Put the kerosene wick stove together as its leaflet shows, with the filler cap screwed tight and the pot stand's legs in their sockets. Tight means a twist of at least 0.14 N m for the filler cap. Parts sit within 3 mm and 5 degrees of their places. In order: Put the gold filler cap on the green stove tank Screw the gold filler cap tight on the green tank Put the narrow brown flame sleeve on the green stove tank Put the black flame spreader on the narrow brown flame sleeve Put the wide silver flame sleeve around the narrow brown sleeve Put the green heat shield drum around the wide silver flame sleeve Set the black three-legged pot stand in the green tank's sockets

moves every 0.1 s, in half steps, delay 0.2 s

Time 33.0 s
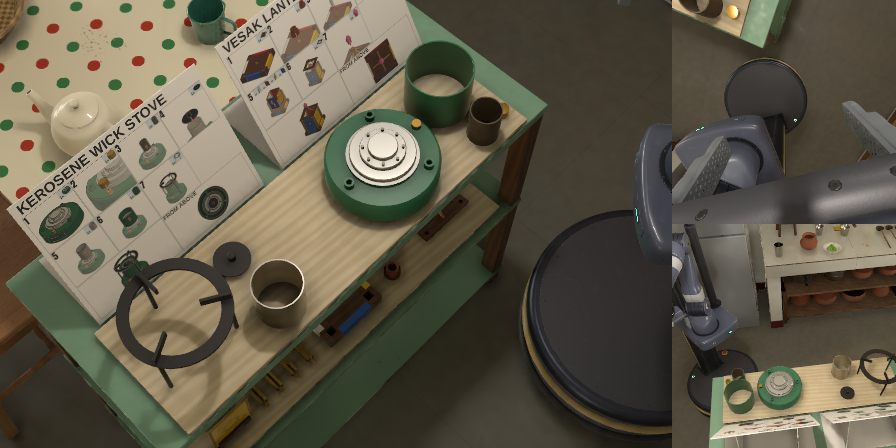C563 R616838543500600500510500600110e668774477

hold
B501502499
B503507495
B505514489
B508522484
B510528480
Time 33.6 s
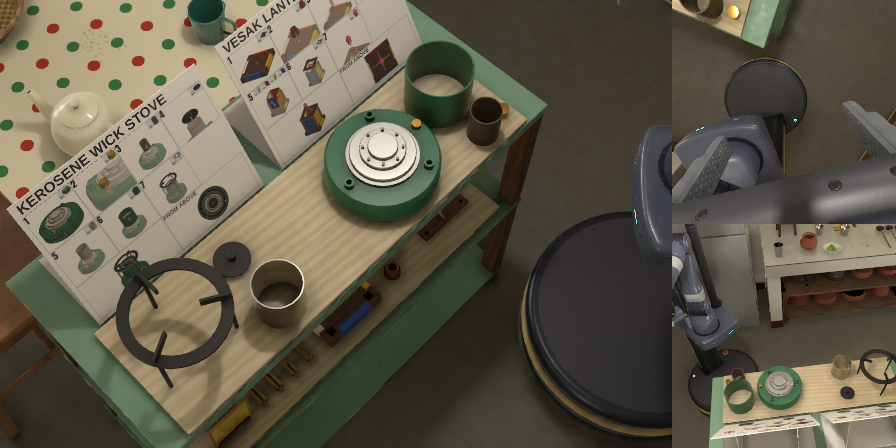C563 R615838542500600500511500599110e667774476

B513534475
B516540470
B518546466
B519551463
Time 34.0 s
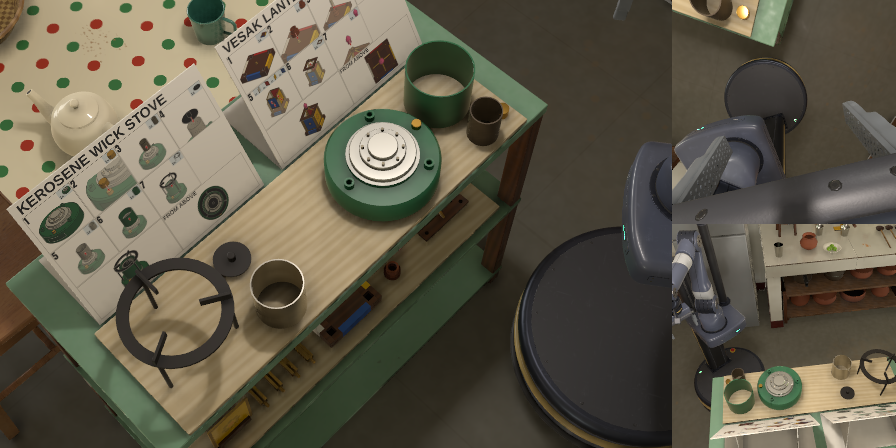C563 R613838533500600500518500598110e661774465

B521554460
B524558457
B525561455
B525564453
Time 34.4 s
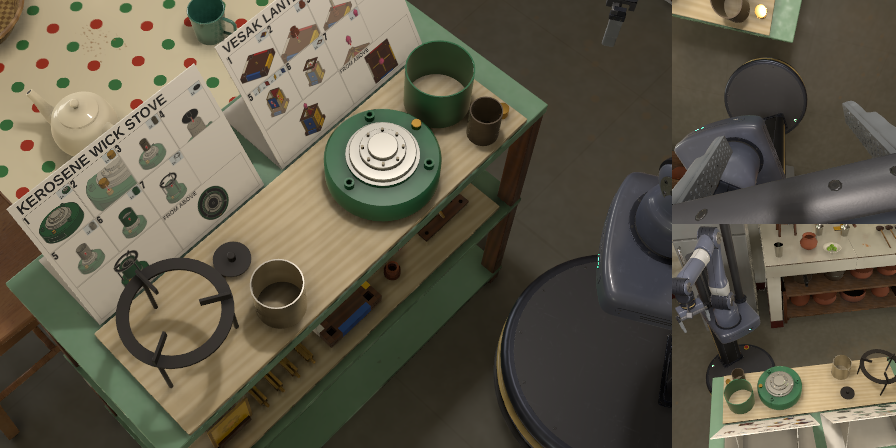C563 R608838518500600500529500596110e648774446

B526564452
B526564452
B526565452
B526564453
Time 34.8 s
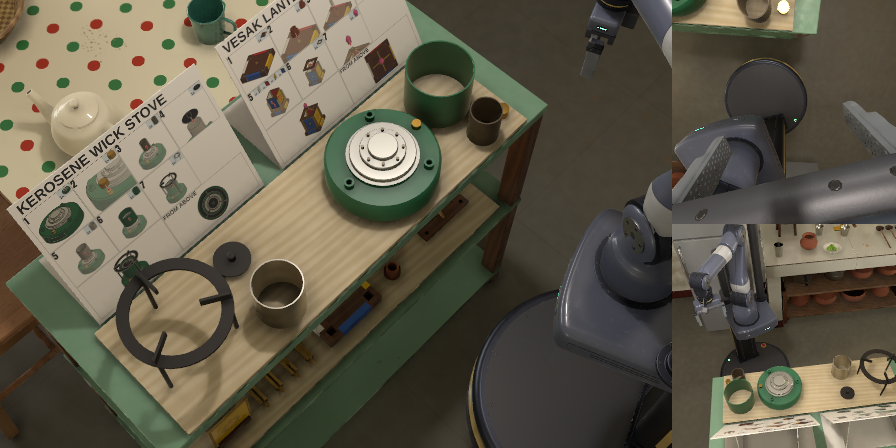C563 R599838501500600500543500590110e629774424

B526564453
B524560455
B523557458
B521553461
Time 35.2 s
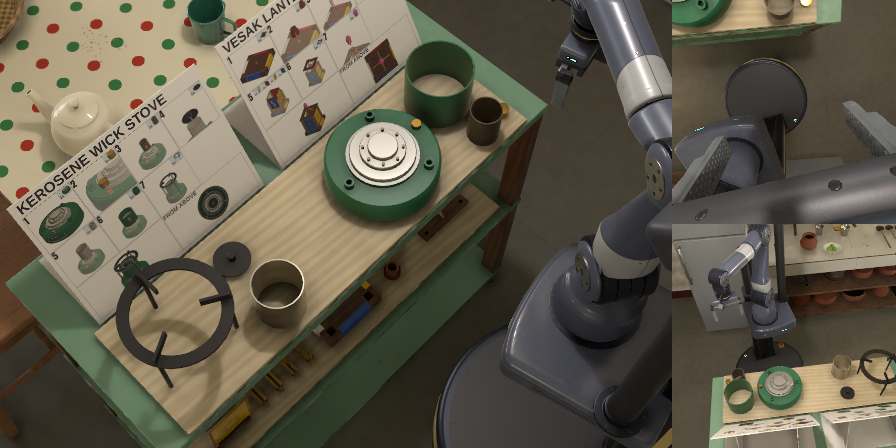C563 R587838486500600500555500583110e605774405

B519548464
B517543468
B514538473
B512532476
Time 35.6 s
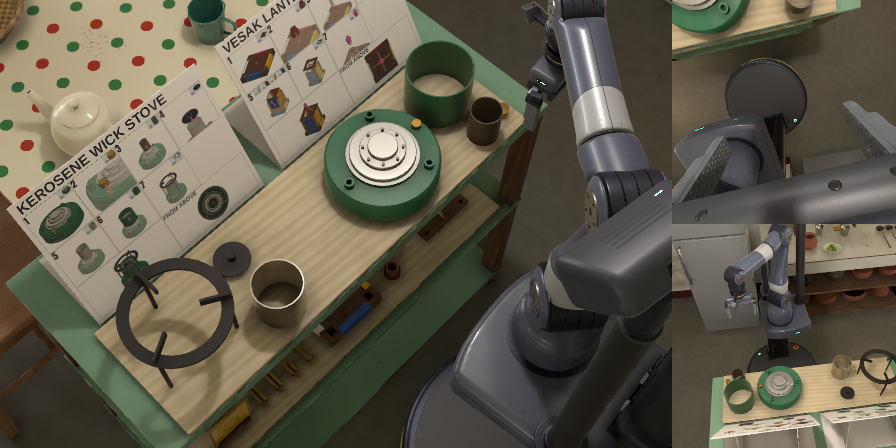C563 R576838475500600500565500576110e584774392

B509525481
B507519486
B504511492
B502504497
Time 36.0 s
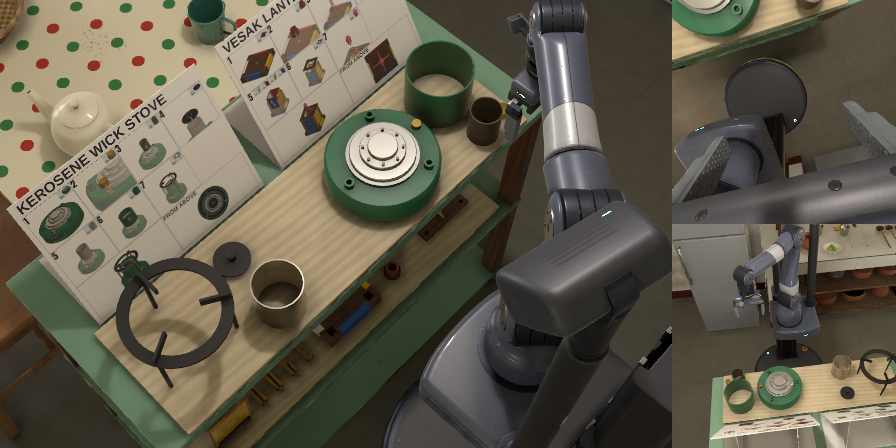C563 R570838469500600500570500572110e571774385

hold
hold
hold
hold
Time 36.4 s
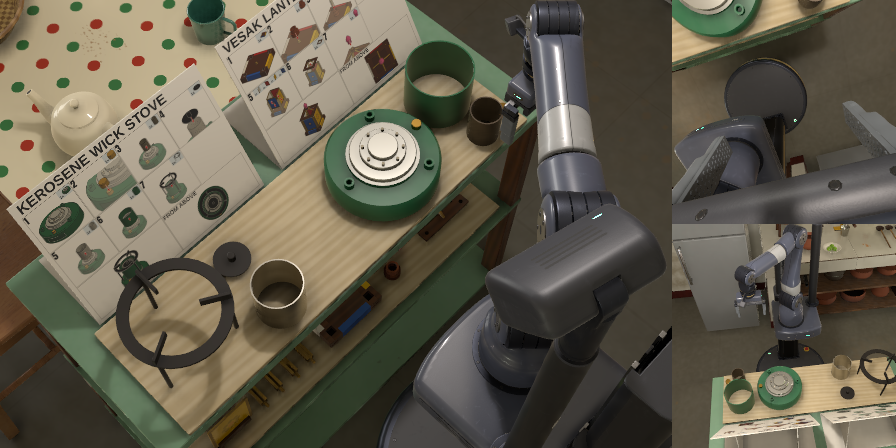C563 R569838468500600500570500571110e568774384

R501494521500492500460
R503492544500482500460
R503516563500474500460
R503544571500468500460
R501566570500466500460
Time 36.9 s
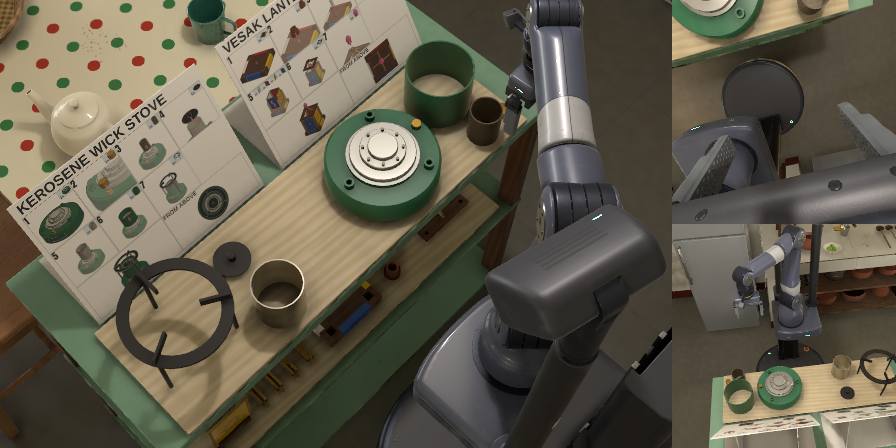C563 R569837473500600500566500576097e568774389

R500576566500464500467
R501580564502464500500
R503582563502464500500
R505584561502464500500
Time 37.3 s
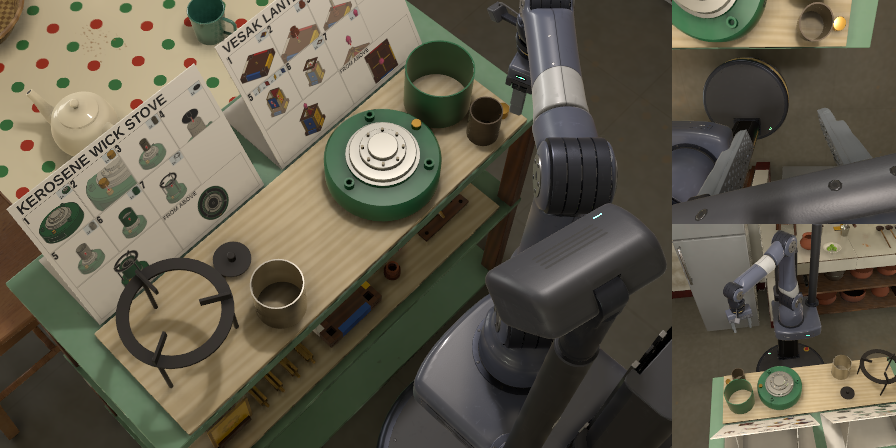C563 R569850488500600499544501590061e568775406

R508584560502464500500
R507586555502464499500
R503588554502462499500
R503588554502462500500
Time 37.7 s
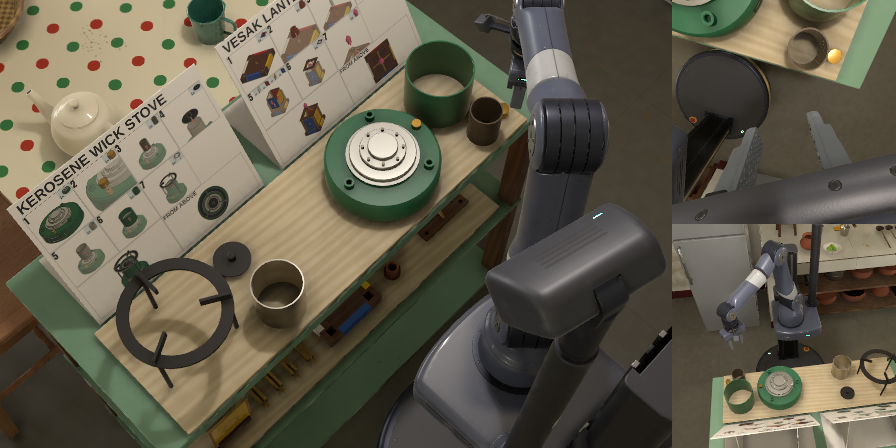C563 R570869502500600499518501598046e569779424

R507588553502464500500
R508590551502464500500
R504588550500464500500
R501586548500466500500
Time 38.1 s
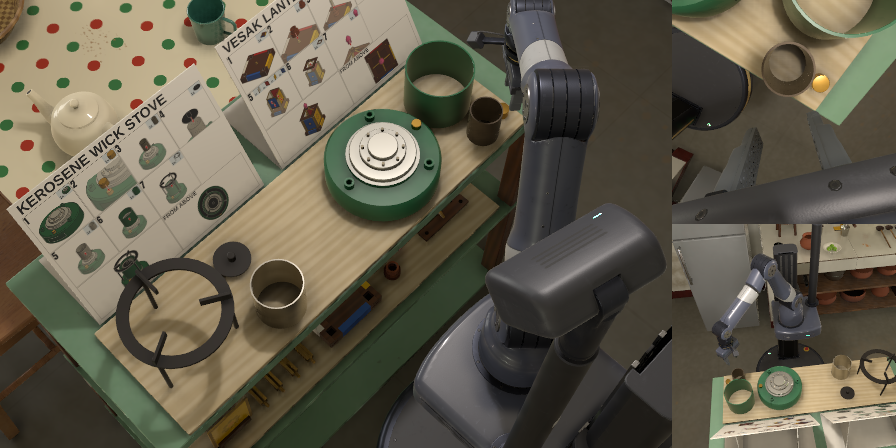C563 R571888514500600500489500599046e569787441

R498578541502468499500
R501562531502474499500
R501542519502484500500
R502520507502492500500
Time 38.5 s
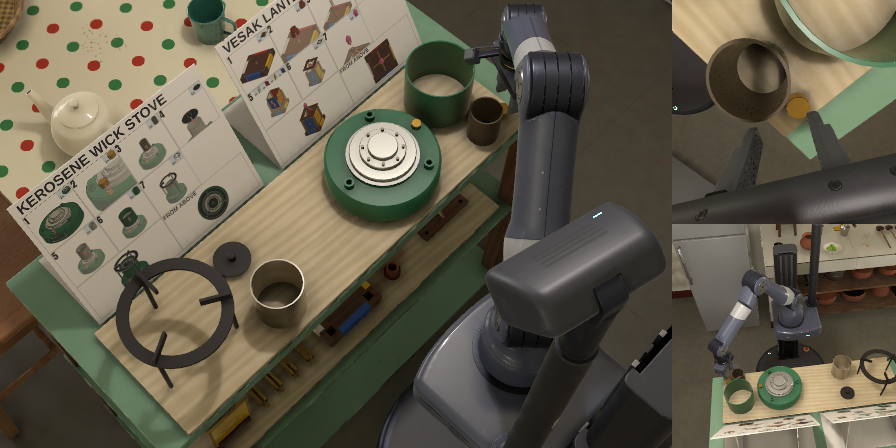C563 R572907524500600499464501593046e570799456

hold
hold
hold
hold
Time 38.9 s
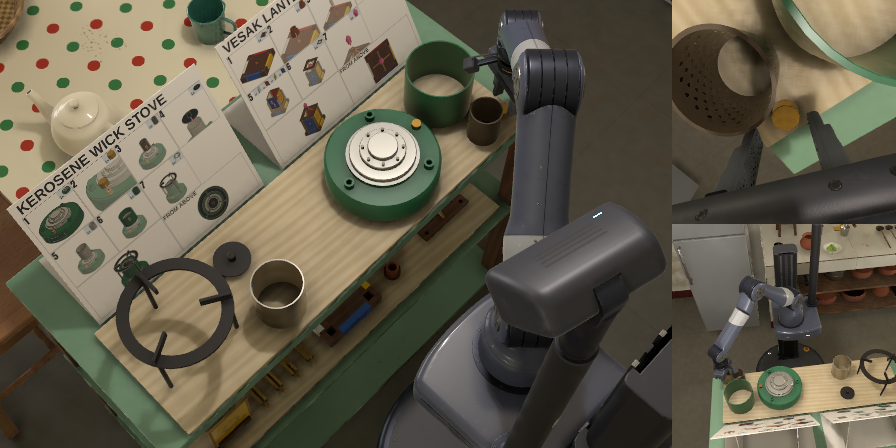C563 R572913527500600500456500590046e570803460

hold
hold
R500498498
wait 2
R496514499
R493530502
R495534503
R498526500
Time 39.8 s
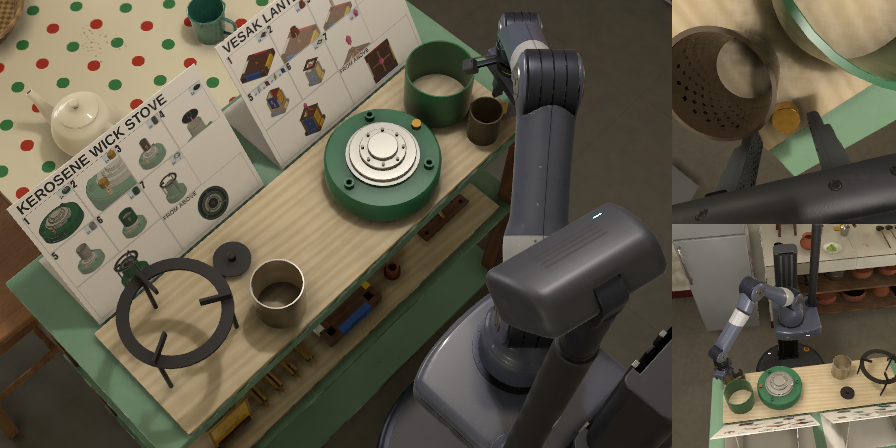C563 R571916527500600500457500590046e570803461

R500516498
hold
hold
hold
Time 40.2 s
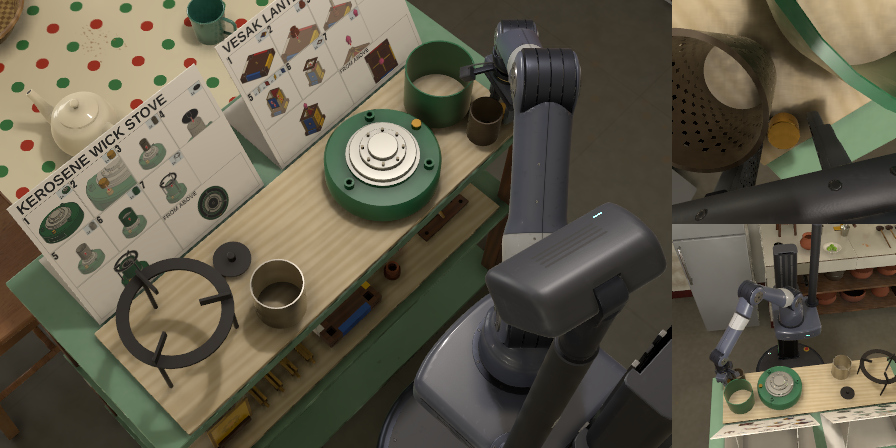C563 R571921528500600500457500590046e569806464

R500498498500502500460
R500498498500502500460
R500498498500500500460
R499498498500500500465
hold
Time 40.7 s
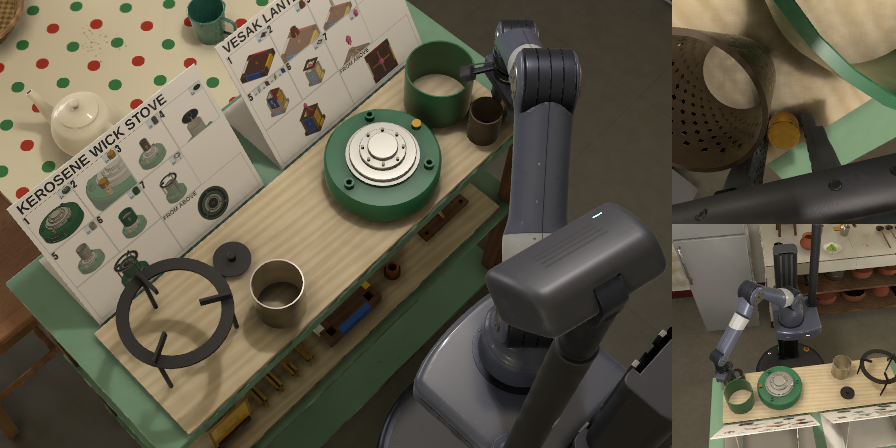C563 R571920528500600500457500590030e570806464

R500500500
R500488498
R501466496500498500500
R499440496500488500500
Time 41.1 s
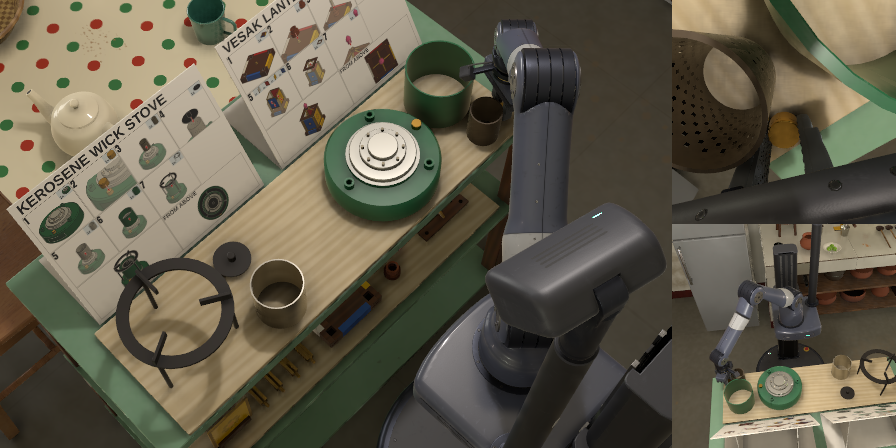C563 R571920528500600500457500590027e569806464

R497418495500472502500
R493402496500460502500
R488398497500456500500
R479402493500456500500
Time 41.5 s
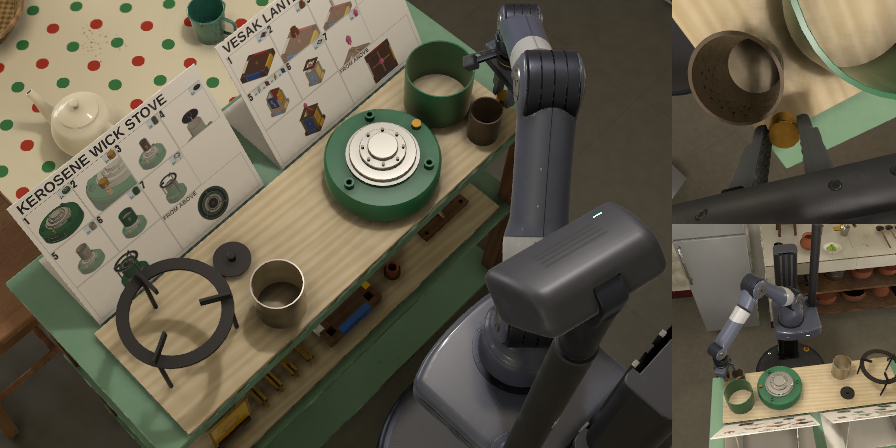C563 R570906527500600500445500583027e569800458

R468406488500458500500
R449422483500458500500
R430448476498456500500
R417482471498456500500
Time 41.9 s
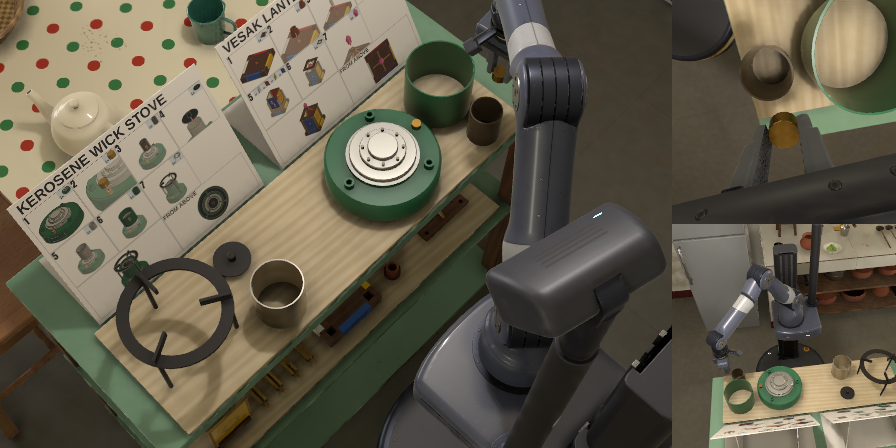C563 R566887526500600500423500563027e567792449

R409512467500456500500
R414536466500456502500
R419550470500456502500
R427558471500458502500
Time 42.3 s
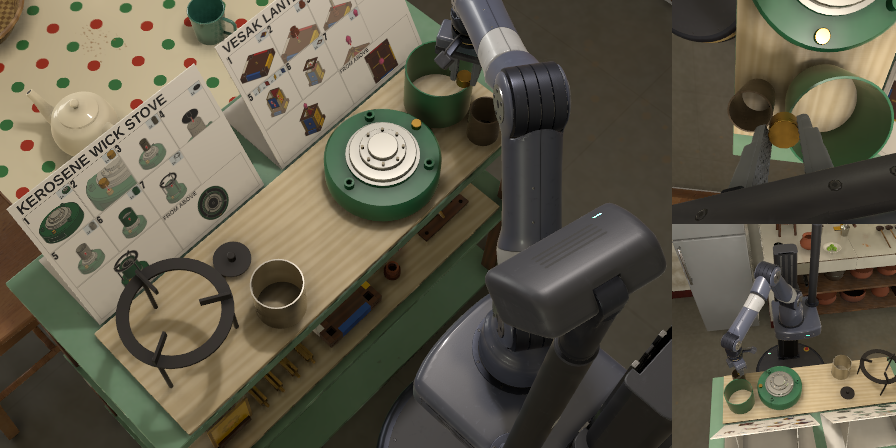C563 R546883519501600500405501530027e560789443

R431562472501460502500
R444554478502466500500
R463540483500476500500
R480524489500486502500
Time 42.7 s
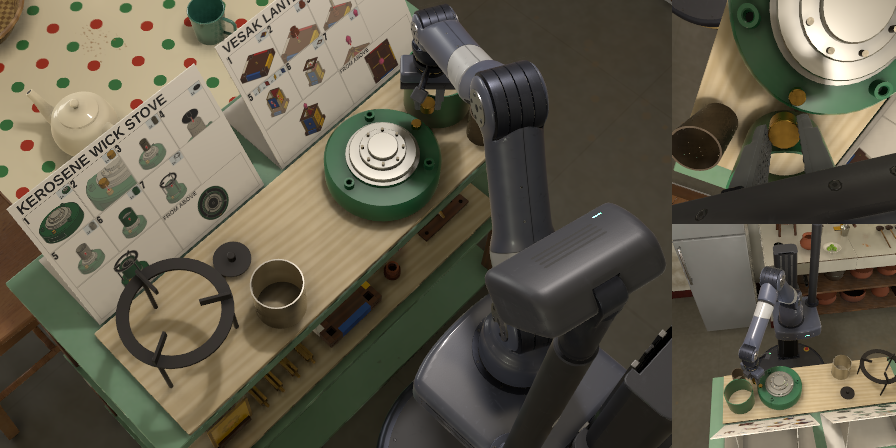C563 R530896513500600500400500498027e553791445

R493510494
hold
hold
hold
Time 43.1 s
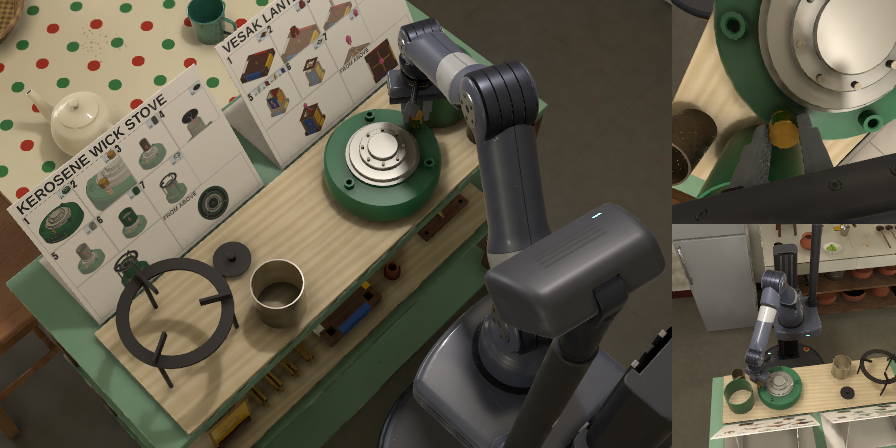C563 R526901511499600500401499489027e549793446

R503502497
R505506495500500498500
R505508495
R503508495
R501510496
R500510498
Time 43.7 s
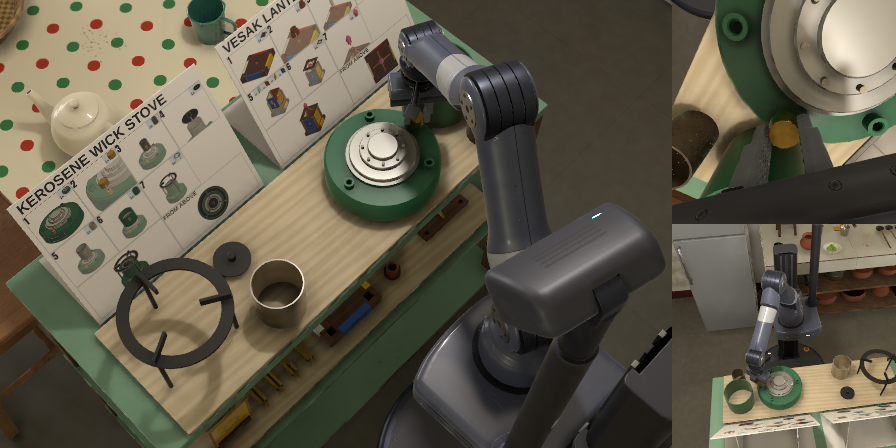C563 R526902510500600500401500489027e549793446

R501510496
R501508496
R500498498500500500500
hold
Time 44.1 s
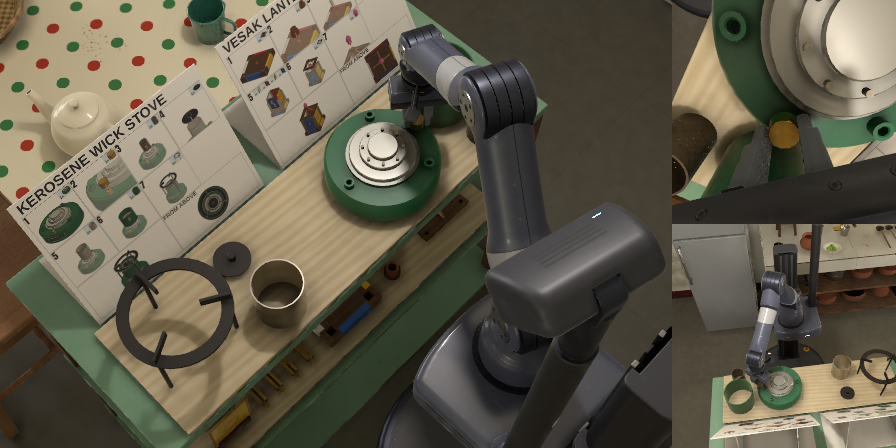C563 R527904510500600500401500489027e549793447

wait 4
R501498496500528500500
R501500496500558500500
R501500496500580500500
R501500496500596500500
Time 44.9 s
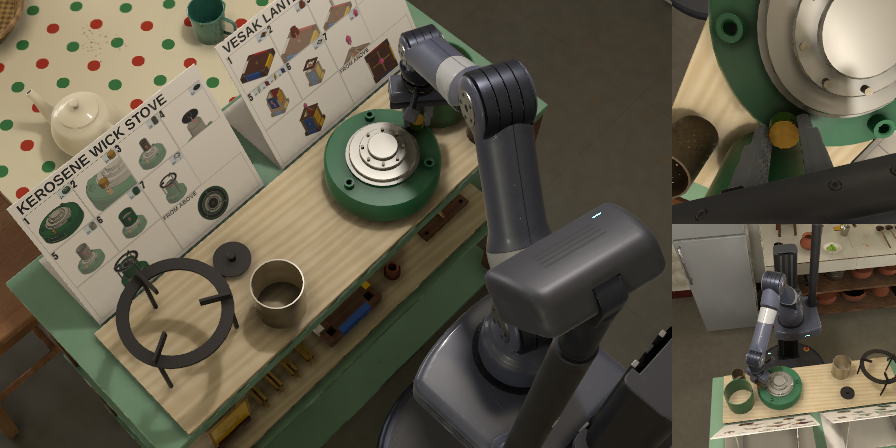C563 R527904510500600500400500498027e549793447

R501502496500604500500
R501502496500604500500
R501500496500606500500
R501500496500604500500
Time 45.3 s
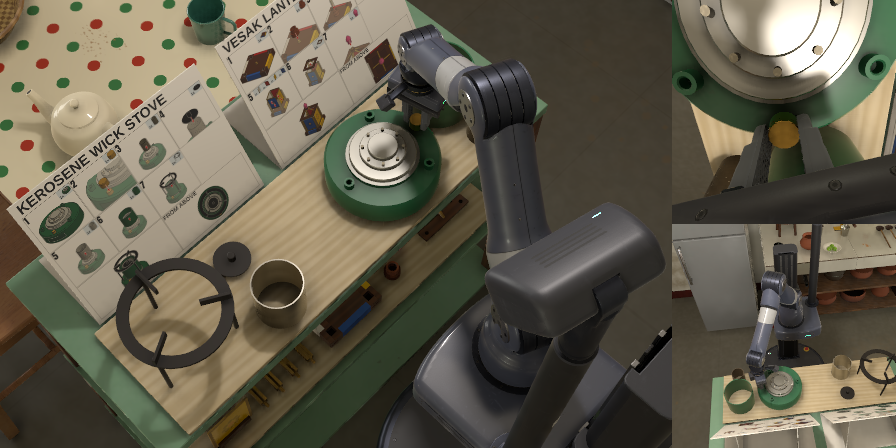C563 R526904510501600500421500562027e549793447

R501500496500606500500
R501500496502606500500
R501500496502606500500
R503500497500606502500
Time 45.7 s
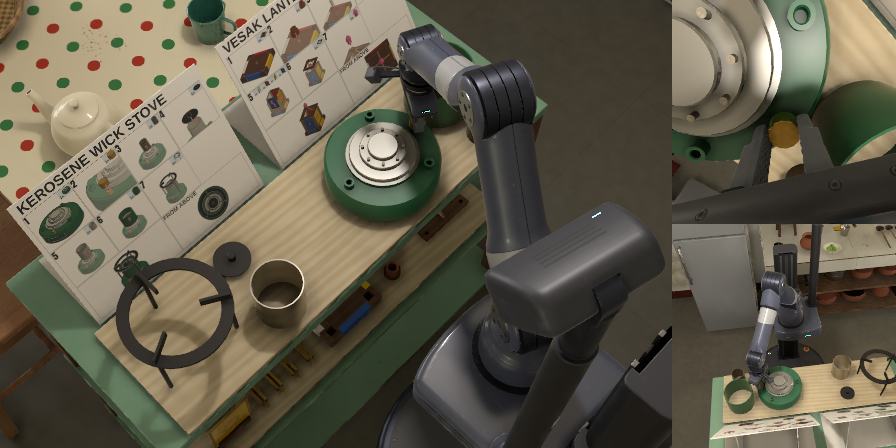C563 R526904510501600500489500599027e549794447

R503500497500606502500
R503500497500606500500
R503500497500604500500
R503500497500606500500
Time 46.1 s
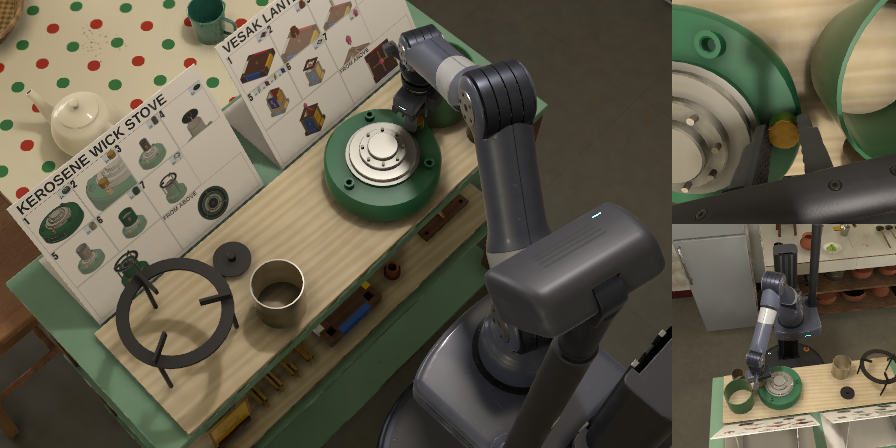C563 R526904511500600501564500576027e549794447

R503500497500606500500
R503500497500606500500
R503500497500606500500
R501500496500606500500
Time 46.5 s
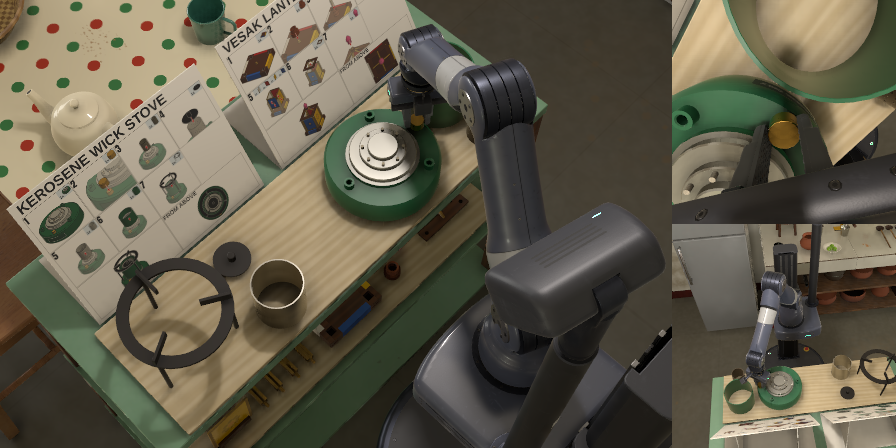C563 R527904511500600500600500508027e549794447

R501500496500604500500
R501500496500606500500
R501500496500606500500
R501500496502602500500
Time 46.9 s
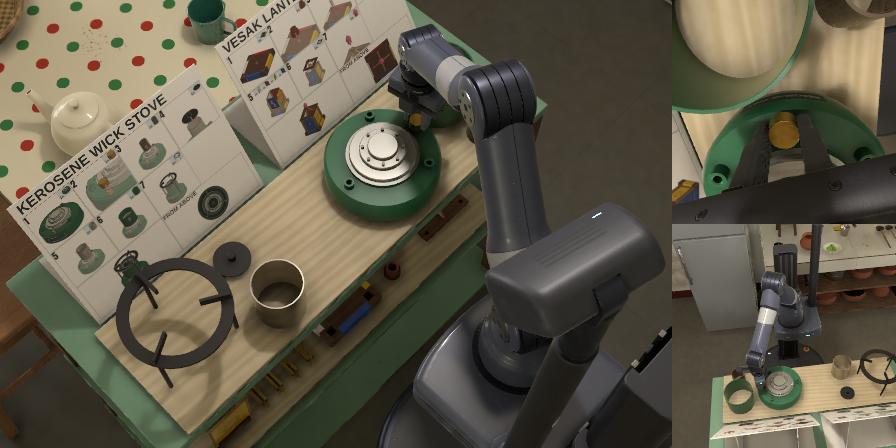C563 R527904511501600500575500433027e549794447

R501500496502590500500
R501500496500568500500
R501500496500538500500
R501500496500514500500
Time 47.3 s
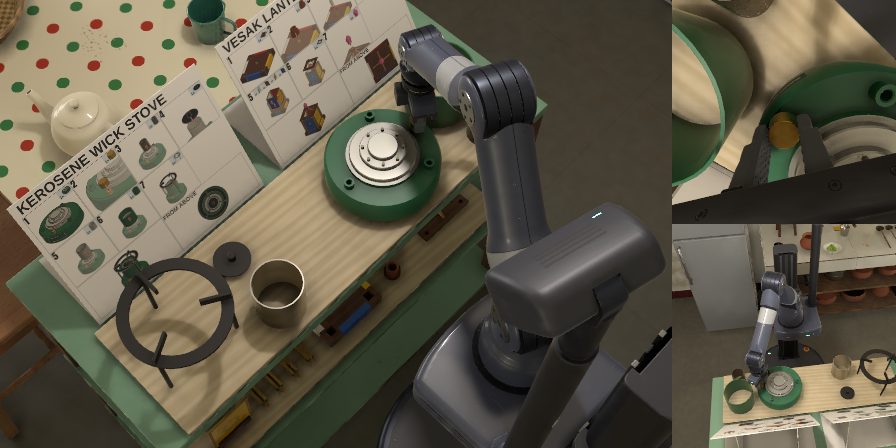C563 R527904510501600500509500400027e549794447

hold
hold
R501500496500500500515
R501500496500500500506
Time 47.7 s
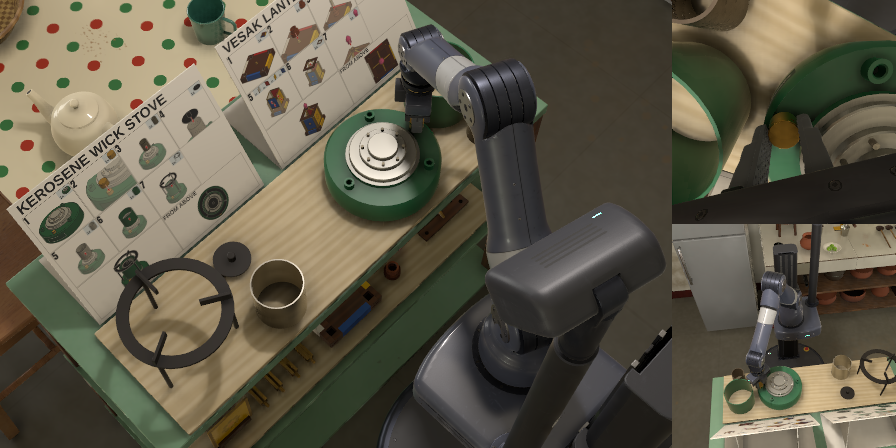C563 R527904510501600500492500400027e549794447

hold
hold
R500494500500486500500
R500486500500460500500
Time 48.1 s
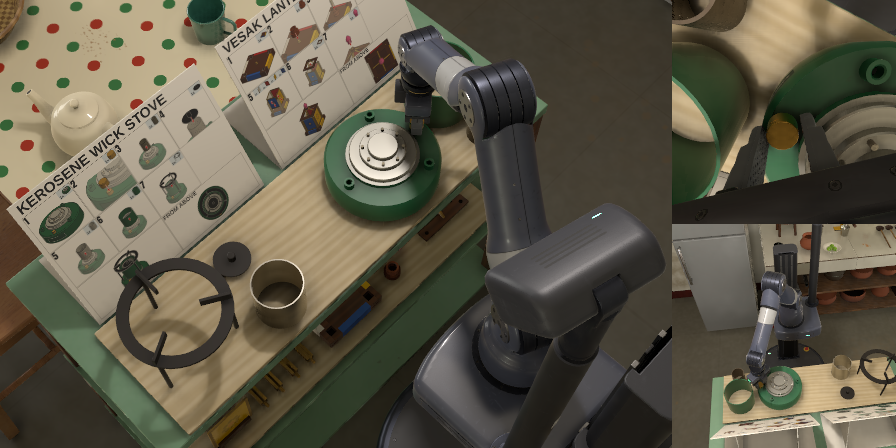C563 R527904510501600500492500400033e549794447

R500484498500430502500
R502492499500404502500
R502498500500392500500
R500500500500386500500
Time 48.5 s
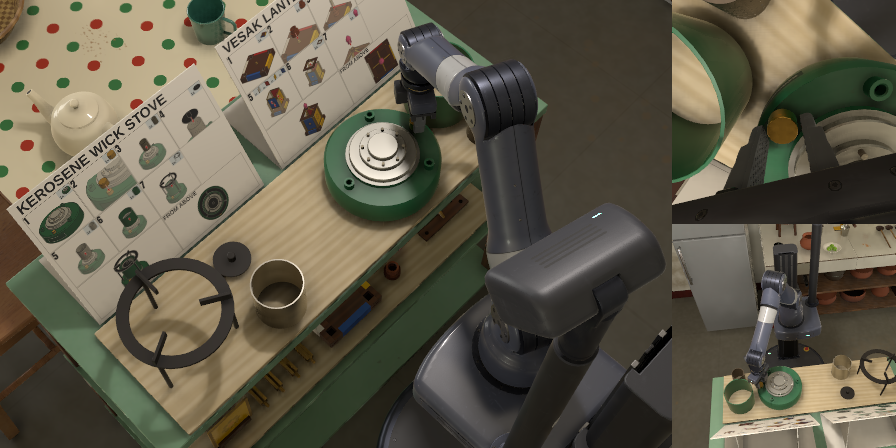C563 R527902510500600500522500403033e549793446

R500500498500386500500
R502498499500388500500
R500498500500386500500
R500500500500386500500
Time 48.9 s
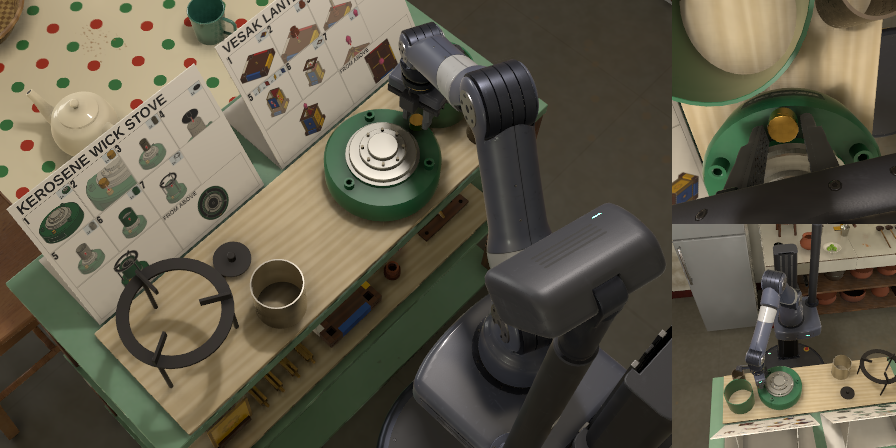C563 R527902510500600500588500452033e549793446

R500500498500388500500
R500498498500386500500
R500498498500386498500
R500500498500388498500
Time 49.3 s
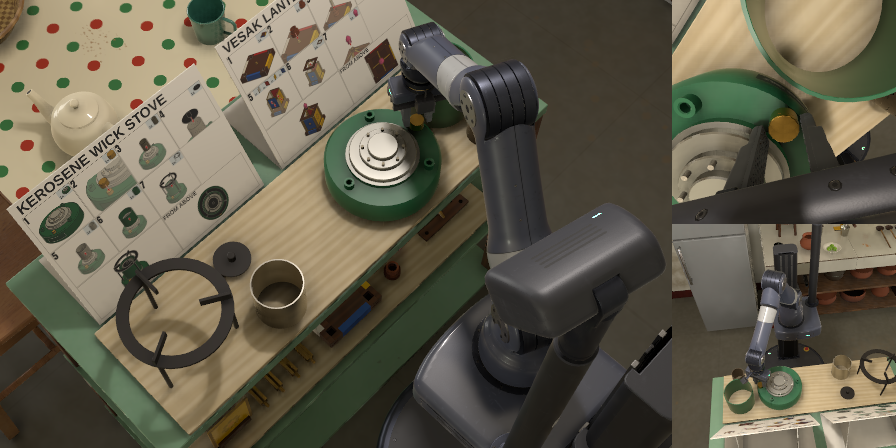C563 R527902510500600500593500536033e549793446

R500500498500386500500
R502498499498386500500
R502498499500388500500
R500500498500388500500
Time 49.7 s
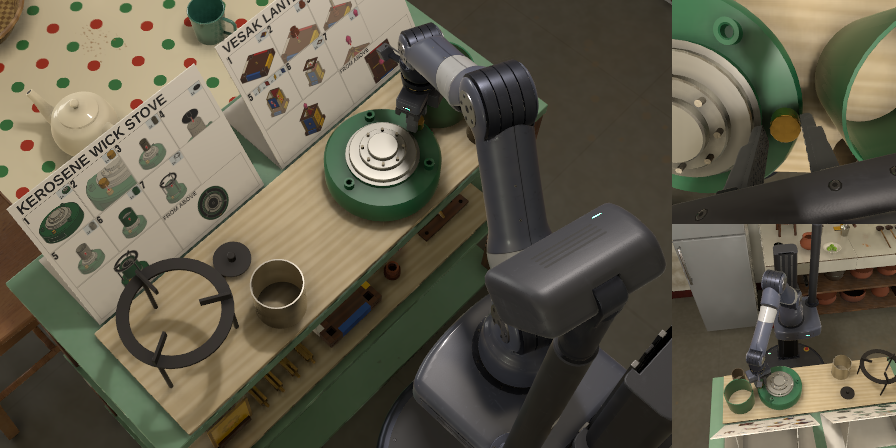C563 R526902510500600500543499590033e549793446

R500498498500386500500
R500500498500386500500
R500500498500386500500
R502500500500388500500
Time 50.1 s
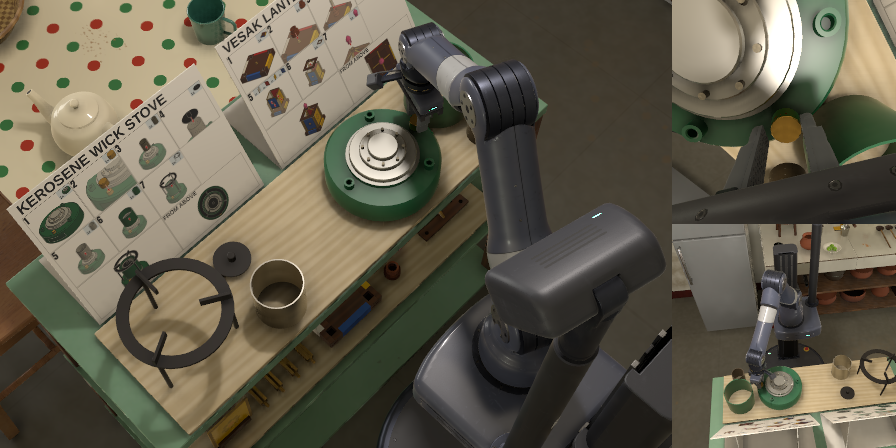C563 R527902510500600500449500586033e549793446

R502502500500398500500
R500510498500416500500
R500512498500444500500
R500504498500478500500
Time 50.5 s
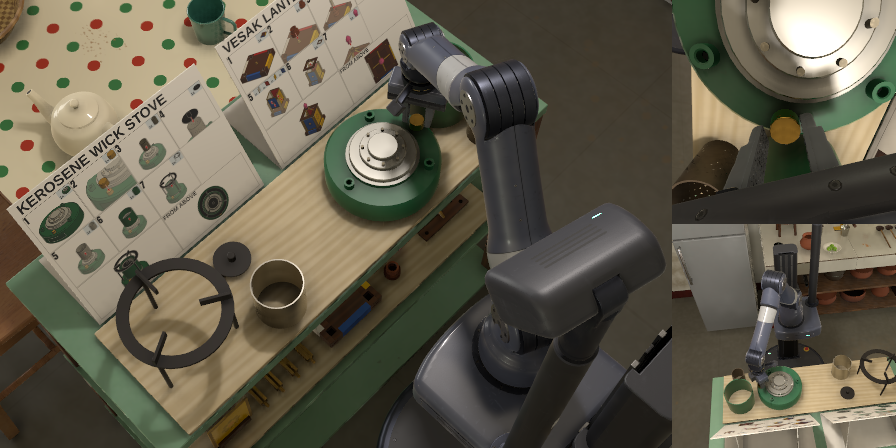C563 R527903510500600500402500521033e549793447

hold
R500498498500500500500
hold
R500498498500500500466
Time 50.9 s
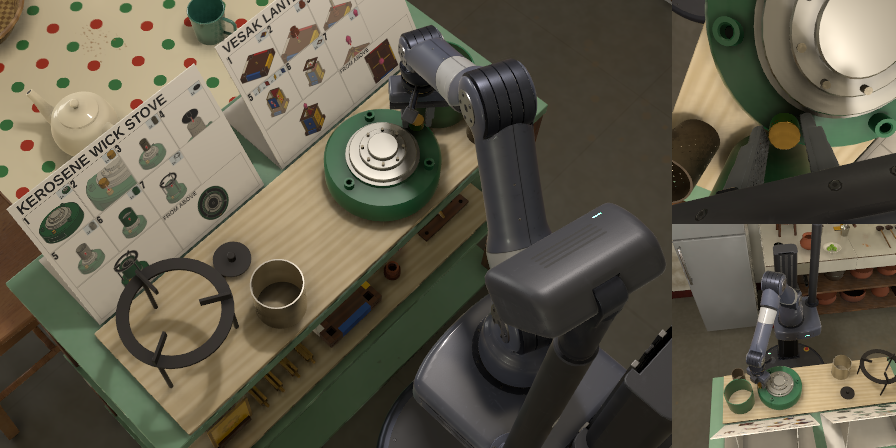C563 R527904510500600500400500495033e549793447

hold
hold
hold
R500500500500516500500
R500500500502542500500
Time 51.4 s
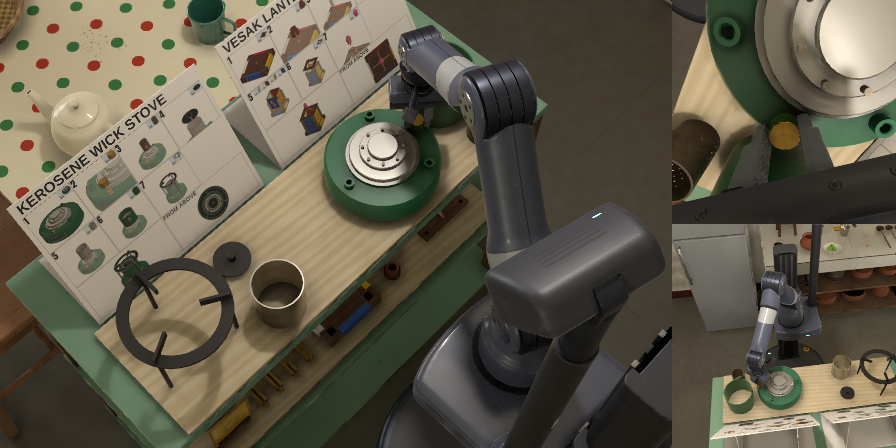C563 R527904510500600500400500495028e549793447

R500500500502570500500
R500500500500594500500
R500500500500610500500
R502500500500614500500
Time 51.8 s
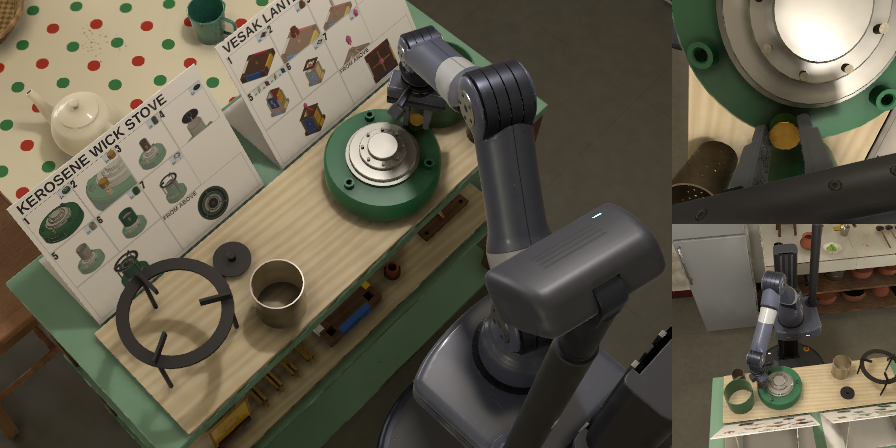C563 R526904510501600500406500534028e549793447

R502500500500612500500
R502500500502612500500
R502500500502614500500
R502500500500614500500
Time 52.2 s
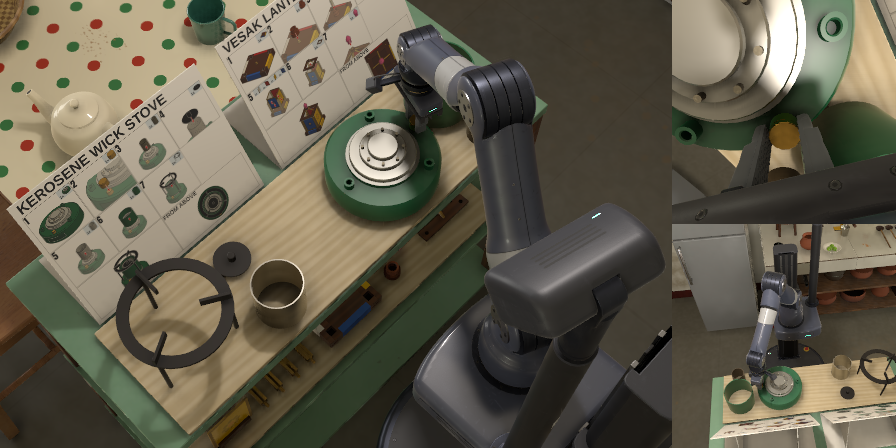C563 R526904510500600500465500594028e549794447

R502500499500614500500
R504500499502614500500
R502500499500614500500
R503500497500614500500
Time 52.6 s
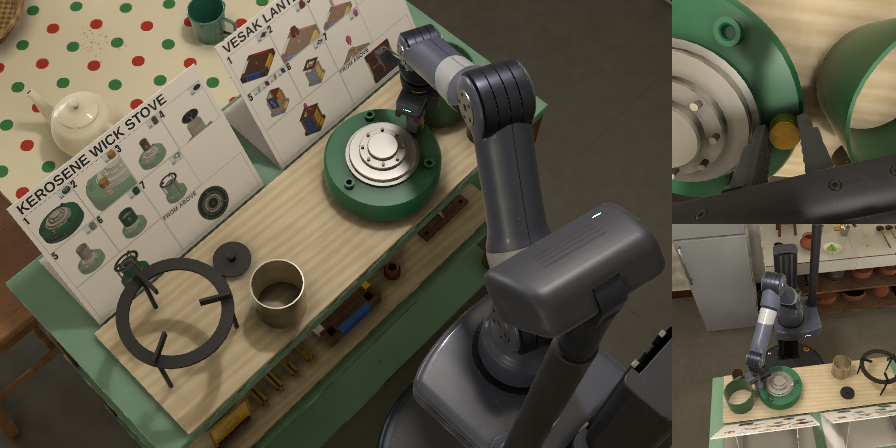C563 R526904511500600500549500587028e549794448

R503500497500614500500
R503500497500614500500
R501500496500614500500
R501500494500614500500
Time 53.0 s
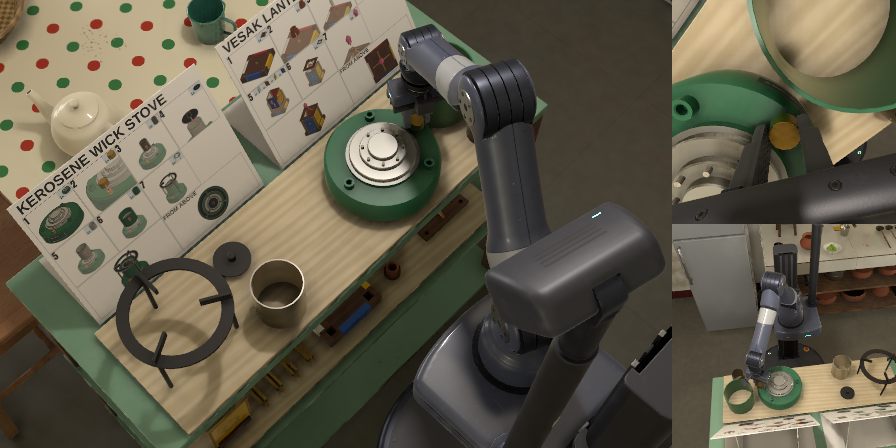C563 R526904511500600501595500530028e549794448

R501500494500614500500
R501500496500612502500
R499500496500614502500
R499500496500614500500
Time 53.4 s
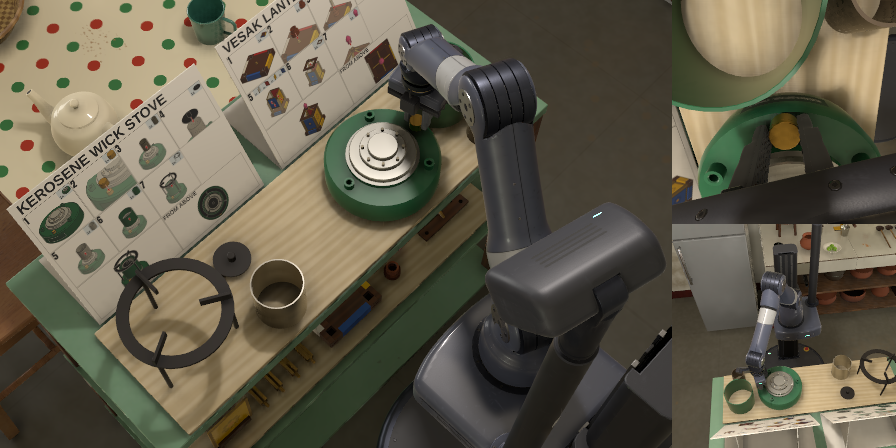C563 R527904511501600501584500446028e549794448

R499500496500602500500
R499500496501582502500
R499500496501554502500
R499500498500524500500
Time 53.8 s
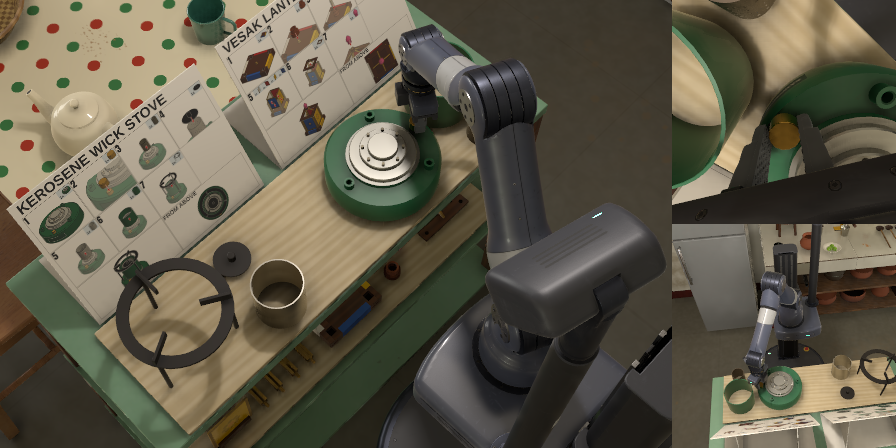C563 R527905511501600500509500400028e549794448

hold
hold
R499500498500500500515
R499500498500500500506
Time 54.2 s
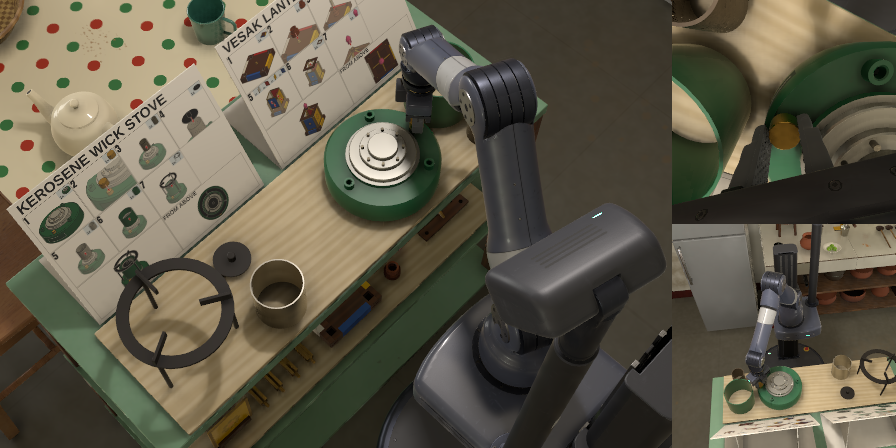C563 R527905510501600500491500400028e549794448

hold
hold
R500496498500494502500
R500490498500472500500
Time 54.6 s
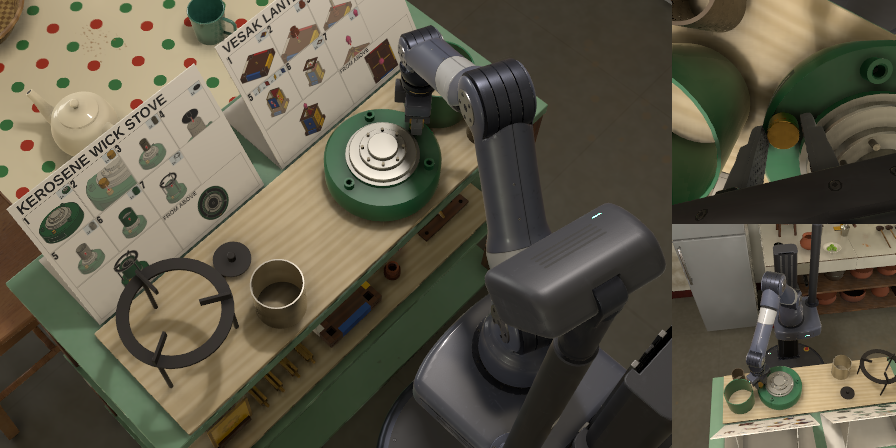C563 R527905510501600500491500400034e549794448

R500484500500444500500
R500486500500416500500
R500494500500398500500
R500498500500388500500
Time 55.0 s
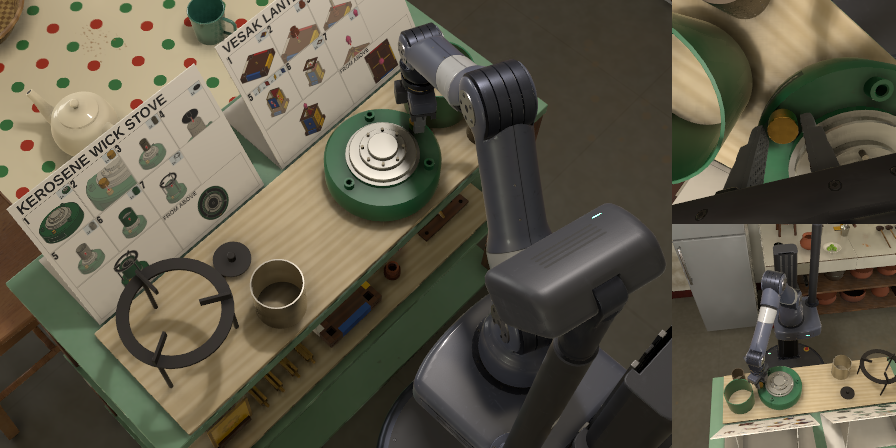C563 R527902510500600500522500402034e549793447

R500500500500386500500
R500500500500386500500
R500500498500388500500
R500500498498386500500
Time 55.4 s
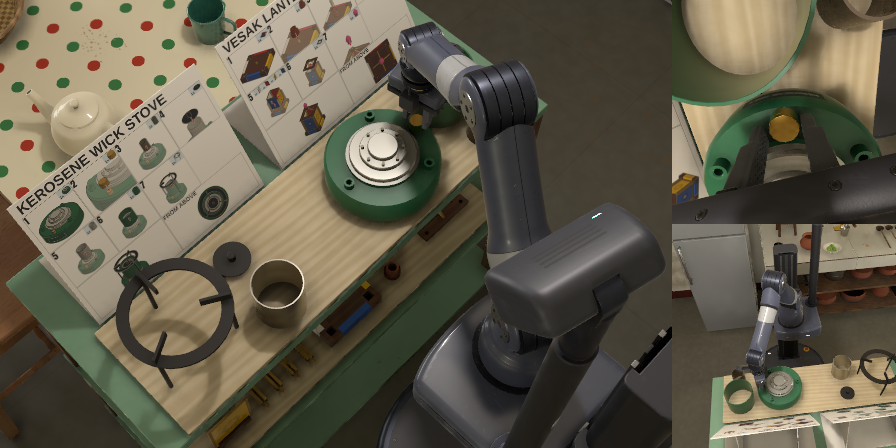C563 R526902510500600501588500452034e549793446

R500498500498388500500
R500498500500386500500
R500500498500386500500
R500500498500388500500
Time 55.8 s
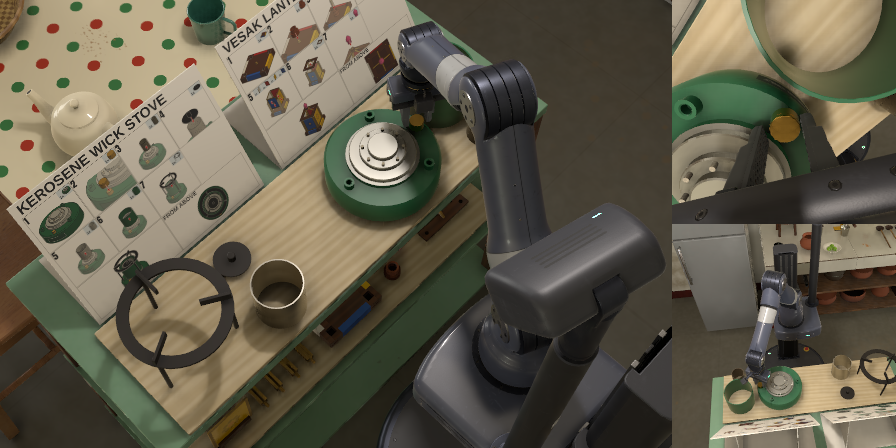C563 R526902511500600500593500536034e549793447

R500500498500386500500
R502498499500386500500
R502498499500386500500
R500500498500388500500
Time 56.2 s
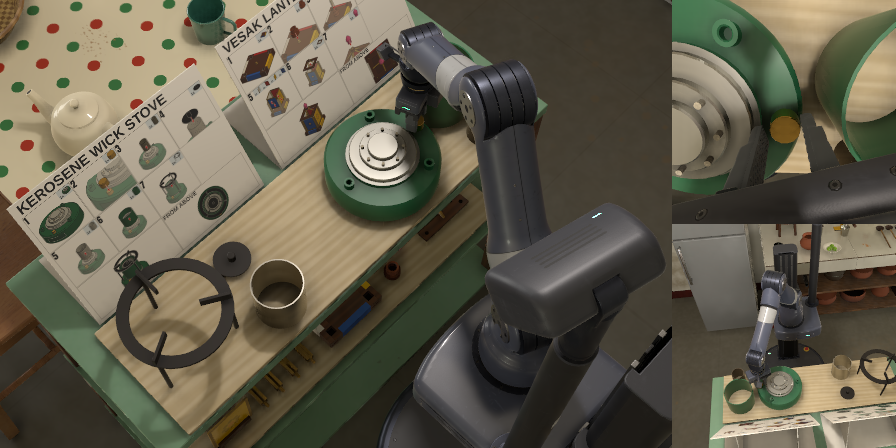C563 R526902510500600500533500594034e549793447

R500500498500386500500
R502500499500388500500
R502498500500386500500
R500498500500388500500
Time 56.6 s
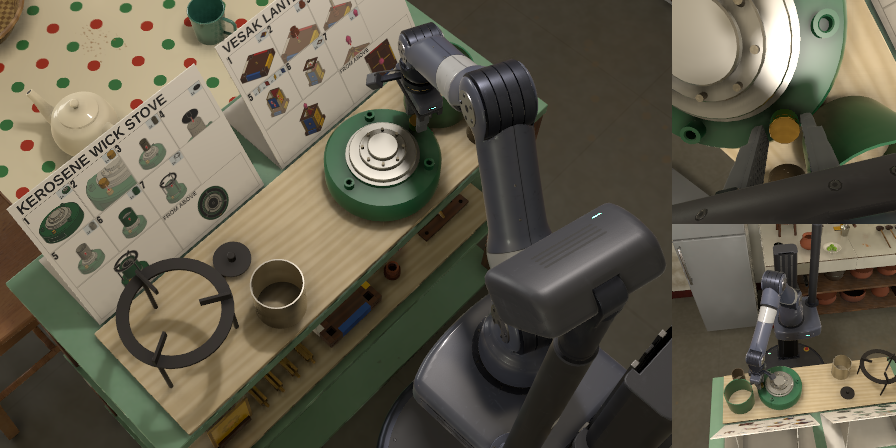C563 R526903510500600500449500586034e549793447

R500500498500390500500
R500506498500406500500
R500512498500430500500
R500508498500462500500
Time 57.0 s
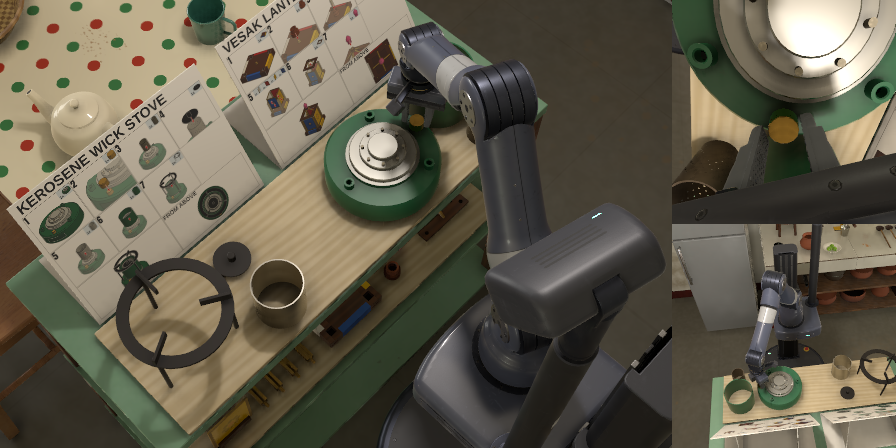C563 R526903510500600500402500520034e549793447

hold
hold
R502500499502500500466
hold
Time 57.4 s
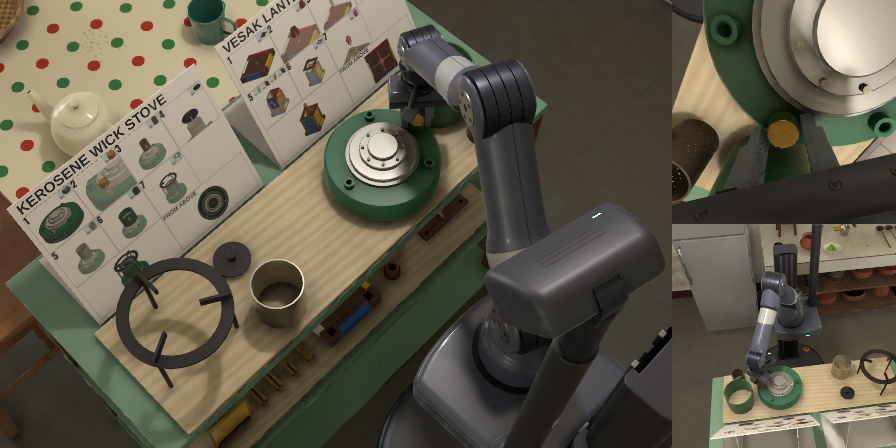C563 R526904510500600500400500495034e549794447

hold
R500498500
R500498500500506500500
R500498500500528500500
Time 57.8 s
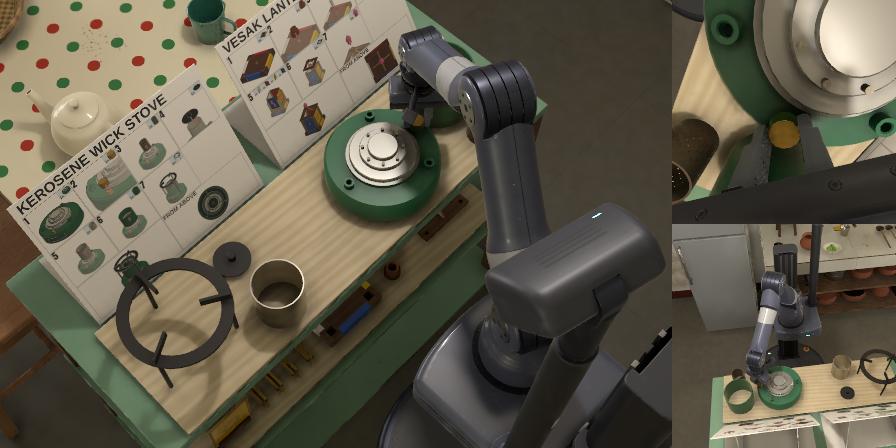C563 R527905510500600501400500495028e549794447

R502498500500556500500
R502498500500584500500
R502498500500604500500
R502498500500612500500
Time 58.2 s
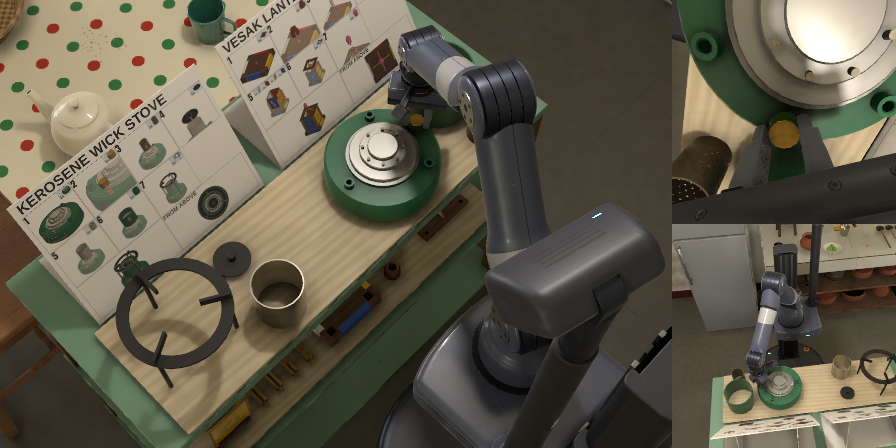C563 R527905510500600500403500526028e549794447

R502498500500612500500
R502498500502612500500
R502498500502614500500
R502498499500612500500
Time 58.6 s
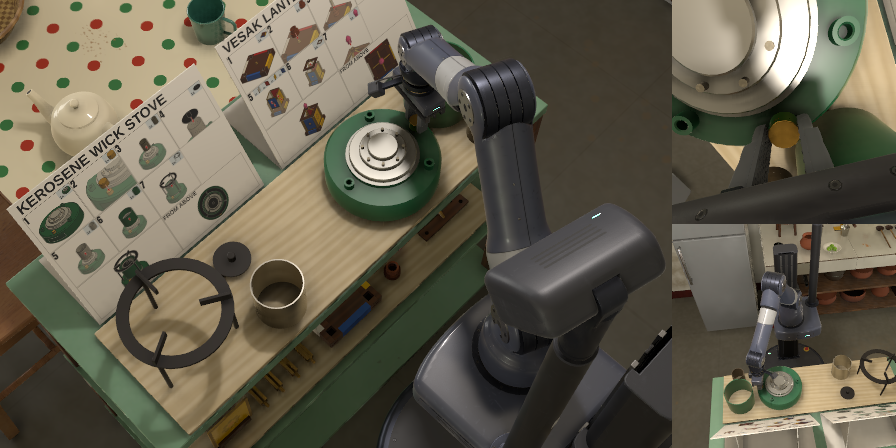C563 R526905510500600500455500589028e549794448

R504498499500614500500
R502498499500614500500
R502498499500614500500
R502498499500614500500
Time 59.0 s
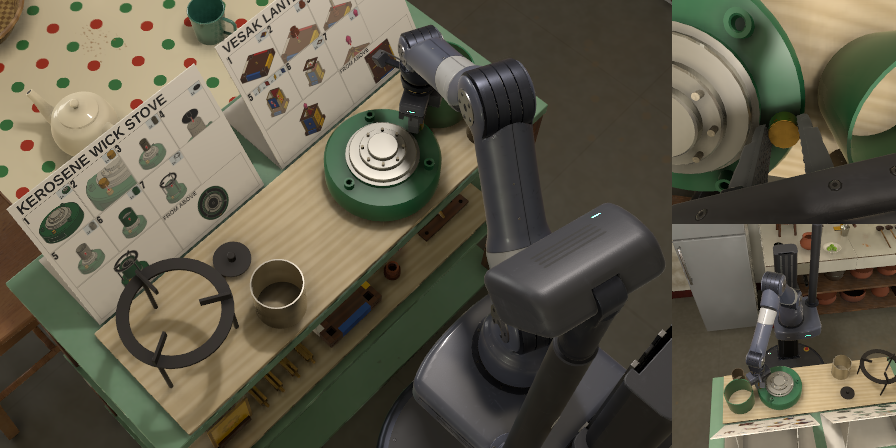C563 R526905511500600500539500592028e549794448

R502498499500614500500
R502498499502614500500
R502498499502612500500
R503498497500614500500
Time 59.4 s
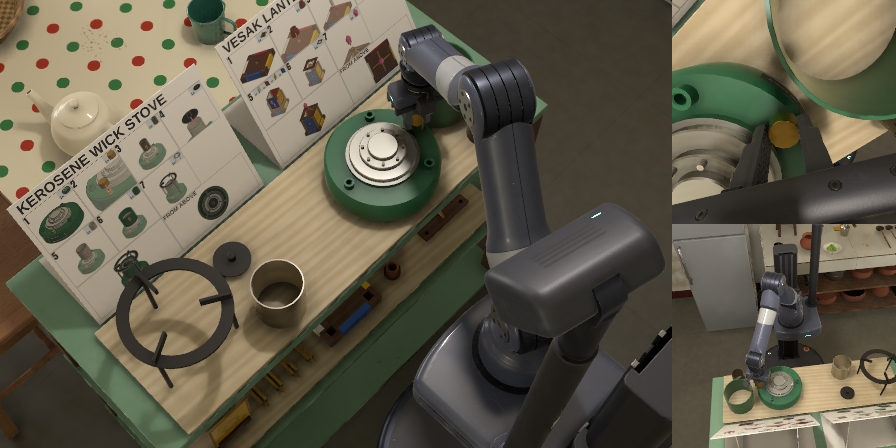C563 R526905511500600500596500529028e549794448

R503500497500614500500
R503500497500614500500
R501500496500612500500
R501500496500612500500
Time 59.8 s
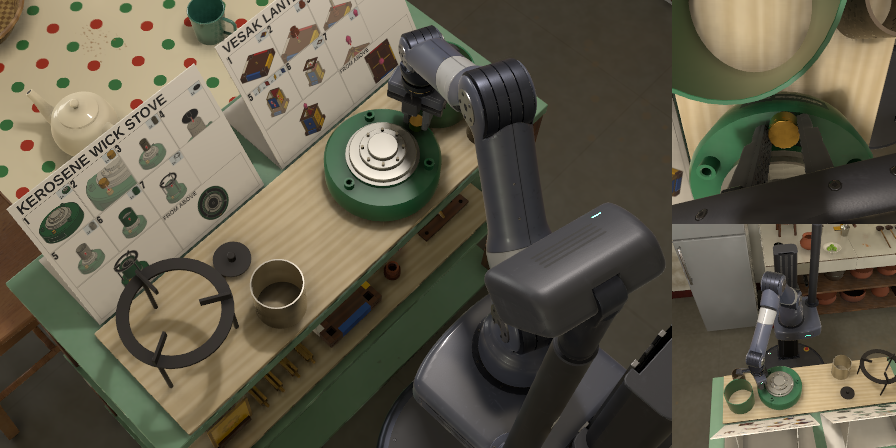C563 R527905511500600501584500446028e549794448

R501500496500610500500
R500498498500594500500
R500498498500570500500
R500498498500540500500
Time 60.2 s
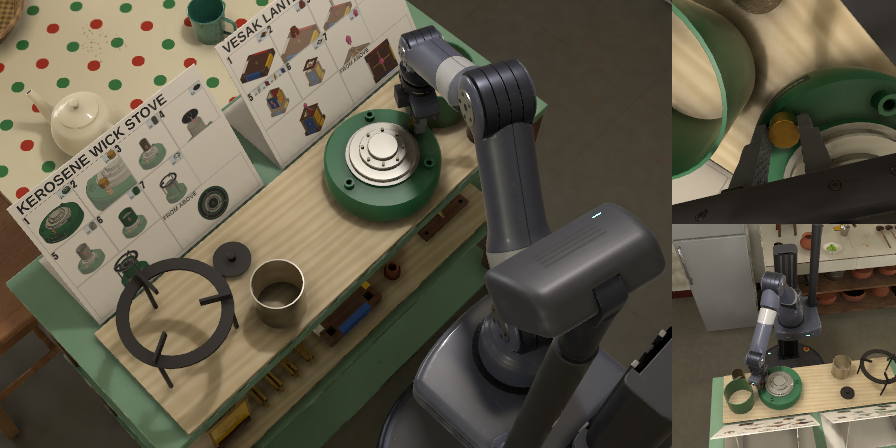C563 R527905510501600500516500401028e549794448

hold
hold
hold
R500498498500500500514
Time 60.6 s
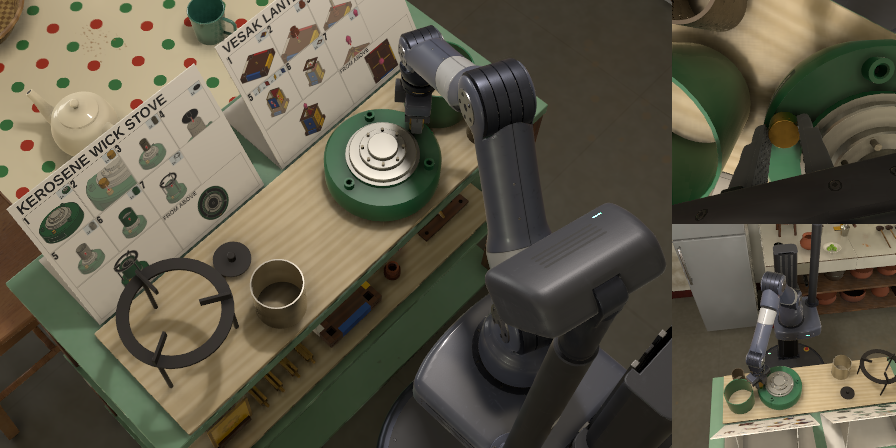C563 R527905510501600500491500400028e549794448

R500498498500500500506
hold
hold
R500494500500484500500
R500486498500458500500
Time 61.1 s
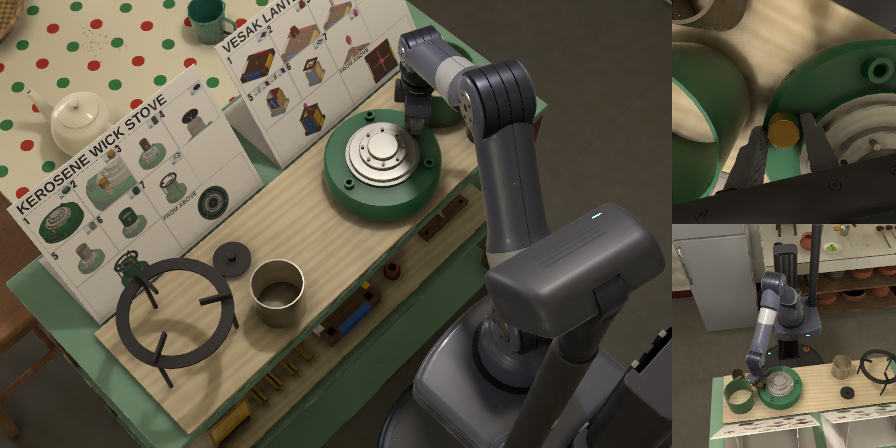C563 R527905510501600500491500400034e549794448

R502484499500432500500
R502490499500410500500
R502498500500400500500
R500500500500398500500
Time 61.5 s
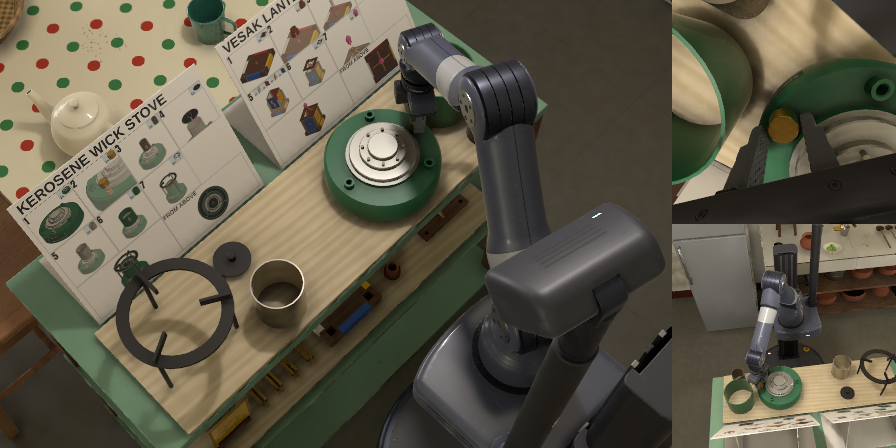C563 R527903510501600500521500402034e549793447

R500500498498398500500
R500498498498396500500
R500498498500396500500
R502498499500396500500
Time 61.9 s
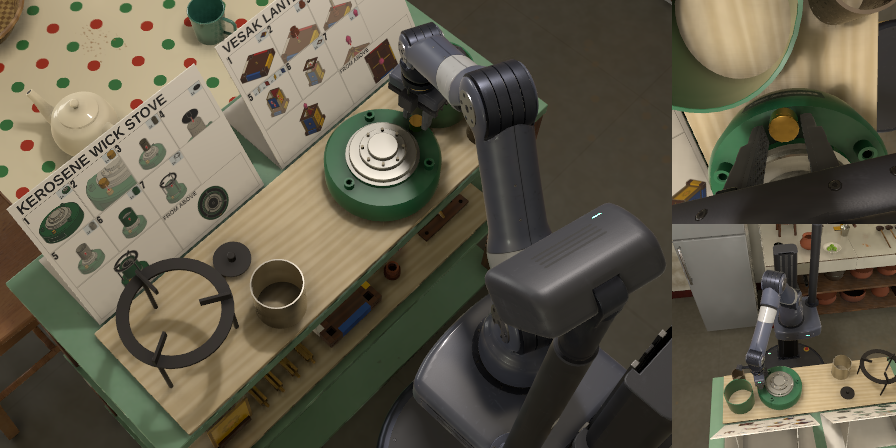C563 R527902510501600500584500445034e549793447

R502500499500396500500
R500500500500396500500
R500498500500396500500
R500498498498396500500
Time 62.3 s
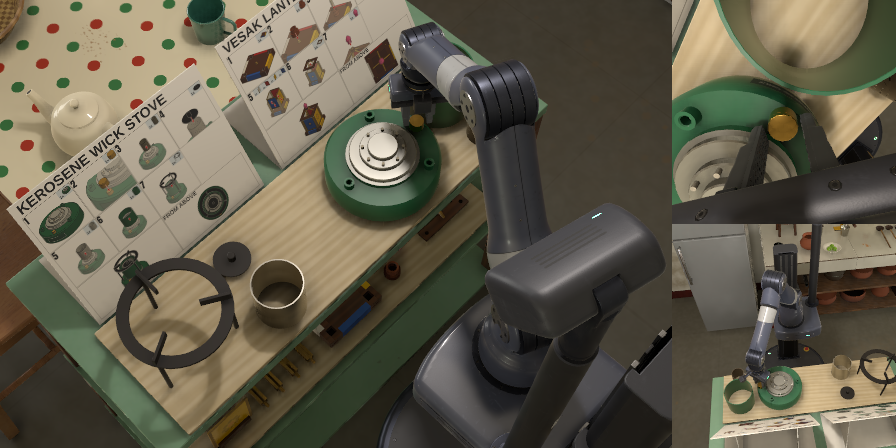C563 R527902510500600500598500522034e549793446

R500498498500398500500
R500500500500396500500
R502498499500396500500
R502500499500396500500
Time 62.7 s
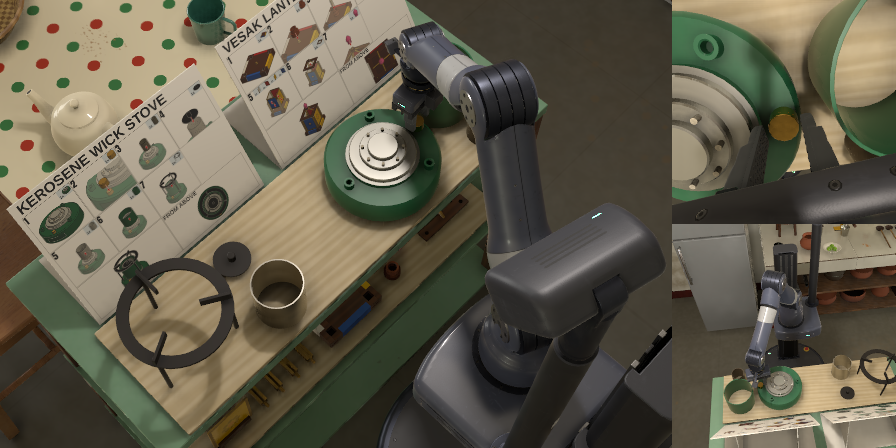C563 R527902510500600500553500585034e549793446

R500498498500398500500
R500498498500396500500
R500498498500396500500
R502500500500396500500
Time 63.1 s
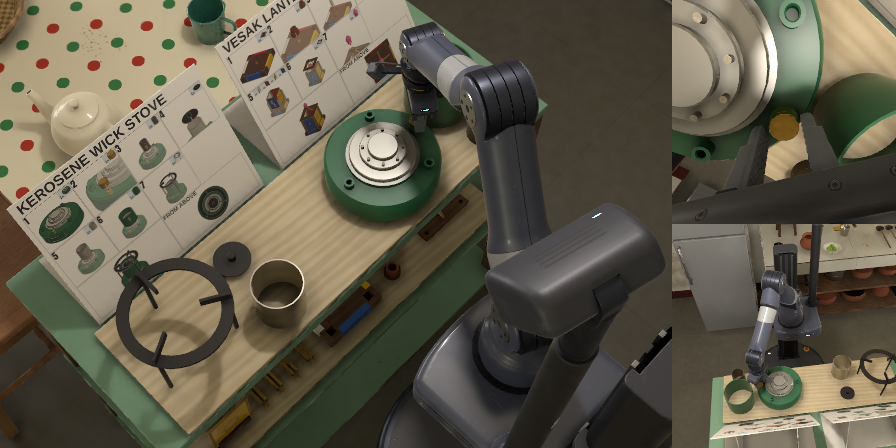C563 R527902510500600500476500597034e549793447

R500504500500404500500
R500512498500422500500
R500512498500448500500
R502506500500476500500
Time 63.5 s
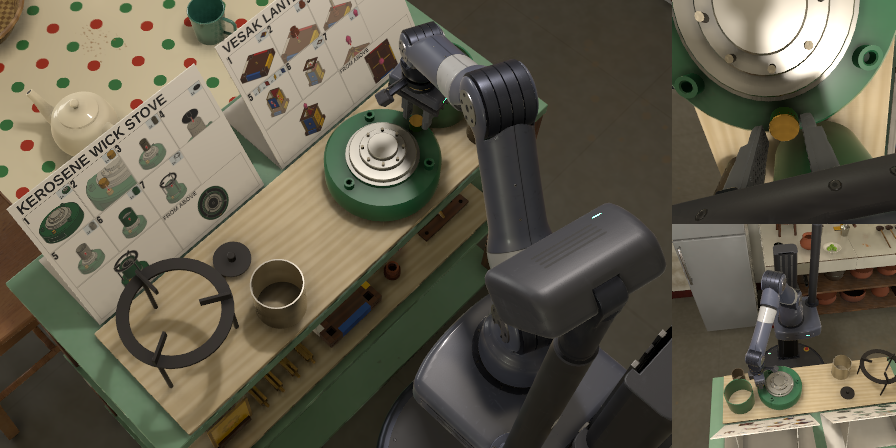C563 R527903510500600500415500553034e549793447

hold
R500498498
R500498498
R500498498502502500466
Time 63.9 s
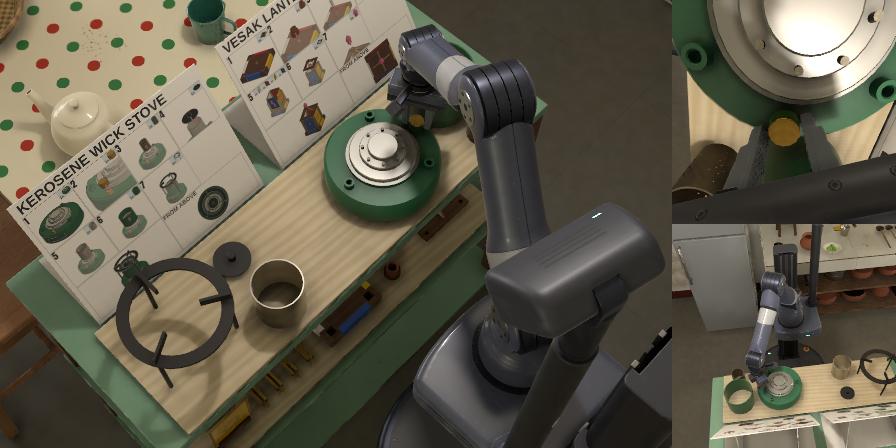C563 R527905511500600500405500531034e549794448

hold
R500498498500500500500
hold
R502498499500514500500
R502498499500540500500
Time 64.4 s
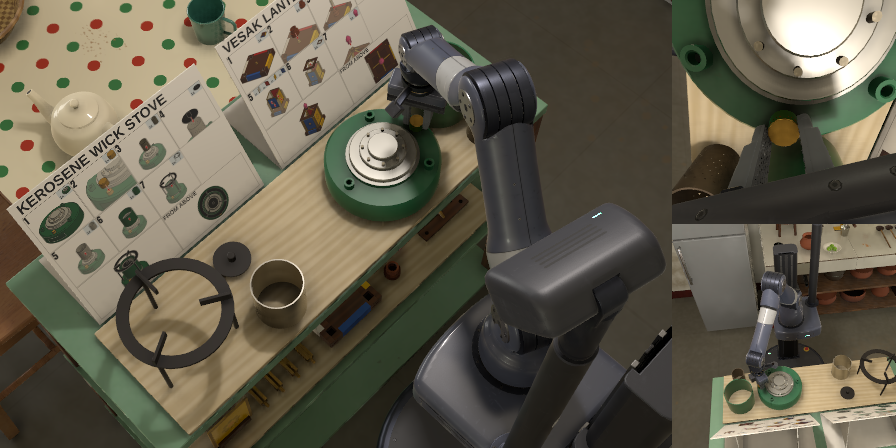C563 R527905510500600500405500531028e549794447

R502498499500568500500
R502498499500590500500
R503498497500602500500
R503498497500604500500
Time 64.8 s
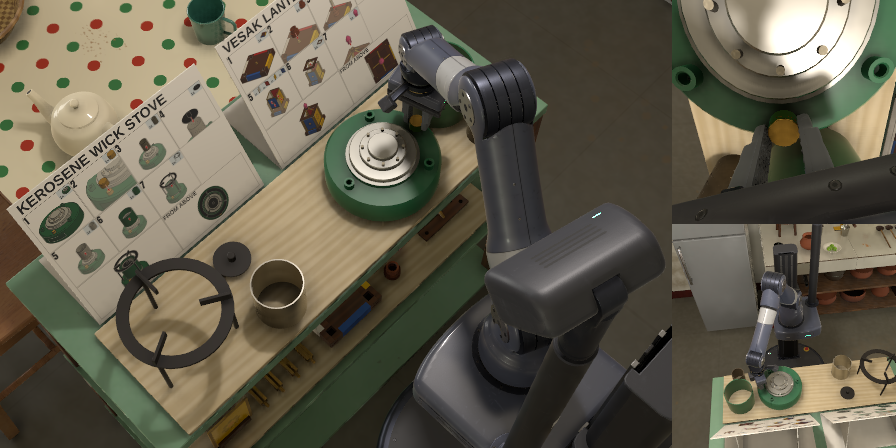C563 R527905510500600500418500557028e549794447

R505498497500604500500
R503498497500604500500
R503498497500604500500
R503498497500604500500
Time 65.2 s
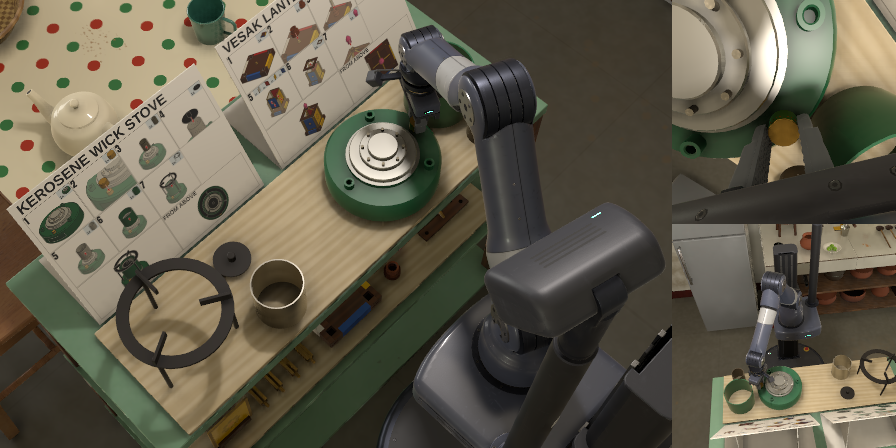C563 R527905510500600500482500598028e549794447

R503498497500604500500
R501500496500604500500
R501500496500604500500
R501500496500604500500
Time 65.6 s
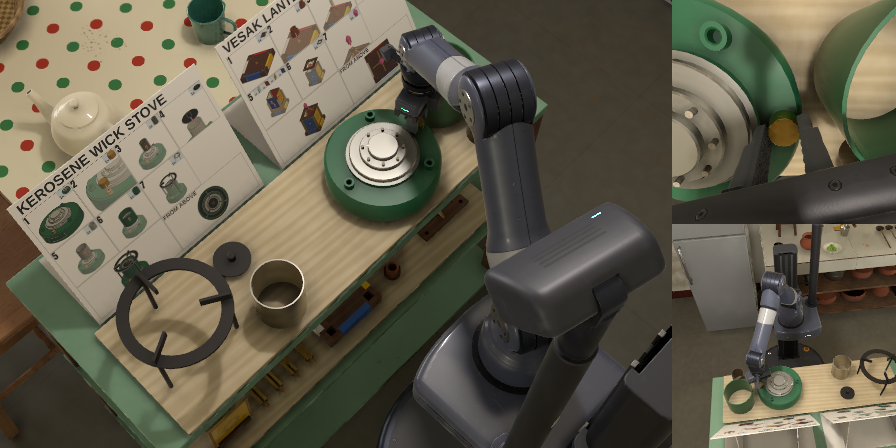C563 R527905510500600500549500587028e549794448

R501500496500604500500
R501498496500604500500
R499498496500604500500
R499498496500604500500
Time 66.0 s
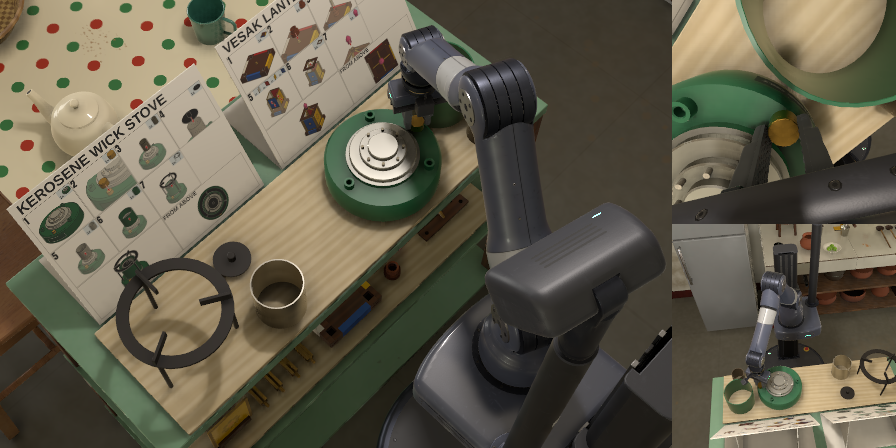C563 R527905510500600500599500516028e549794447

R499498496500604500500
R499498496500604500500
R499498496500596500500
R499498496500582500500
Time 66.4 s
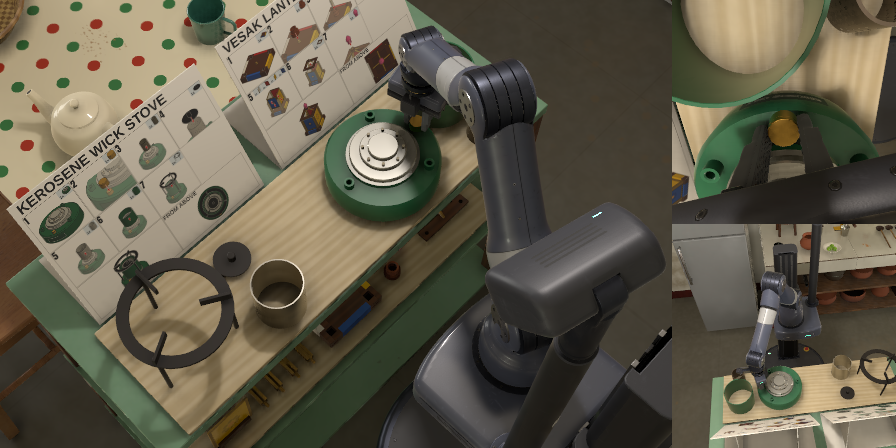C563 R527905510500600500580500440028e549794447

R499498496500564500500
R499498496500548500500
R499498496500530500500
R501498496500514500500
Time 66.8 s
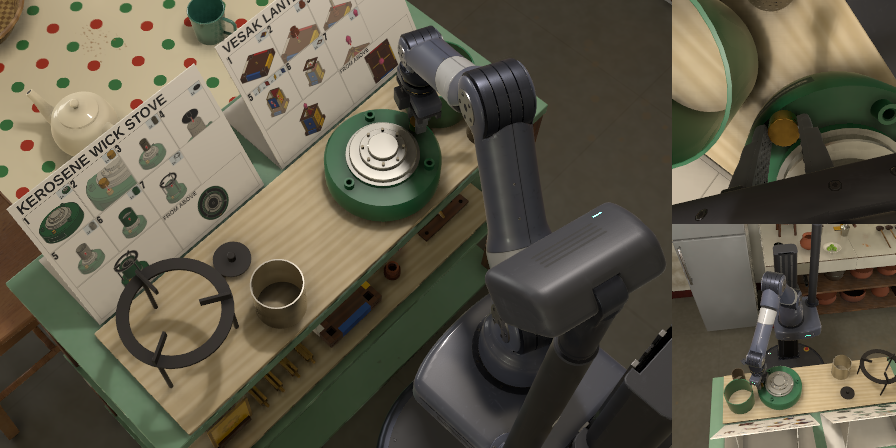C563 R527905510501600500530500405028e549794447

hold
hold
R503498497500512500500
R501498496500522500500
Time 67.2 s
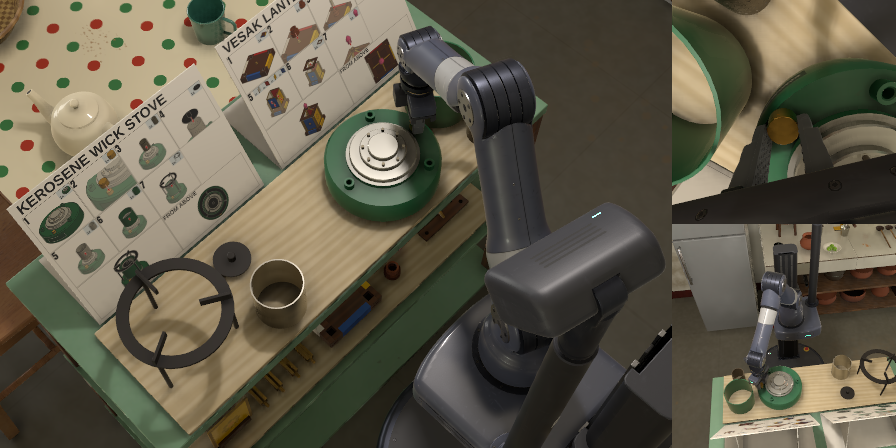C563 R526905510501600501516500401028e549794447

R501498496500518500500
hold
hold
R500498498500500500514
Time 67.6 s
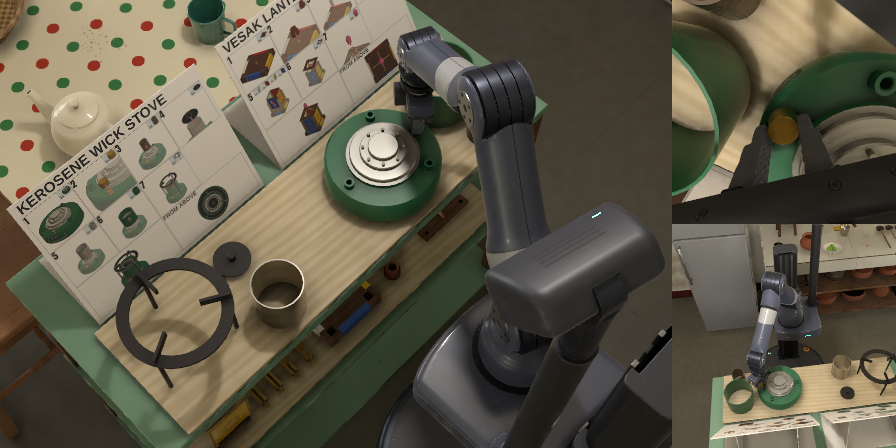C563 R526905510501600501506501400027e549794447

R500498498500500500506
hold
R502498499
R502494499
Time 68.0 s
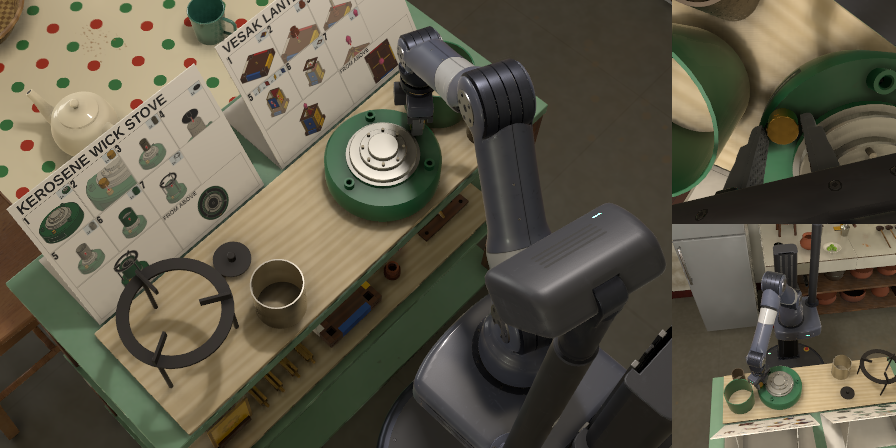C563 R526905510501600501505501400033e549794447

R502476499500500502500
R502458499498500501500
R500454498
R500460500
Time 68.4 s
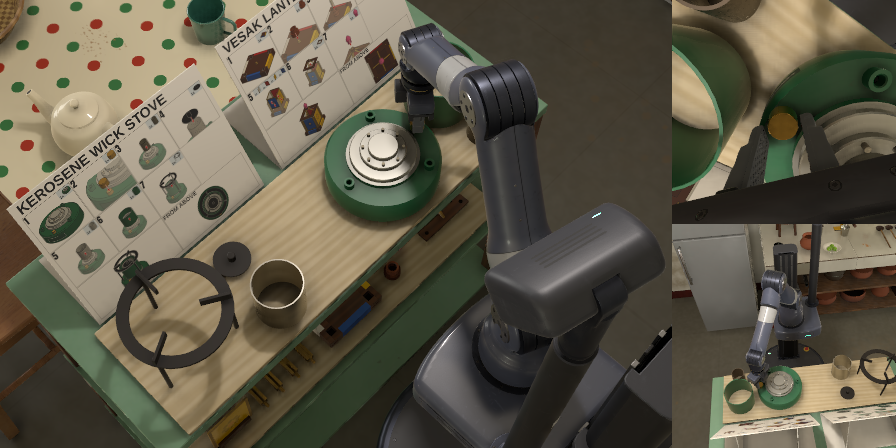C563 R527901510500600500505500400033e549793446

R500476500
hold
hold
hold
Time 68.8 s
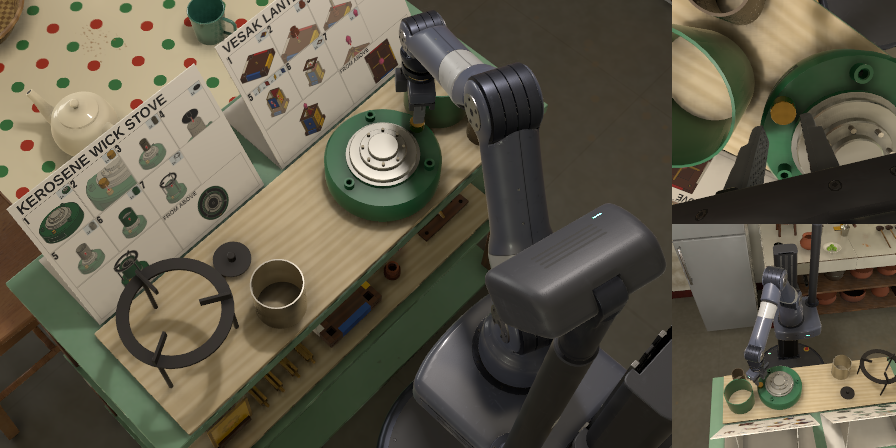C563 R526895510500600500505500400033e550790443

hold
hold
hold
R502500499
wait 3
R502478499500486500540
R504454499500472502540
R512430501500458502540
R524418504500446500540
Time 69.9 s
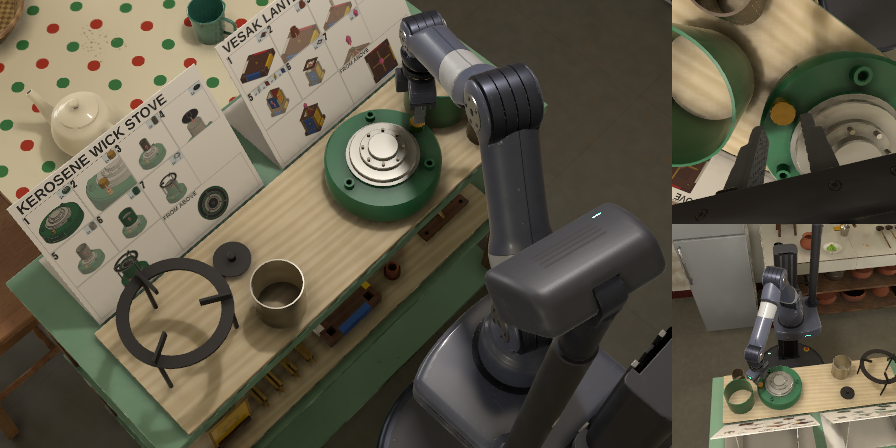C563 R527893510500600499510499400037e551790443

R542416504502440500533
R558426506502438500500
R576446509500436500500
R588472512500436500500
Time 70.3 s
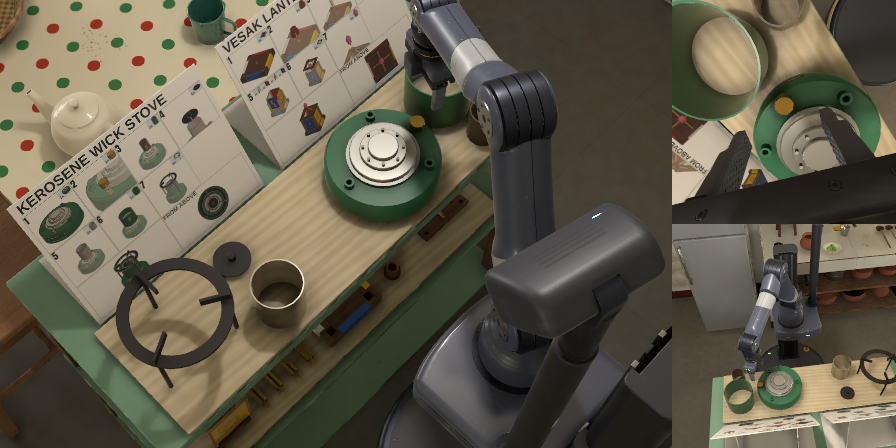C563 R532877511499600500546500411073e555785436

R590510512500436500500
R580544510500438498500
R564570510500438498500
R546582507500438500500
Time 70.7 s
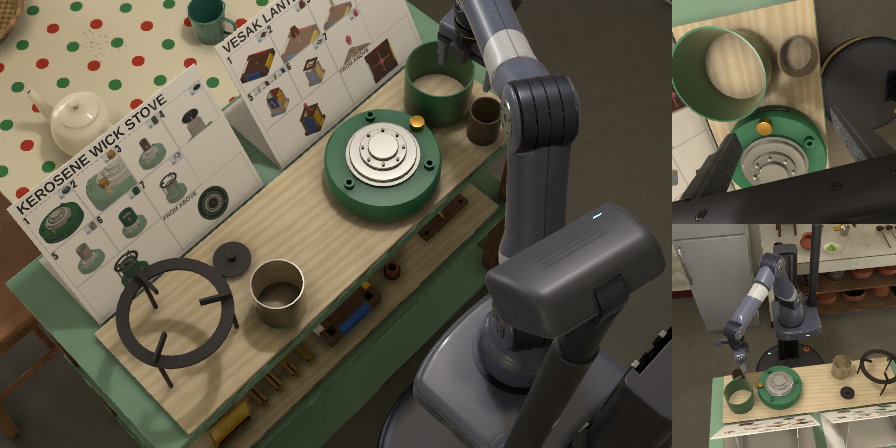C563 R550870513499600500582501443088e562784435

R528584505500440500500
R516580504502446499500
R508562502502458499500
R502540499500472500500
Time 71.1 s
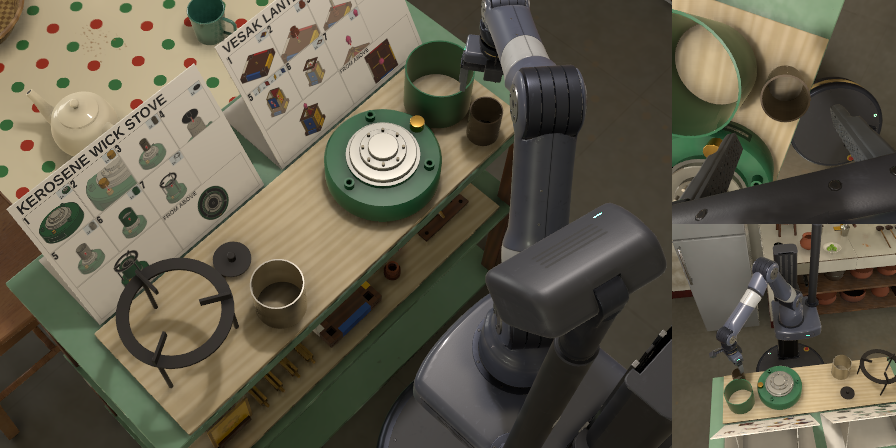C563 R560885515499600499598501481088e565788442

R500518498500486500500
hold
hold
hold
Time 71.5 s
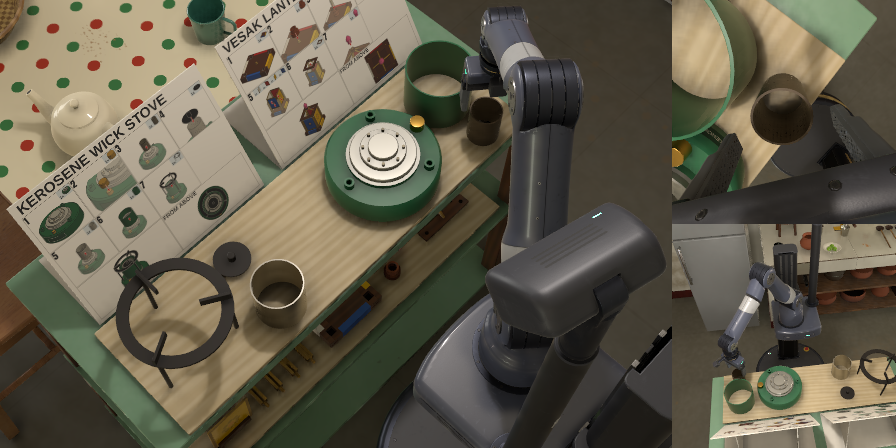C563 R561898516499600500599501510088e565791447

hold
R498514501
R495530503
R496540501
R498540500
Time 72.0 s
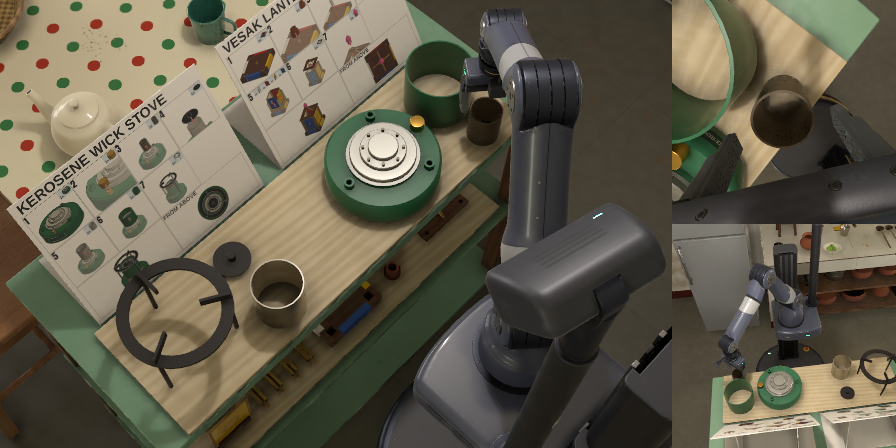C563 R561900516500600500599501510088e565791447

R500534498
R500524500
R500514498
hold
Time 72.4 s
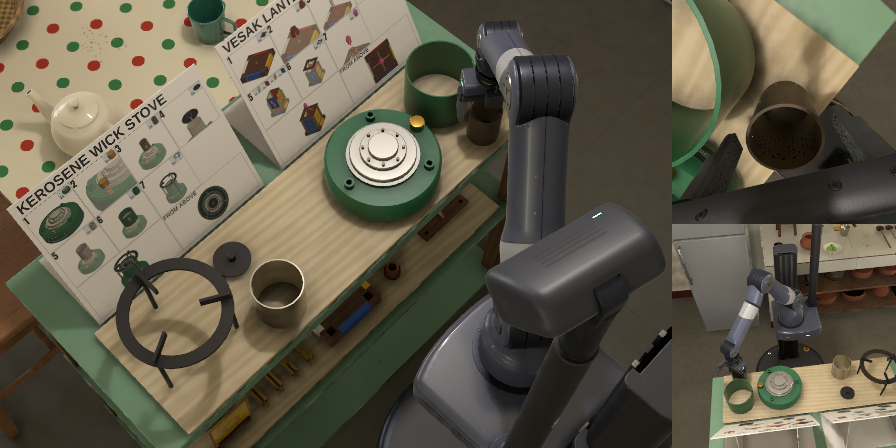C563 R561908516500600500600500510088e565794452

hold
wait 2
R500498500500500500460
R500498500500500500460
R500500498500500500460
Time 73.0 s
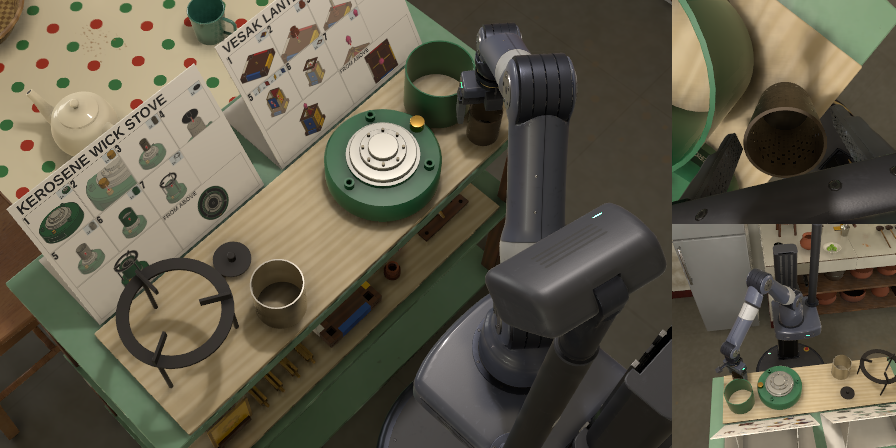C563 R561909516500600500600501510088e565795453

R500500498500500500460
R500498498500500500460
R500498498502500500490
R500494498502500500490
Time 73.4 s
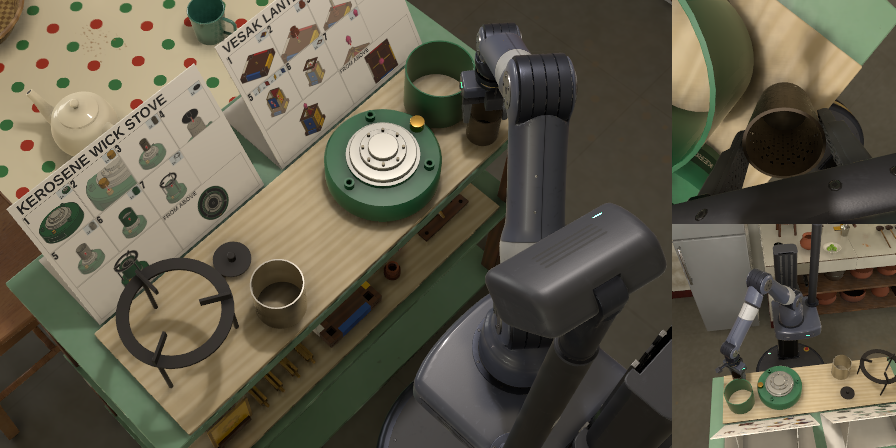C563 R561909516500600500600500510065e565795453

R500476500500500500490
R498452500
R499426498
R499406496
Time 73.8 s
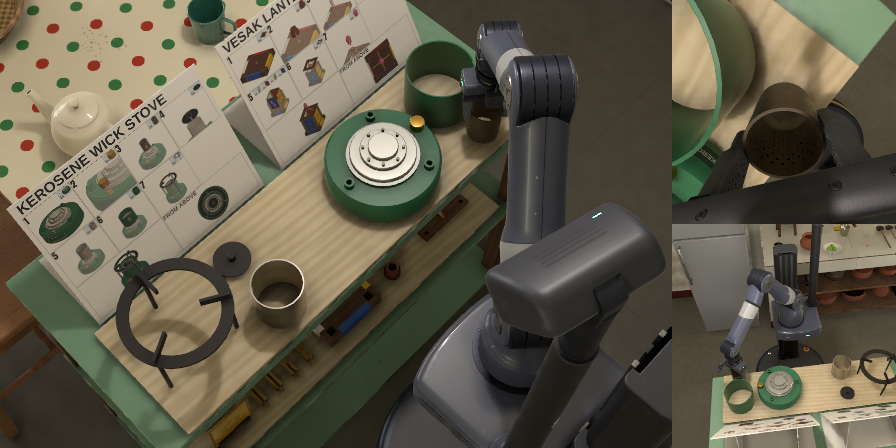C563 R561906516499600500600501510064e565794451

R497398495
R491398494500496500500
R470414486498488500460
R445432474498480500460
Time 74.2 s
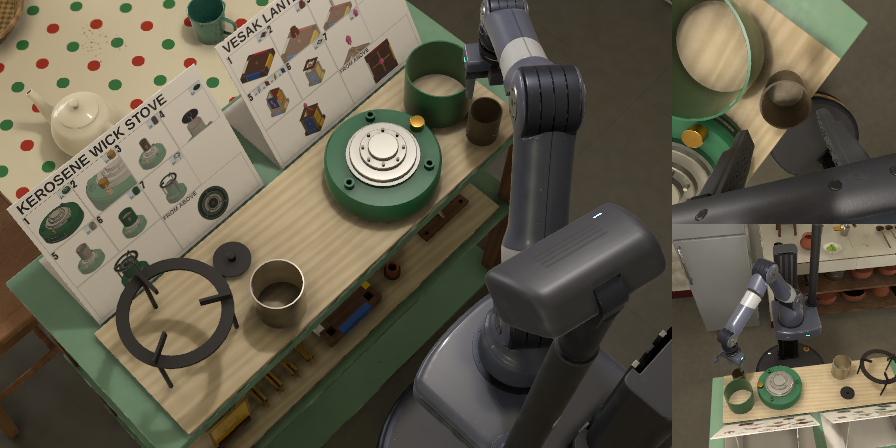C563 R560885516499600501599501510059e565788442

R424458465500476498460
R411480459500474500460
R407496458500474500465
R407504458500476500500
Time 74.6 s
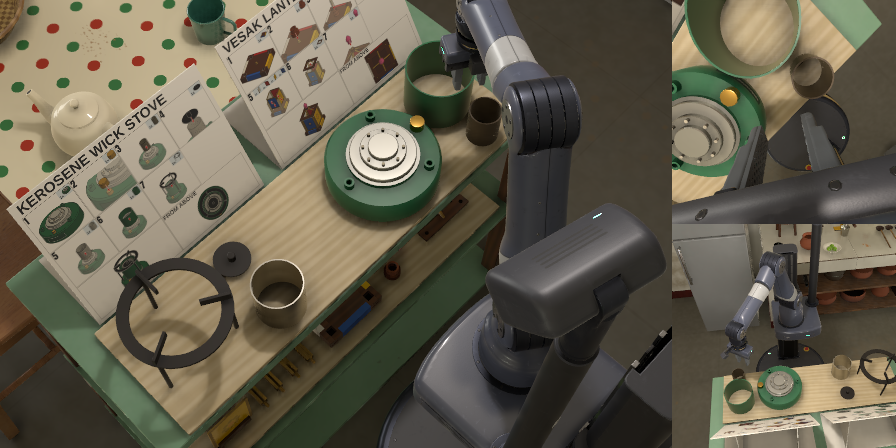C563 R546873510500600501597499526030e562783433

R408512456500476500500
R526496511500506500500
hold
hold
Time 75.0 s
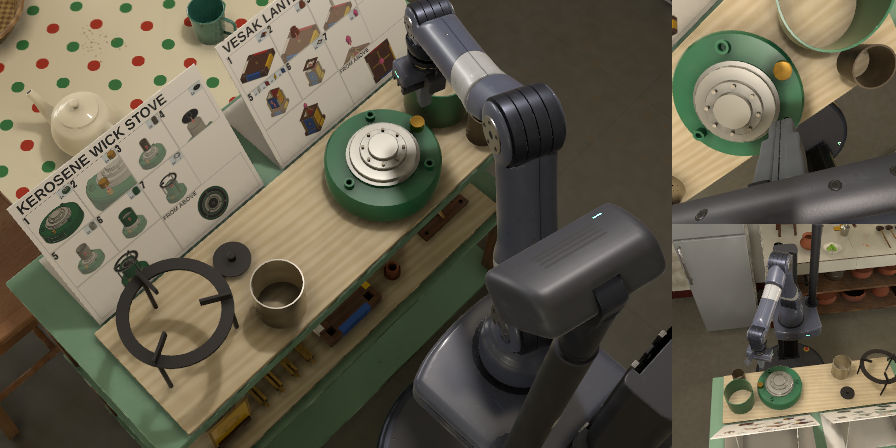C563 R528874501501600501591499541000e555782428

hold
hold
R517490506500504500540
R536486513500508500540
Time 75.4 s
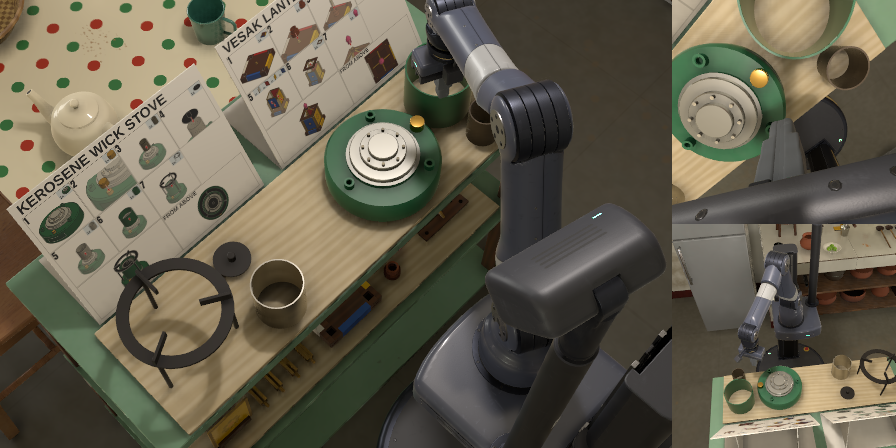C563 R537873505501600500594499535000e558782430

R557512520500512500540
R568544525500516500540
R567564529500516502540
R559574529500516502540
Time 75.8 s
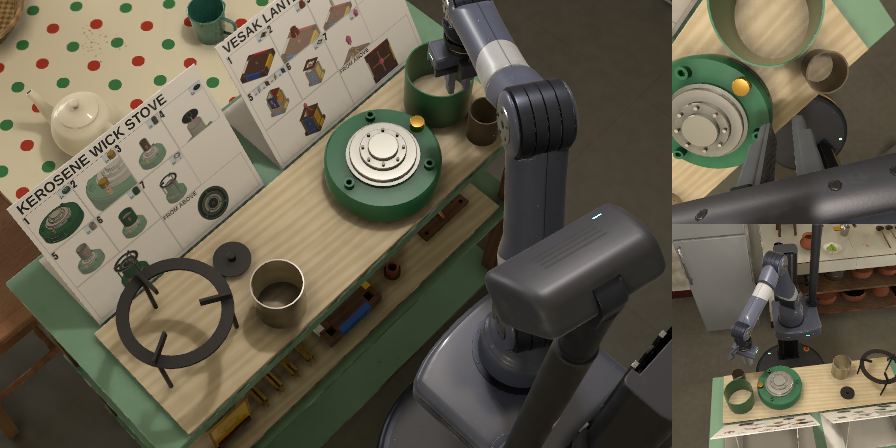C563 R546874509501600500596499528023e560782431

R548578524500516500540
R539576518500516498540
R526560511500512500534
R515538506502508500500
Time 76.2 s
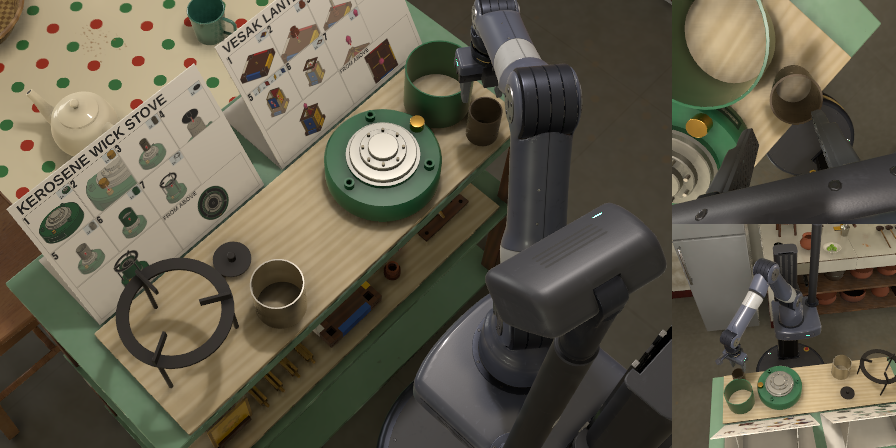C563 R558891515500600500599500516059e564787442

R506518501
hold
hold
hold
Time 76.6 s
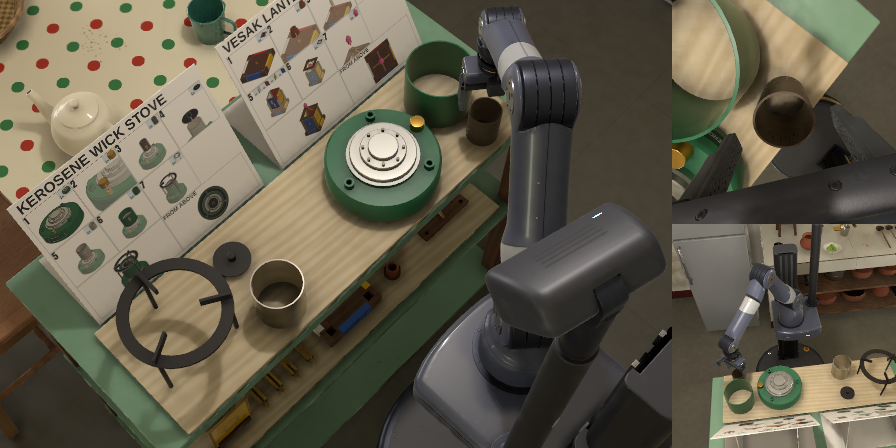C563 R561898516500600500599500511088e565791447

hold
R500522498
R501544496
R499550496
R499542498
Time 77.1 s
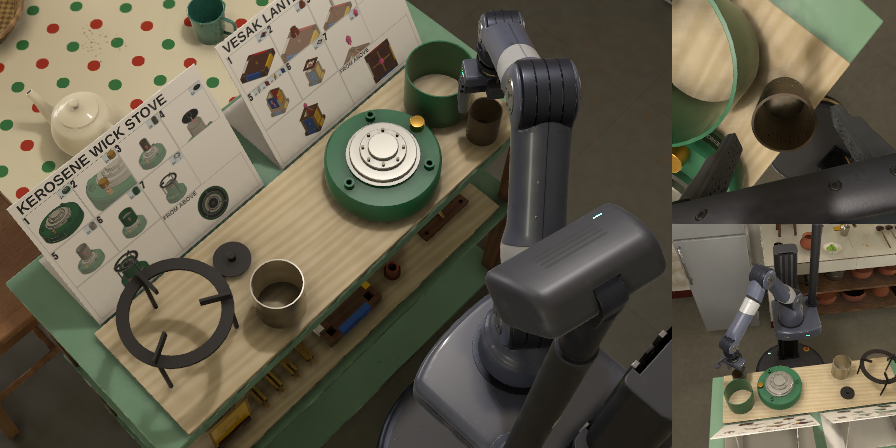C563 R561902516500600500599500511088e565792448

R499524498
hold
hold
hold
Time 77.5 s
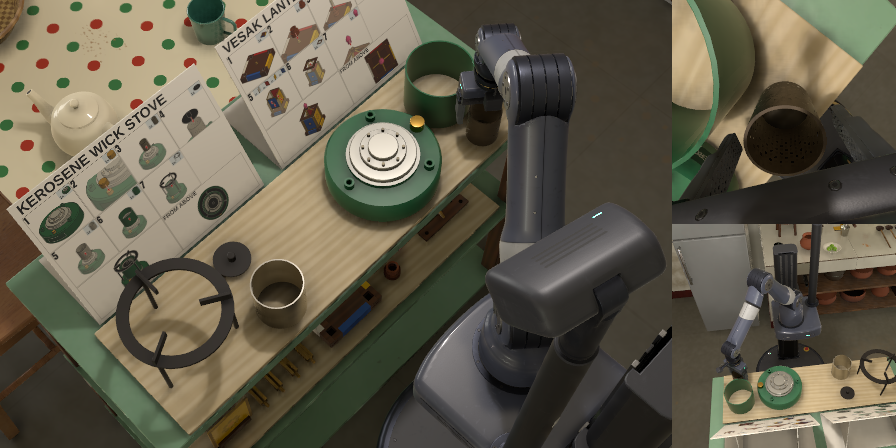C563 R560909516500600500599500511088e564795452

hold
R500498500500500500460
R500498500500500500460
R500500498500500500460
R500500498500500500460
R500498498500500500460
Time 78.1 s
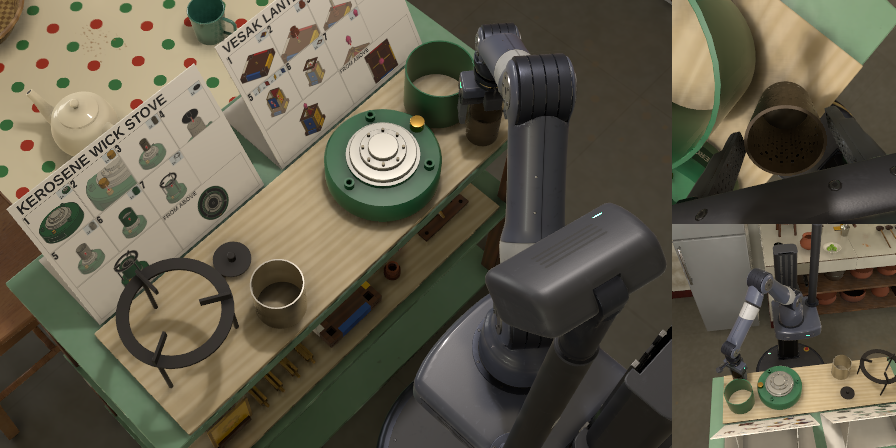C563 R560909516500600500599500511074e564795452

R500500498500500500490
R500496498500500500490
R500476498500500500490
R500450500
R500424500
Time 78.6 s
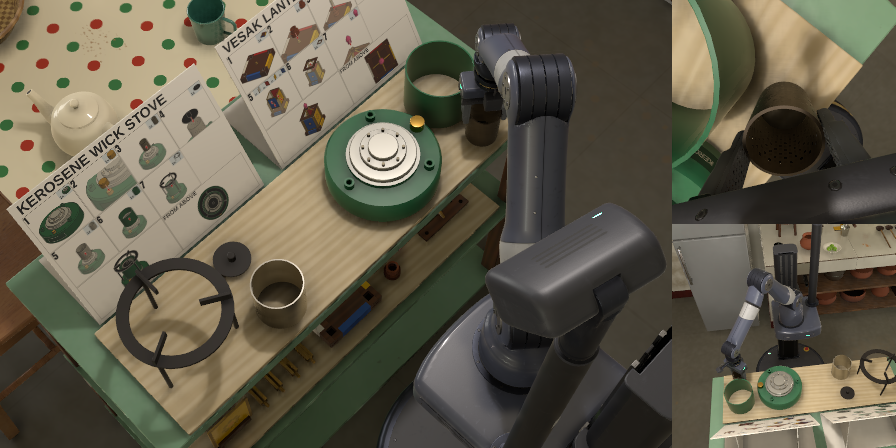C563 R560909516500600500599500511064e564795452

R499406498
R499396498
R495396497
R474410489498490500500
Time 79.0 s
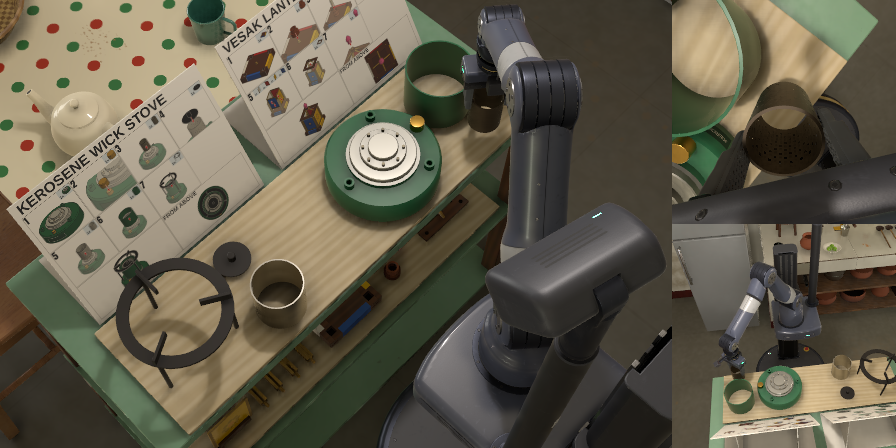C563 R560894516500600500599500511064e565789444

R448428479498480500500
R424454467500476500500
R409478459500474500500
R404496456500474500500
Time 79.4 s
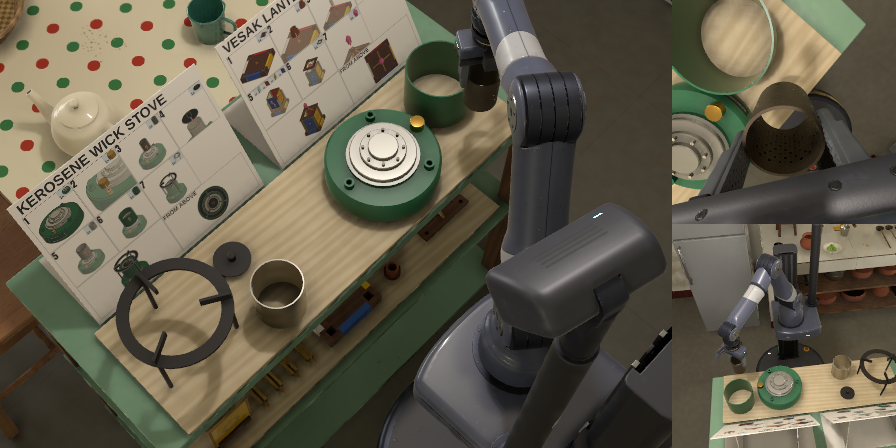C563 R554874513500600500598500518064e563784435

R408506456500476502500
R411514459500476502500
R413520460500476502500
R417528463500476500500
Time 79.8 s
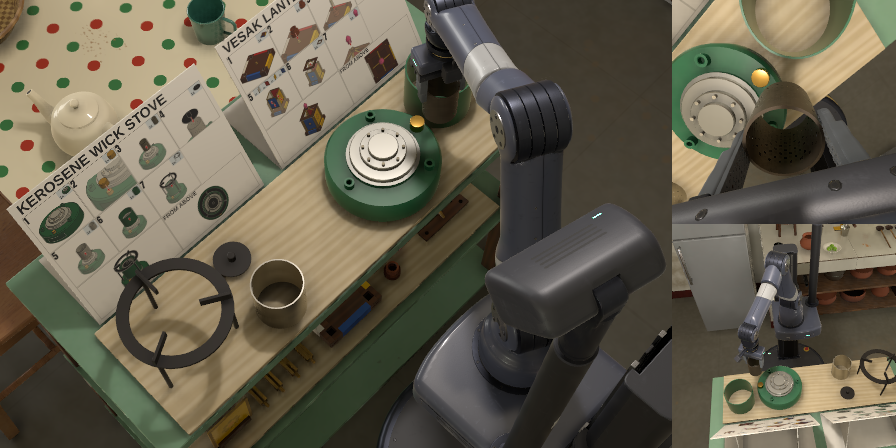C563 R534872504501600500593499537064e557782429

R426532465498478500500
R445530474500482502500
R464526481500488502500
R482514489
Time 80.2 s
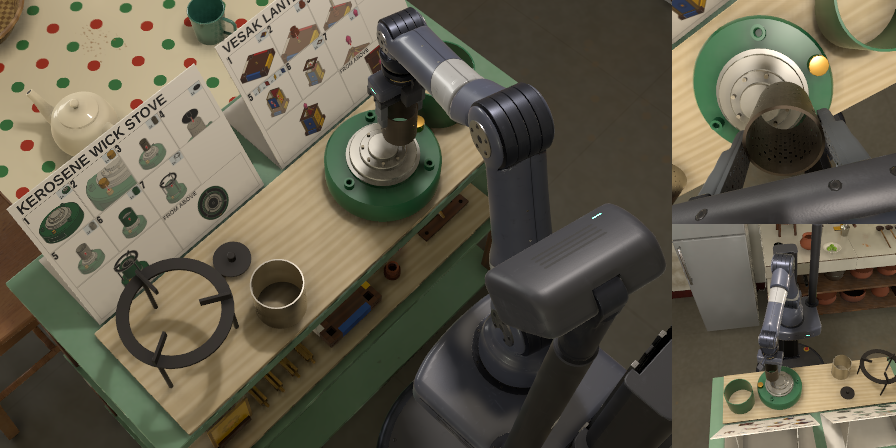C563 R515878496501600500585499553064e550783428

hold
hold
hold
hold
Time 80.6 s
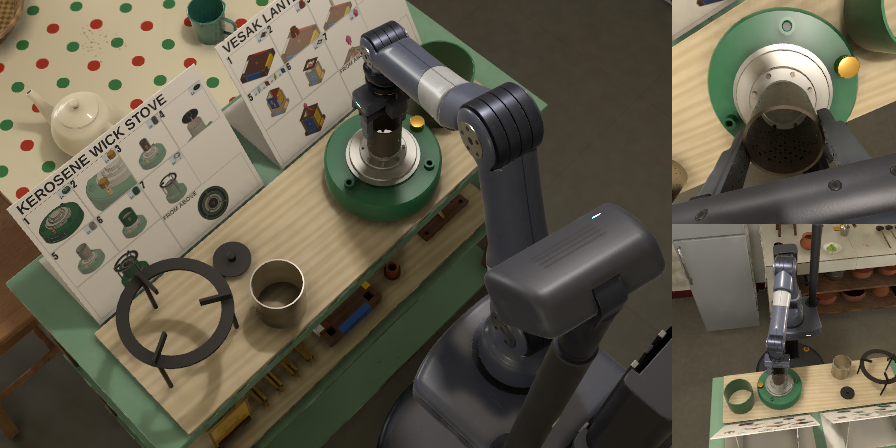C563 R510882493500600499582500557064e548783429

R500502498
R500506498502500500500
R499510498
R498510500
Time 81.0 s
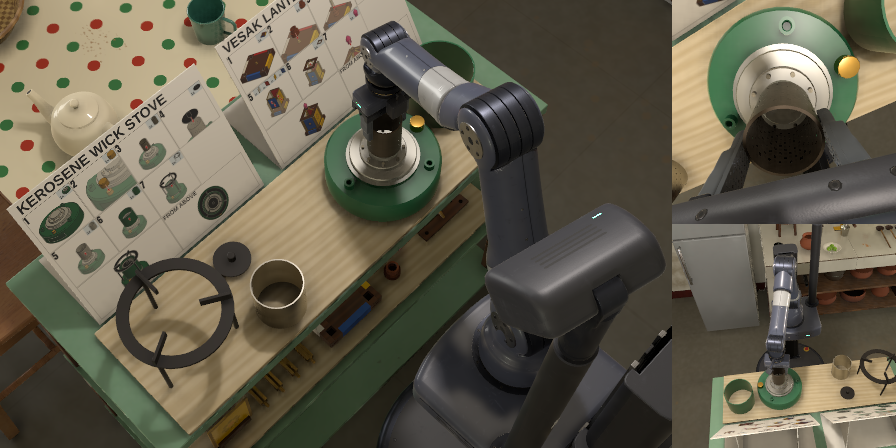C563 R510882493500600500582500557064e548783429

R498512500
R500512500
R500510498
R500510498
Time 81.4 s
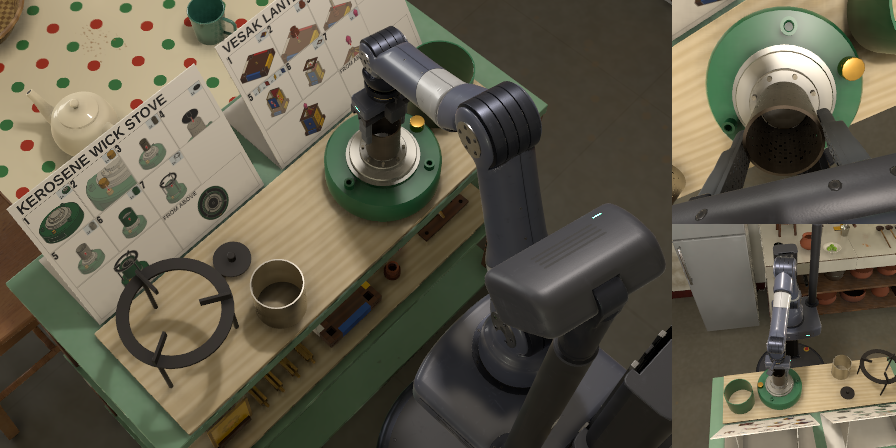C563 R510885493500600500582500557064e547784430

R500510498
R500508498
R500498498
hold
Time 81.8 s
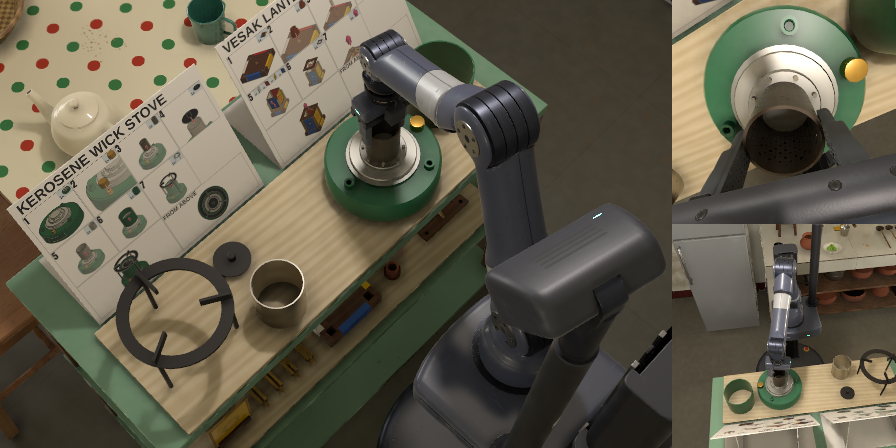C563 R510886493500600500582500557064e546784431

hold
hold
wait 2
R500498498500500502514
R502496499
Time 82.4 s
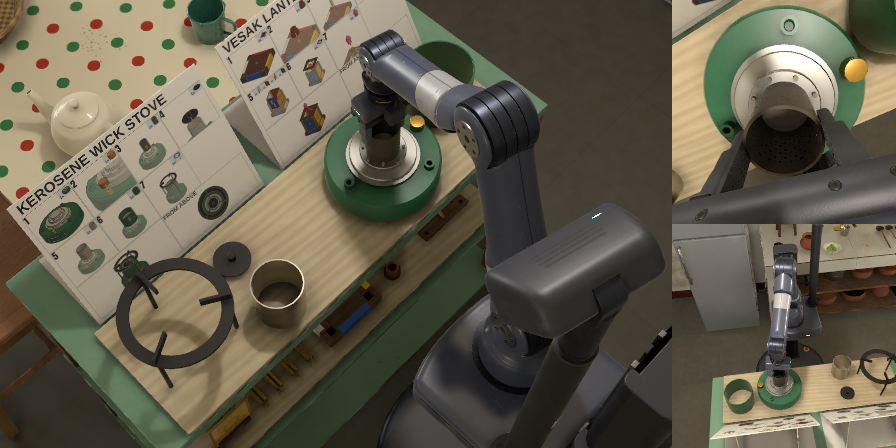C563 R510886493500600500582499557064e546784430

R502494499
R500490500
R500472500
R497452495500496500500
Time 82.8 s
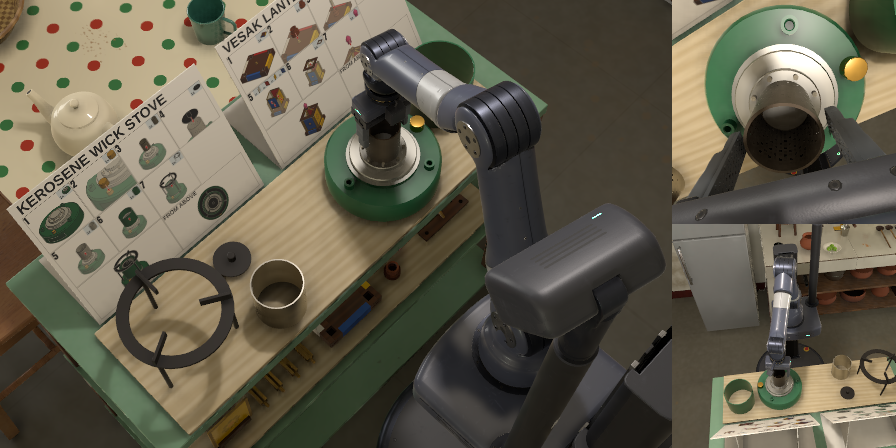C563 R510886493500600500582500557078e547784430

R474442479500474500500
R447446464500452500500
R428474451500442500500
R418504447500440500500
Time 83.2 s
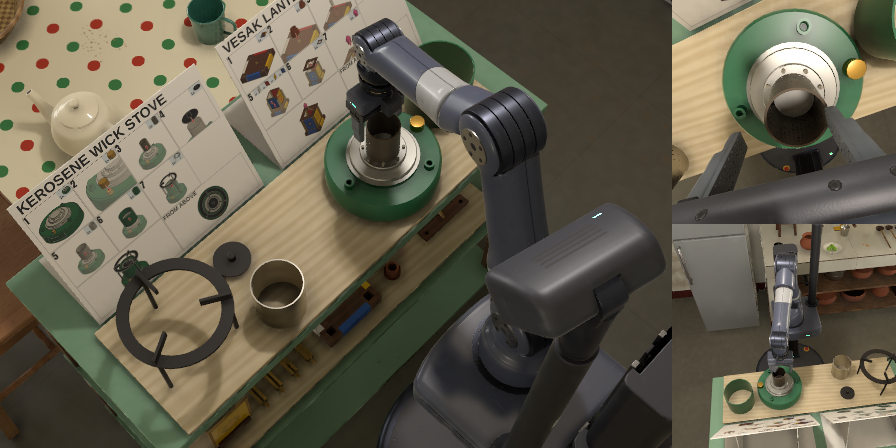C563 R505875490499600500573500568078e548782426

R417524444500440500500
R417534444500440500500
R417540444500440500500
R417544444500438500500
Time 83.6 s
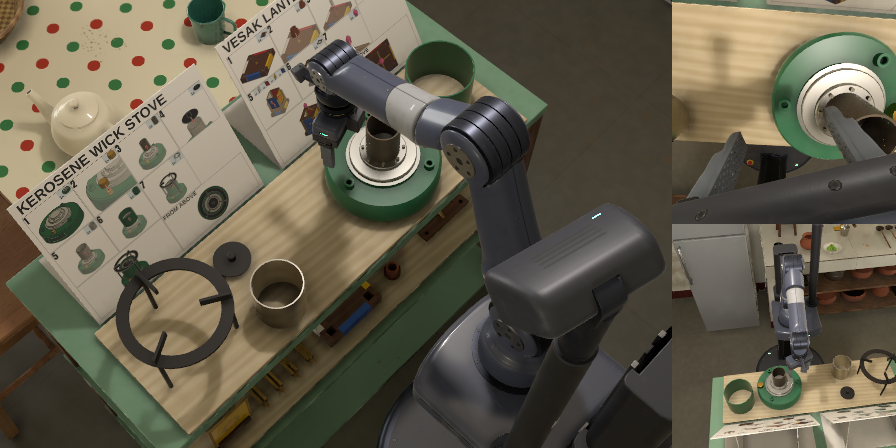C563 R487877478500600501535500593078e542782423

R419548443500438502500
R423548444500440502500
R421550445500440502500
R420552449500442502500
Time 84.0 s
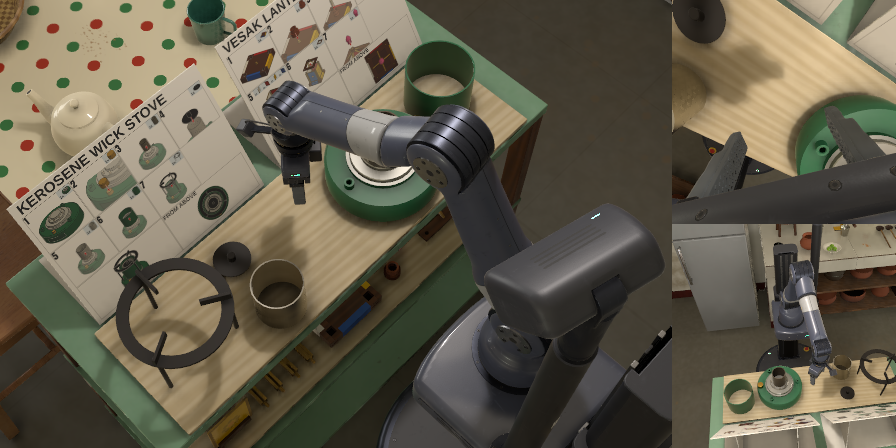C563 R469887466500600500489500599078e531787422

R420554449500440500500
R420556449500440500500
R430556452500442502500
R439554456500446502500
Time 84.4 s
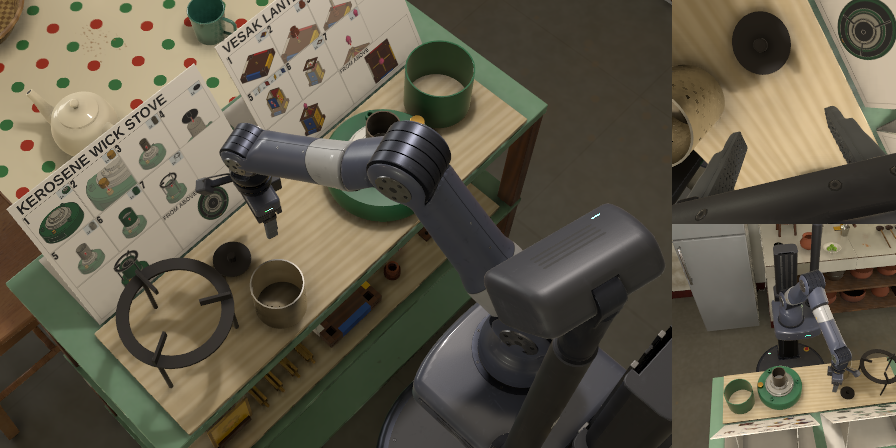C563 R451899454501600500445500584078e517795421

R457540467500460502500
R472528479500472502500
R488512491500486502500
hold
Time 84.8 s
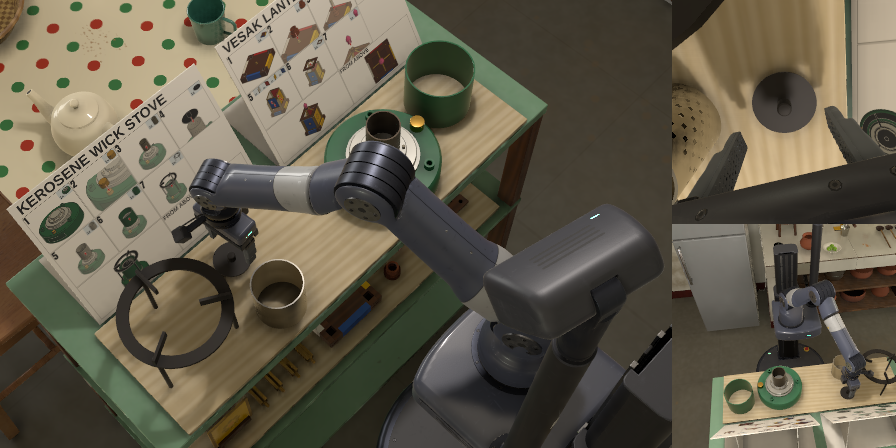C563 R438910445500600500419500559078e505804419

hold
R502498500
R502502500500500500460
R504516499500500500460
R504530499500502500463
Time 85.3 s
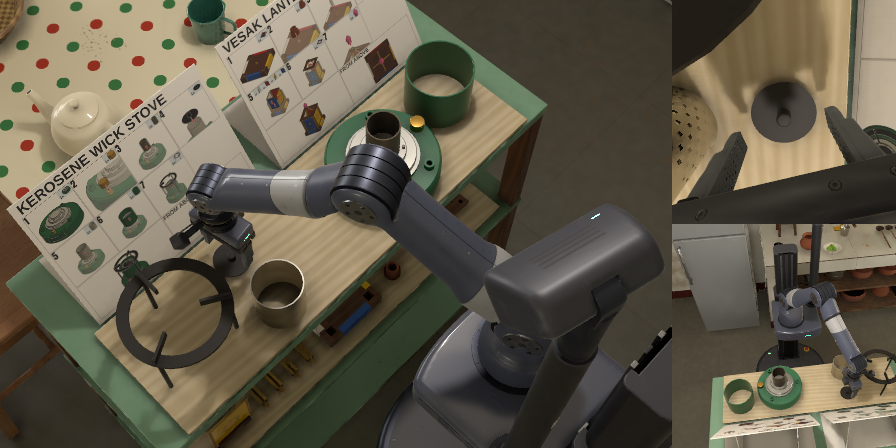C563 R437911444500600500417500556078e503806419

R504534499
R504530499500500500500
R504516499
R502504500
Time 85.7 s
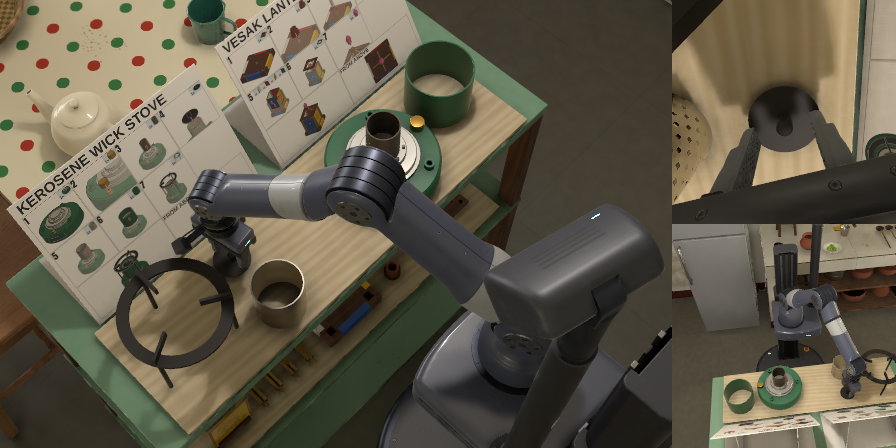C563 R437917444500600500417500556046e501808420

hold
hold
hold
hold
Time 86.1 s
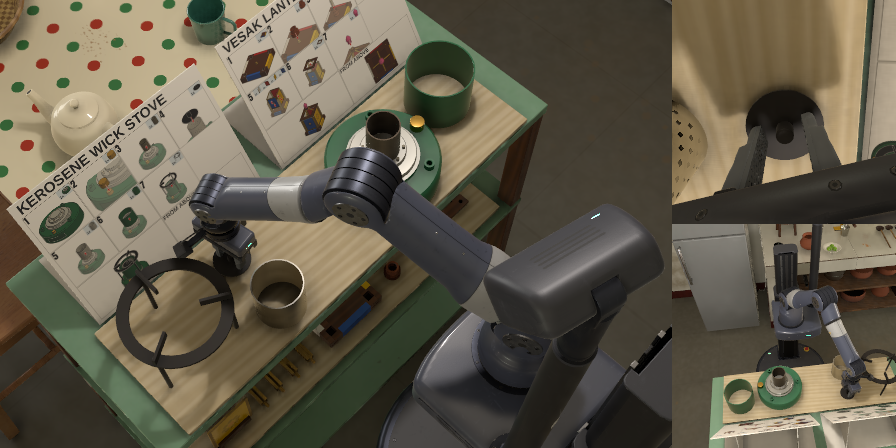C563 R438919444500600500417500556036e501809420

R504496501
hold
hold
hold
R502498500500500500464
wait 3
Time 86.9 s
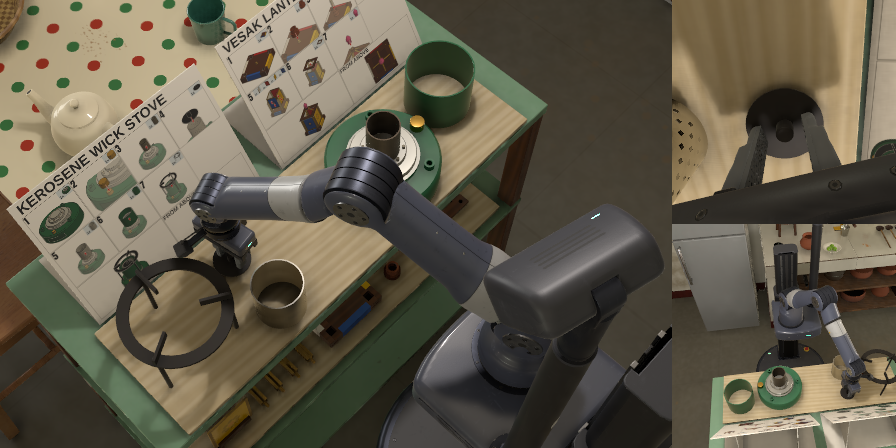C563 R438919444500600500417500556036e501809420

hold
hold
R506486501500502500500
R512464503500508500500
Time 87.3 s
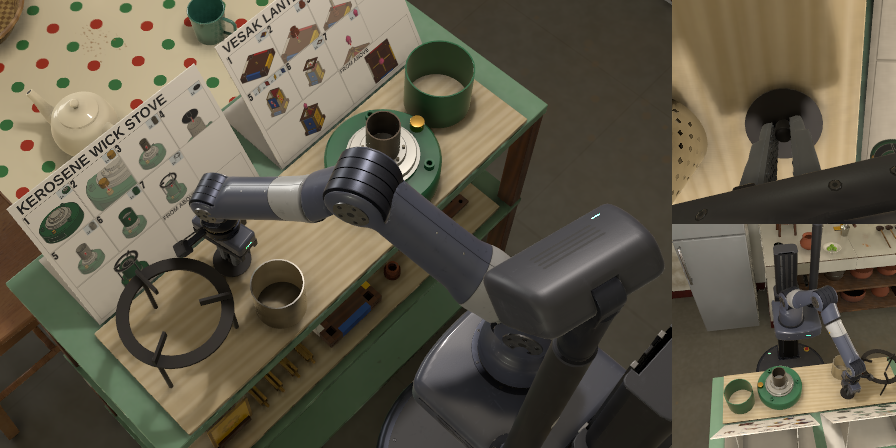C563 R438919445500600500417500556014e501809420

R528442513500516500500
R549428527500524500500
R563424538500528500500
R569426544500530500500
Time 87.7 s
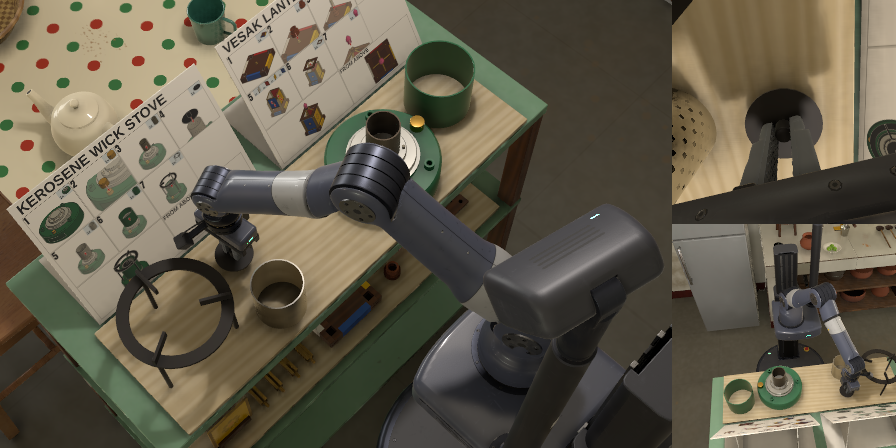C563 R440912446500600500421500561014e505805420

R573432547500532500500
R576436550500532500500
R576440552500530500500
R575444554500530498500
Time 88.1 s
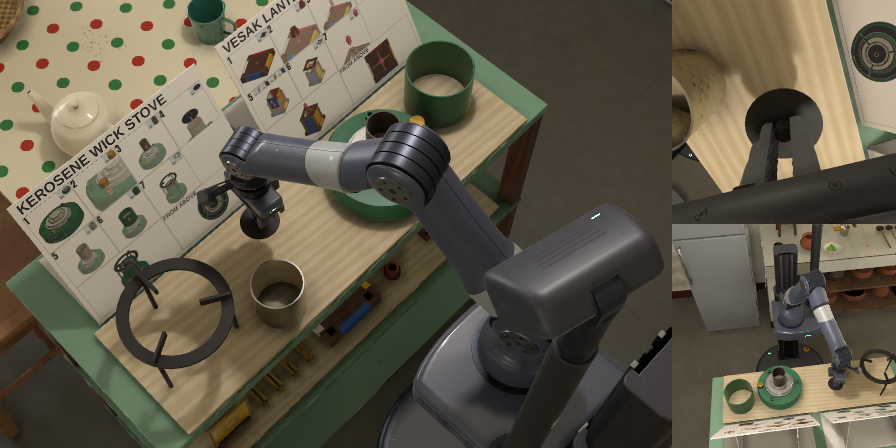C563 R455897455500600500437500578014e518793421

R577448554500530498500
R579450555500530500500
R585452556500532500500
R587456555500532498500
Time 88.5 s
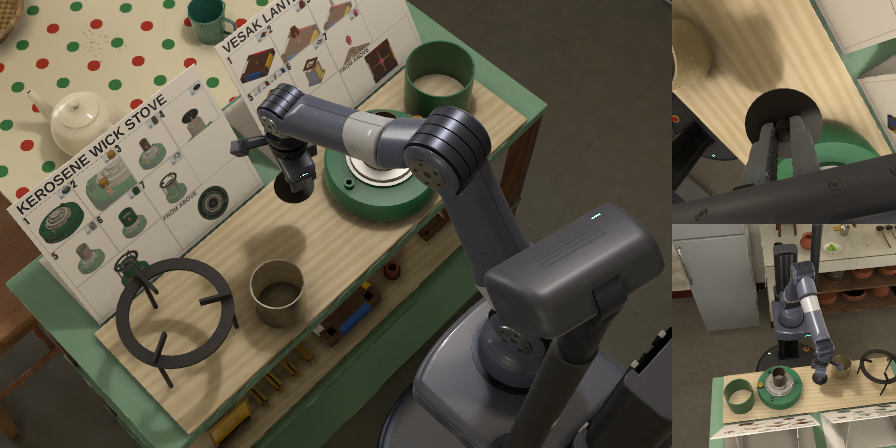C563 R471884467500600500457500590014e531786422

R585460554500530498500
R587466557500530500500
R585478556500530500500
R584492554500530498500
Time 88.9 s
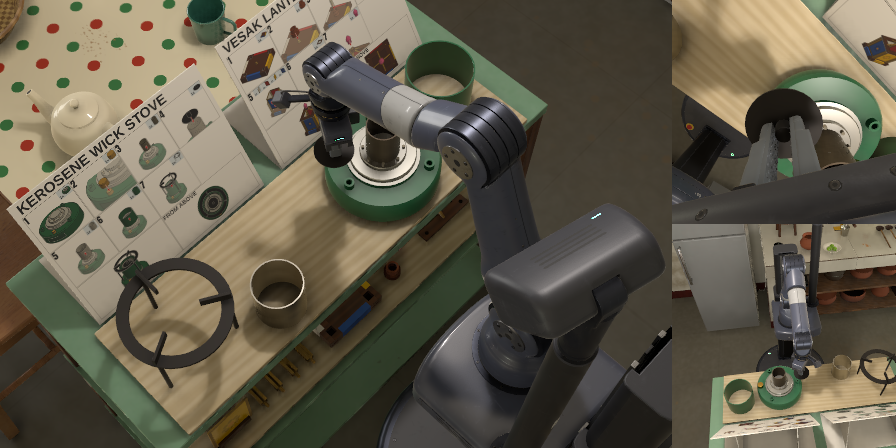C563 R490875480500600500480500598014e542782422

R569504544500524498500
R550512531500518500500
R529512517502510500500
R511506507
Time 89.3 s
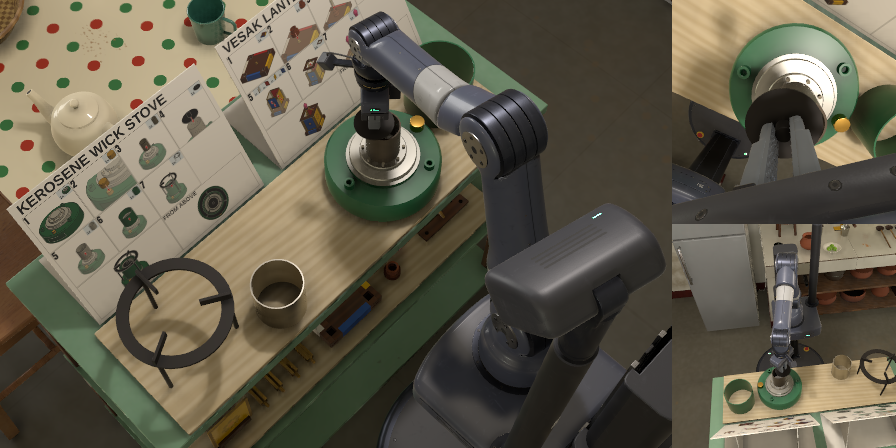C563 R505872490500600500500500600014e548782425

hold
hold
hold
hold
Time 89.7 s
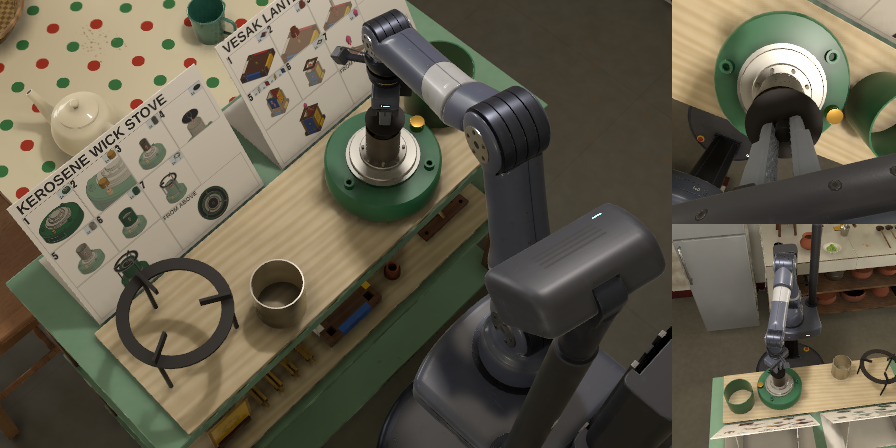C563 R510874494500600500506500600014e549782426

hold
R500500498
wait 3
R500500498
R497504497
R497508497498500500500
R499510498
R500510500
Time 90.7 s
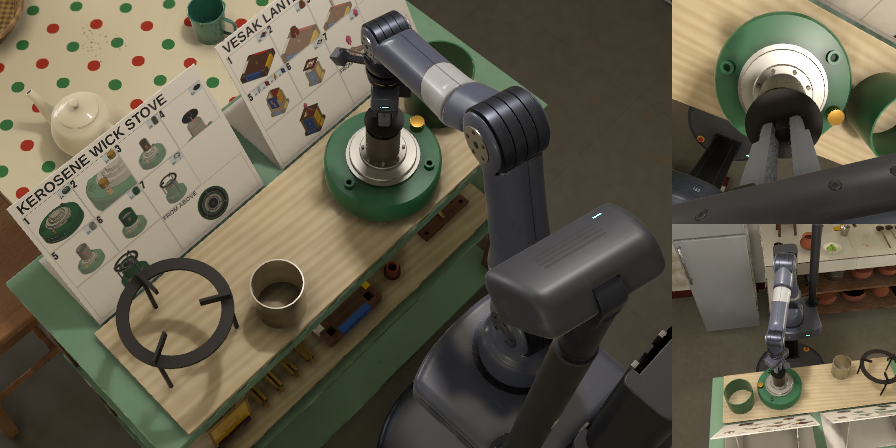C563 R510875493500600500506500600014e549782426

R500508498
R499508498
R499508498
R500510500
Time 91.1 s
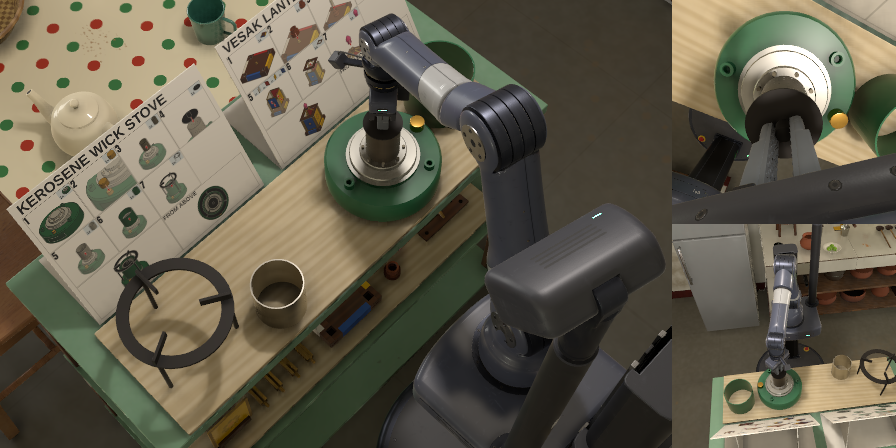C563 R510877493500600499506501600014e548783428

hold
R500498500
hold
hold
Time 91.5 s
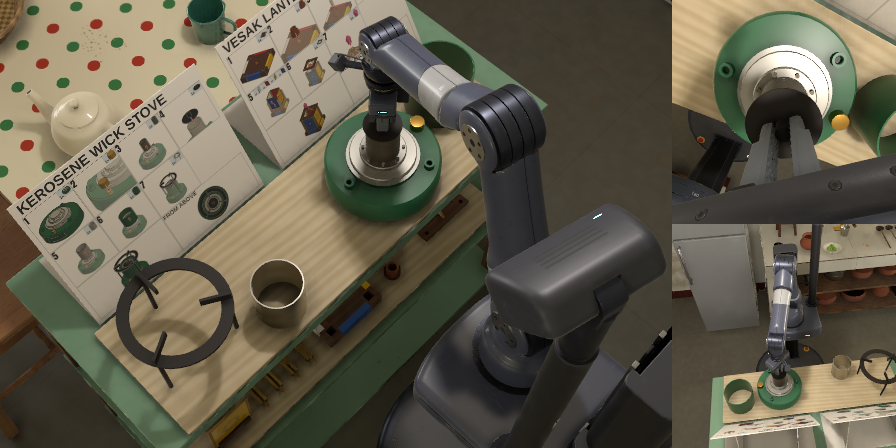C563 R509879493500600500506500600014e548783428

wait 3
R502498499
R505498497
hold
hold
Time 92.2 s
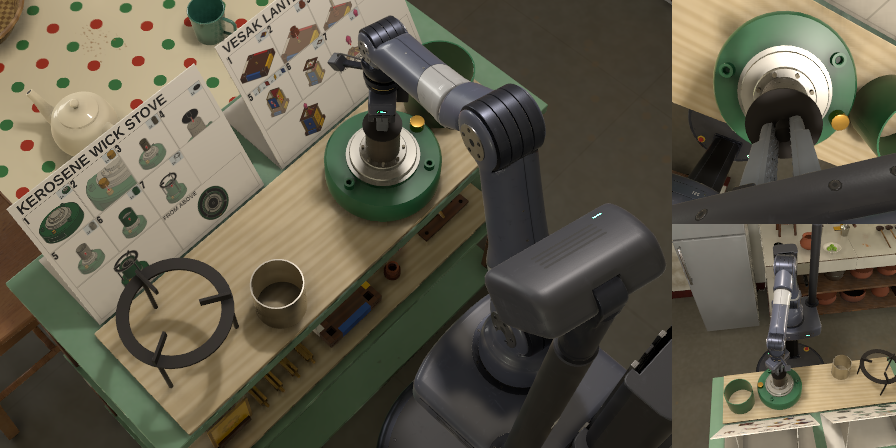C563 R509878493500600499506501600014e548783428

hold
R502498500500500500540
R502496500500500500540
R502494499500500500540
R500490498500502500540
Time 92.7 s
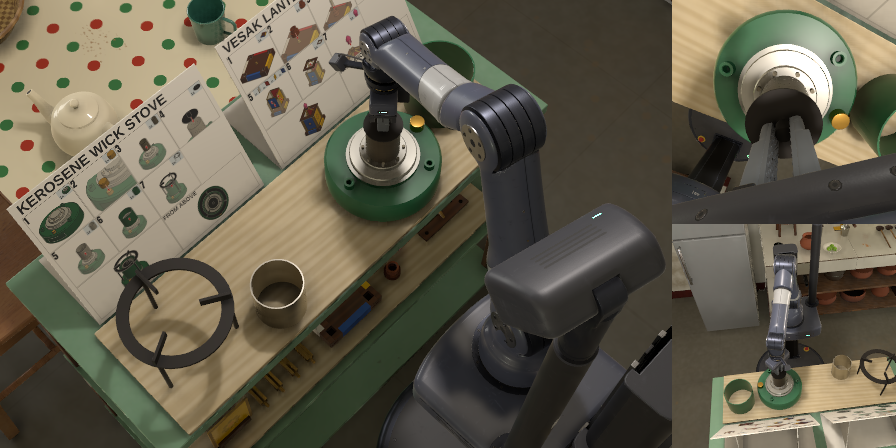C563 R510878493500600499506501600015e548783428

R501474496500502500540
R496460491500500500540
R480460466500502500540
R461470441500504500540
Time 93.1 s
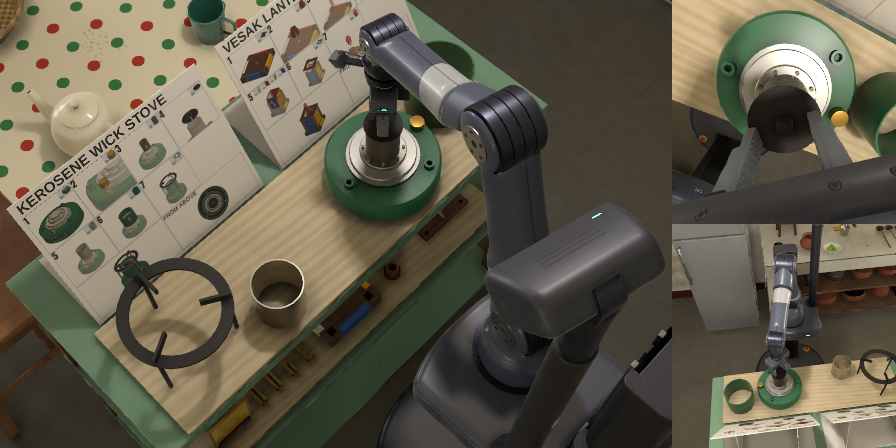C563 R510875493500600499507501600051e549782427

R451486422500506500540
R445500416500506500532
R443510414500506500500
R445516416500506500500
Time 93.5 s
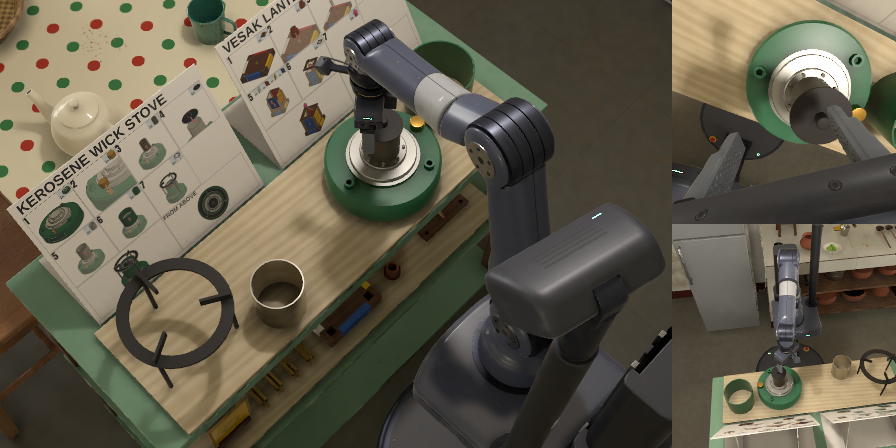C563 R502869481500600500509500600087e549779419

R446520419500506502500
R448524421500506502500
R447526423500506502500
R447528423500506500500
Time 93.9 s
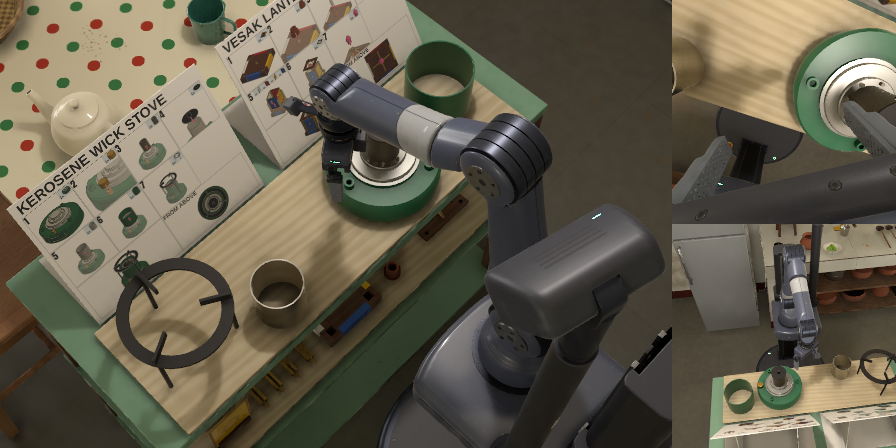C563 R490872463500600500514500599110e547778412

R447530423498506500500
R445532422498506501500
R449536423500506502500
R450540426500506502500
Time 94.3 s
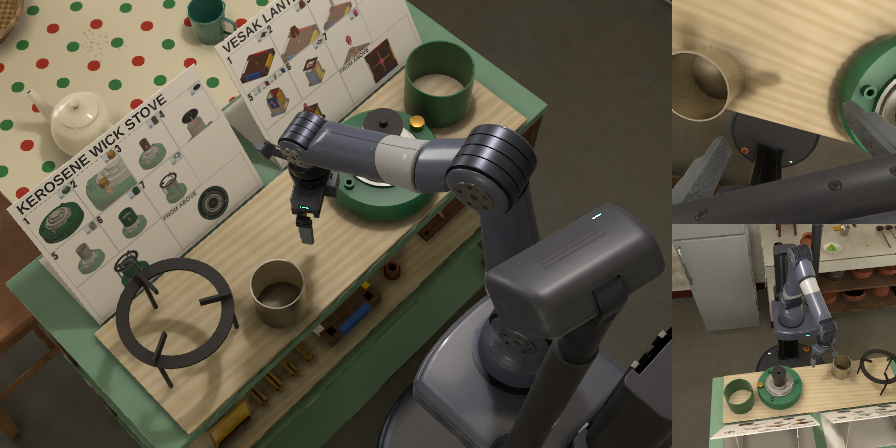C563 R478879445501600501519499598110e542779409

R455542433500506502500
R459542440500506500500
R470538455
R482530473498502501500
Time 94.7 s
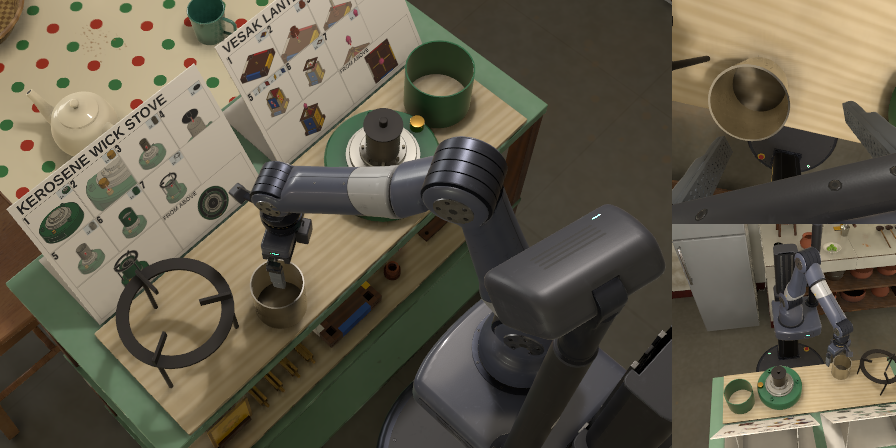C563 R466888429500600501524499597110e533782406

R492514490
hold
R502498500
hold
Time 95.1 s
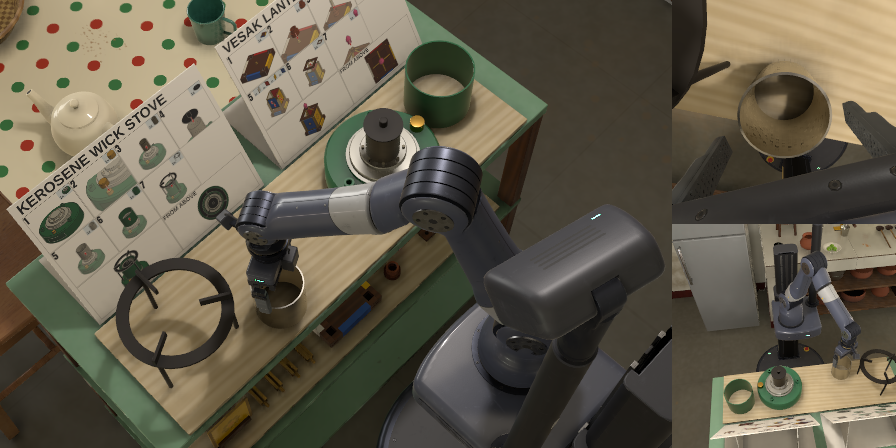C563 R461894422501600500526500597110e527785405

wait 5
R503512503
R505528505
R505538505
R503540503502500500500
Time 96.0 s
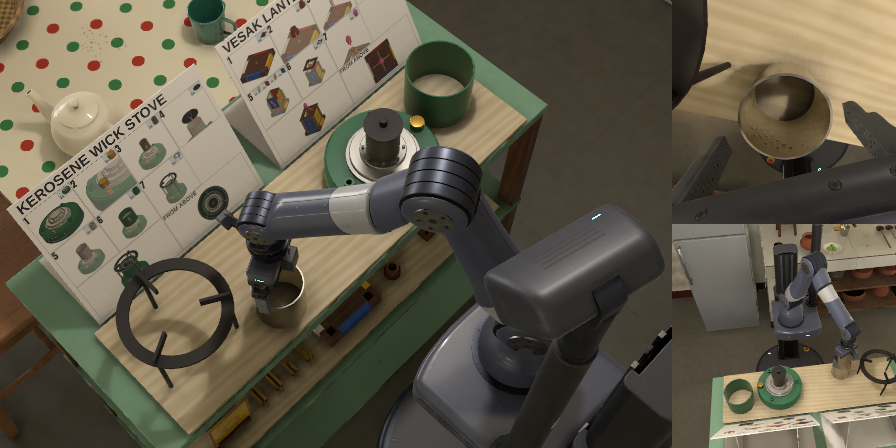C563 R461895422500600500526500597110e526785405

R502534500
R502524500
R502512500
hold
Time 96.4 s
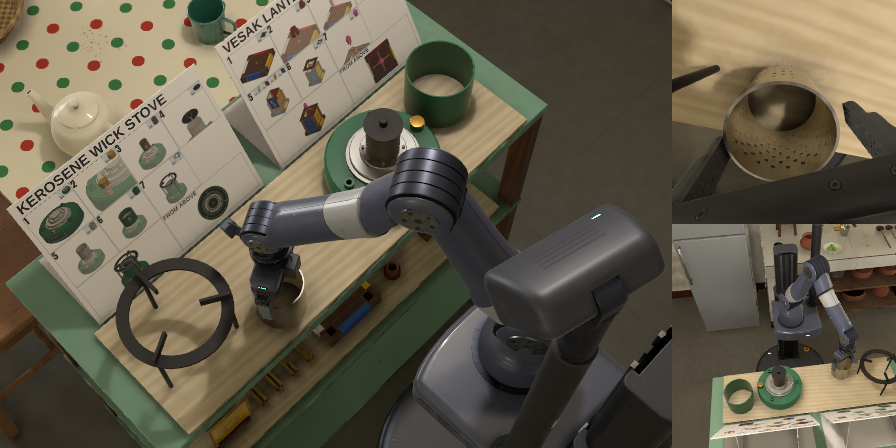C563 R462904423500600501526499597110e522787406

hold
hold
R502498500500500500460
R502498500500500500460
R502498500500500500460
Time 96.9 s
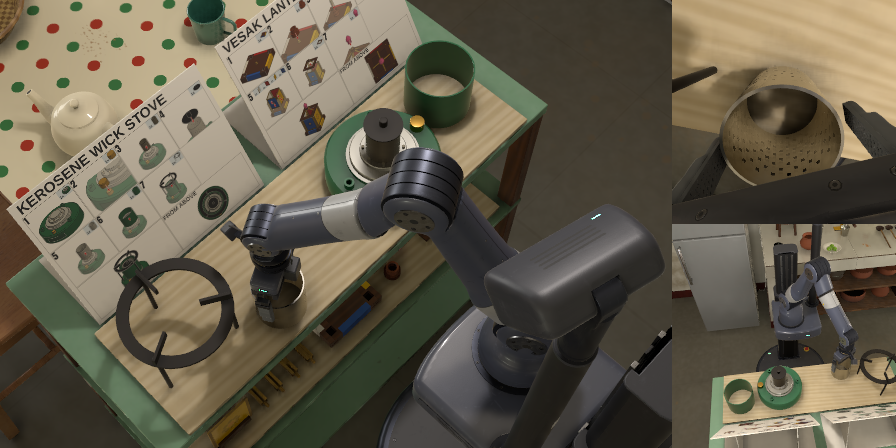C563 R462905423500600501526499597110e521788407

R502500500500500500460
R502500500500500500490
R502500500500500500490
R503486503500502500490
R506462508500504500500
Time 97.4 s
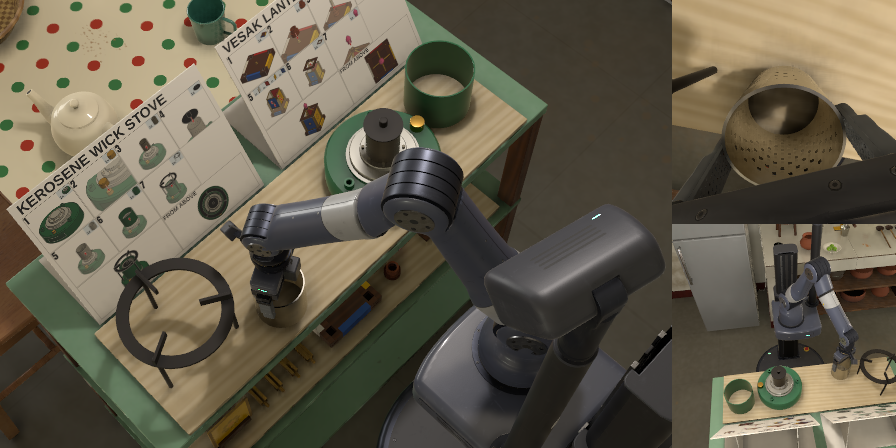C563 R462905423500600501526499597097e521788407

R514438520500506502500
R526422537500510502500
R536418554500512500500
R544420564500514500500
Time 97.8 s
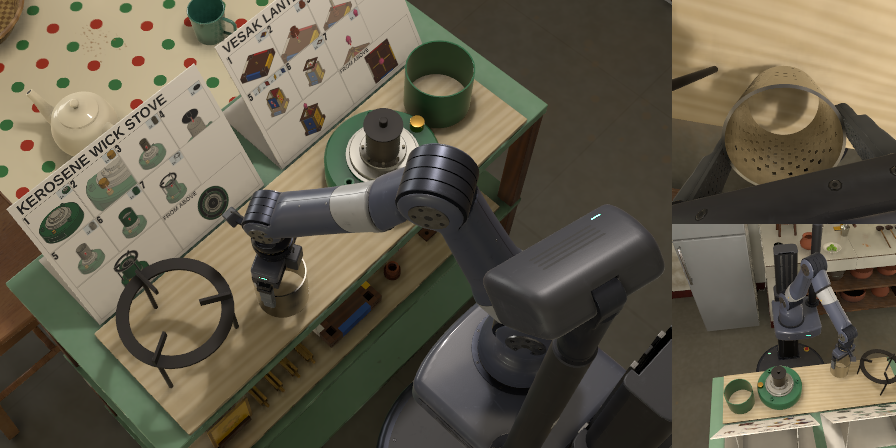C563 R463898425500600501528499596096e526785406

R547426567500514500500
R549432570500512498500
R552436573500512498500
R555438576500514500500
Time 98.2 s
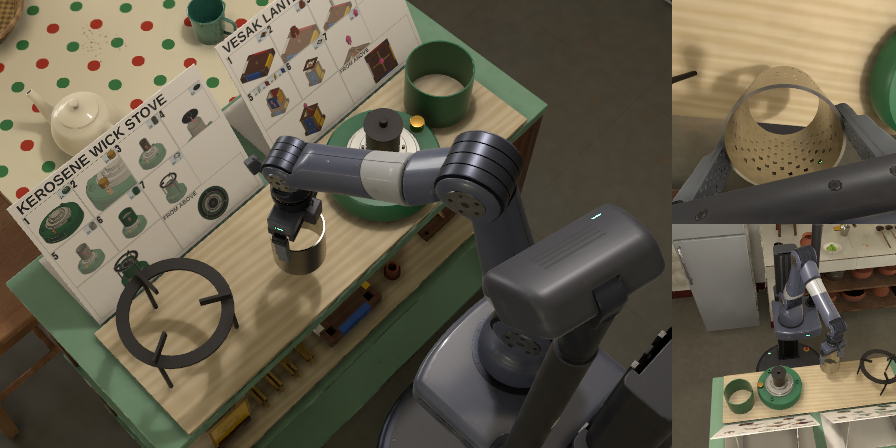C563 R473879440499600500539500592096e539780407

R557440578500514500500
R559446578500514500500
R559452578500514500500
R560456581500512498500
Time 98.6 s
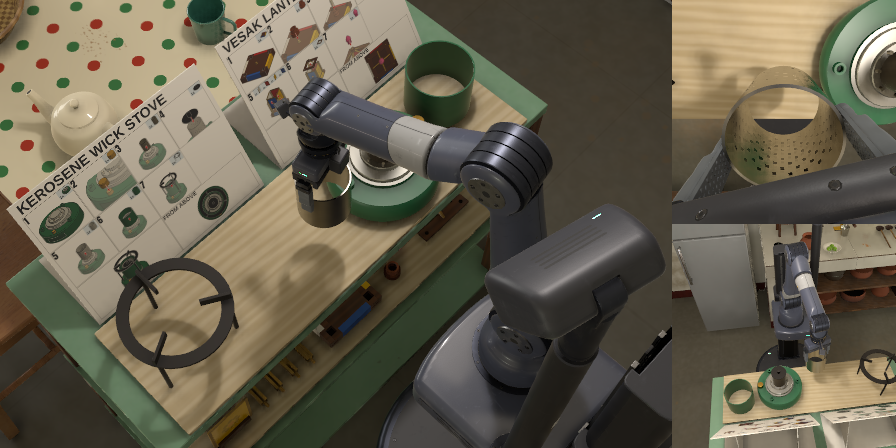C563 R485866457499600500548501588096e547777409

R562458583500512498500
R559464585500514498500
R559476585500514500500
R560492581500512500500
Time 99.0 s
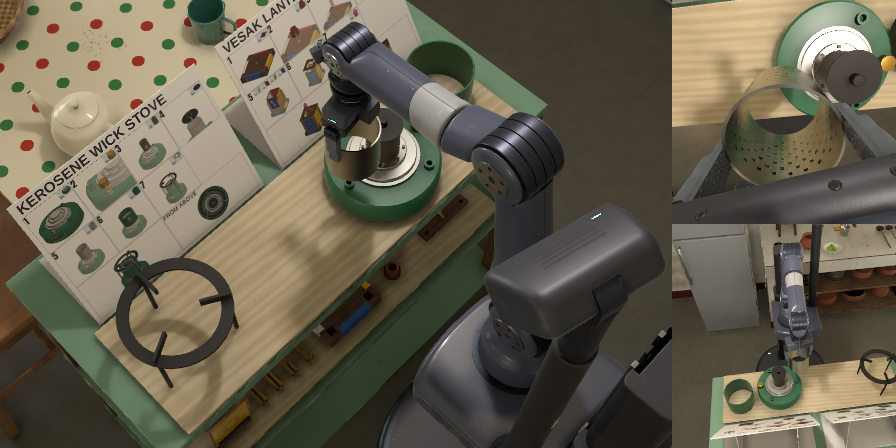C563 R498856475500600499557501582096e551777412

R553504569502510499500
R535516548502508499500
R520516526
hold
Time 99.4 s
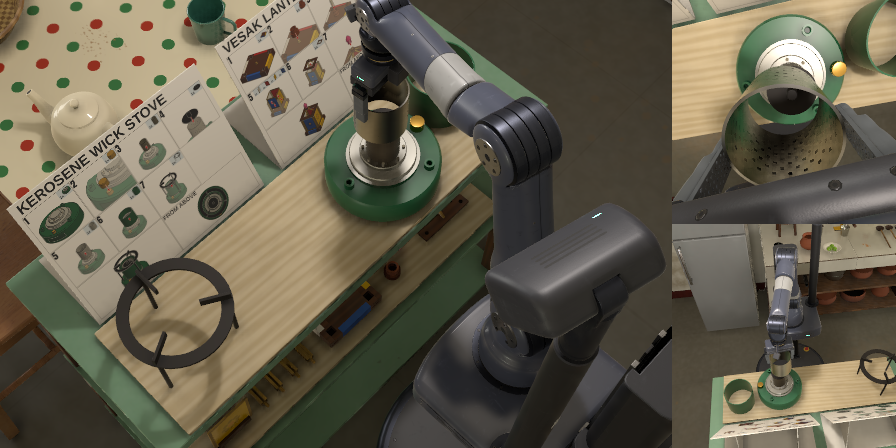C563 R508854490500600499563501578096e552779420

R502500500
hold
hold
hold
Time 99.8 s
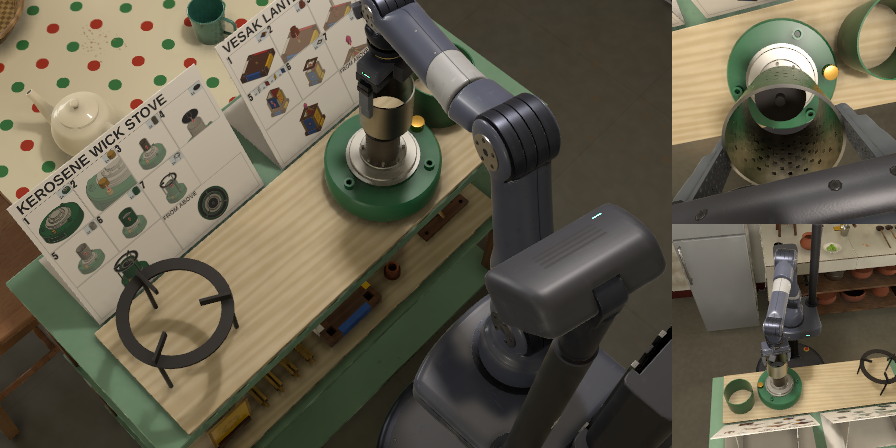C563 R511857494500600500564500577096e552780422

hold
R500498498
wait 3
R499516496
R496538493
R495556495
R496566499502500500500
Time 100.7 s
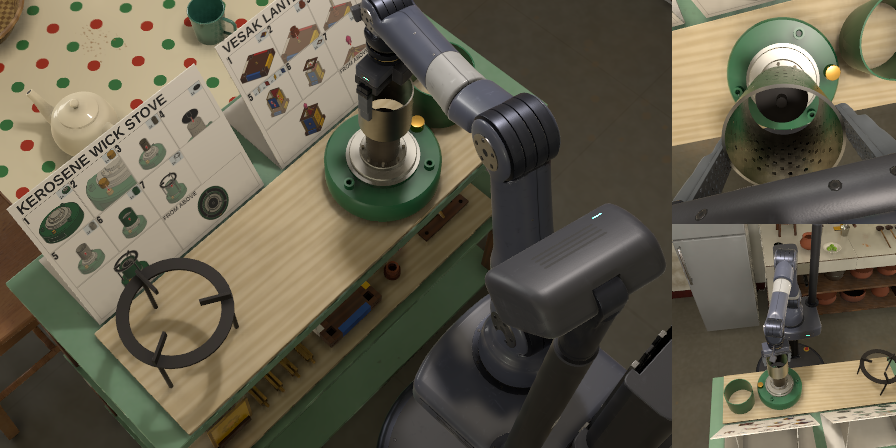C563 R510860493500600500564500576096e552780422

R498570500
R500566500
R500552500
R500536500
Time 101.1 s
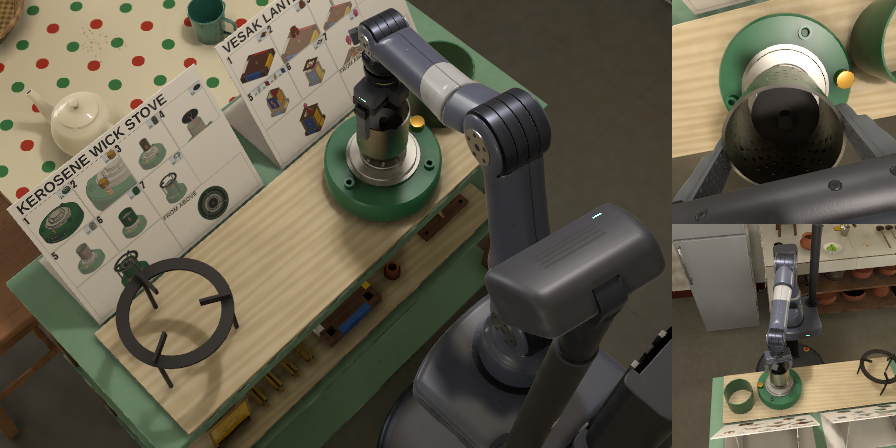C563 R509874493500600501564500576096e549781425

R502518499
hold
hold
hold
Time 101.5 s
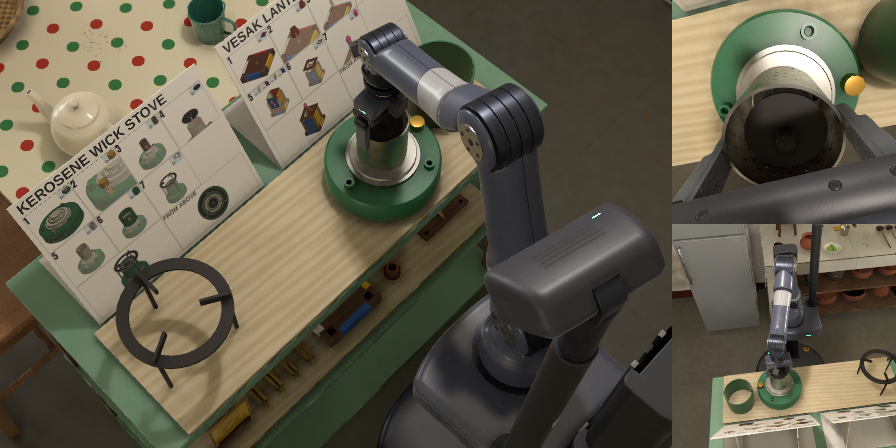C563 R509881493500600501564500576096e548783428

hold
R502502500
R504506501500500498500
R504510499
R502510499
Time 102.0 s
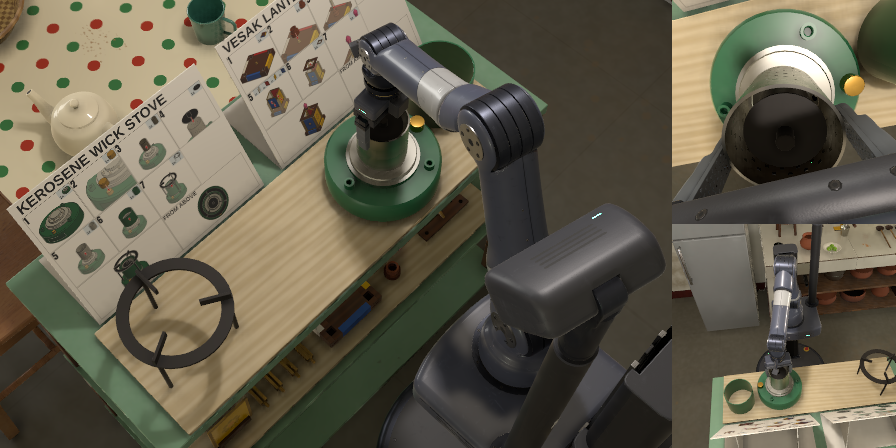C563 R510882493500600501564499576096e548783428

R502510499
R502510499
R500510498
R500508498
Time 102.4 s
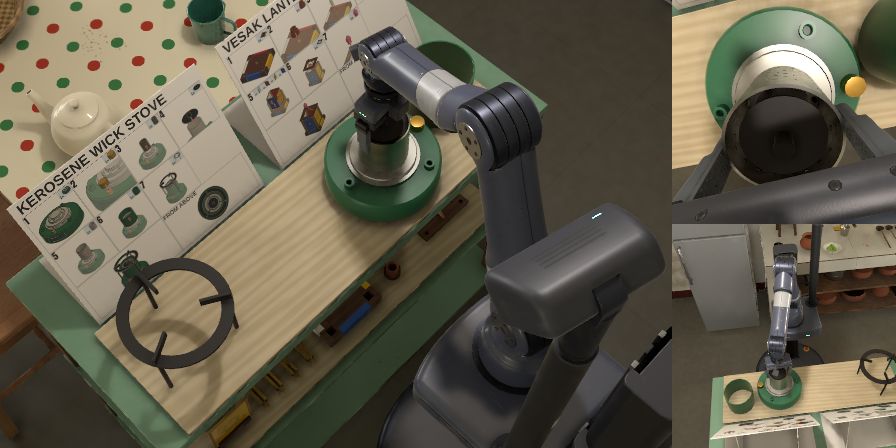C563 R510884493501600501564499576096e547784429

R500506498
R502498499
hold
R500498498
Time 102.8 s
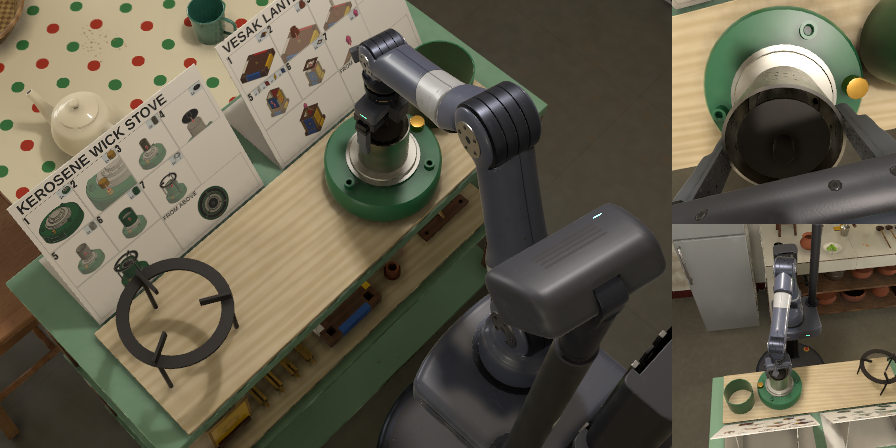C563 R510885493501600501564499576096e547784430

hold
hold
hold
R502498499500500500514
R502496499
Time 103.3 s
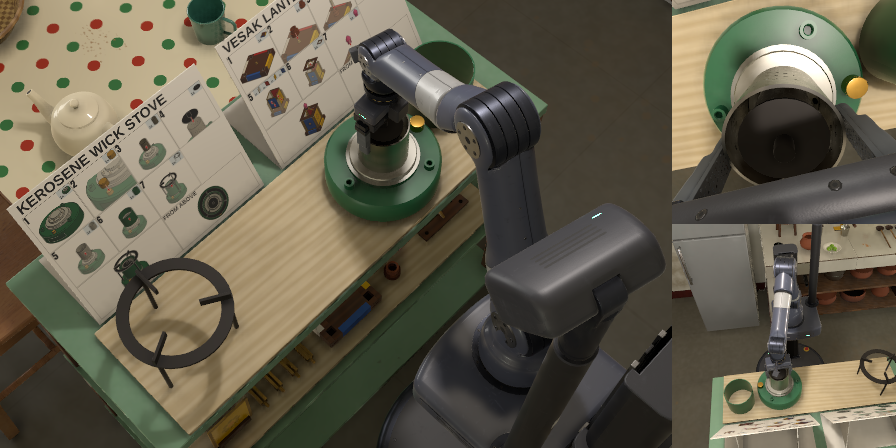C563 R510885493501600501564499576096e547784430

R502494499
R500490500
R500474500
R503458505
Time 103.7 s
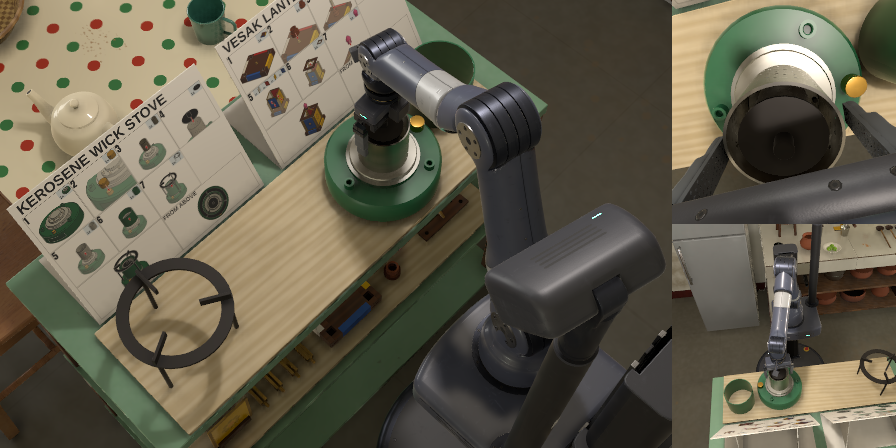C563 R510884493501600501564498576110e547784429

R512440519500502502500
R521432538498504501500
R532444562498504500500
R540466580500506500500
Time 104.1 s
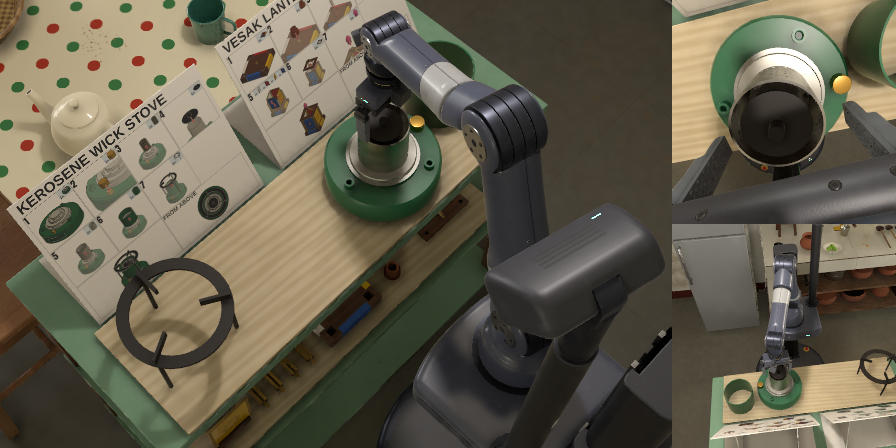C563 R511874496500600501565499576110e549782428

R545492585500506500500
R546514581500504500500
R539542567500504500500
R534562554500506500500
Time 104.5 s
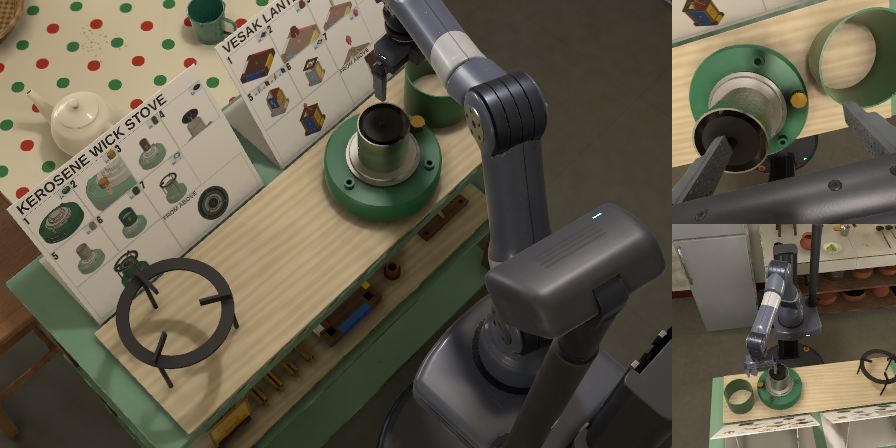C563 R520869513500600500568500573110e550786436

R522574536
R511576521502504500500
R504562509
R502540500500502500500
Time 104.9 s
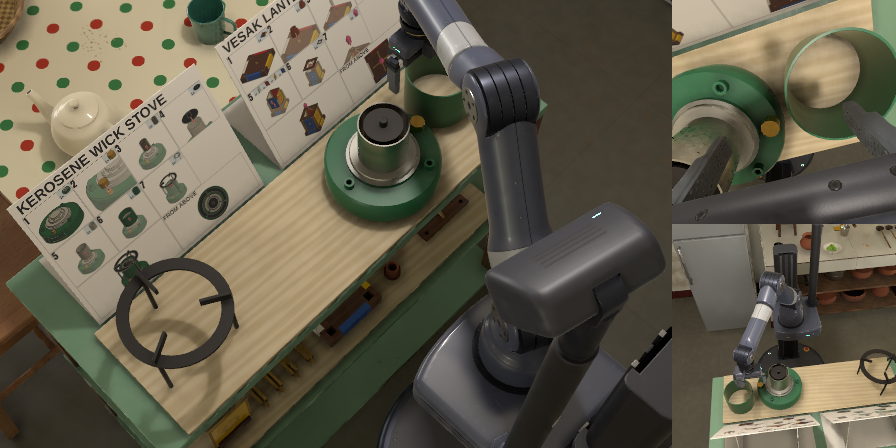C563 R526881524500600499570501571110e550794448

R502518499
R500504498
R500498498
hold
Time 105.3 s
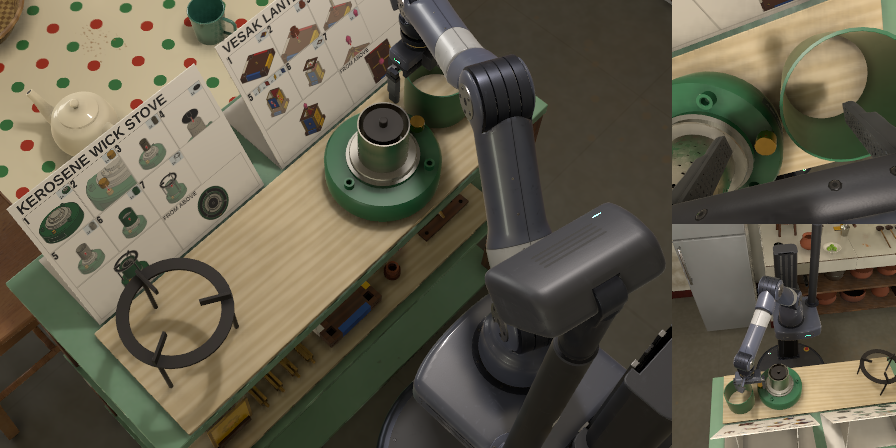C563 R526891525500600499572501570110e549797452

R500502498502500500460
R503518497502500500460
R505536495502500500460
R505542497500500500460
R502534499500500500460
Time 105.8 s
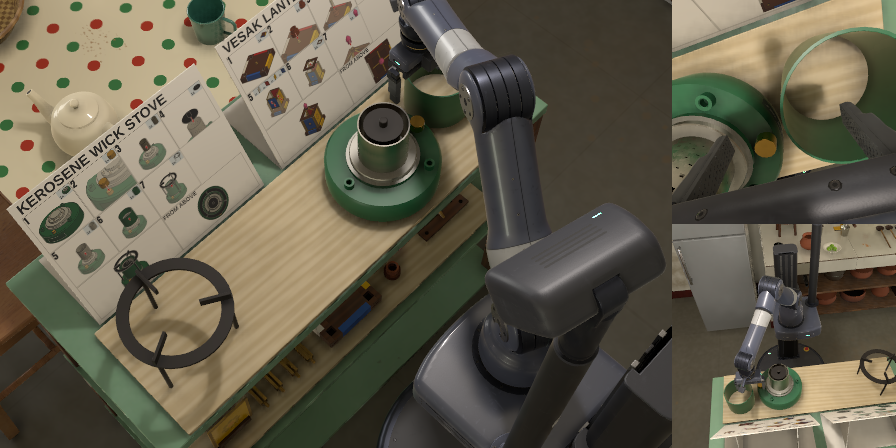C563 R526893525500600500572500570100e549797452

R500520498500500500460
R500506498500500500460
R500498498502500500460
R500498498502500500467
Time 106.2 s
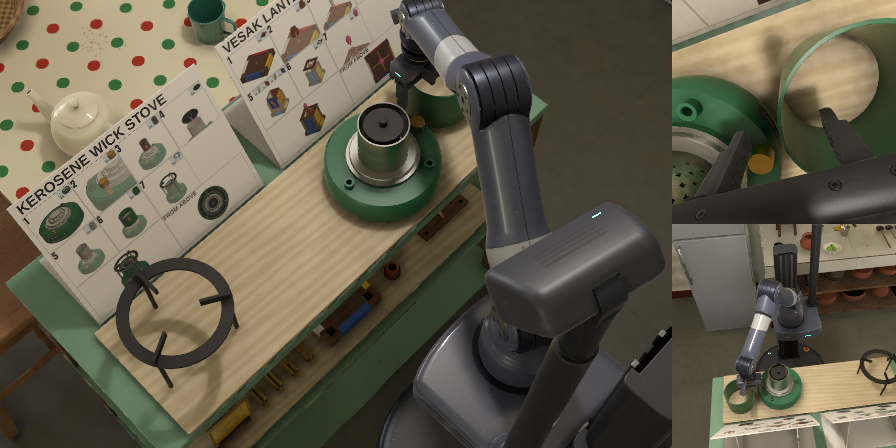C563 R527900525500600500572500570064e549800454

hold
hold
hold
R502498499500500502478
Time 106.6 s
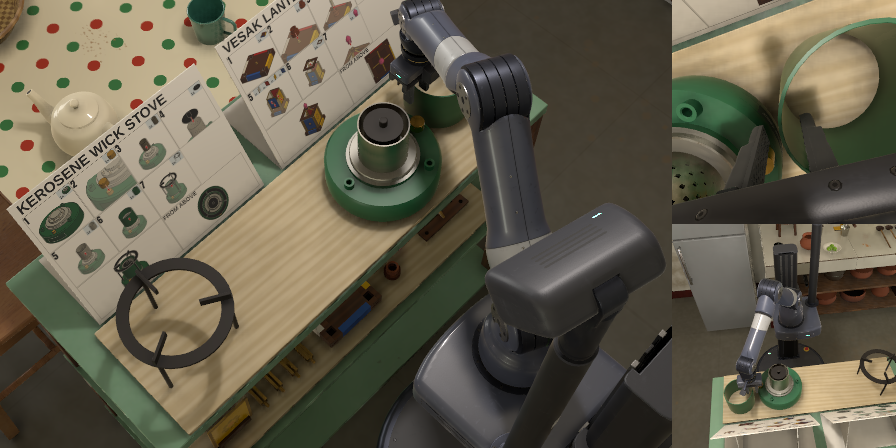C563 R527900524500600501572500570033e549799454

hold
hold
hold
R500498500
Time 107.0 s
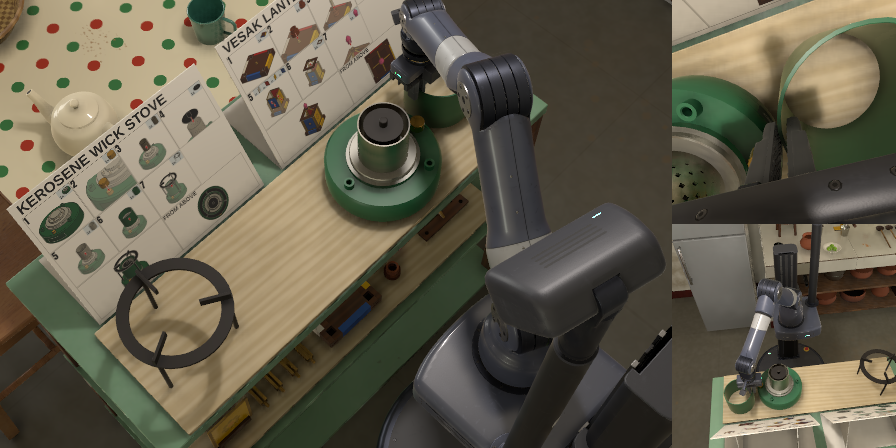C563 R527900524499600500571500570004e549799454

R500480500
R502456499500498500500
R503428497500494500500
R500406492500492498500
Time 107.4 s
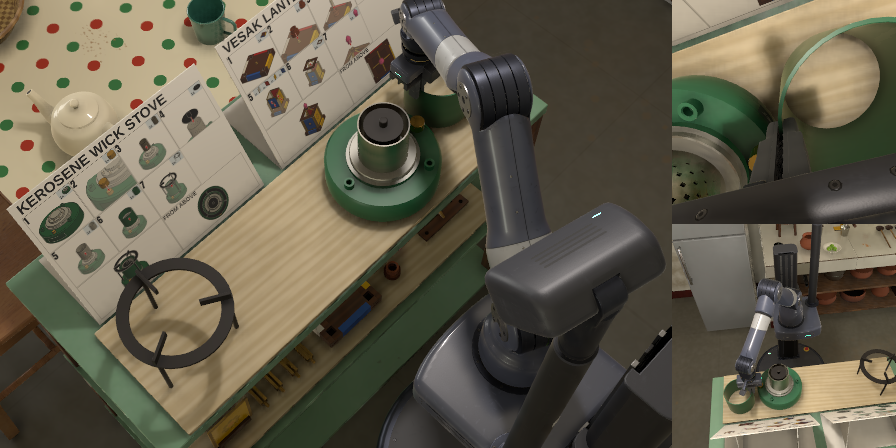C563 R527899525499600500572501570003e549799454

R495394488500490498500
R492392482500490500500
R488394472500490500500
R484392463502490499500
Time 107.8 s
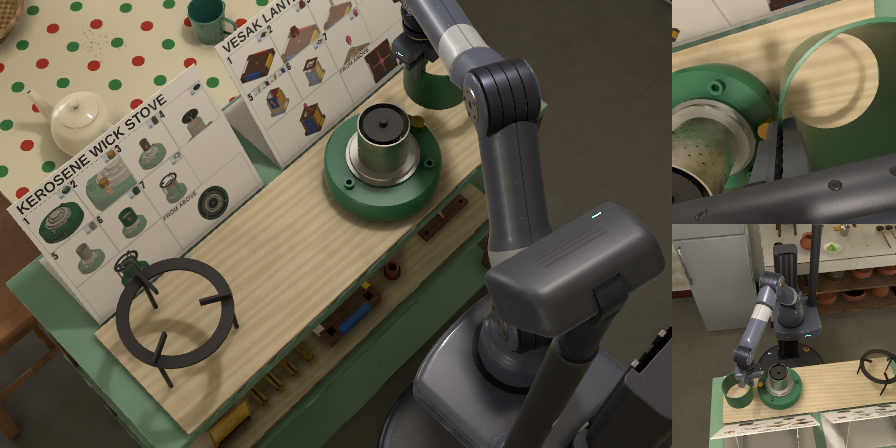C563 R526880523500600500567501574003e551793447

R479400453500490498500
R473408444500490500500
R463424433500490500500
R455438423500490500500
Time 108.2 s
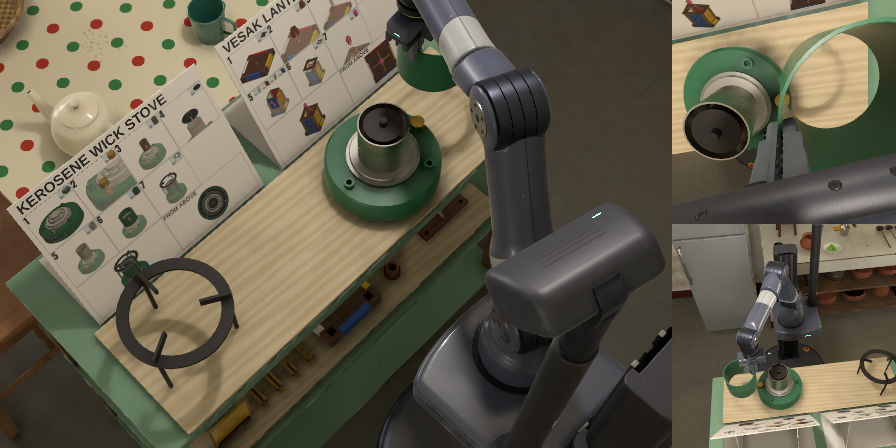C563 R523857516500600500562500579003e552786437

R451458414500490500500
R452478412500490500500
R452500412500490500500
R455520417500490500500
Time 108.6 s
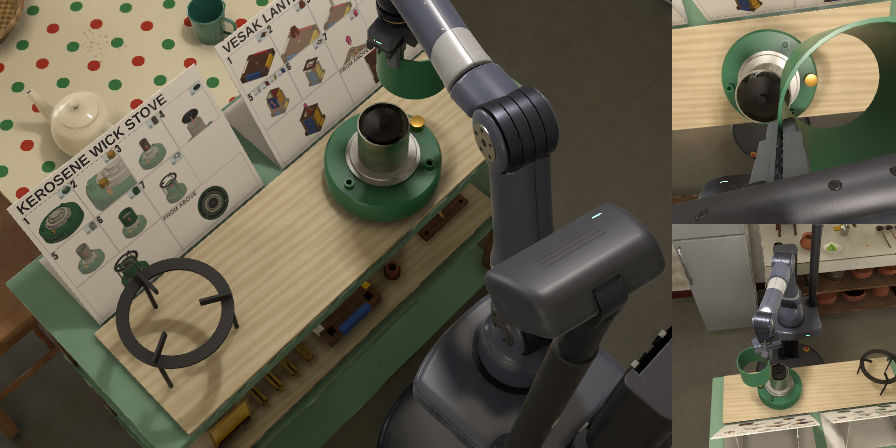C563 R513844499500600500556500583003e552781424

R467530434500492500500
R481532460500494500500
R492524484
R497508495
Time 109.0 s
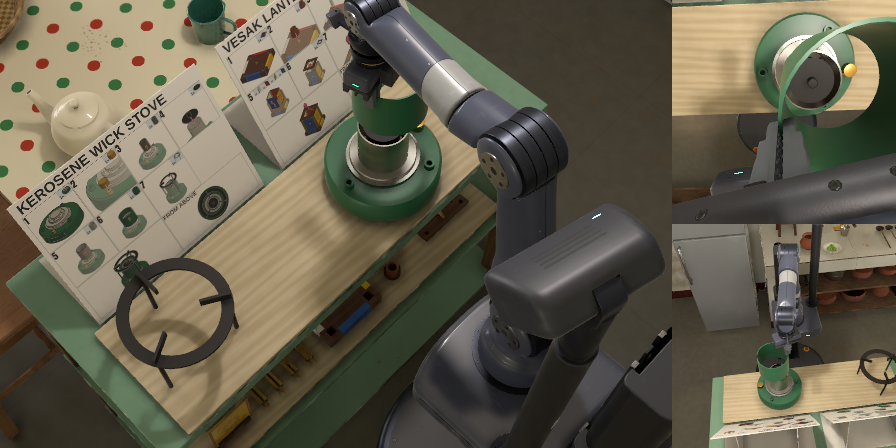C563 R504846483500600500550500587003e553777414

hold
R502498500
hold
hold
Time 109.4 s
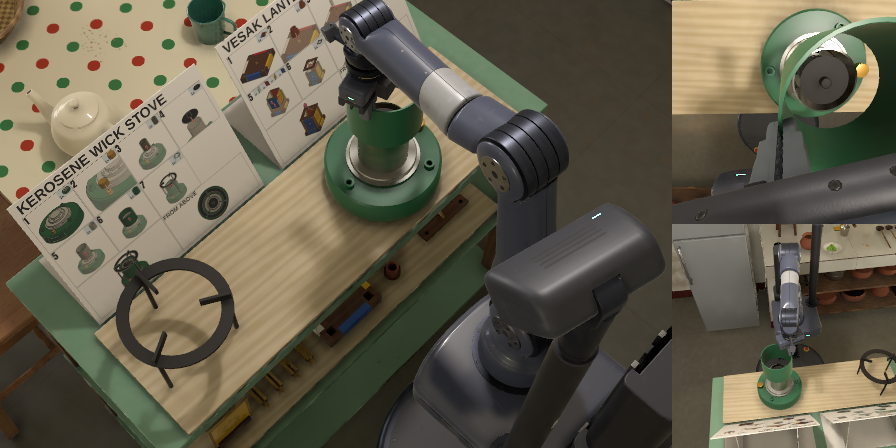C563 R502850479500600499548501588003e553777413

R501520496502500500500
R498546491504500499500
R500564494
R500572498
R502578500
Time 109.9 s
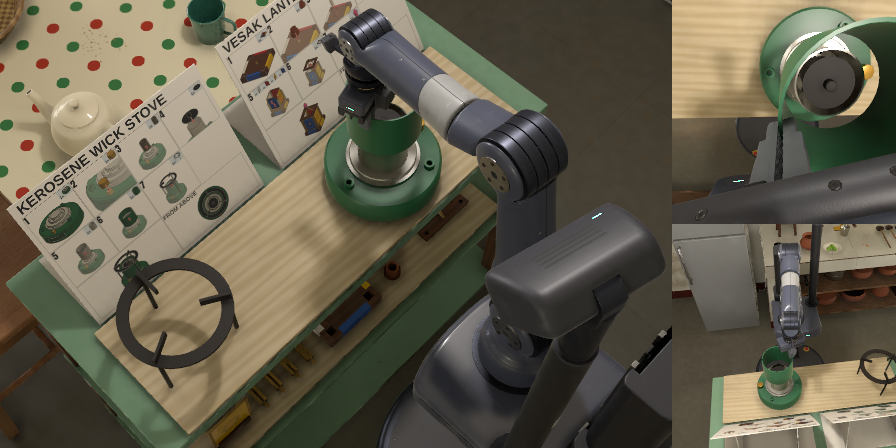C563 R502857478500600501548499588003e553777413

R500576500
R500562498
R502540499
R502520500
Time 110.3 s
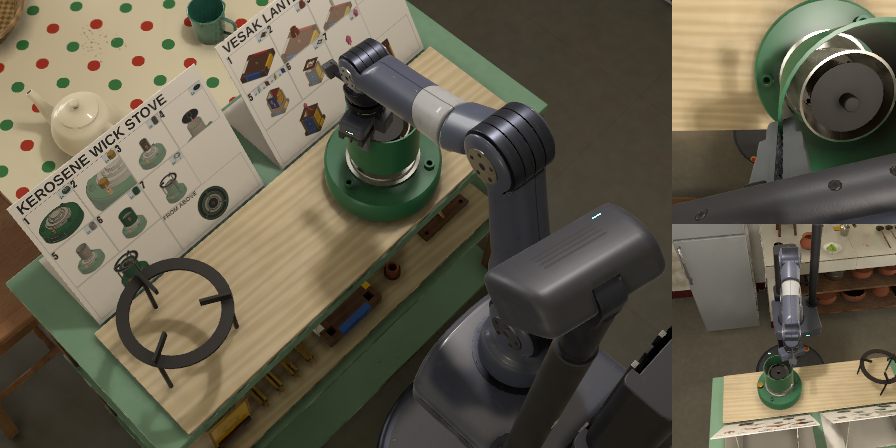C563 R502873478500600501548499588003e549779418

R502504500
hold
hold
hold
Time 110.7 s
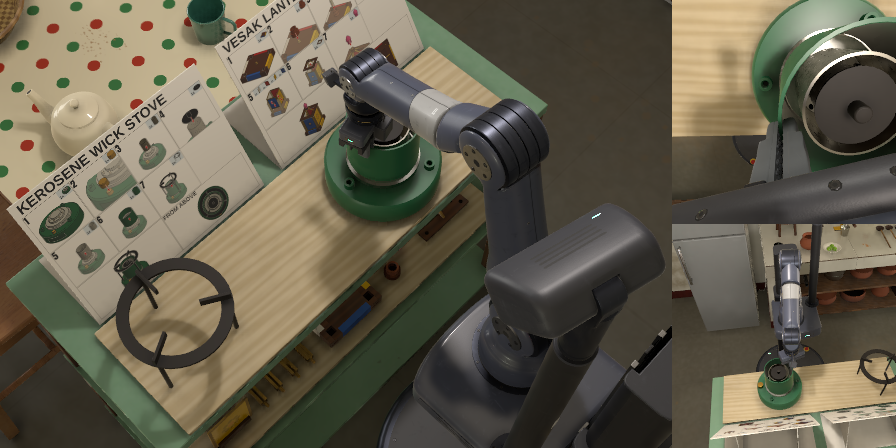C563 R502879478500600501548499588003e548780420

R502502500502500500500
R502508500
R502510500
R502508500
R502508500
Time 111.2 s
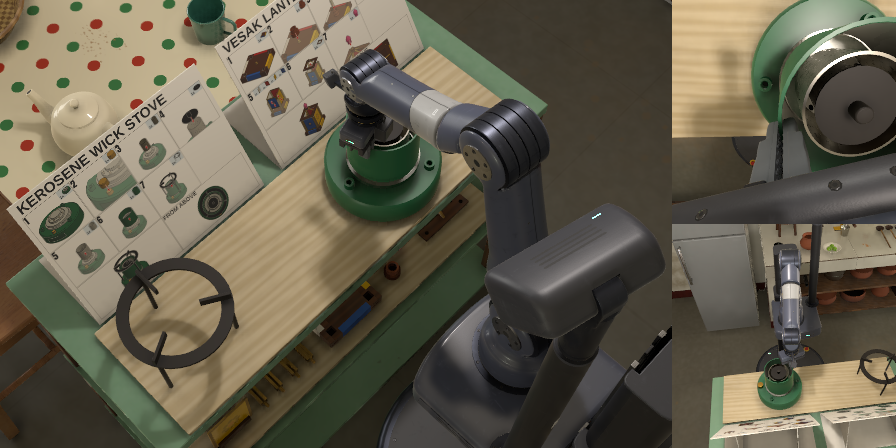C563 R502880478500600501548499588003e548780420

R500508500
R500508500
R500506498
R502498499
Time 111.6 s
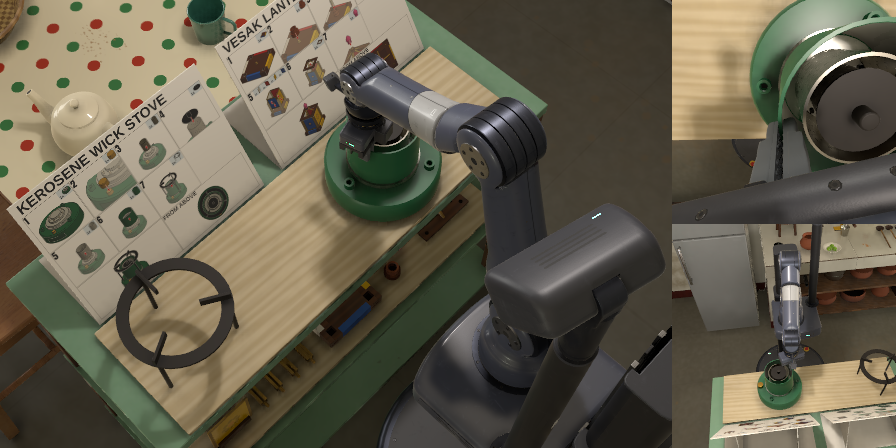C563 R502882478500600501548499588003e547780421

hold
R502498500
hold
hold
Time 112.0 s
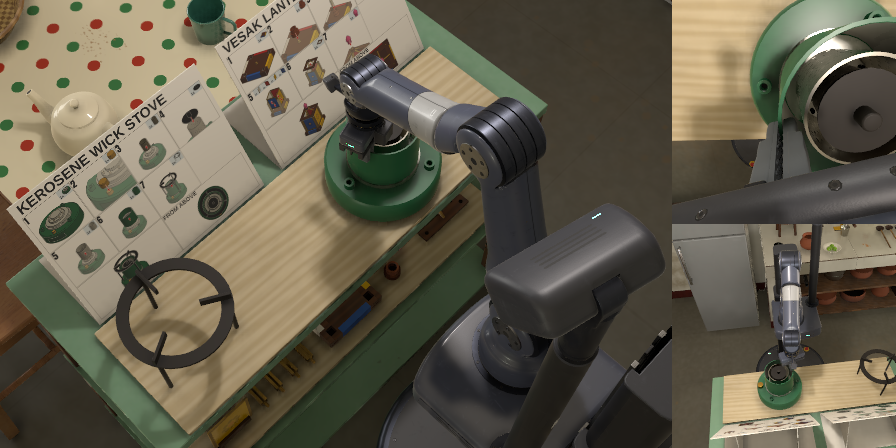C563 R502883478500600501548499588003e547780421

hold
R502500500500500500515
R502500500500500502505
R500496500
R500474498
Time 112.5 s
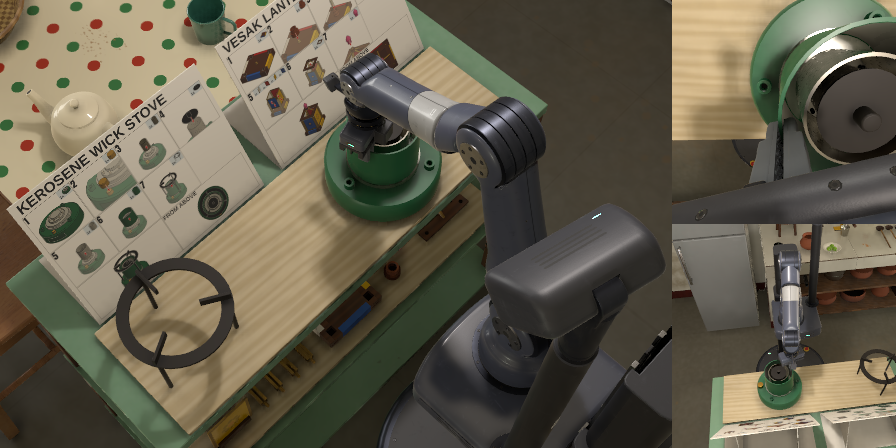C563 R502883478500600501548500588004e547781421

R497452495502498499500
R484440480500492498500
R468438463500486500500
R452452445500480500500
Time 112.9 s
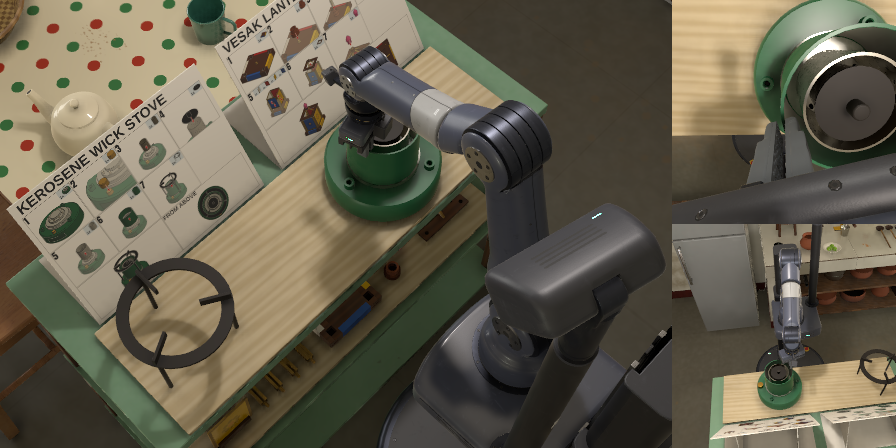C563 R501877478499600501548499588006e548779419

R438468433498478500500
R430482427498478500500
R430488427500478500500
R430494425500478500500
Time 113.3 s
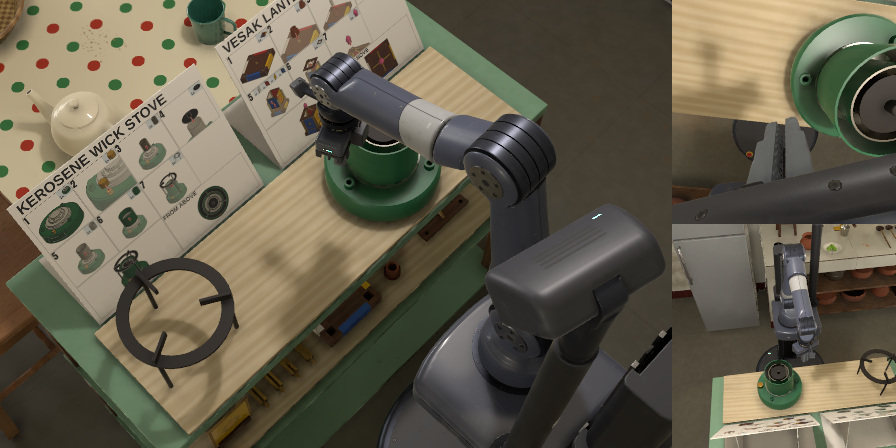C563 R489866465500600501533499594006e549778412

R430498425498478501500
R430502427498478501500
R429504429500478500500
R429508429500478500500
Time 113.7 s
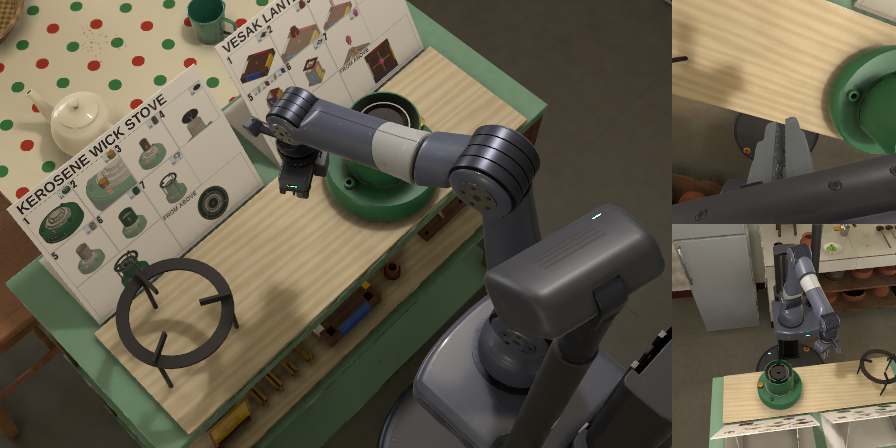C563 R473865448500600501517499599006e544778409

R429512429498478501500
R429516431498478501500
R431518431500478502500
R432520434500478502500
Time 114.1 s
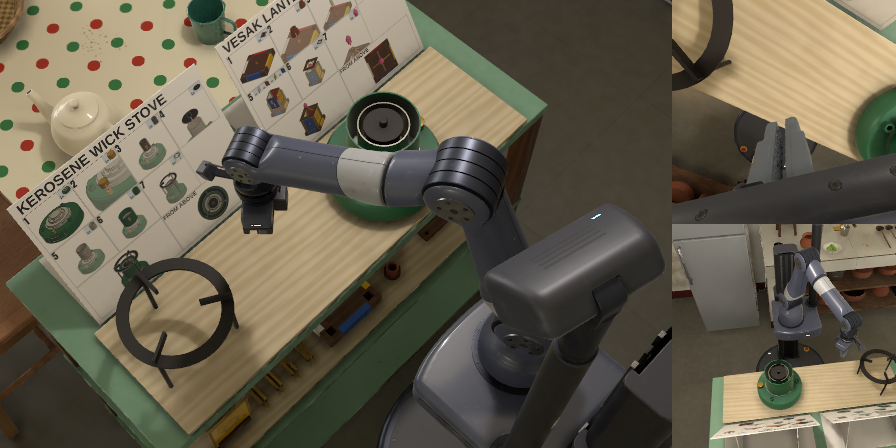C563 R457868432500600501500499600006e534781406

R432522436498478500500
R437528437498480500500
R447532441500482502500
R461528457500486502500
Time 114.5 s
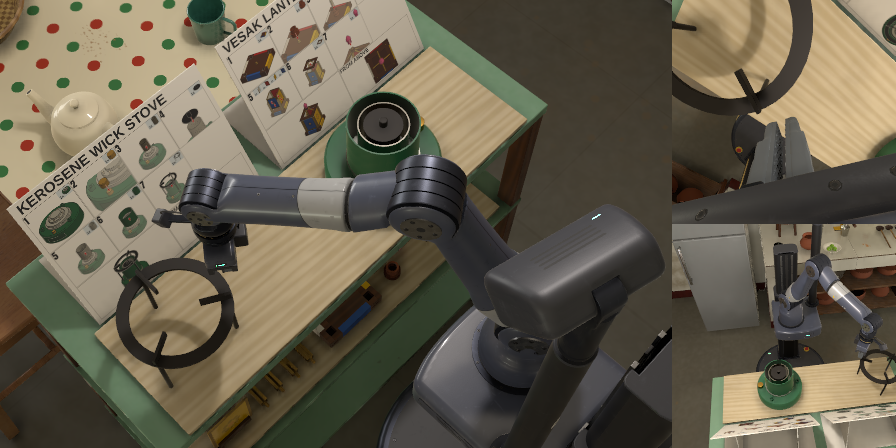C563 R441873417500600500483500599006e522787403

R478522474500490502500
R491512487
hold
hold
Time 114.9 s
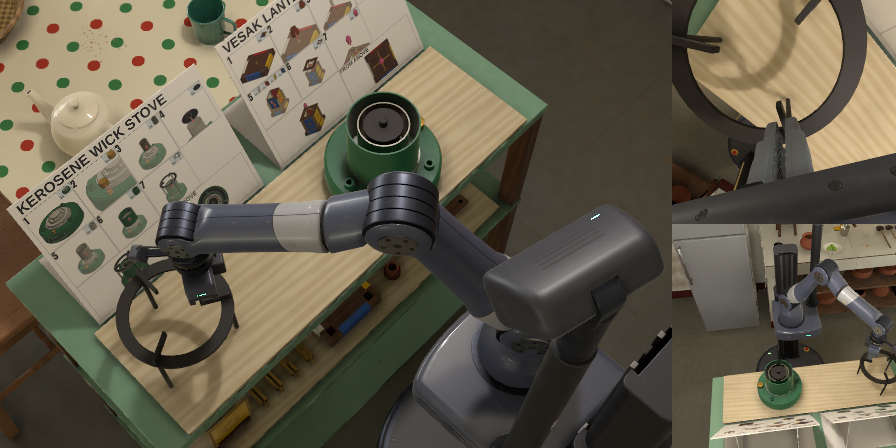C563 R433879409500600500474500596006e514792400

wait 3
R503498503
hold
hold
R504498501
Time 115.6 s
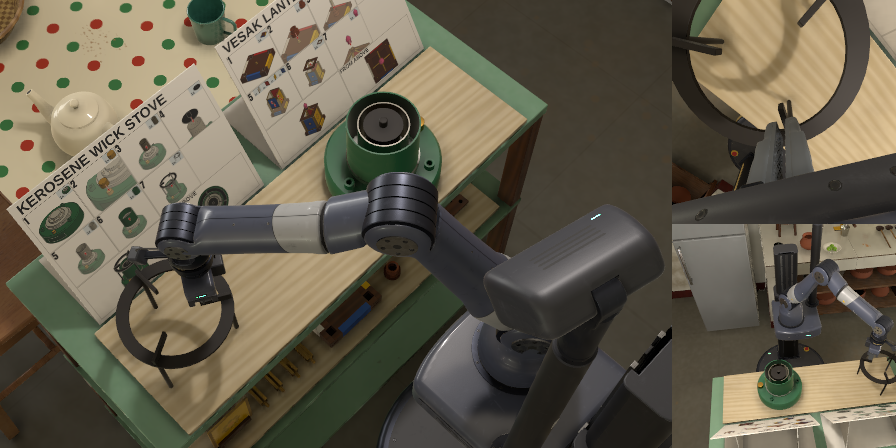C563 R433879409499600500474500596006e513792400

hold
R502498500500500500518
hold
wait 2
R504502501
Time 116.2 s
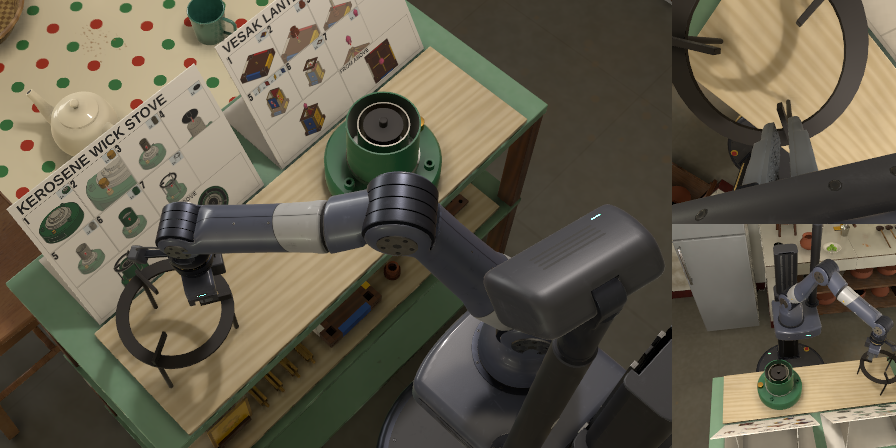C563 R433879409500600500474500596016e513792400

R502520499
R500538498499498498500
R500544498
R502538500500500500500
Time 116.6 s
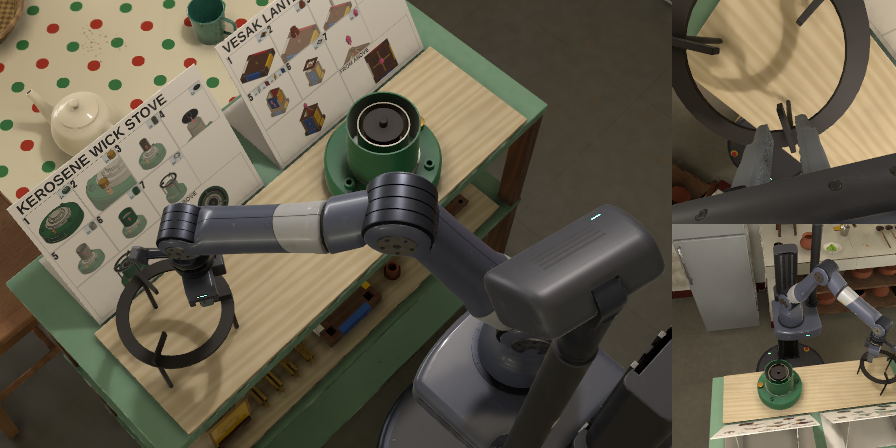C563 R433880409499600500474500596024e513793400

R504520499
hold
R502498500
hold
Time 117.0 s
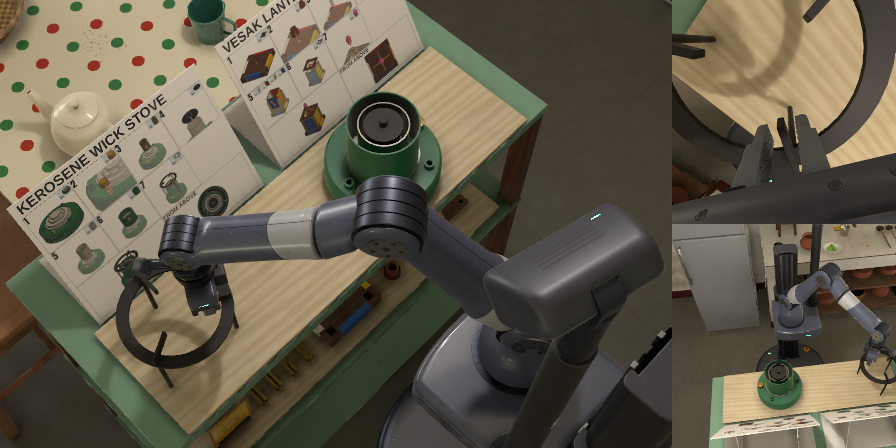C563 R433889408501600500473500596024e510795400

R502498500500500500476
hold
hold
hold
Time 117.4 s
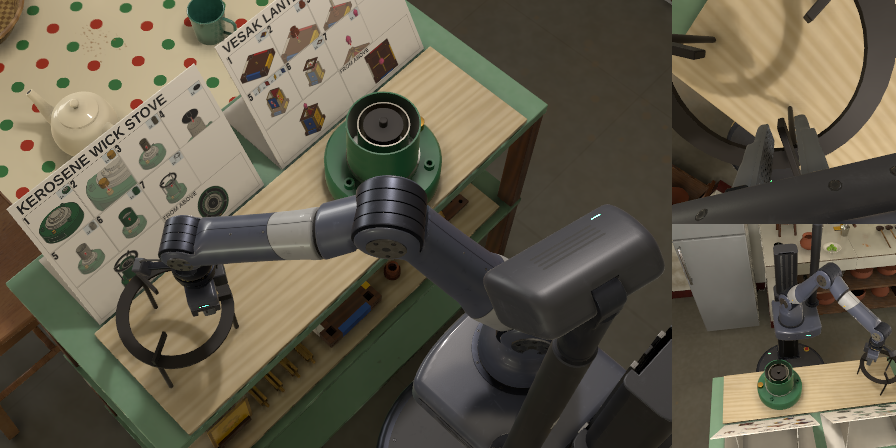C563 R433889408501600500473500596018e510795400

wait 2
R504496501
R509476504500502500500
R516454512500504502500
R532438529500508502500
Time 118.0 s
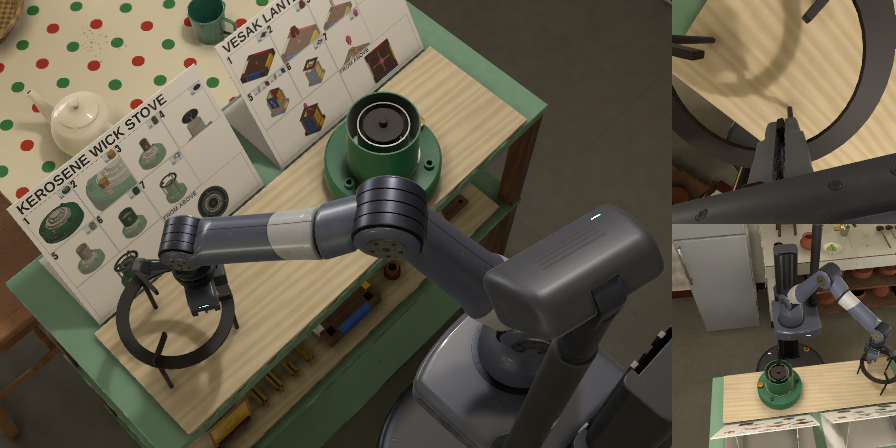C563 R433889408501600500473500596005e510795400

R553430544500510502500
R563430553500512502500
R567436556500512502500
R568442560500512500500
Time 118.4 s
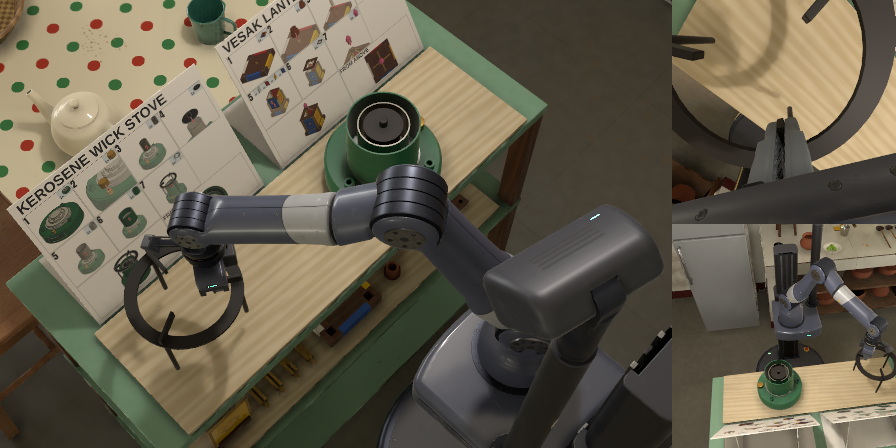C563 R440877414501600500478500598005e518789402

R569444562502512500500
R573446563501512502500
R575448562500512502500
R573450562500512500500
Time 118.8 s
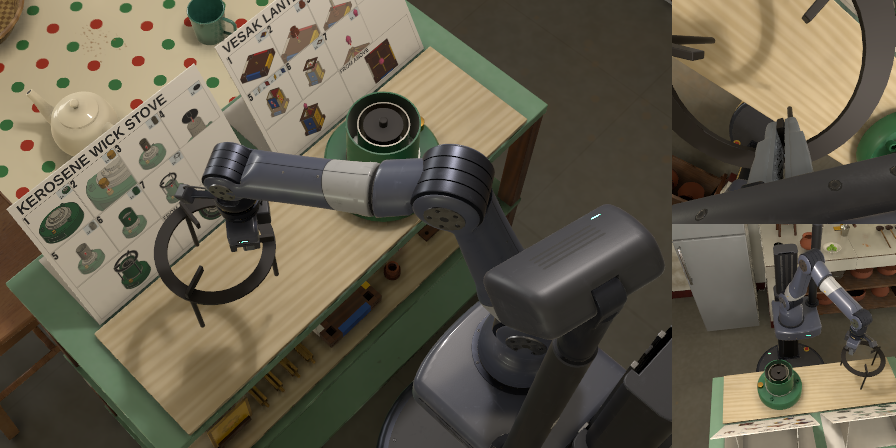C563 R454864427501600500488500599005e532782405

R569456561500512500500
R571458563501512502500
R576460566501512502500
R577462564500512500500
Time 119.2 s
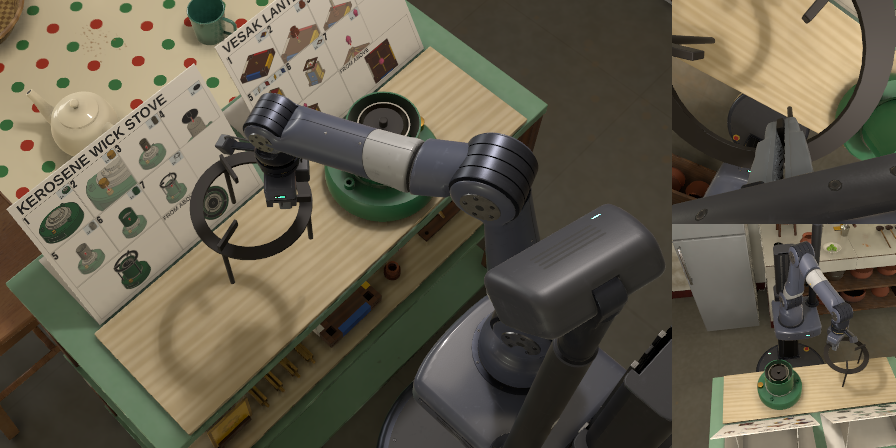C563 R470854441501600499497501600005e544778405

R577462564500512500500
R576464566502510500500
R575466570502512500500
R575468570500512500500
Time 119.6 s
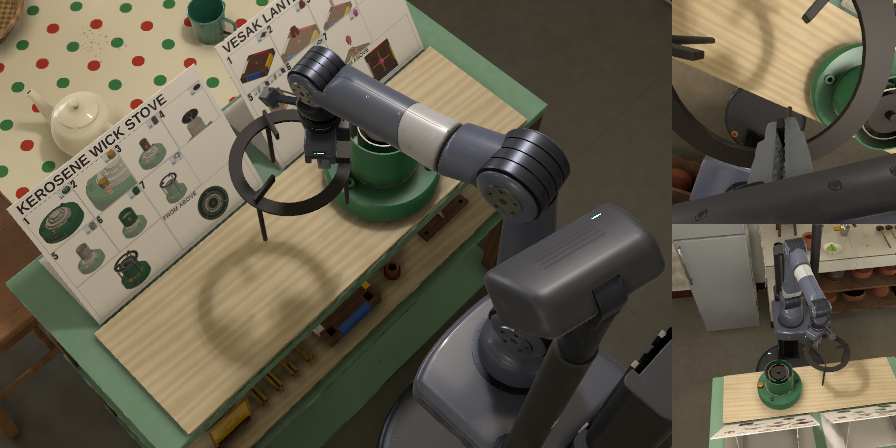C563 R485847454500600499505501600005e553776405

R575472570500512500500
R577480571502512500500
R580488569502512500500
R576496566501510502500
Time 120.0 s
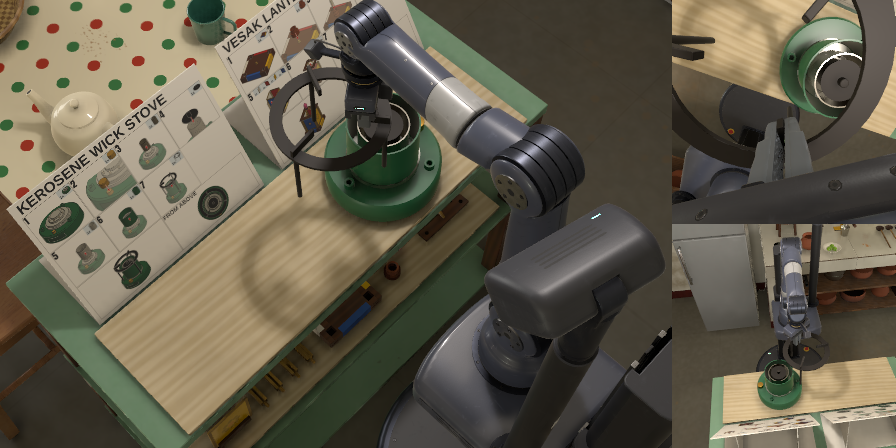C563 R503840471500600499515501599005e557775407

R568504560501510502500
R552510546502508500500
R532514529500506500500
R515510514
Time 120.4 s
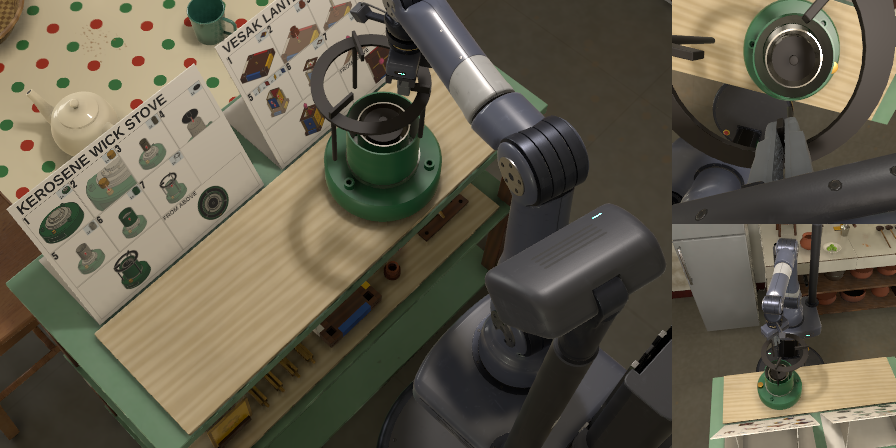C563 R520839485499600500523500597005e559776411

hold
hold
hold
R500496498501500502500
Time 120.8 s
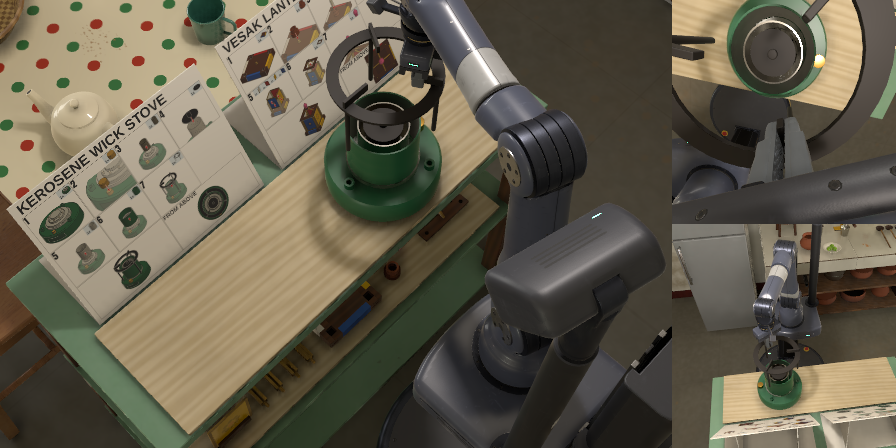C563 R524841490500600499526501597005e559776413

R500500498
R500518498
R500538500502500500500
R500558500
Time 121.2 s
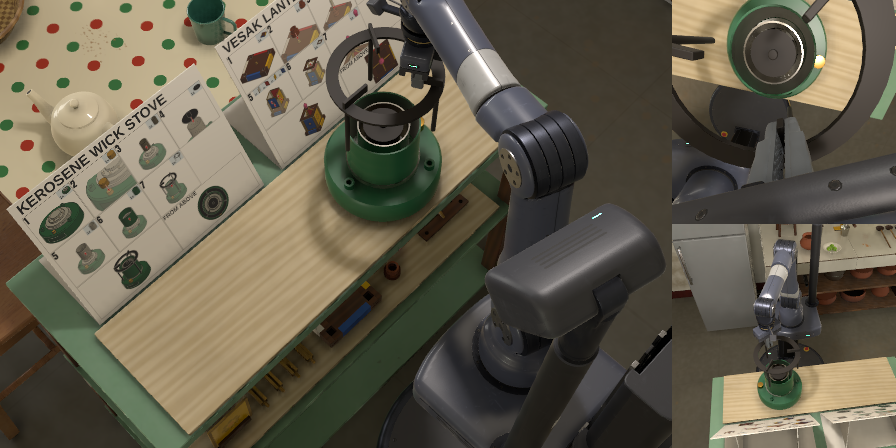C563 R524842489500600500526500597005e559776413

R500570500
R501576502
R502572500
R500556498
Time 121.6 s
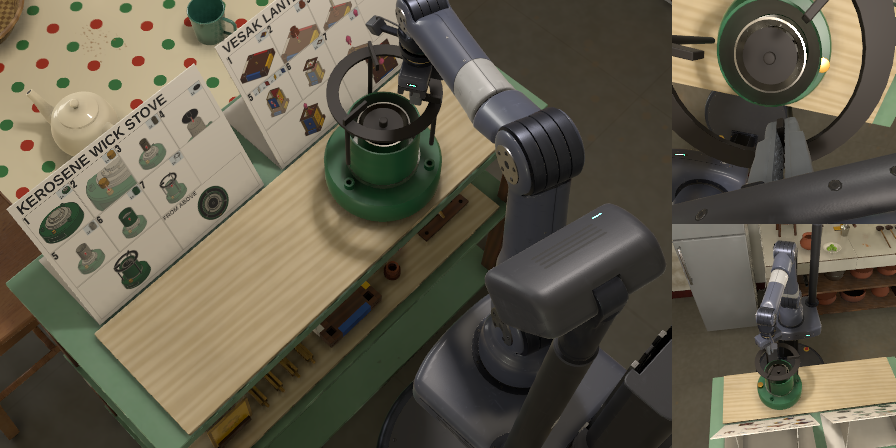C563 R524856490500600501526499597005e558777414

R500538498
R500518498
hold
hold
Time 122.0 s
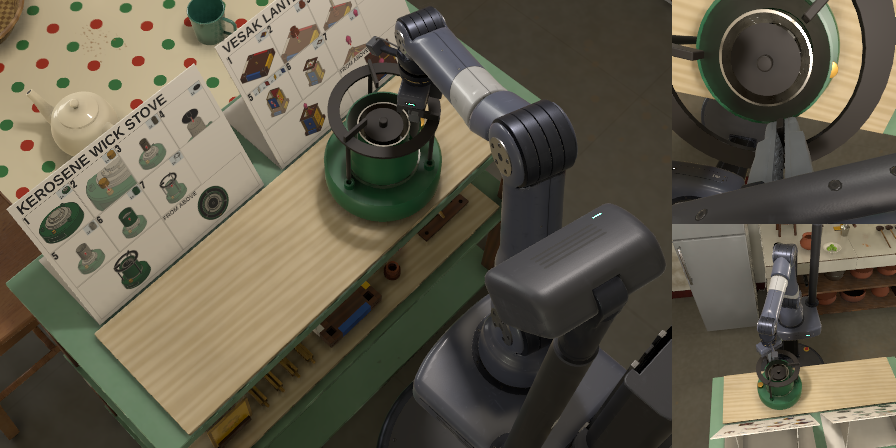C563 R524868490500600500526499597005e557778418

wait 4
R499498498
hold
hold
hold
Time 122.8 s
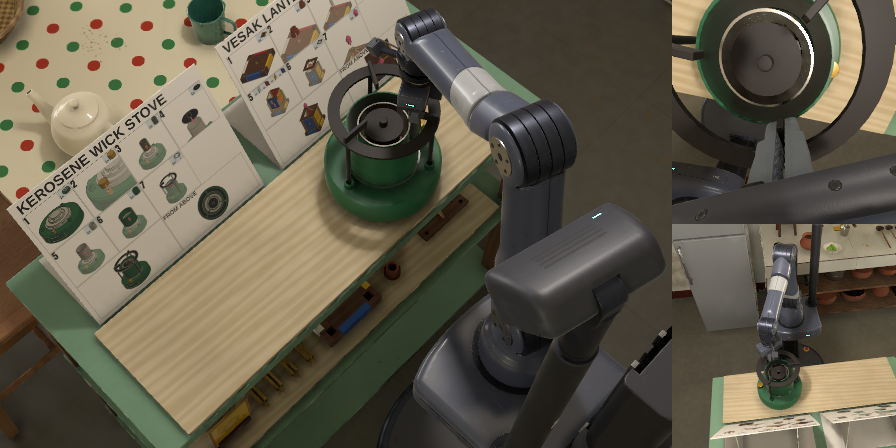C563 R524868489500600501526499597005e557778418

R502498500
R502504500
R502508500500500502500
R502508499
R502508499
R502508500
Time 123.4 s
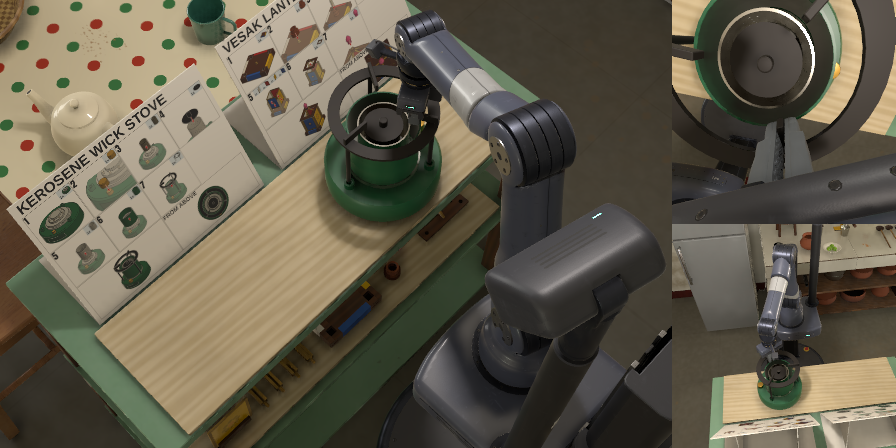C563 R524870490500600500526500597005e556778419

R500508500
R500508498
R500508498
R500508500
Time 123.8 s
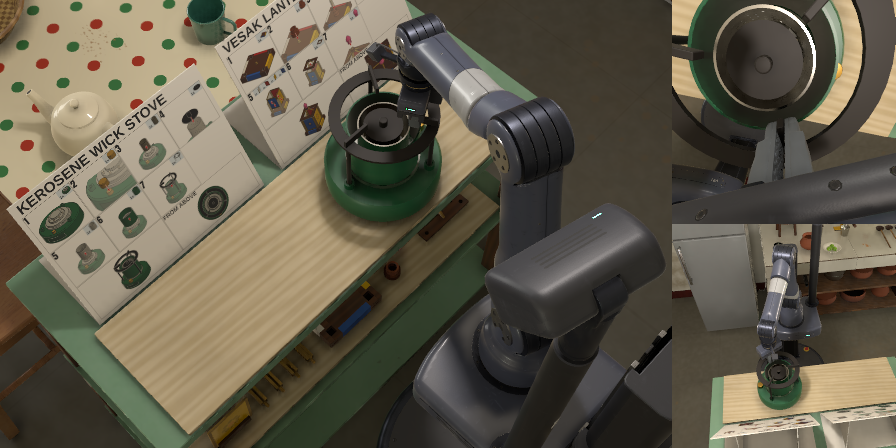C563 R524872490500600500526500597005e556778420

R500506500
R502498499
hold
hold
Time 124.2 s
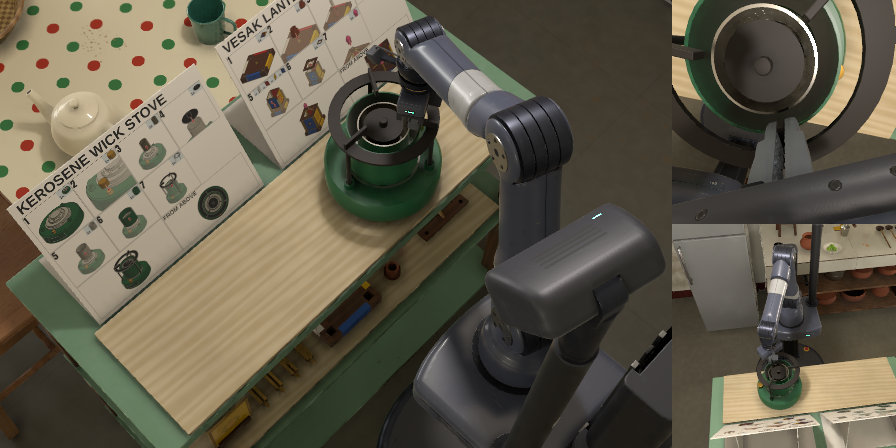C563 R524874490500600500526500597005e556779420

R500498500
hold
hold
R500496498500500502540
R502496499500500500540
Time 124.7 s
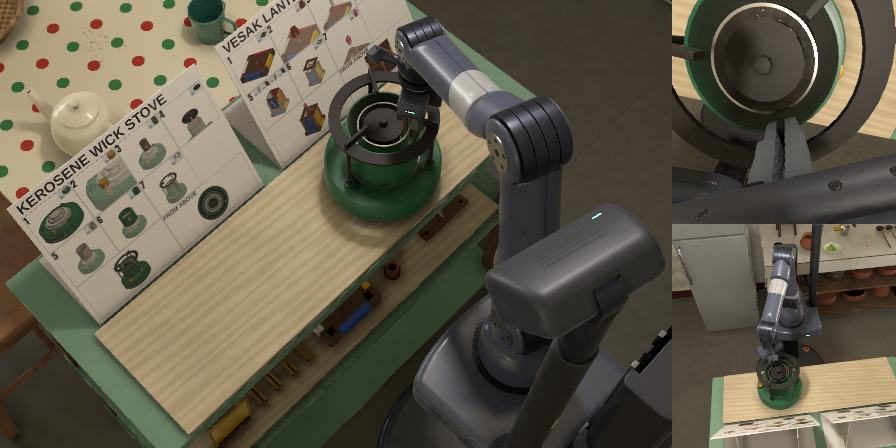C563 R524874490500600500526500597005e556779420

R502494499500500500540
R502490500500500500532
R502474500
R502454499
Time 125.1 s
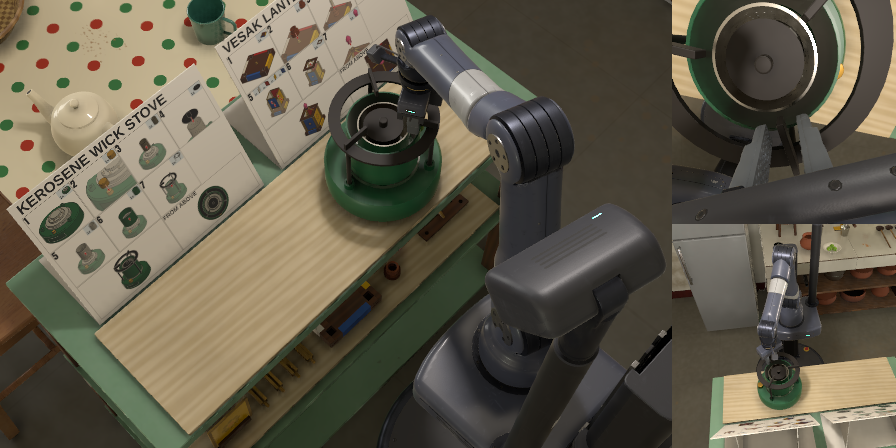C563 R524873489500600500526500597031e556778420

R508430492
R519418482
R538434462
R560458443
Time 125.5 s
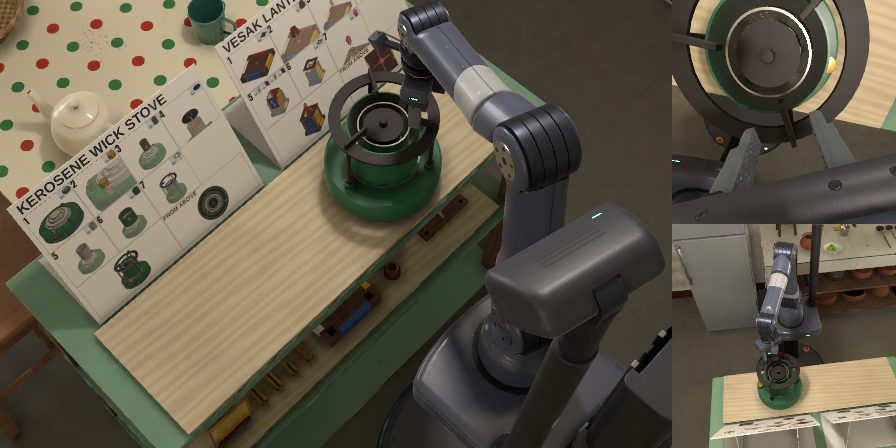C563 R525861488500600500526500597050e558777416

R568474434
R563484437
R549490452
R533494467
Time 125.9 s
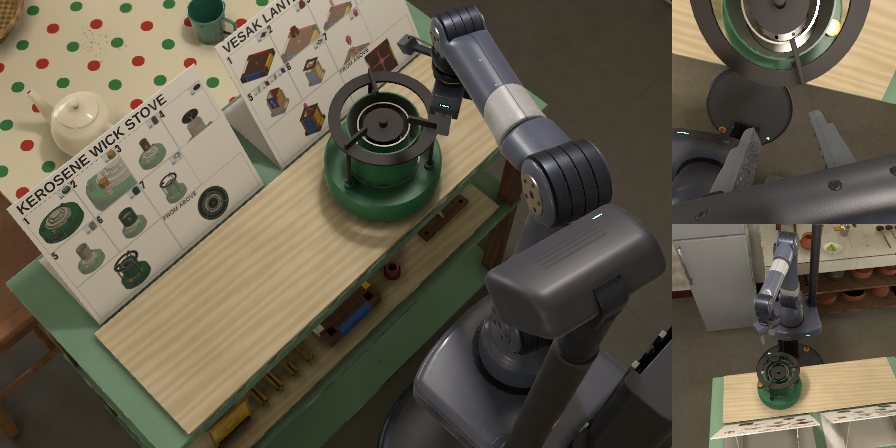C563 R538852476500600500526500597050e565774401

R516498483
hold
hold
hold
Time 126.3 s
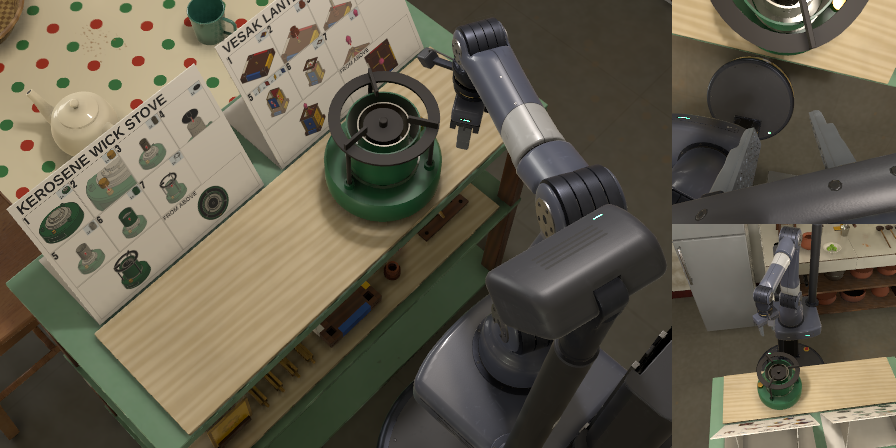C563 R544851470500600500526500597050e569774392

hold
hold
hold
hold
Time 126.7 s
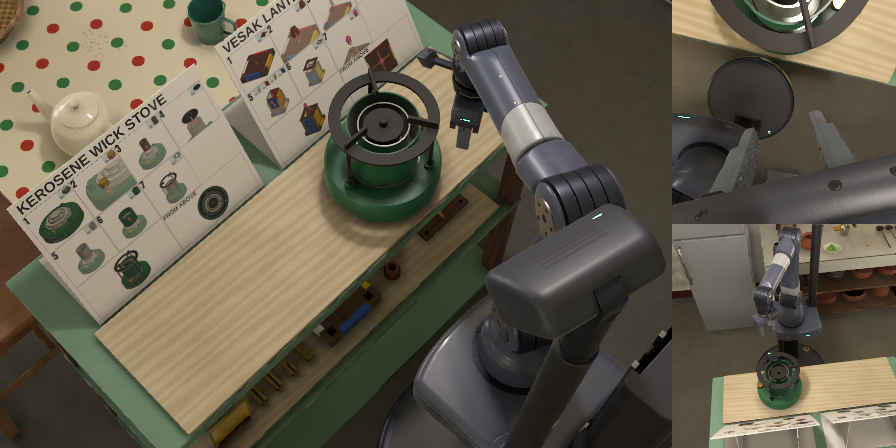C563 R544851470500600500526500597050e569774392

hold
hold
hold
hold
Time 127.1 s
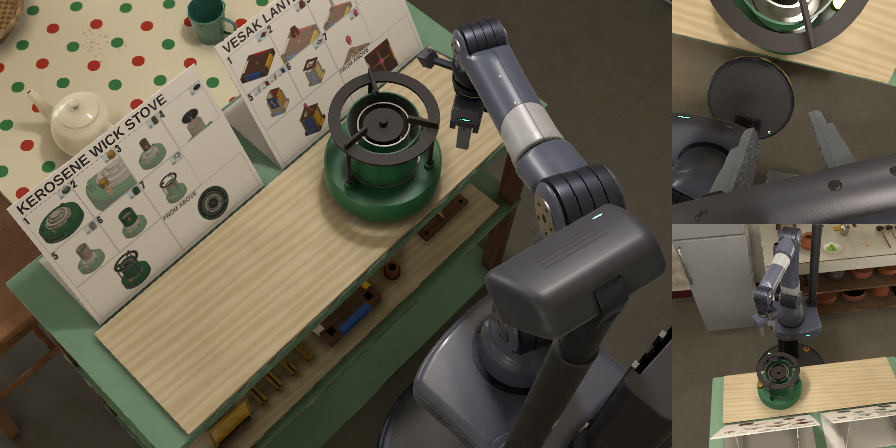C563 R544851470500600500526500597050e569774392

done
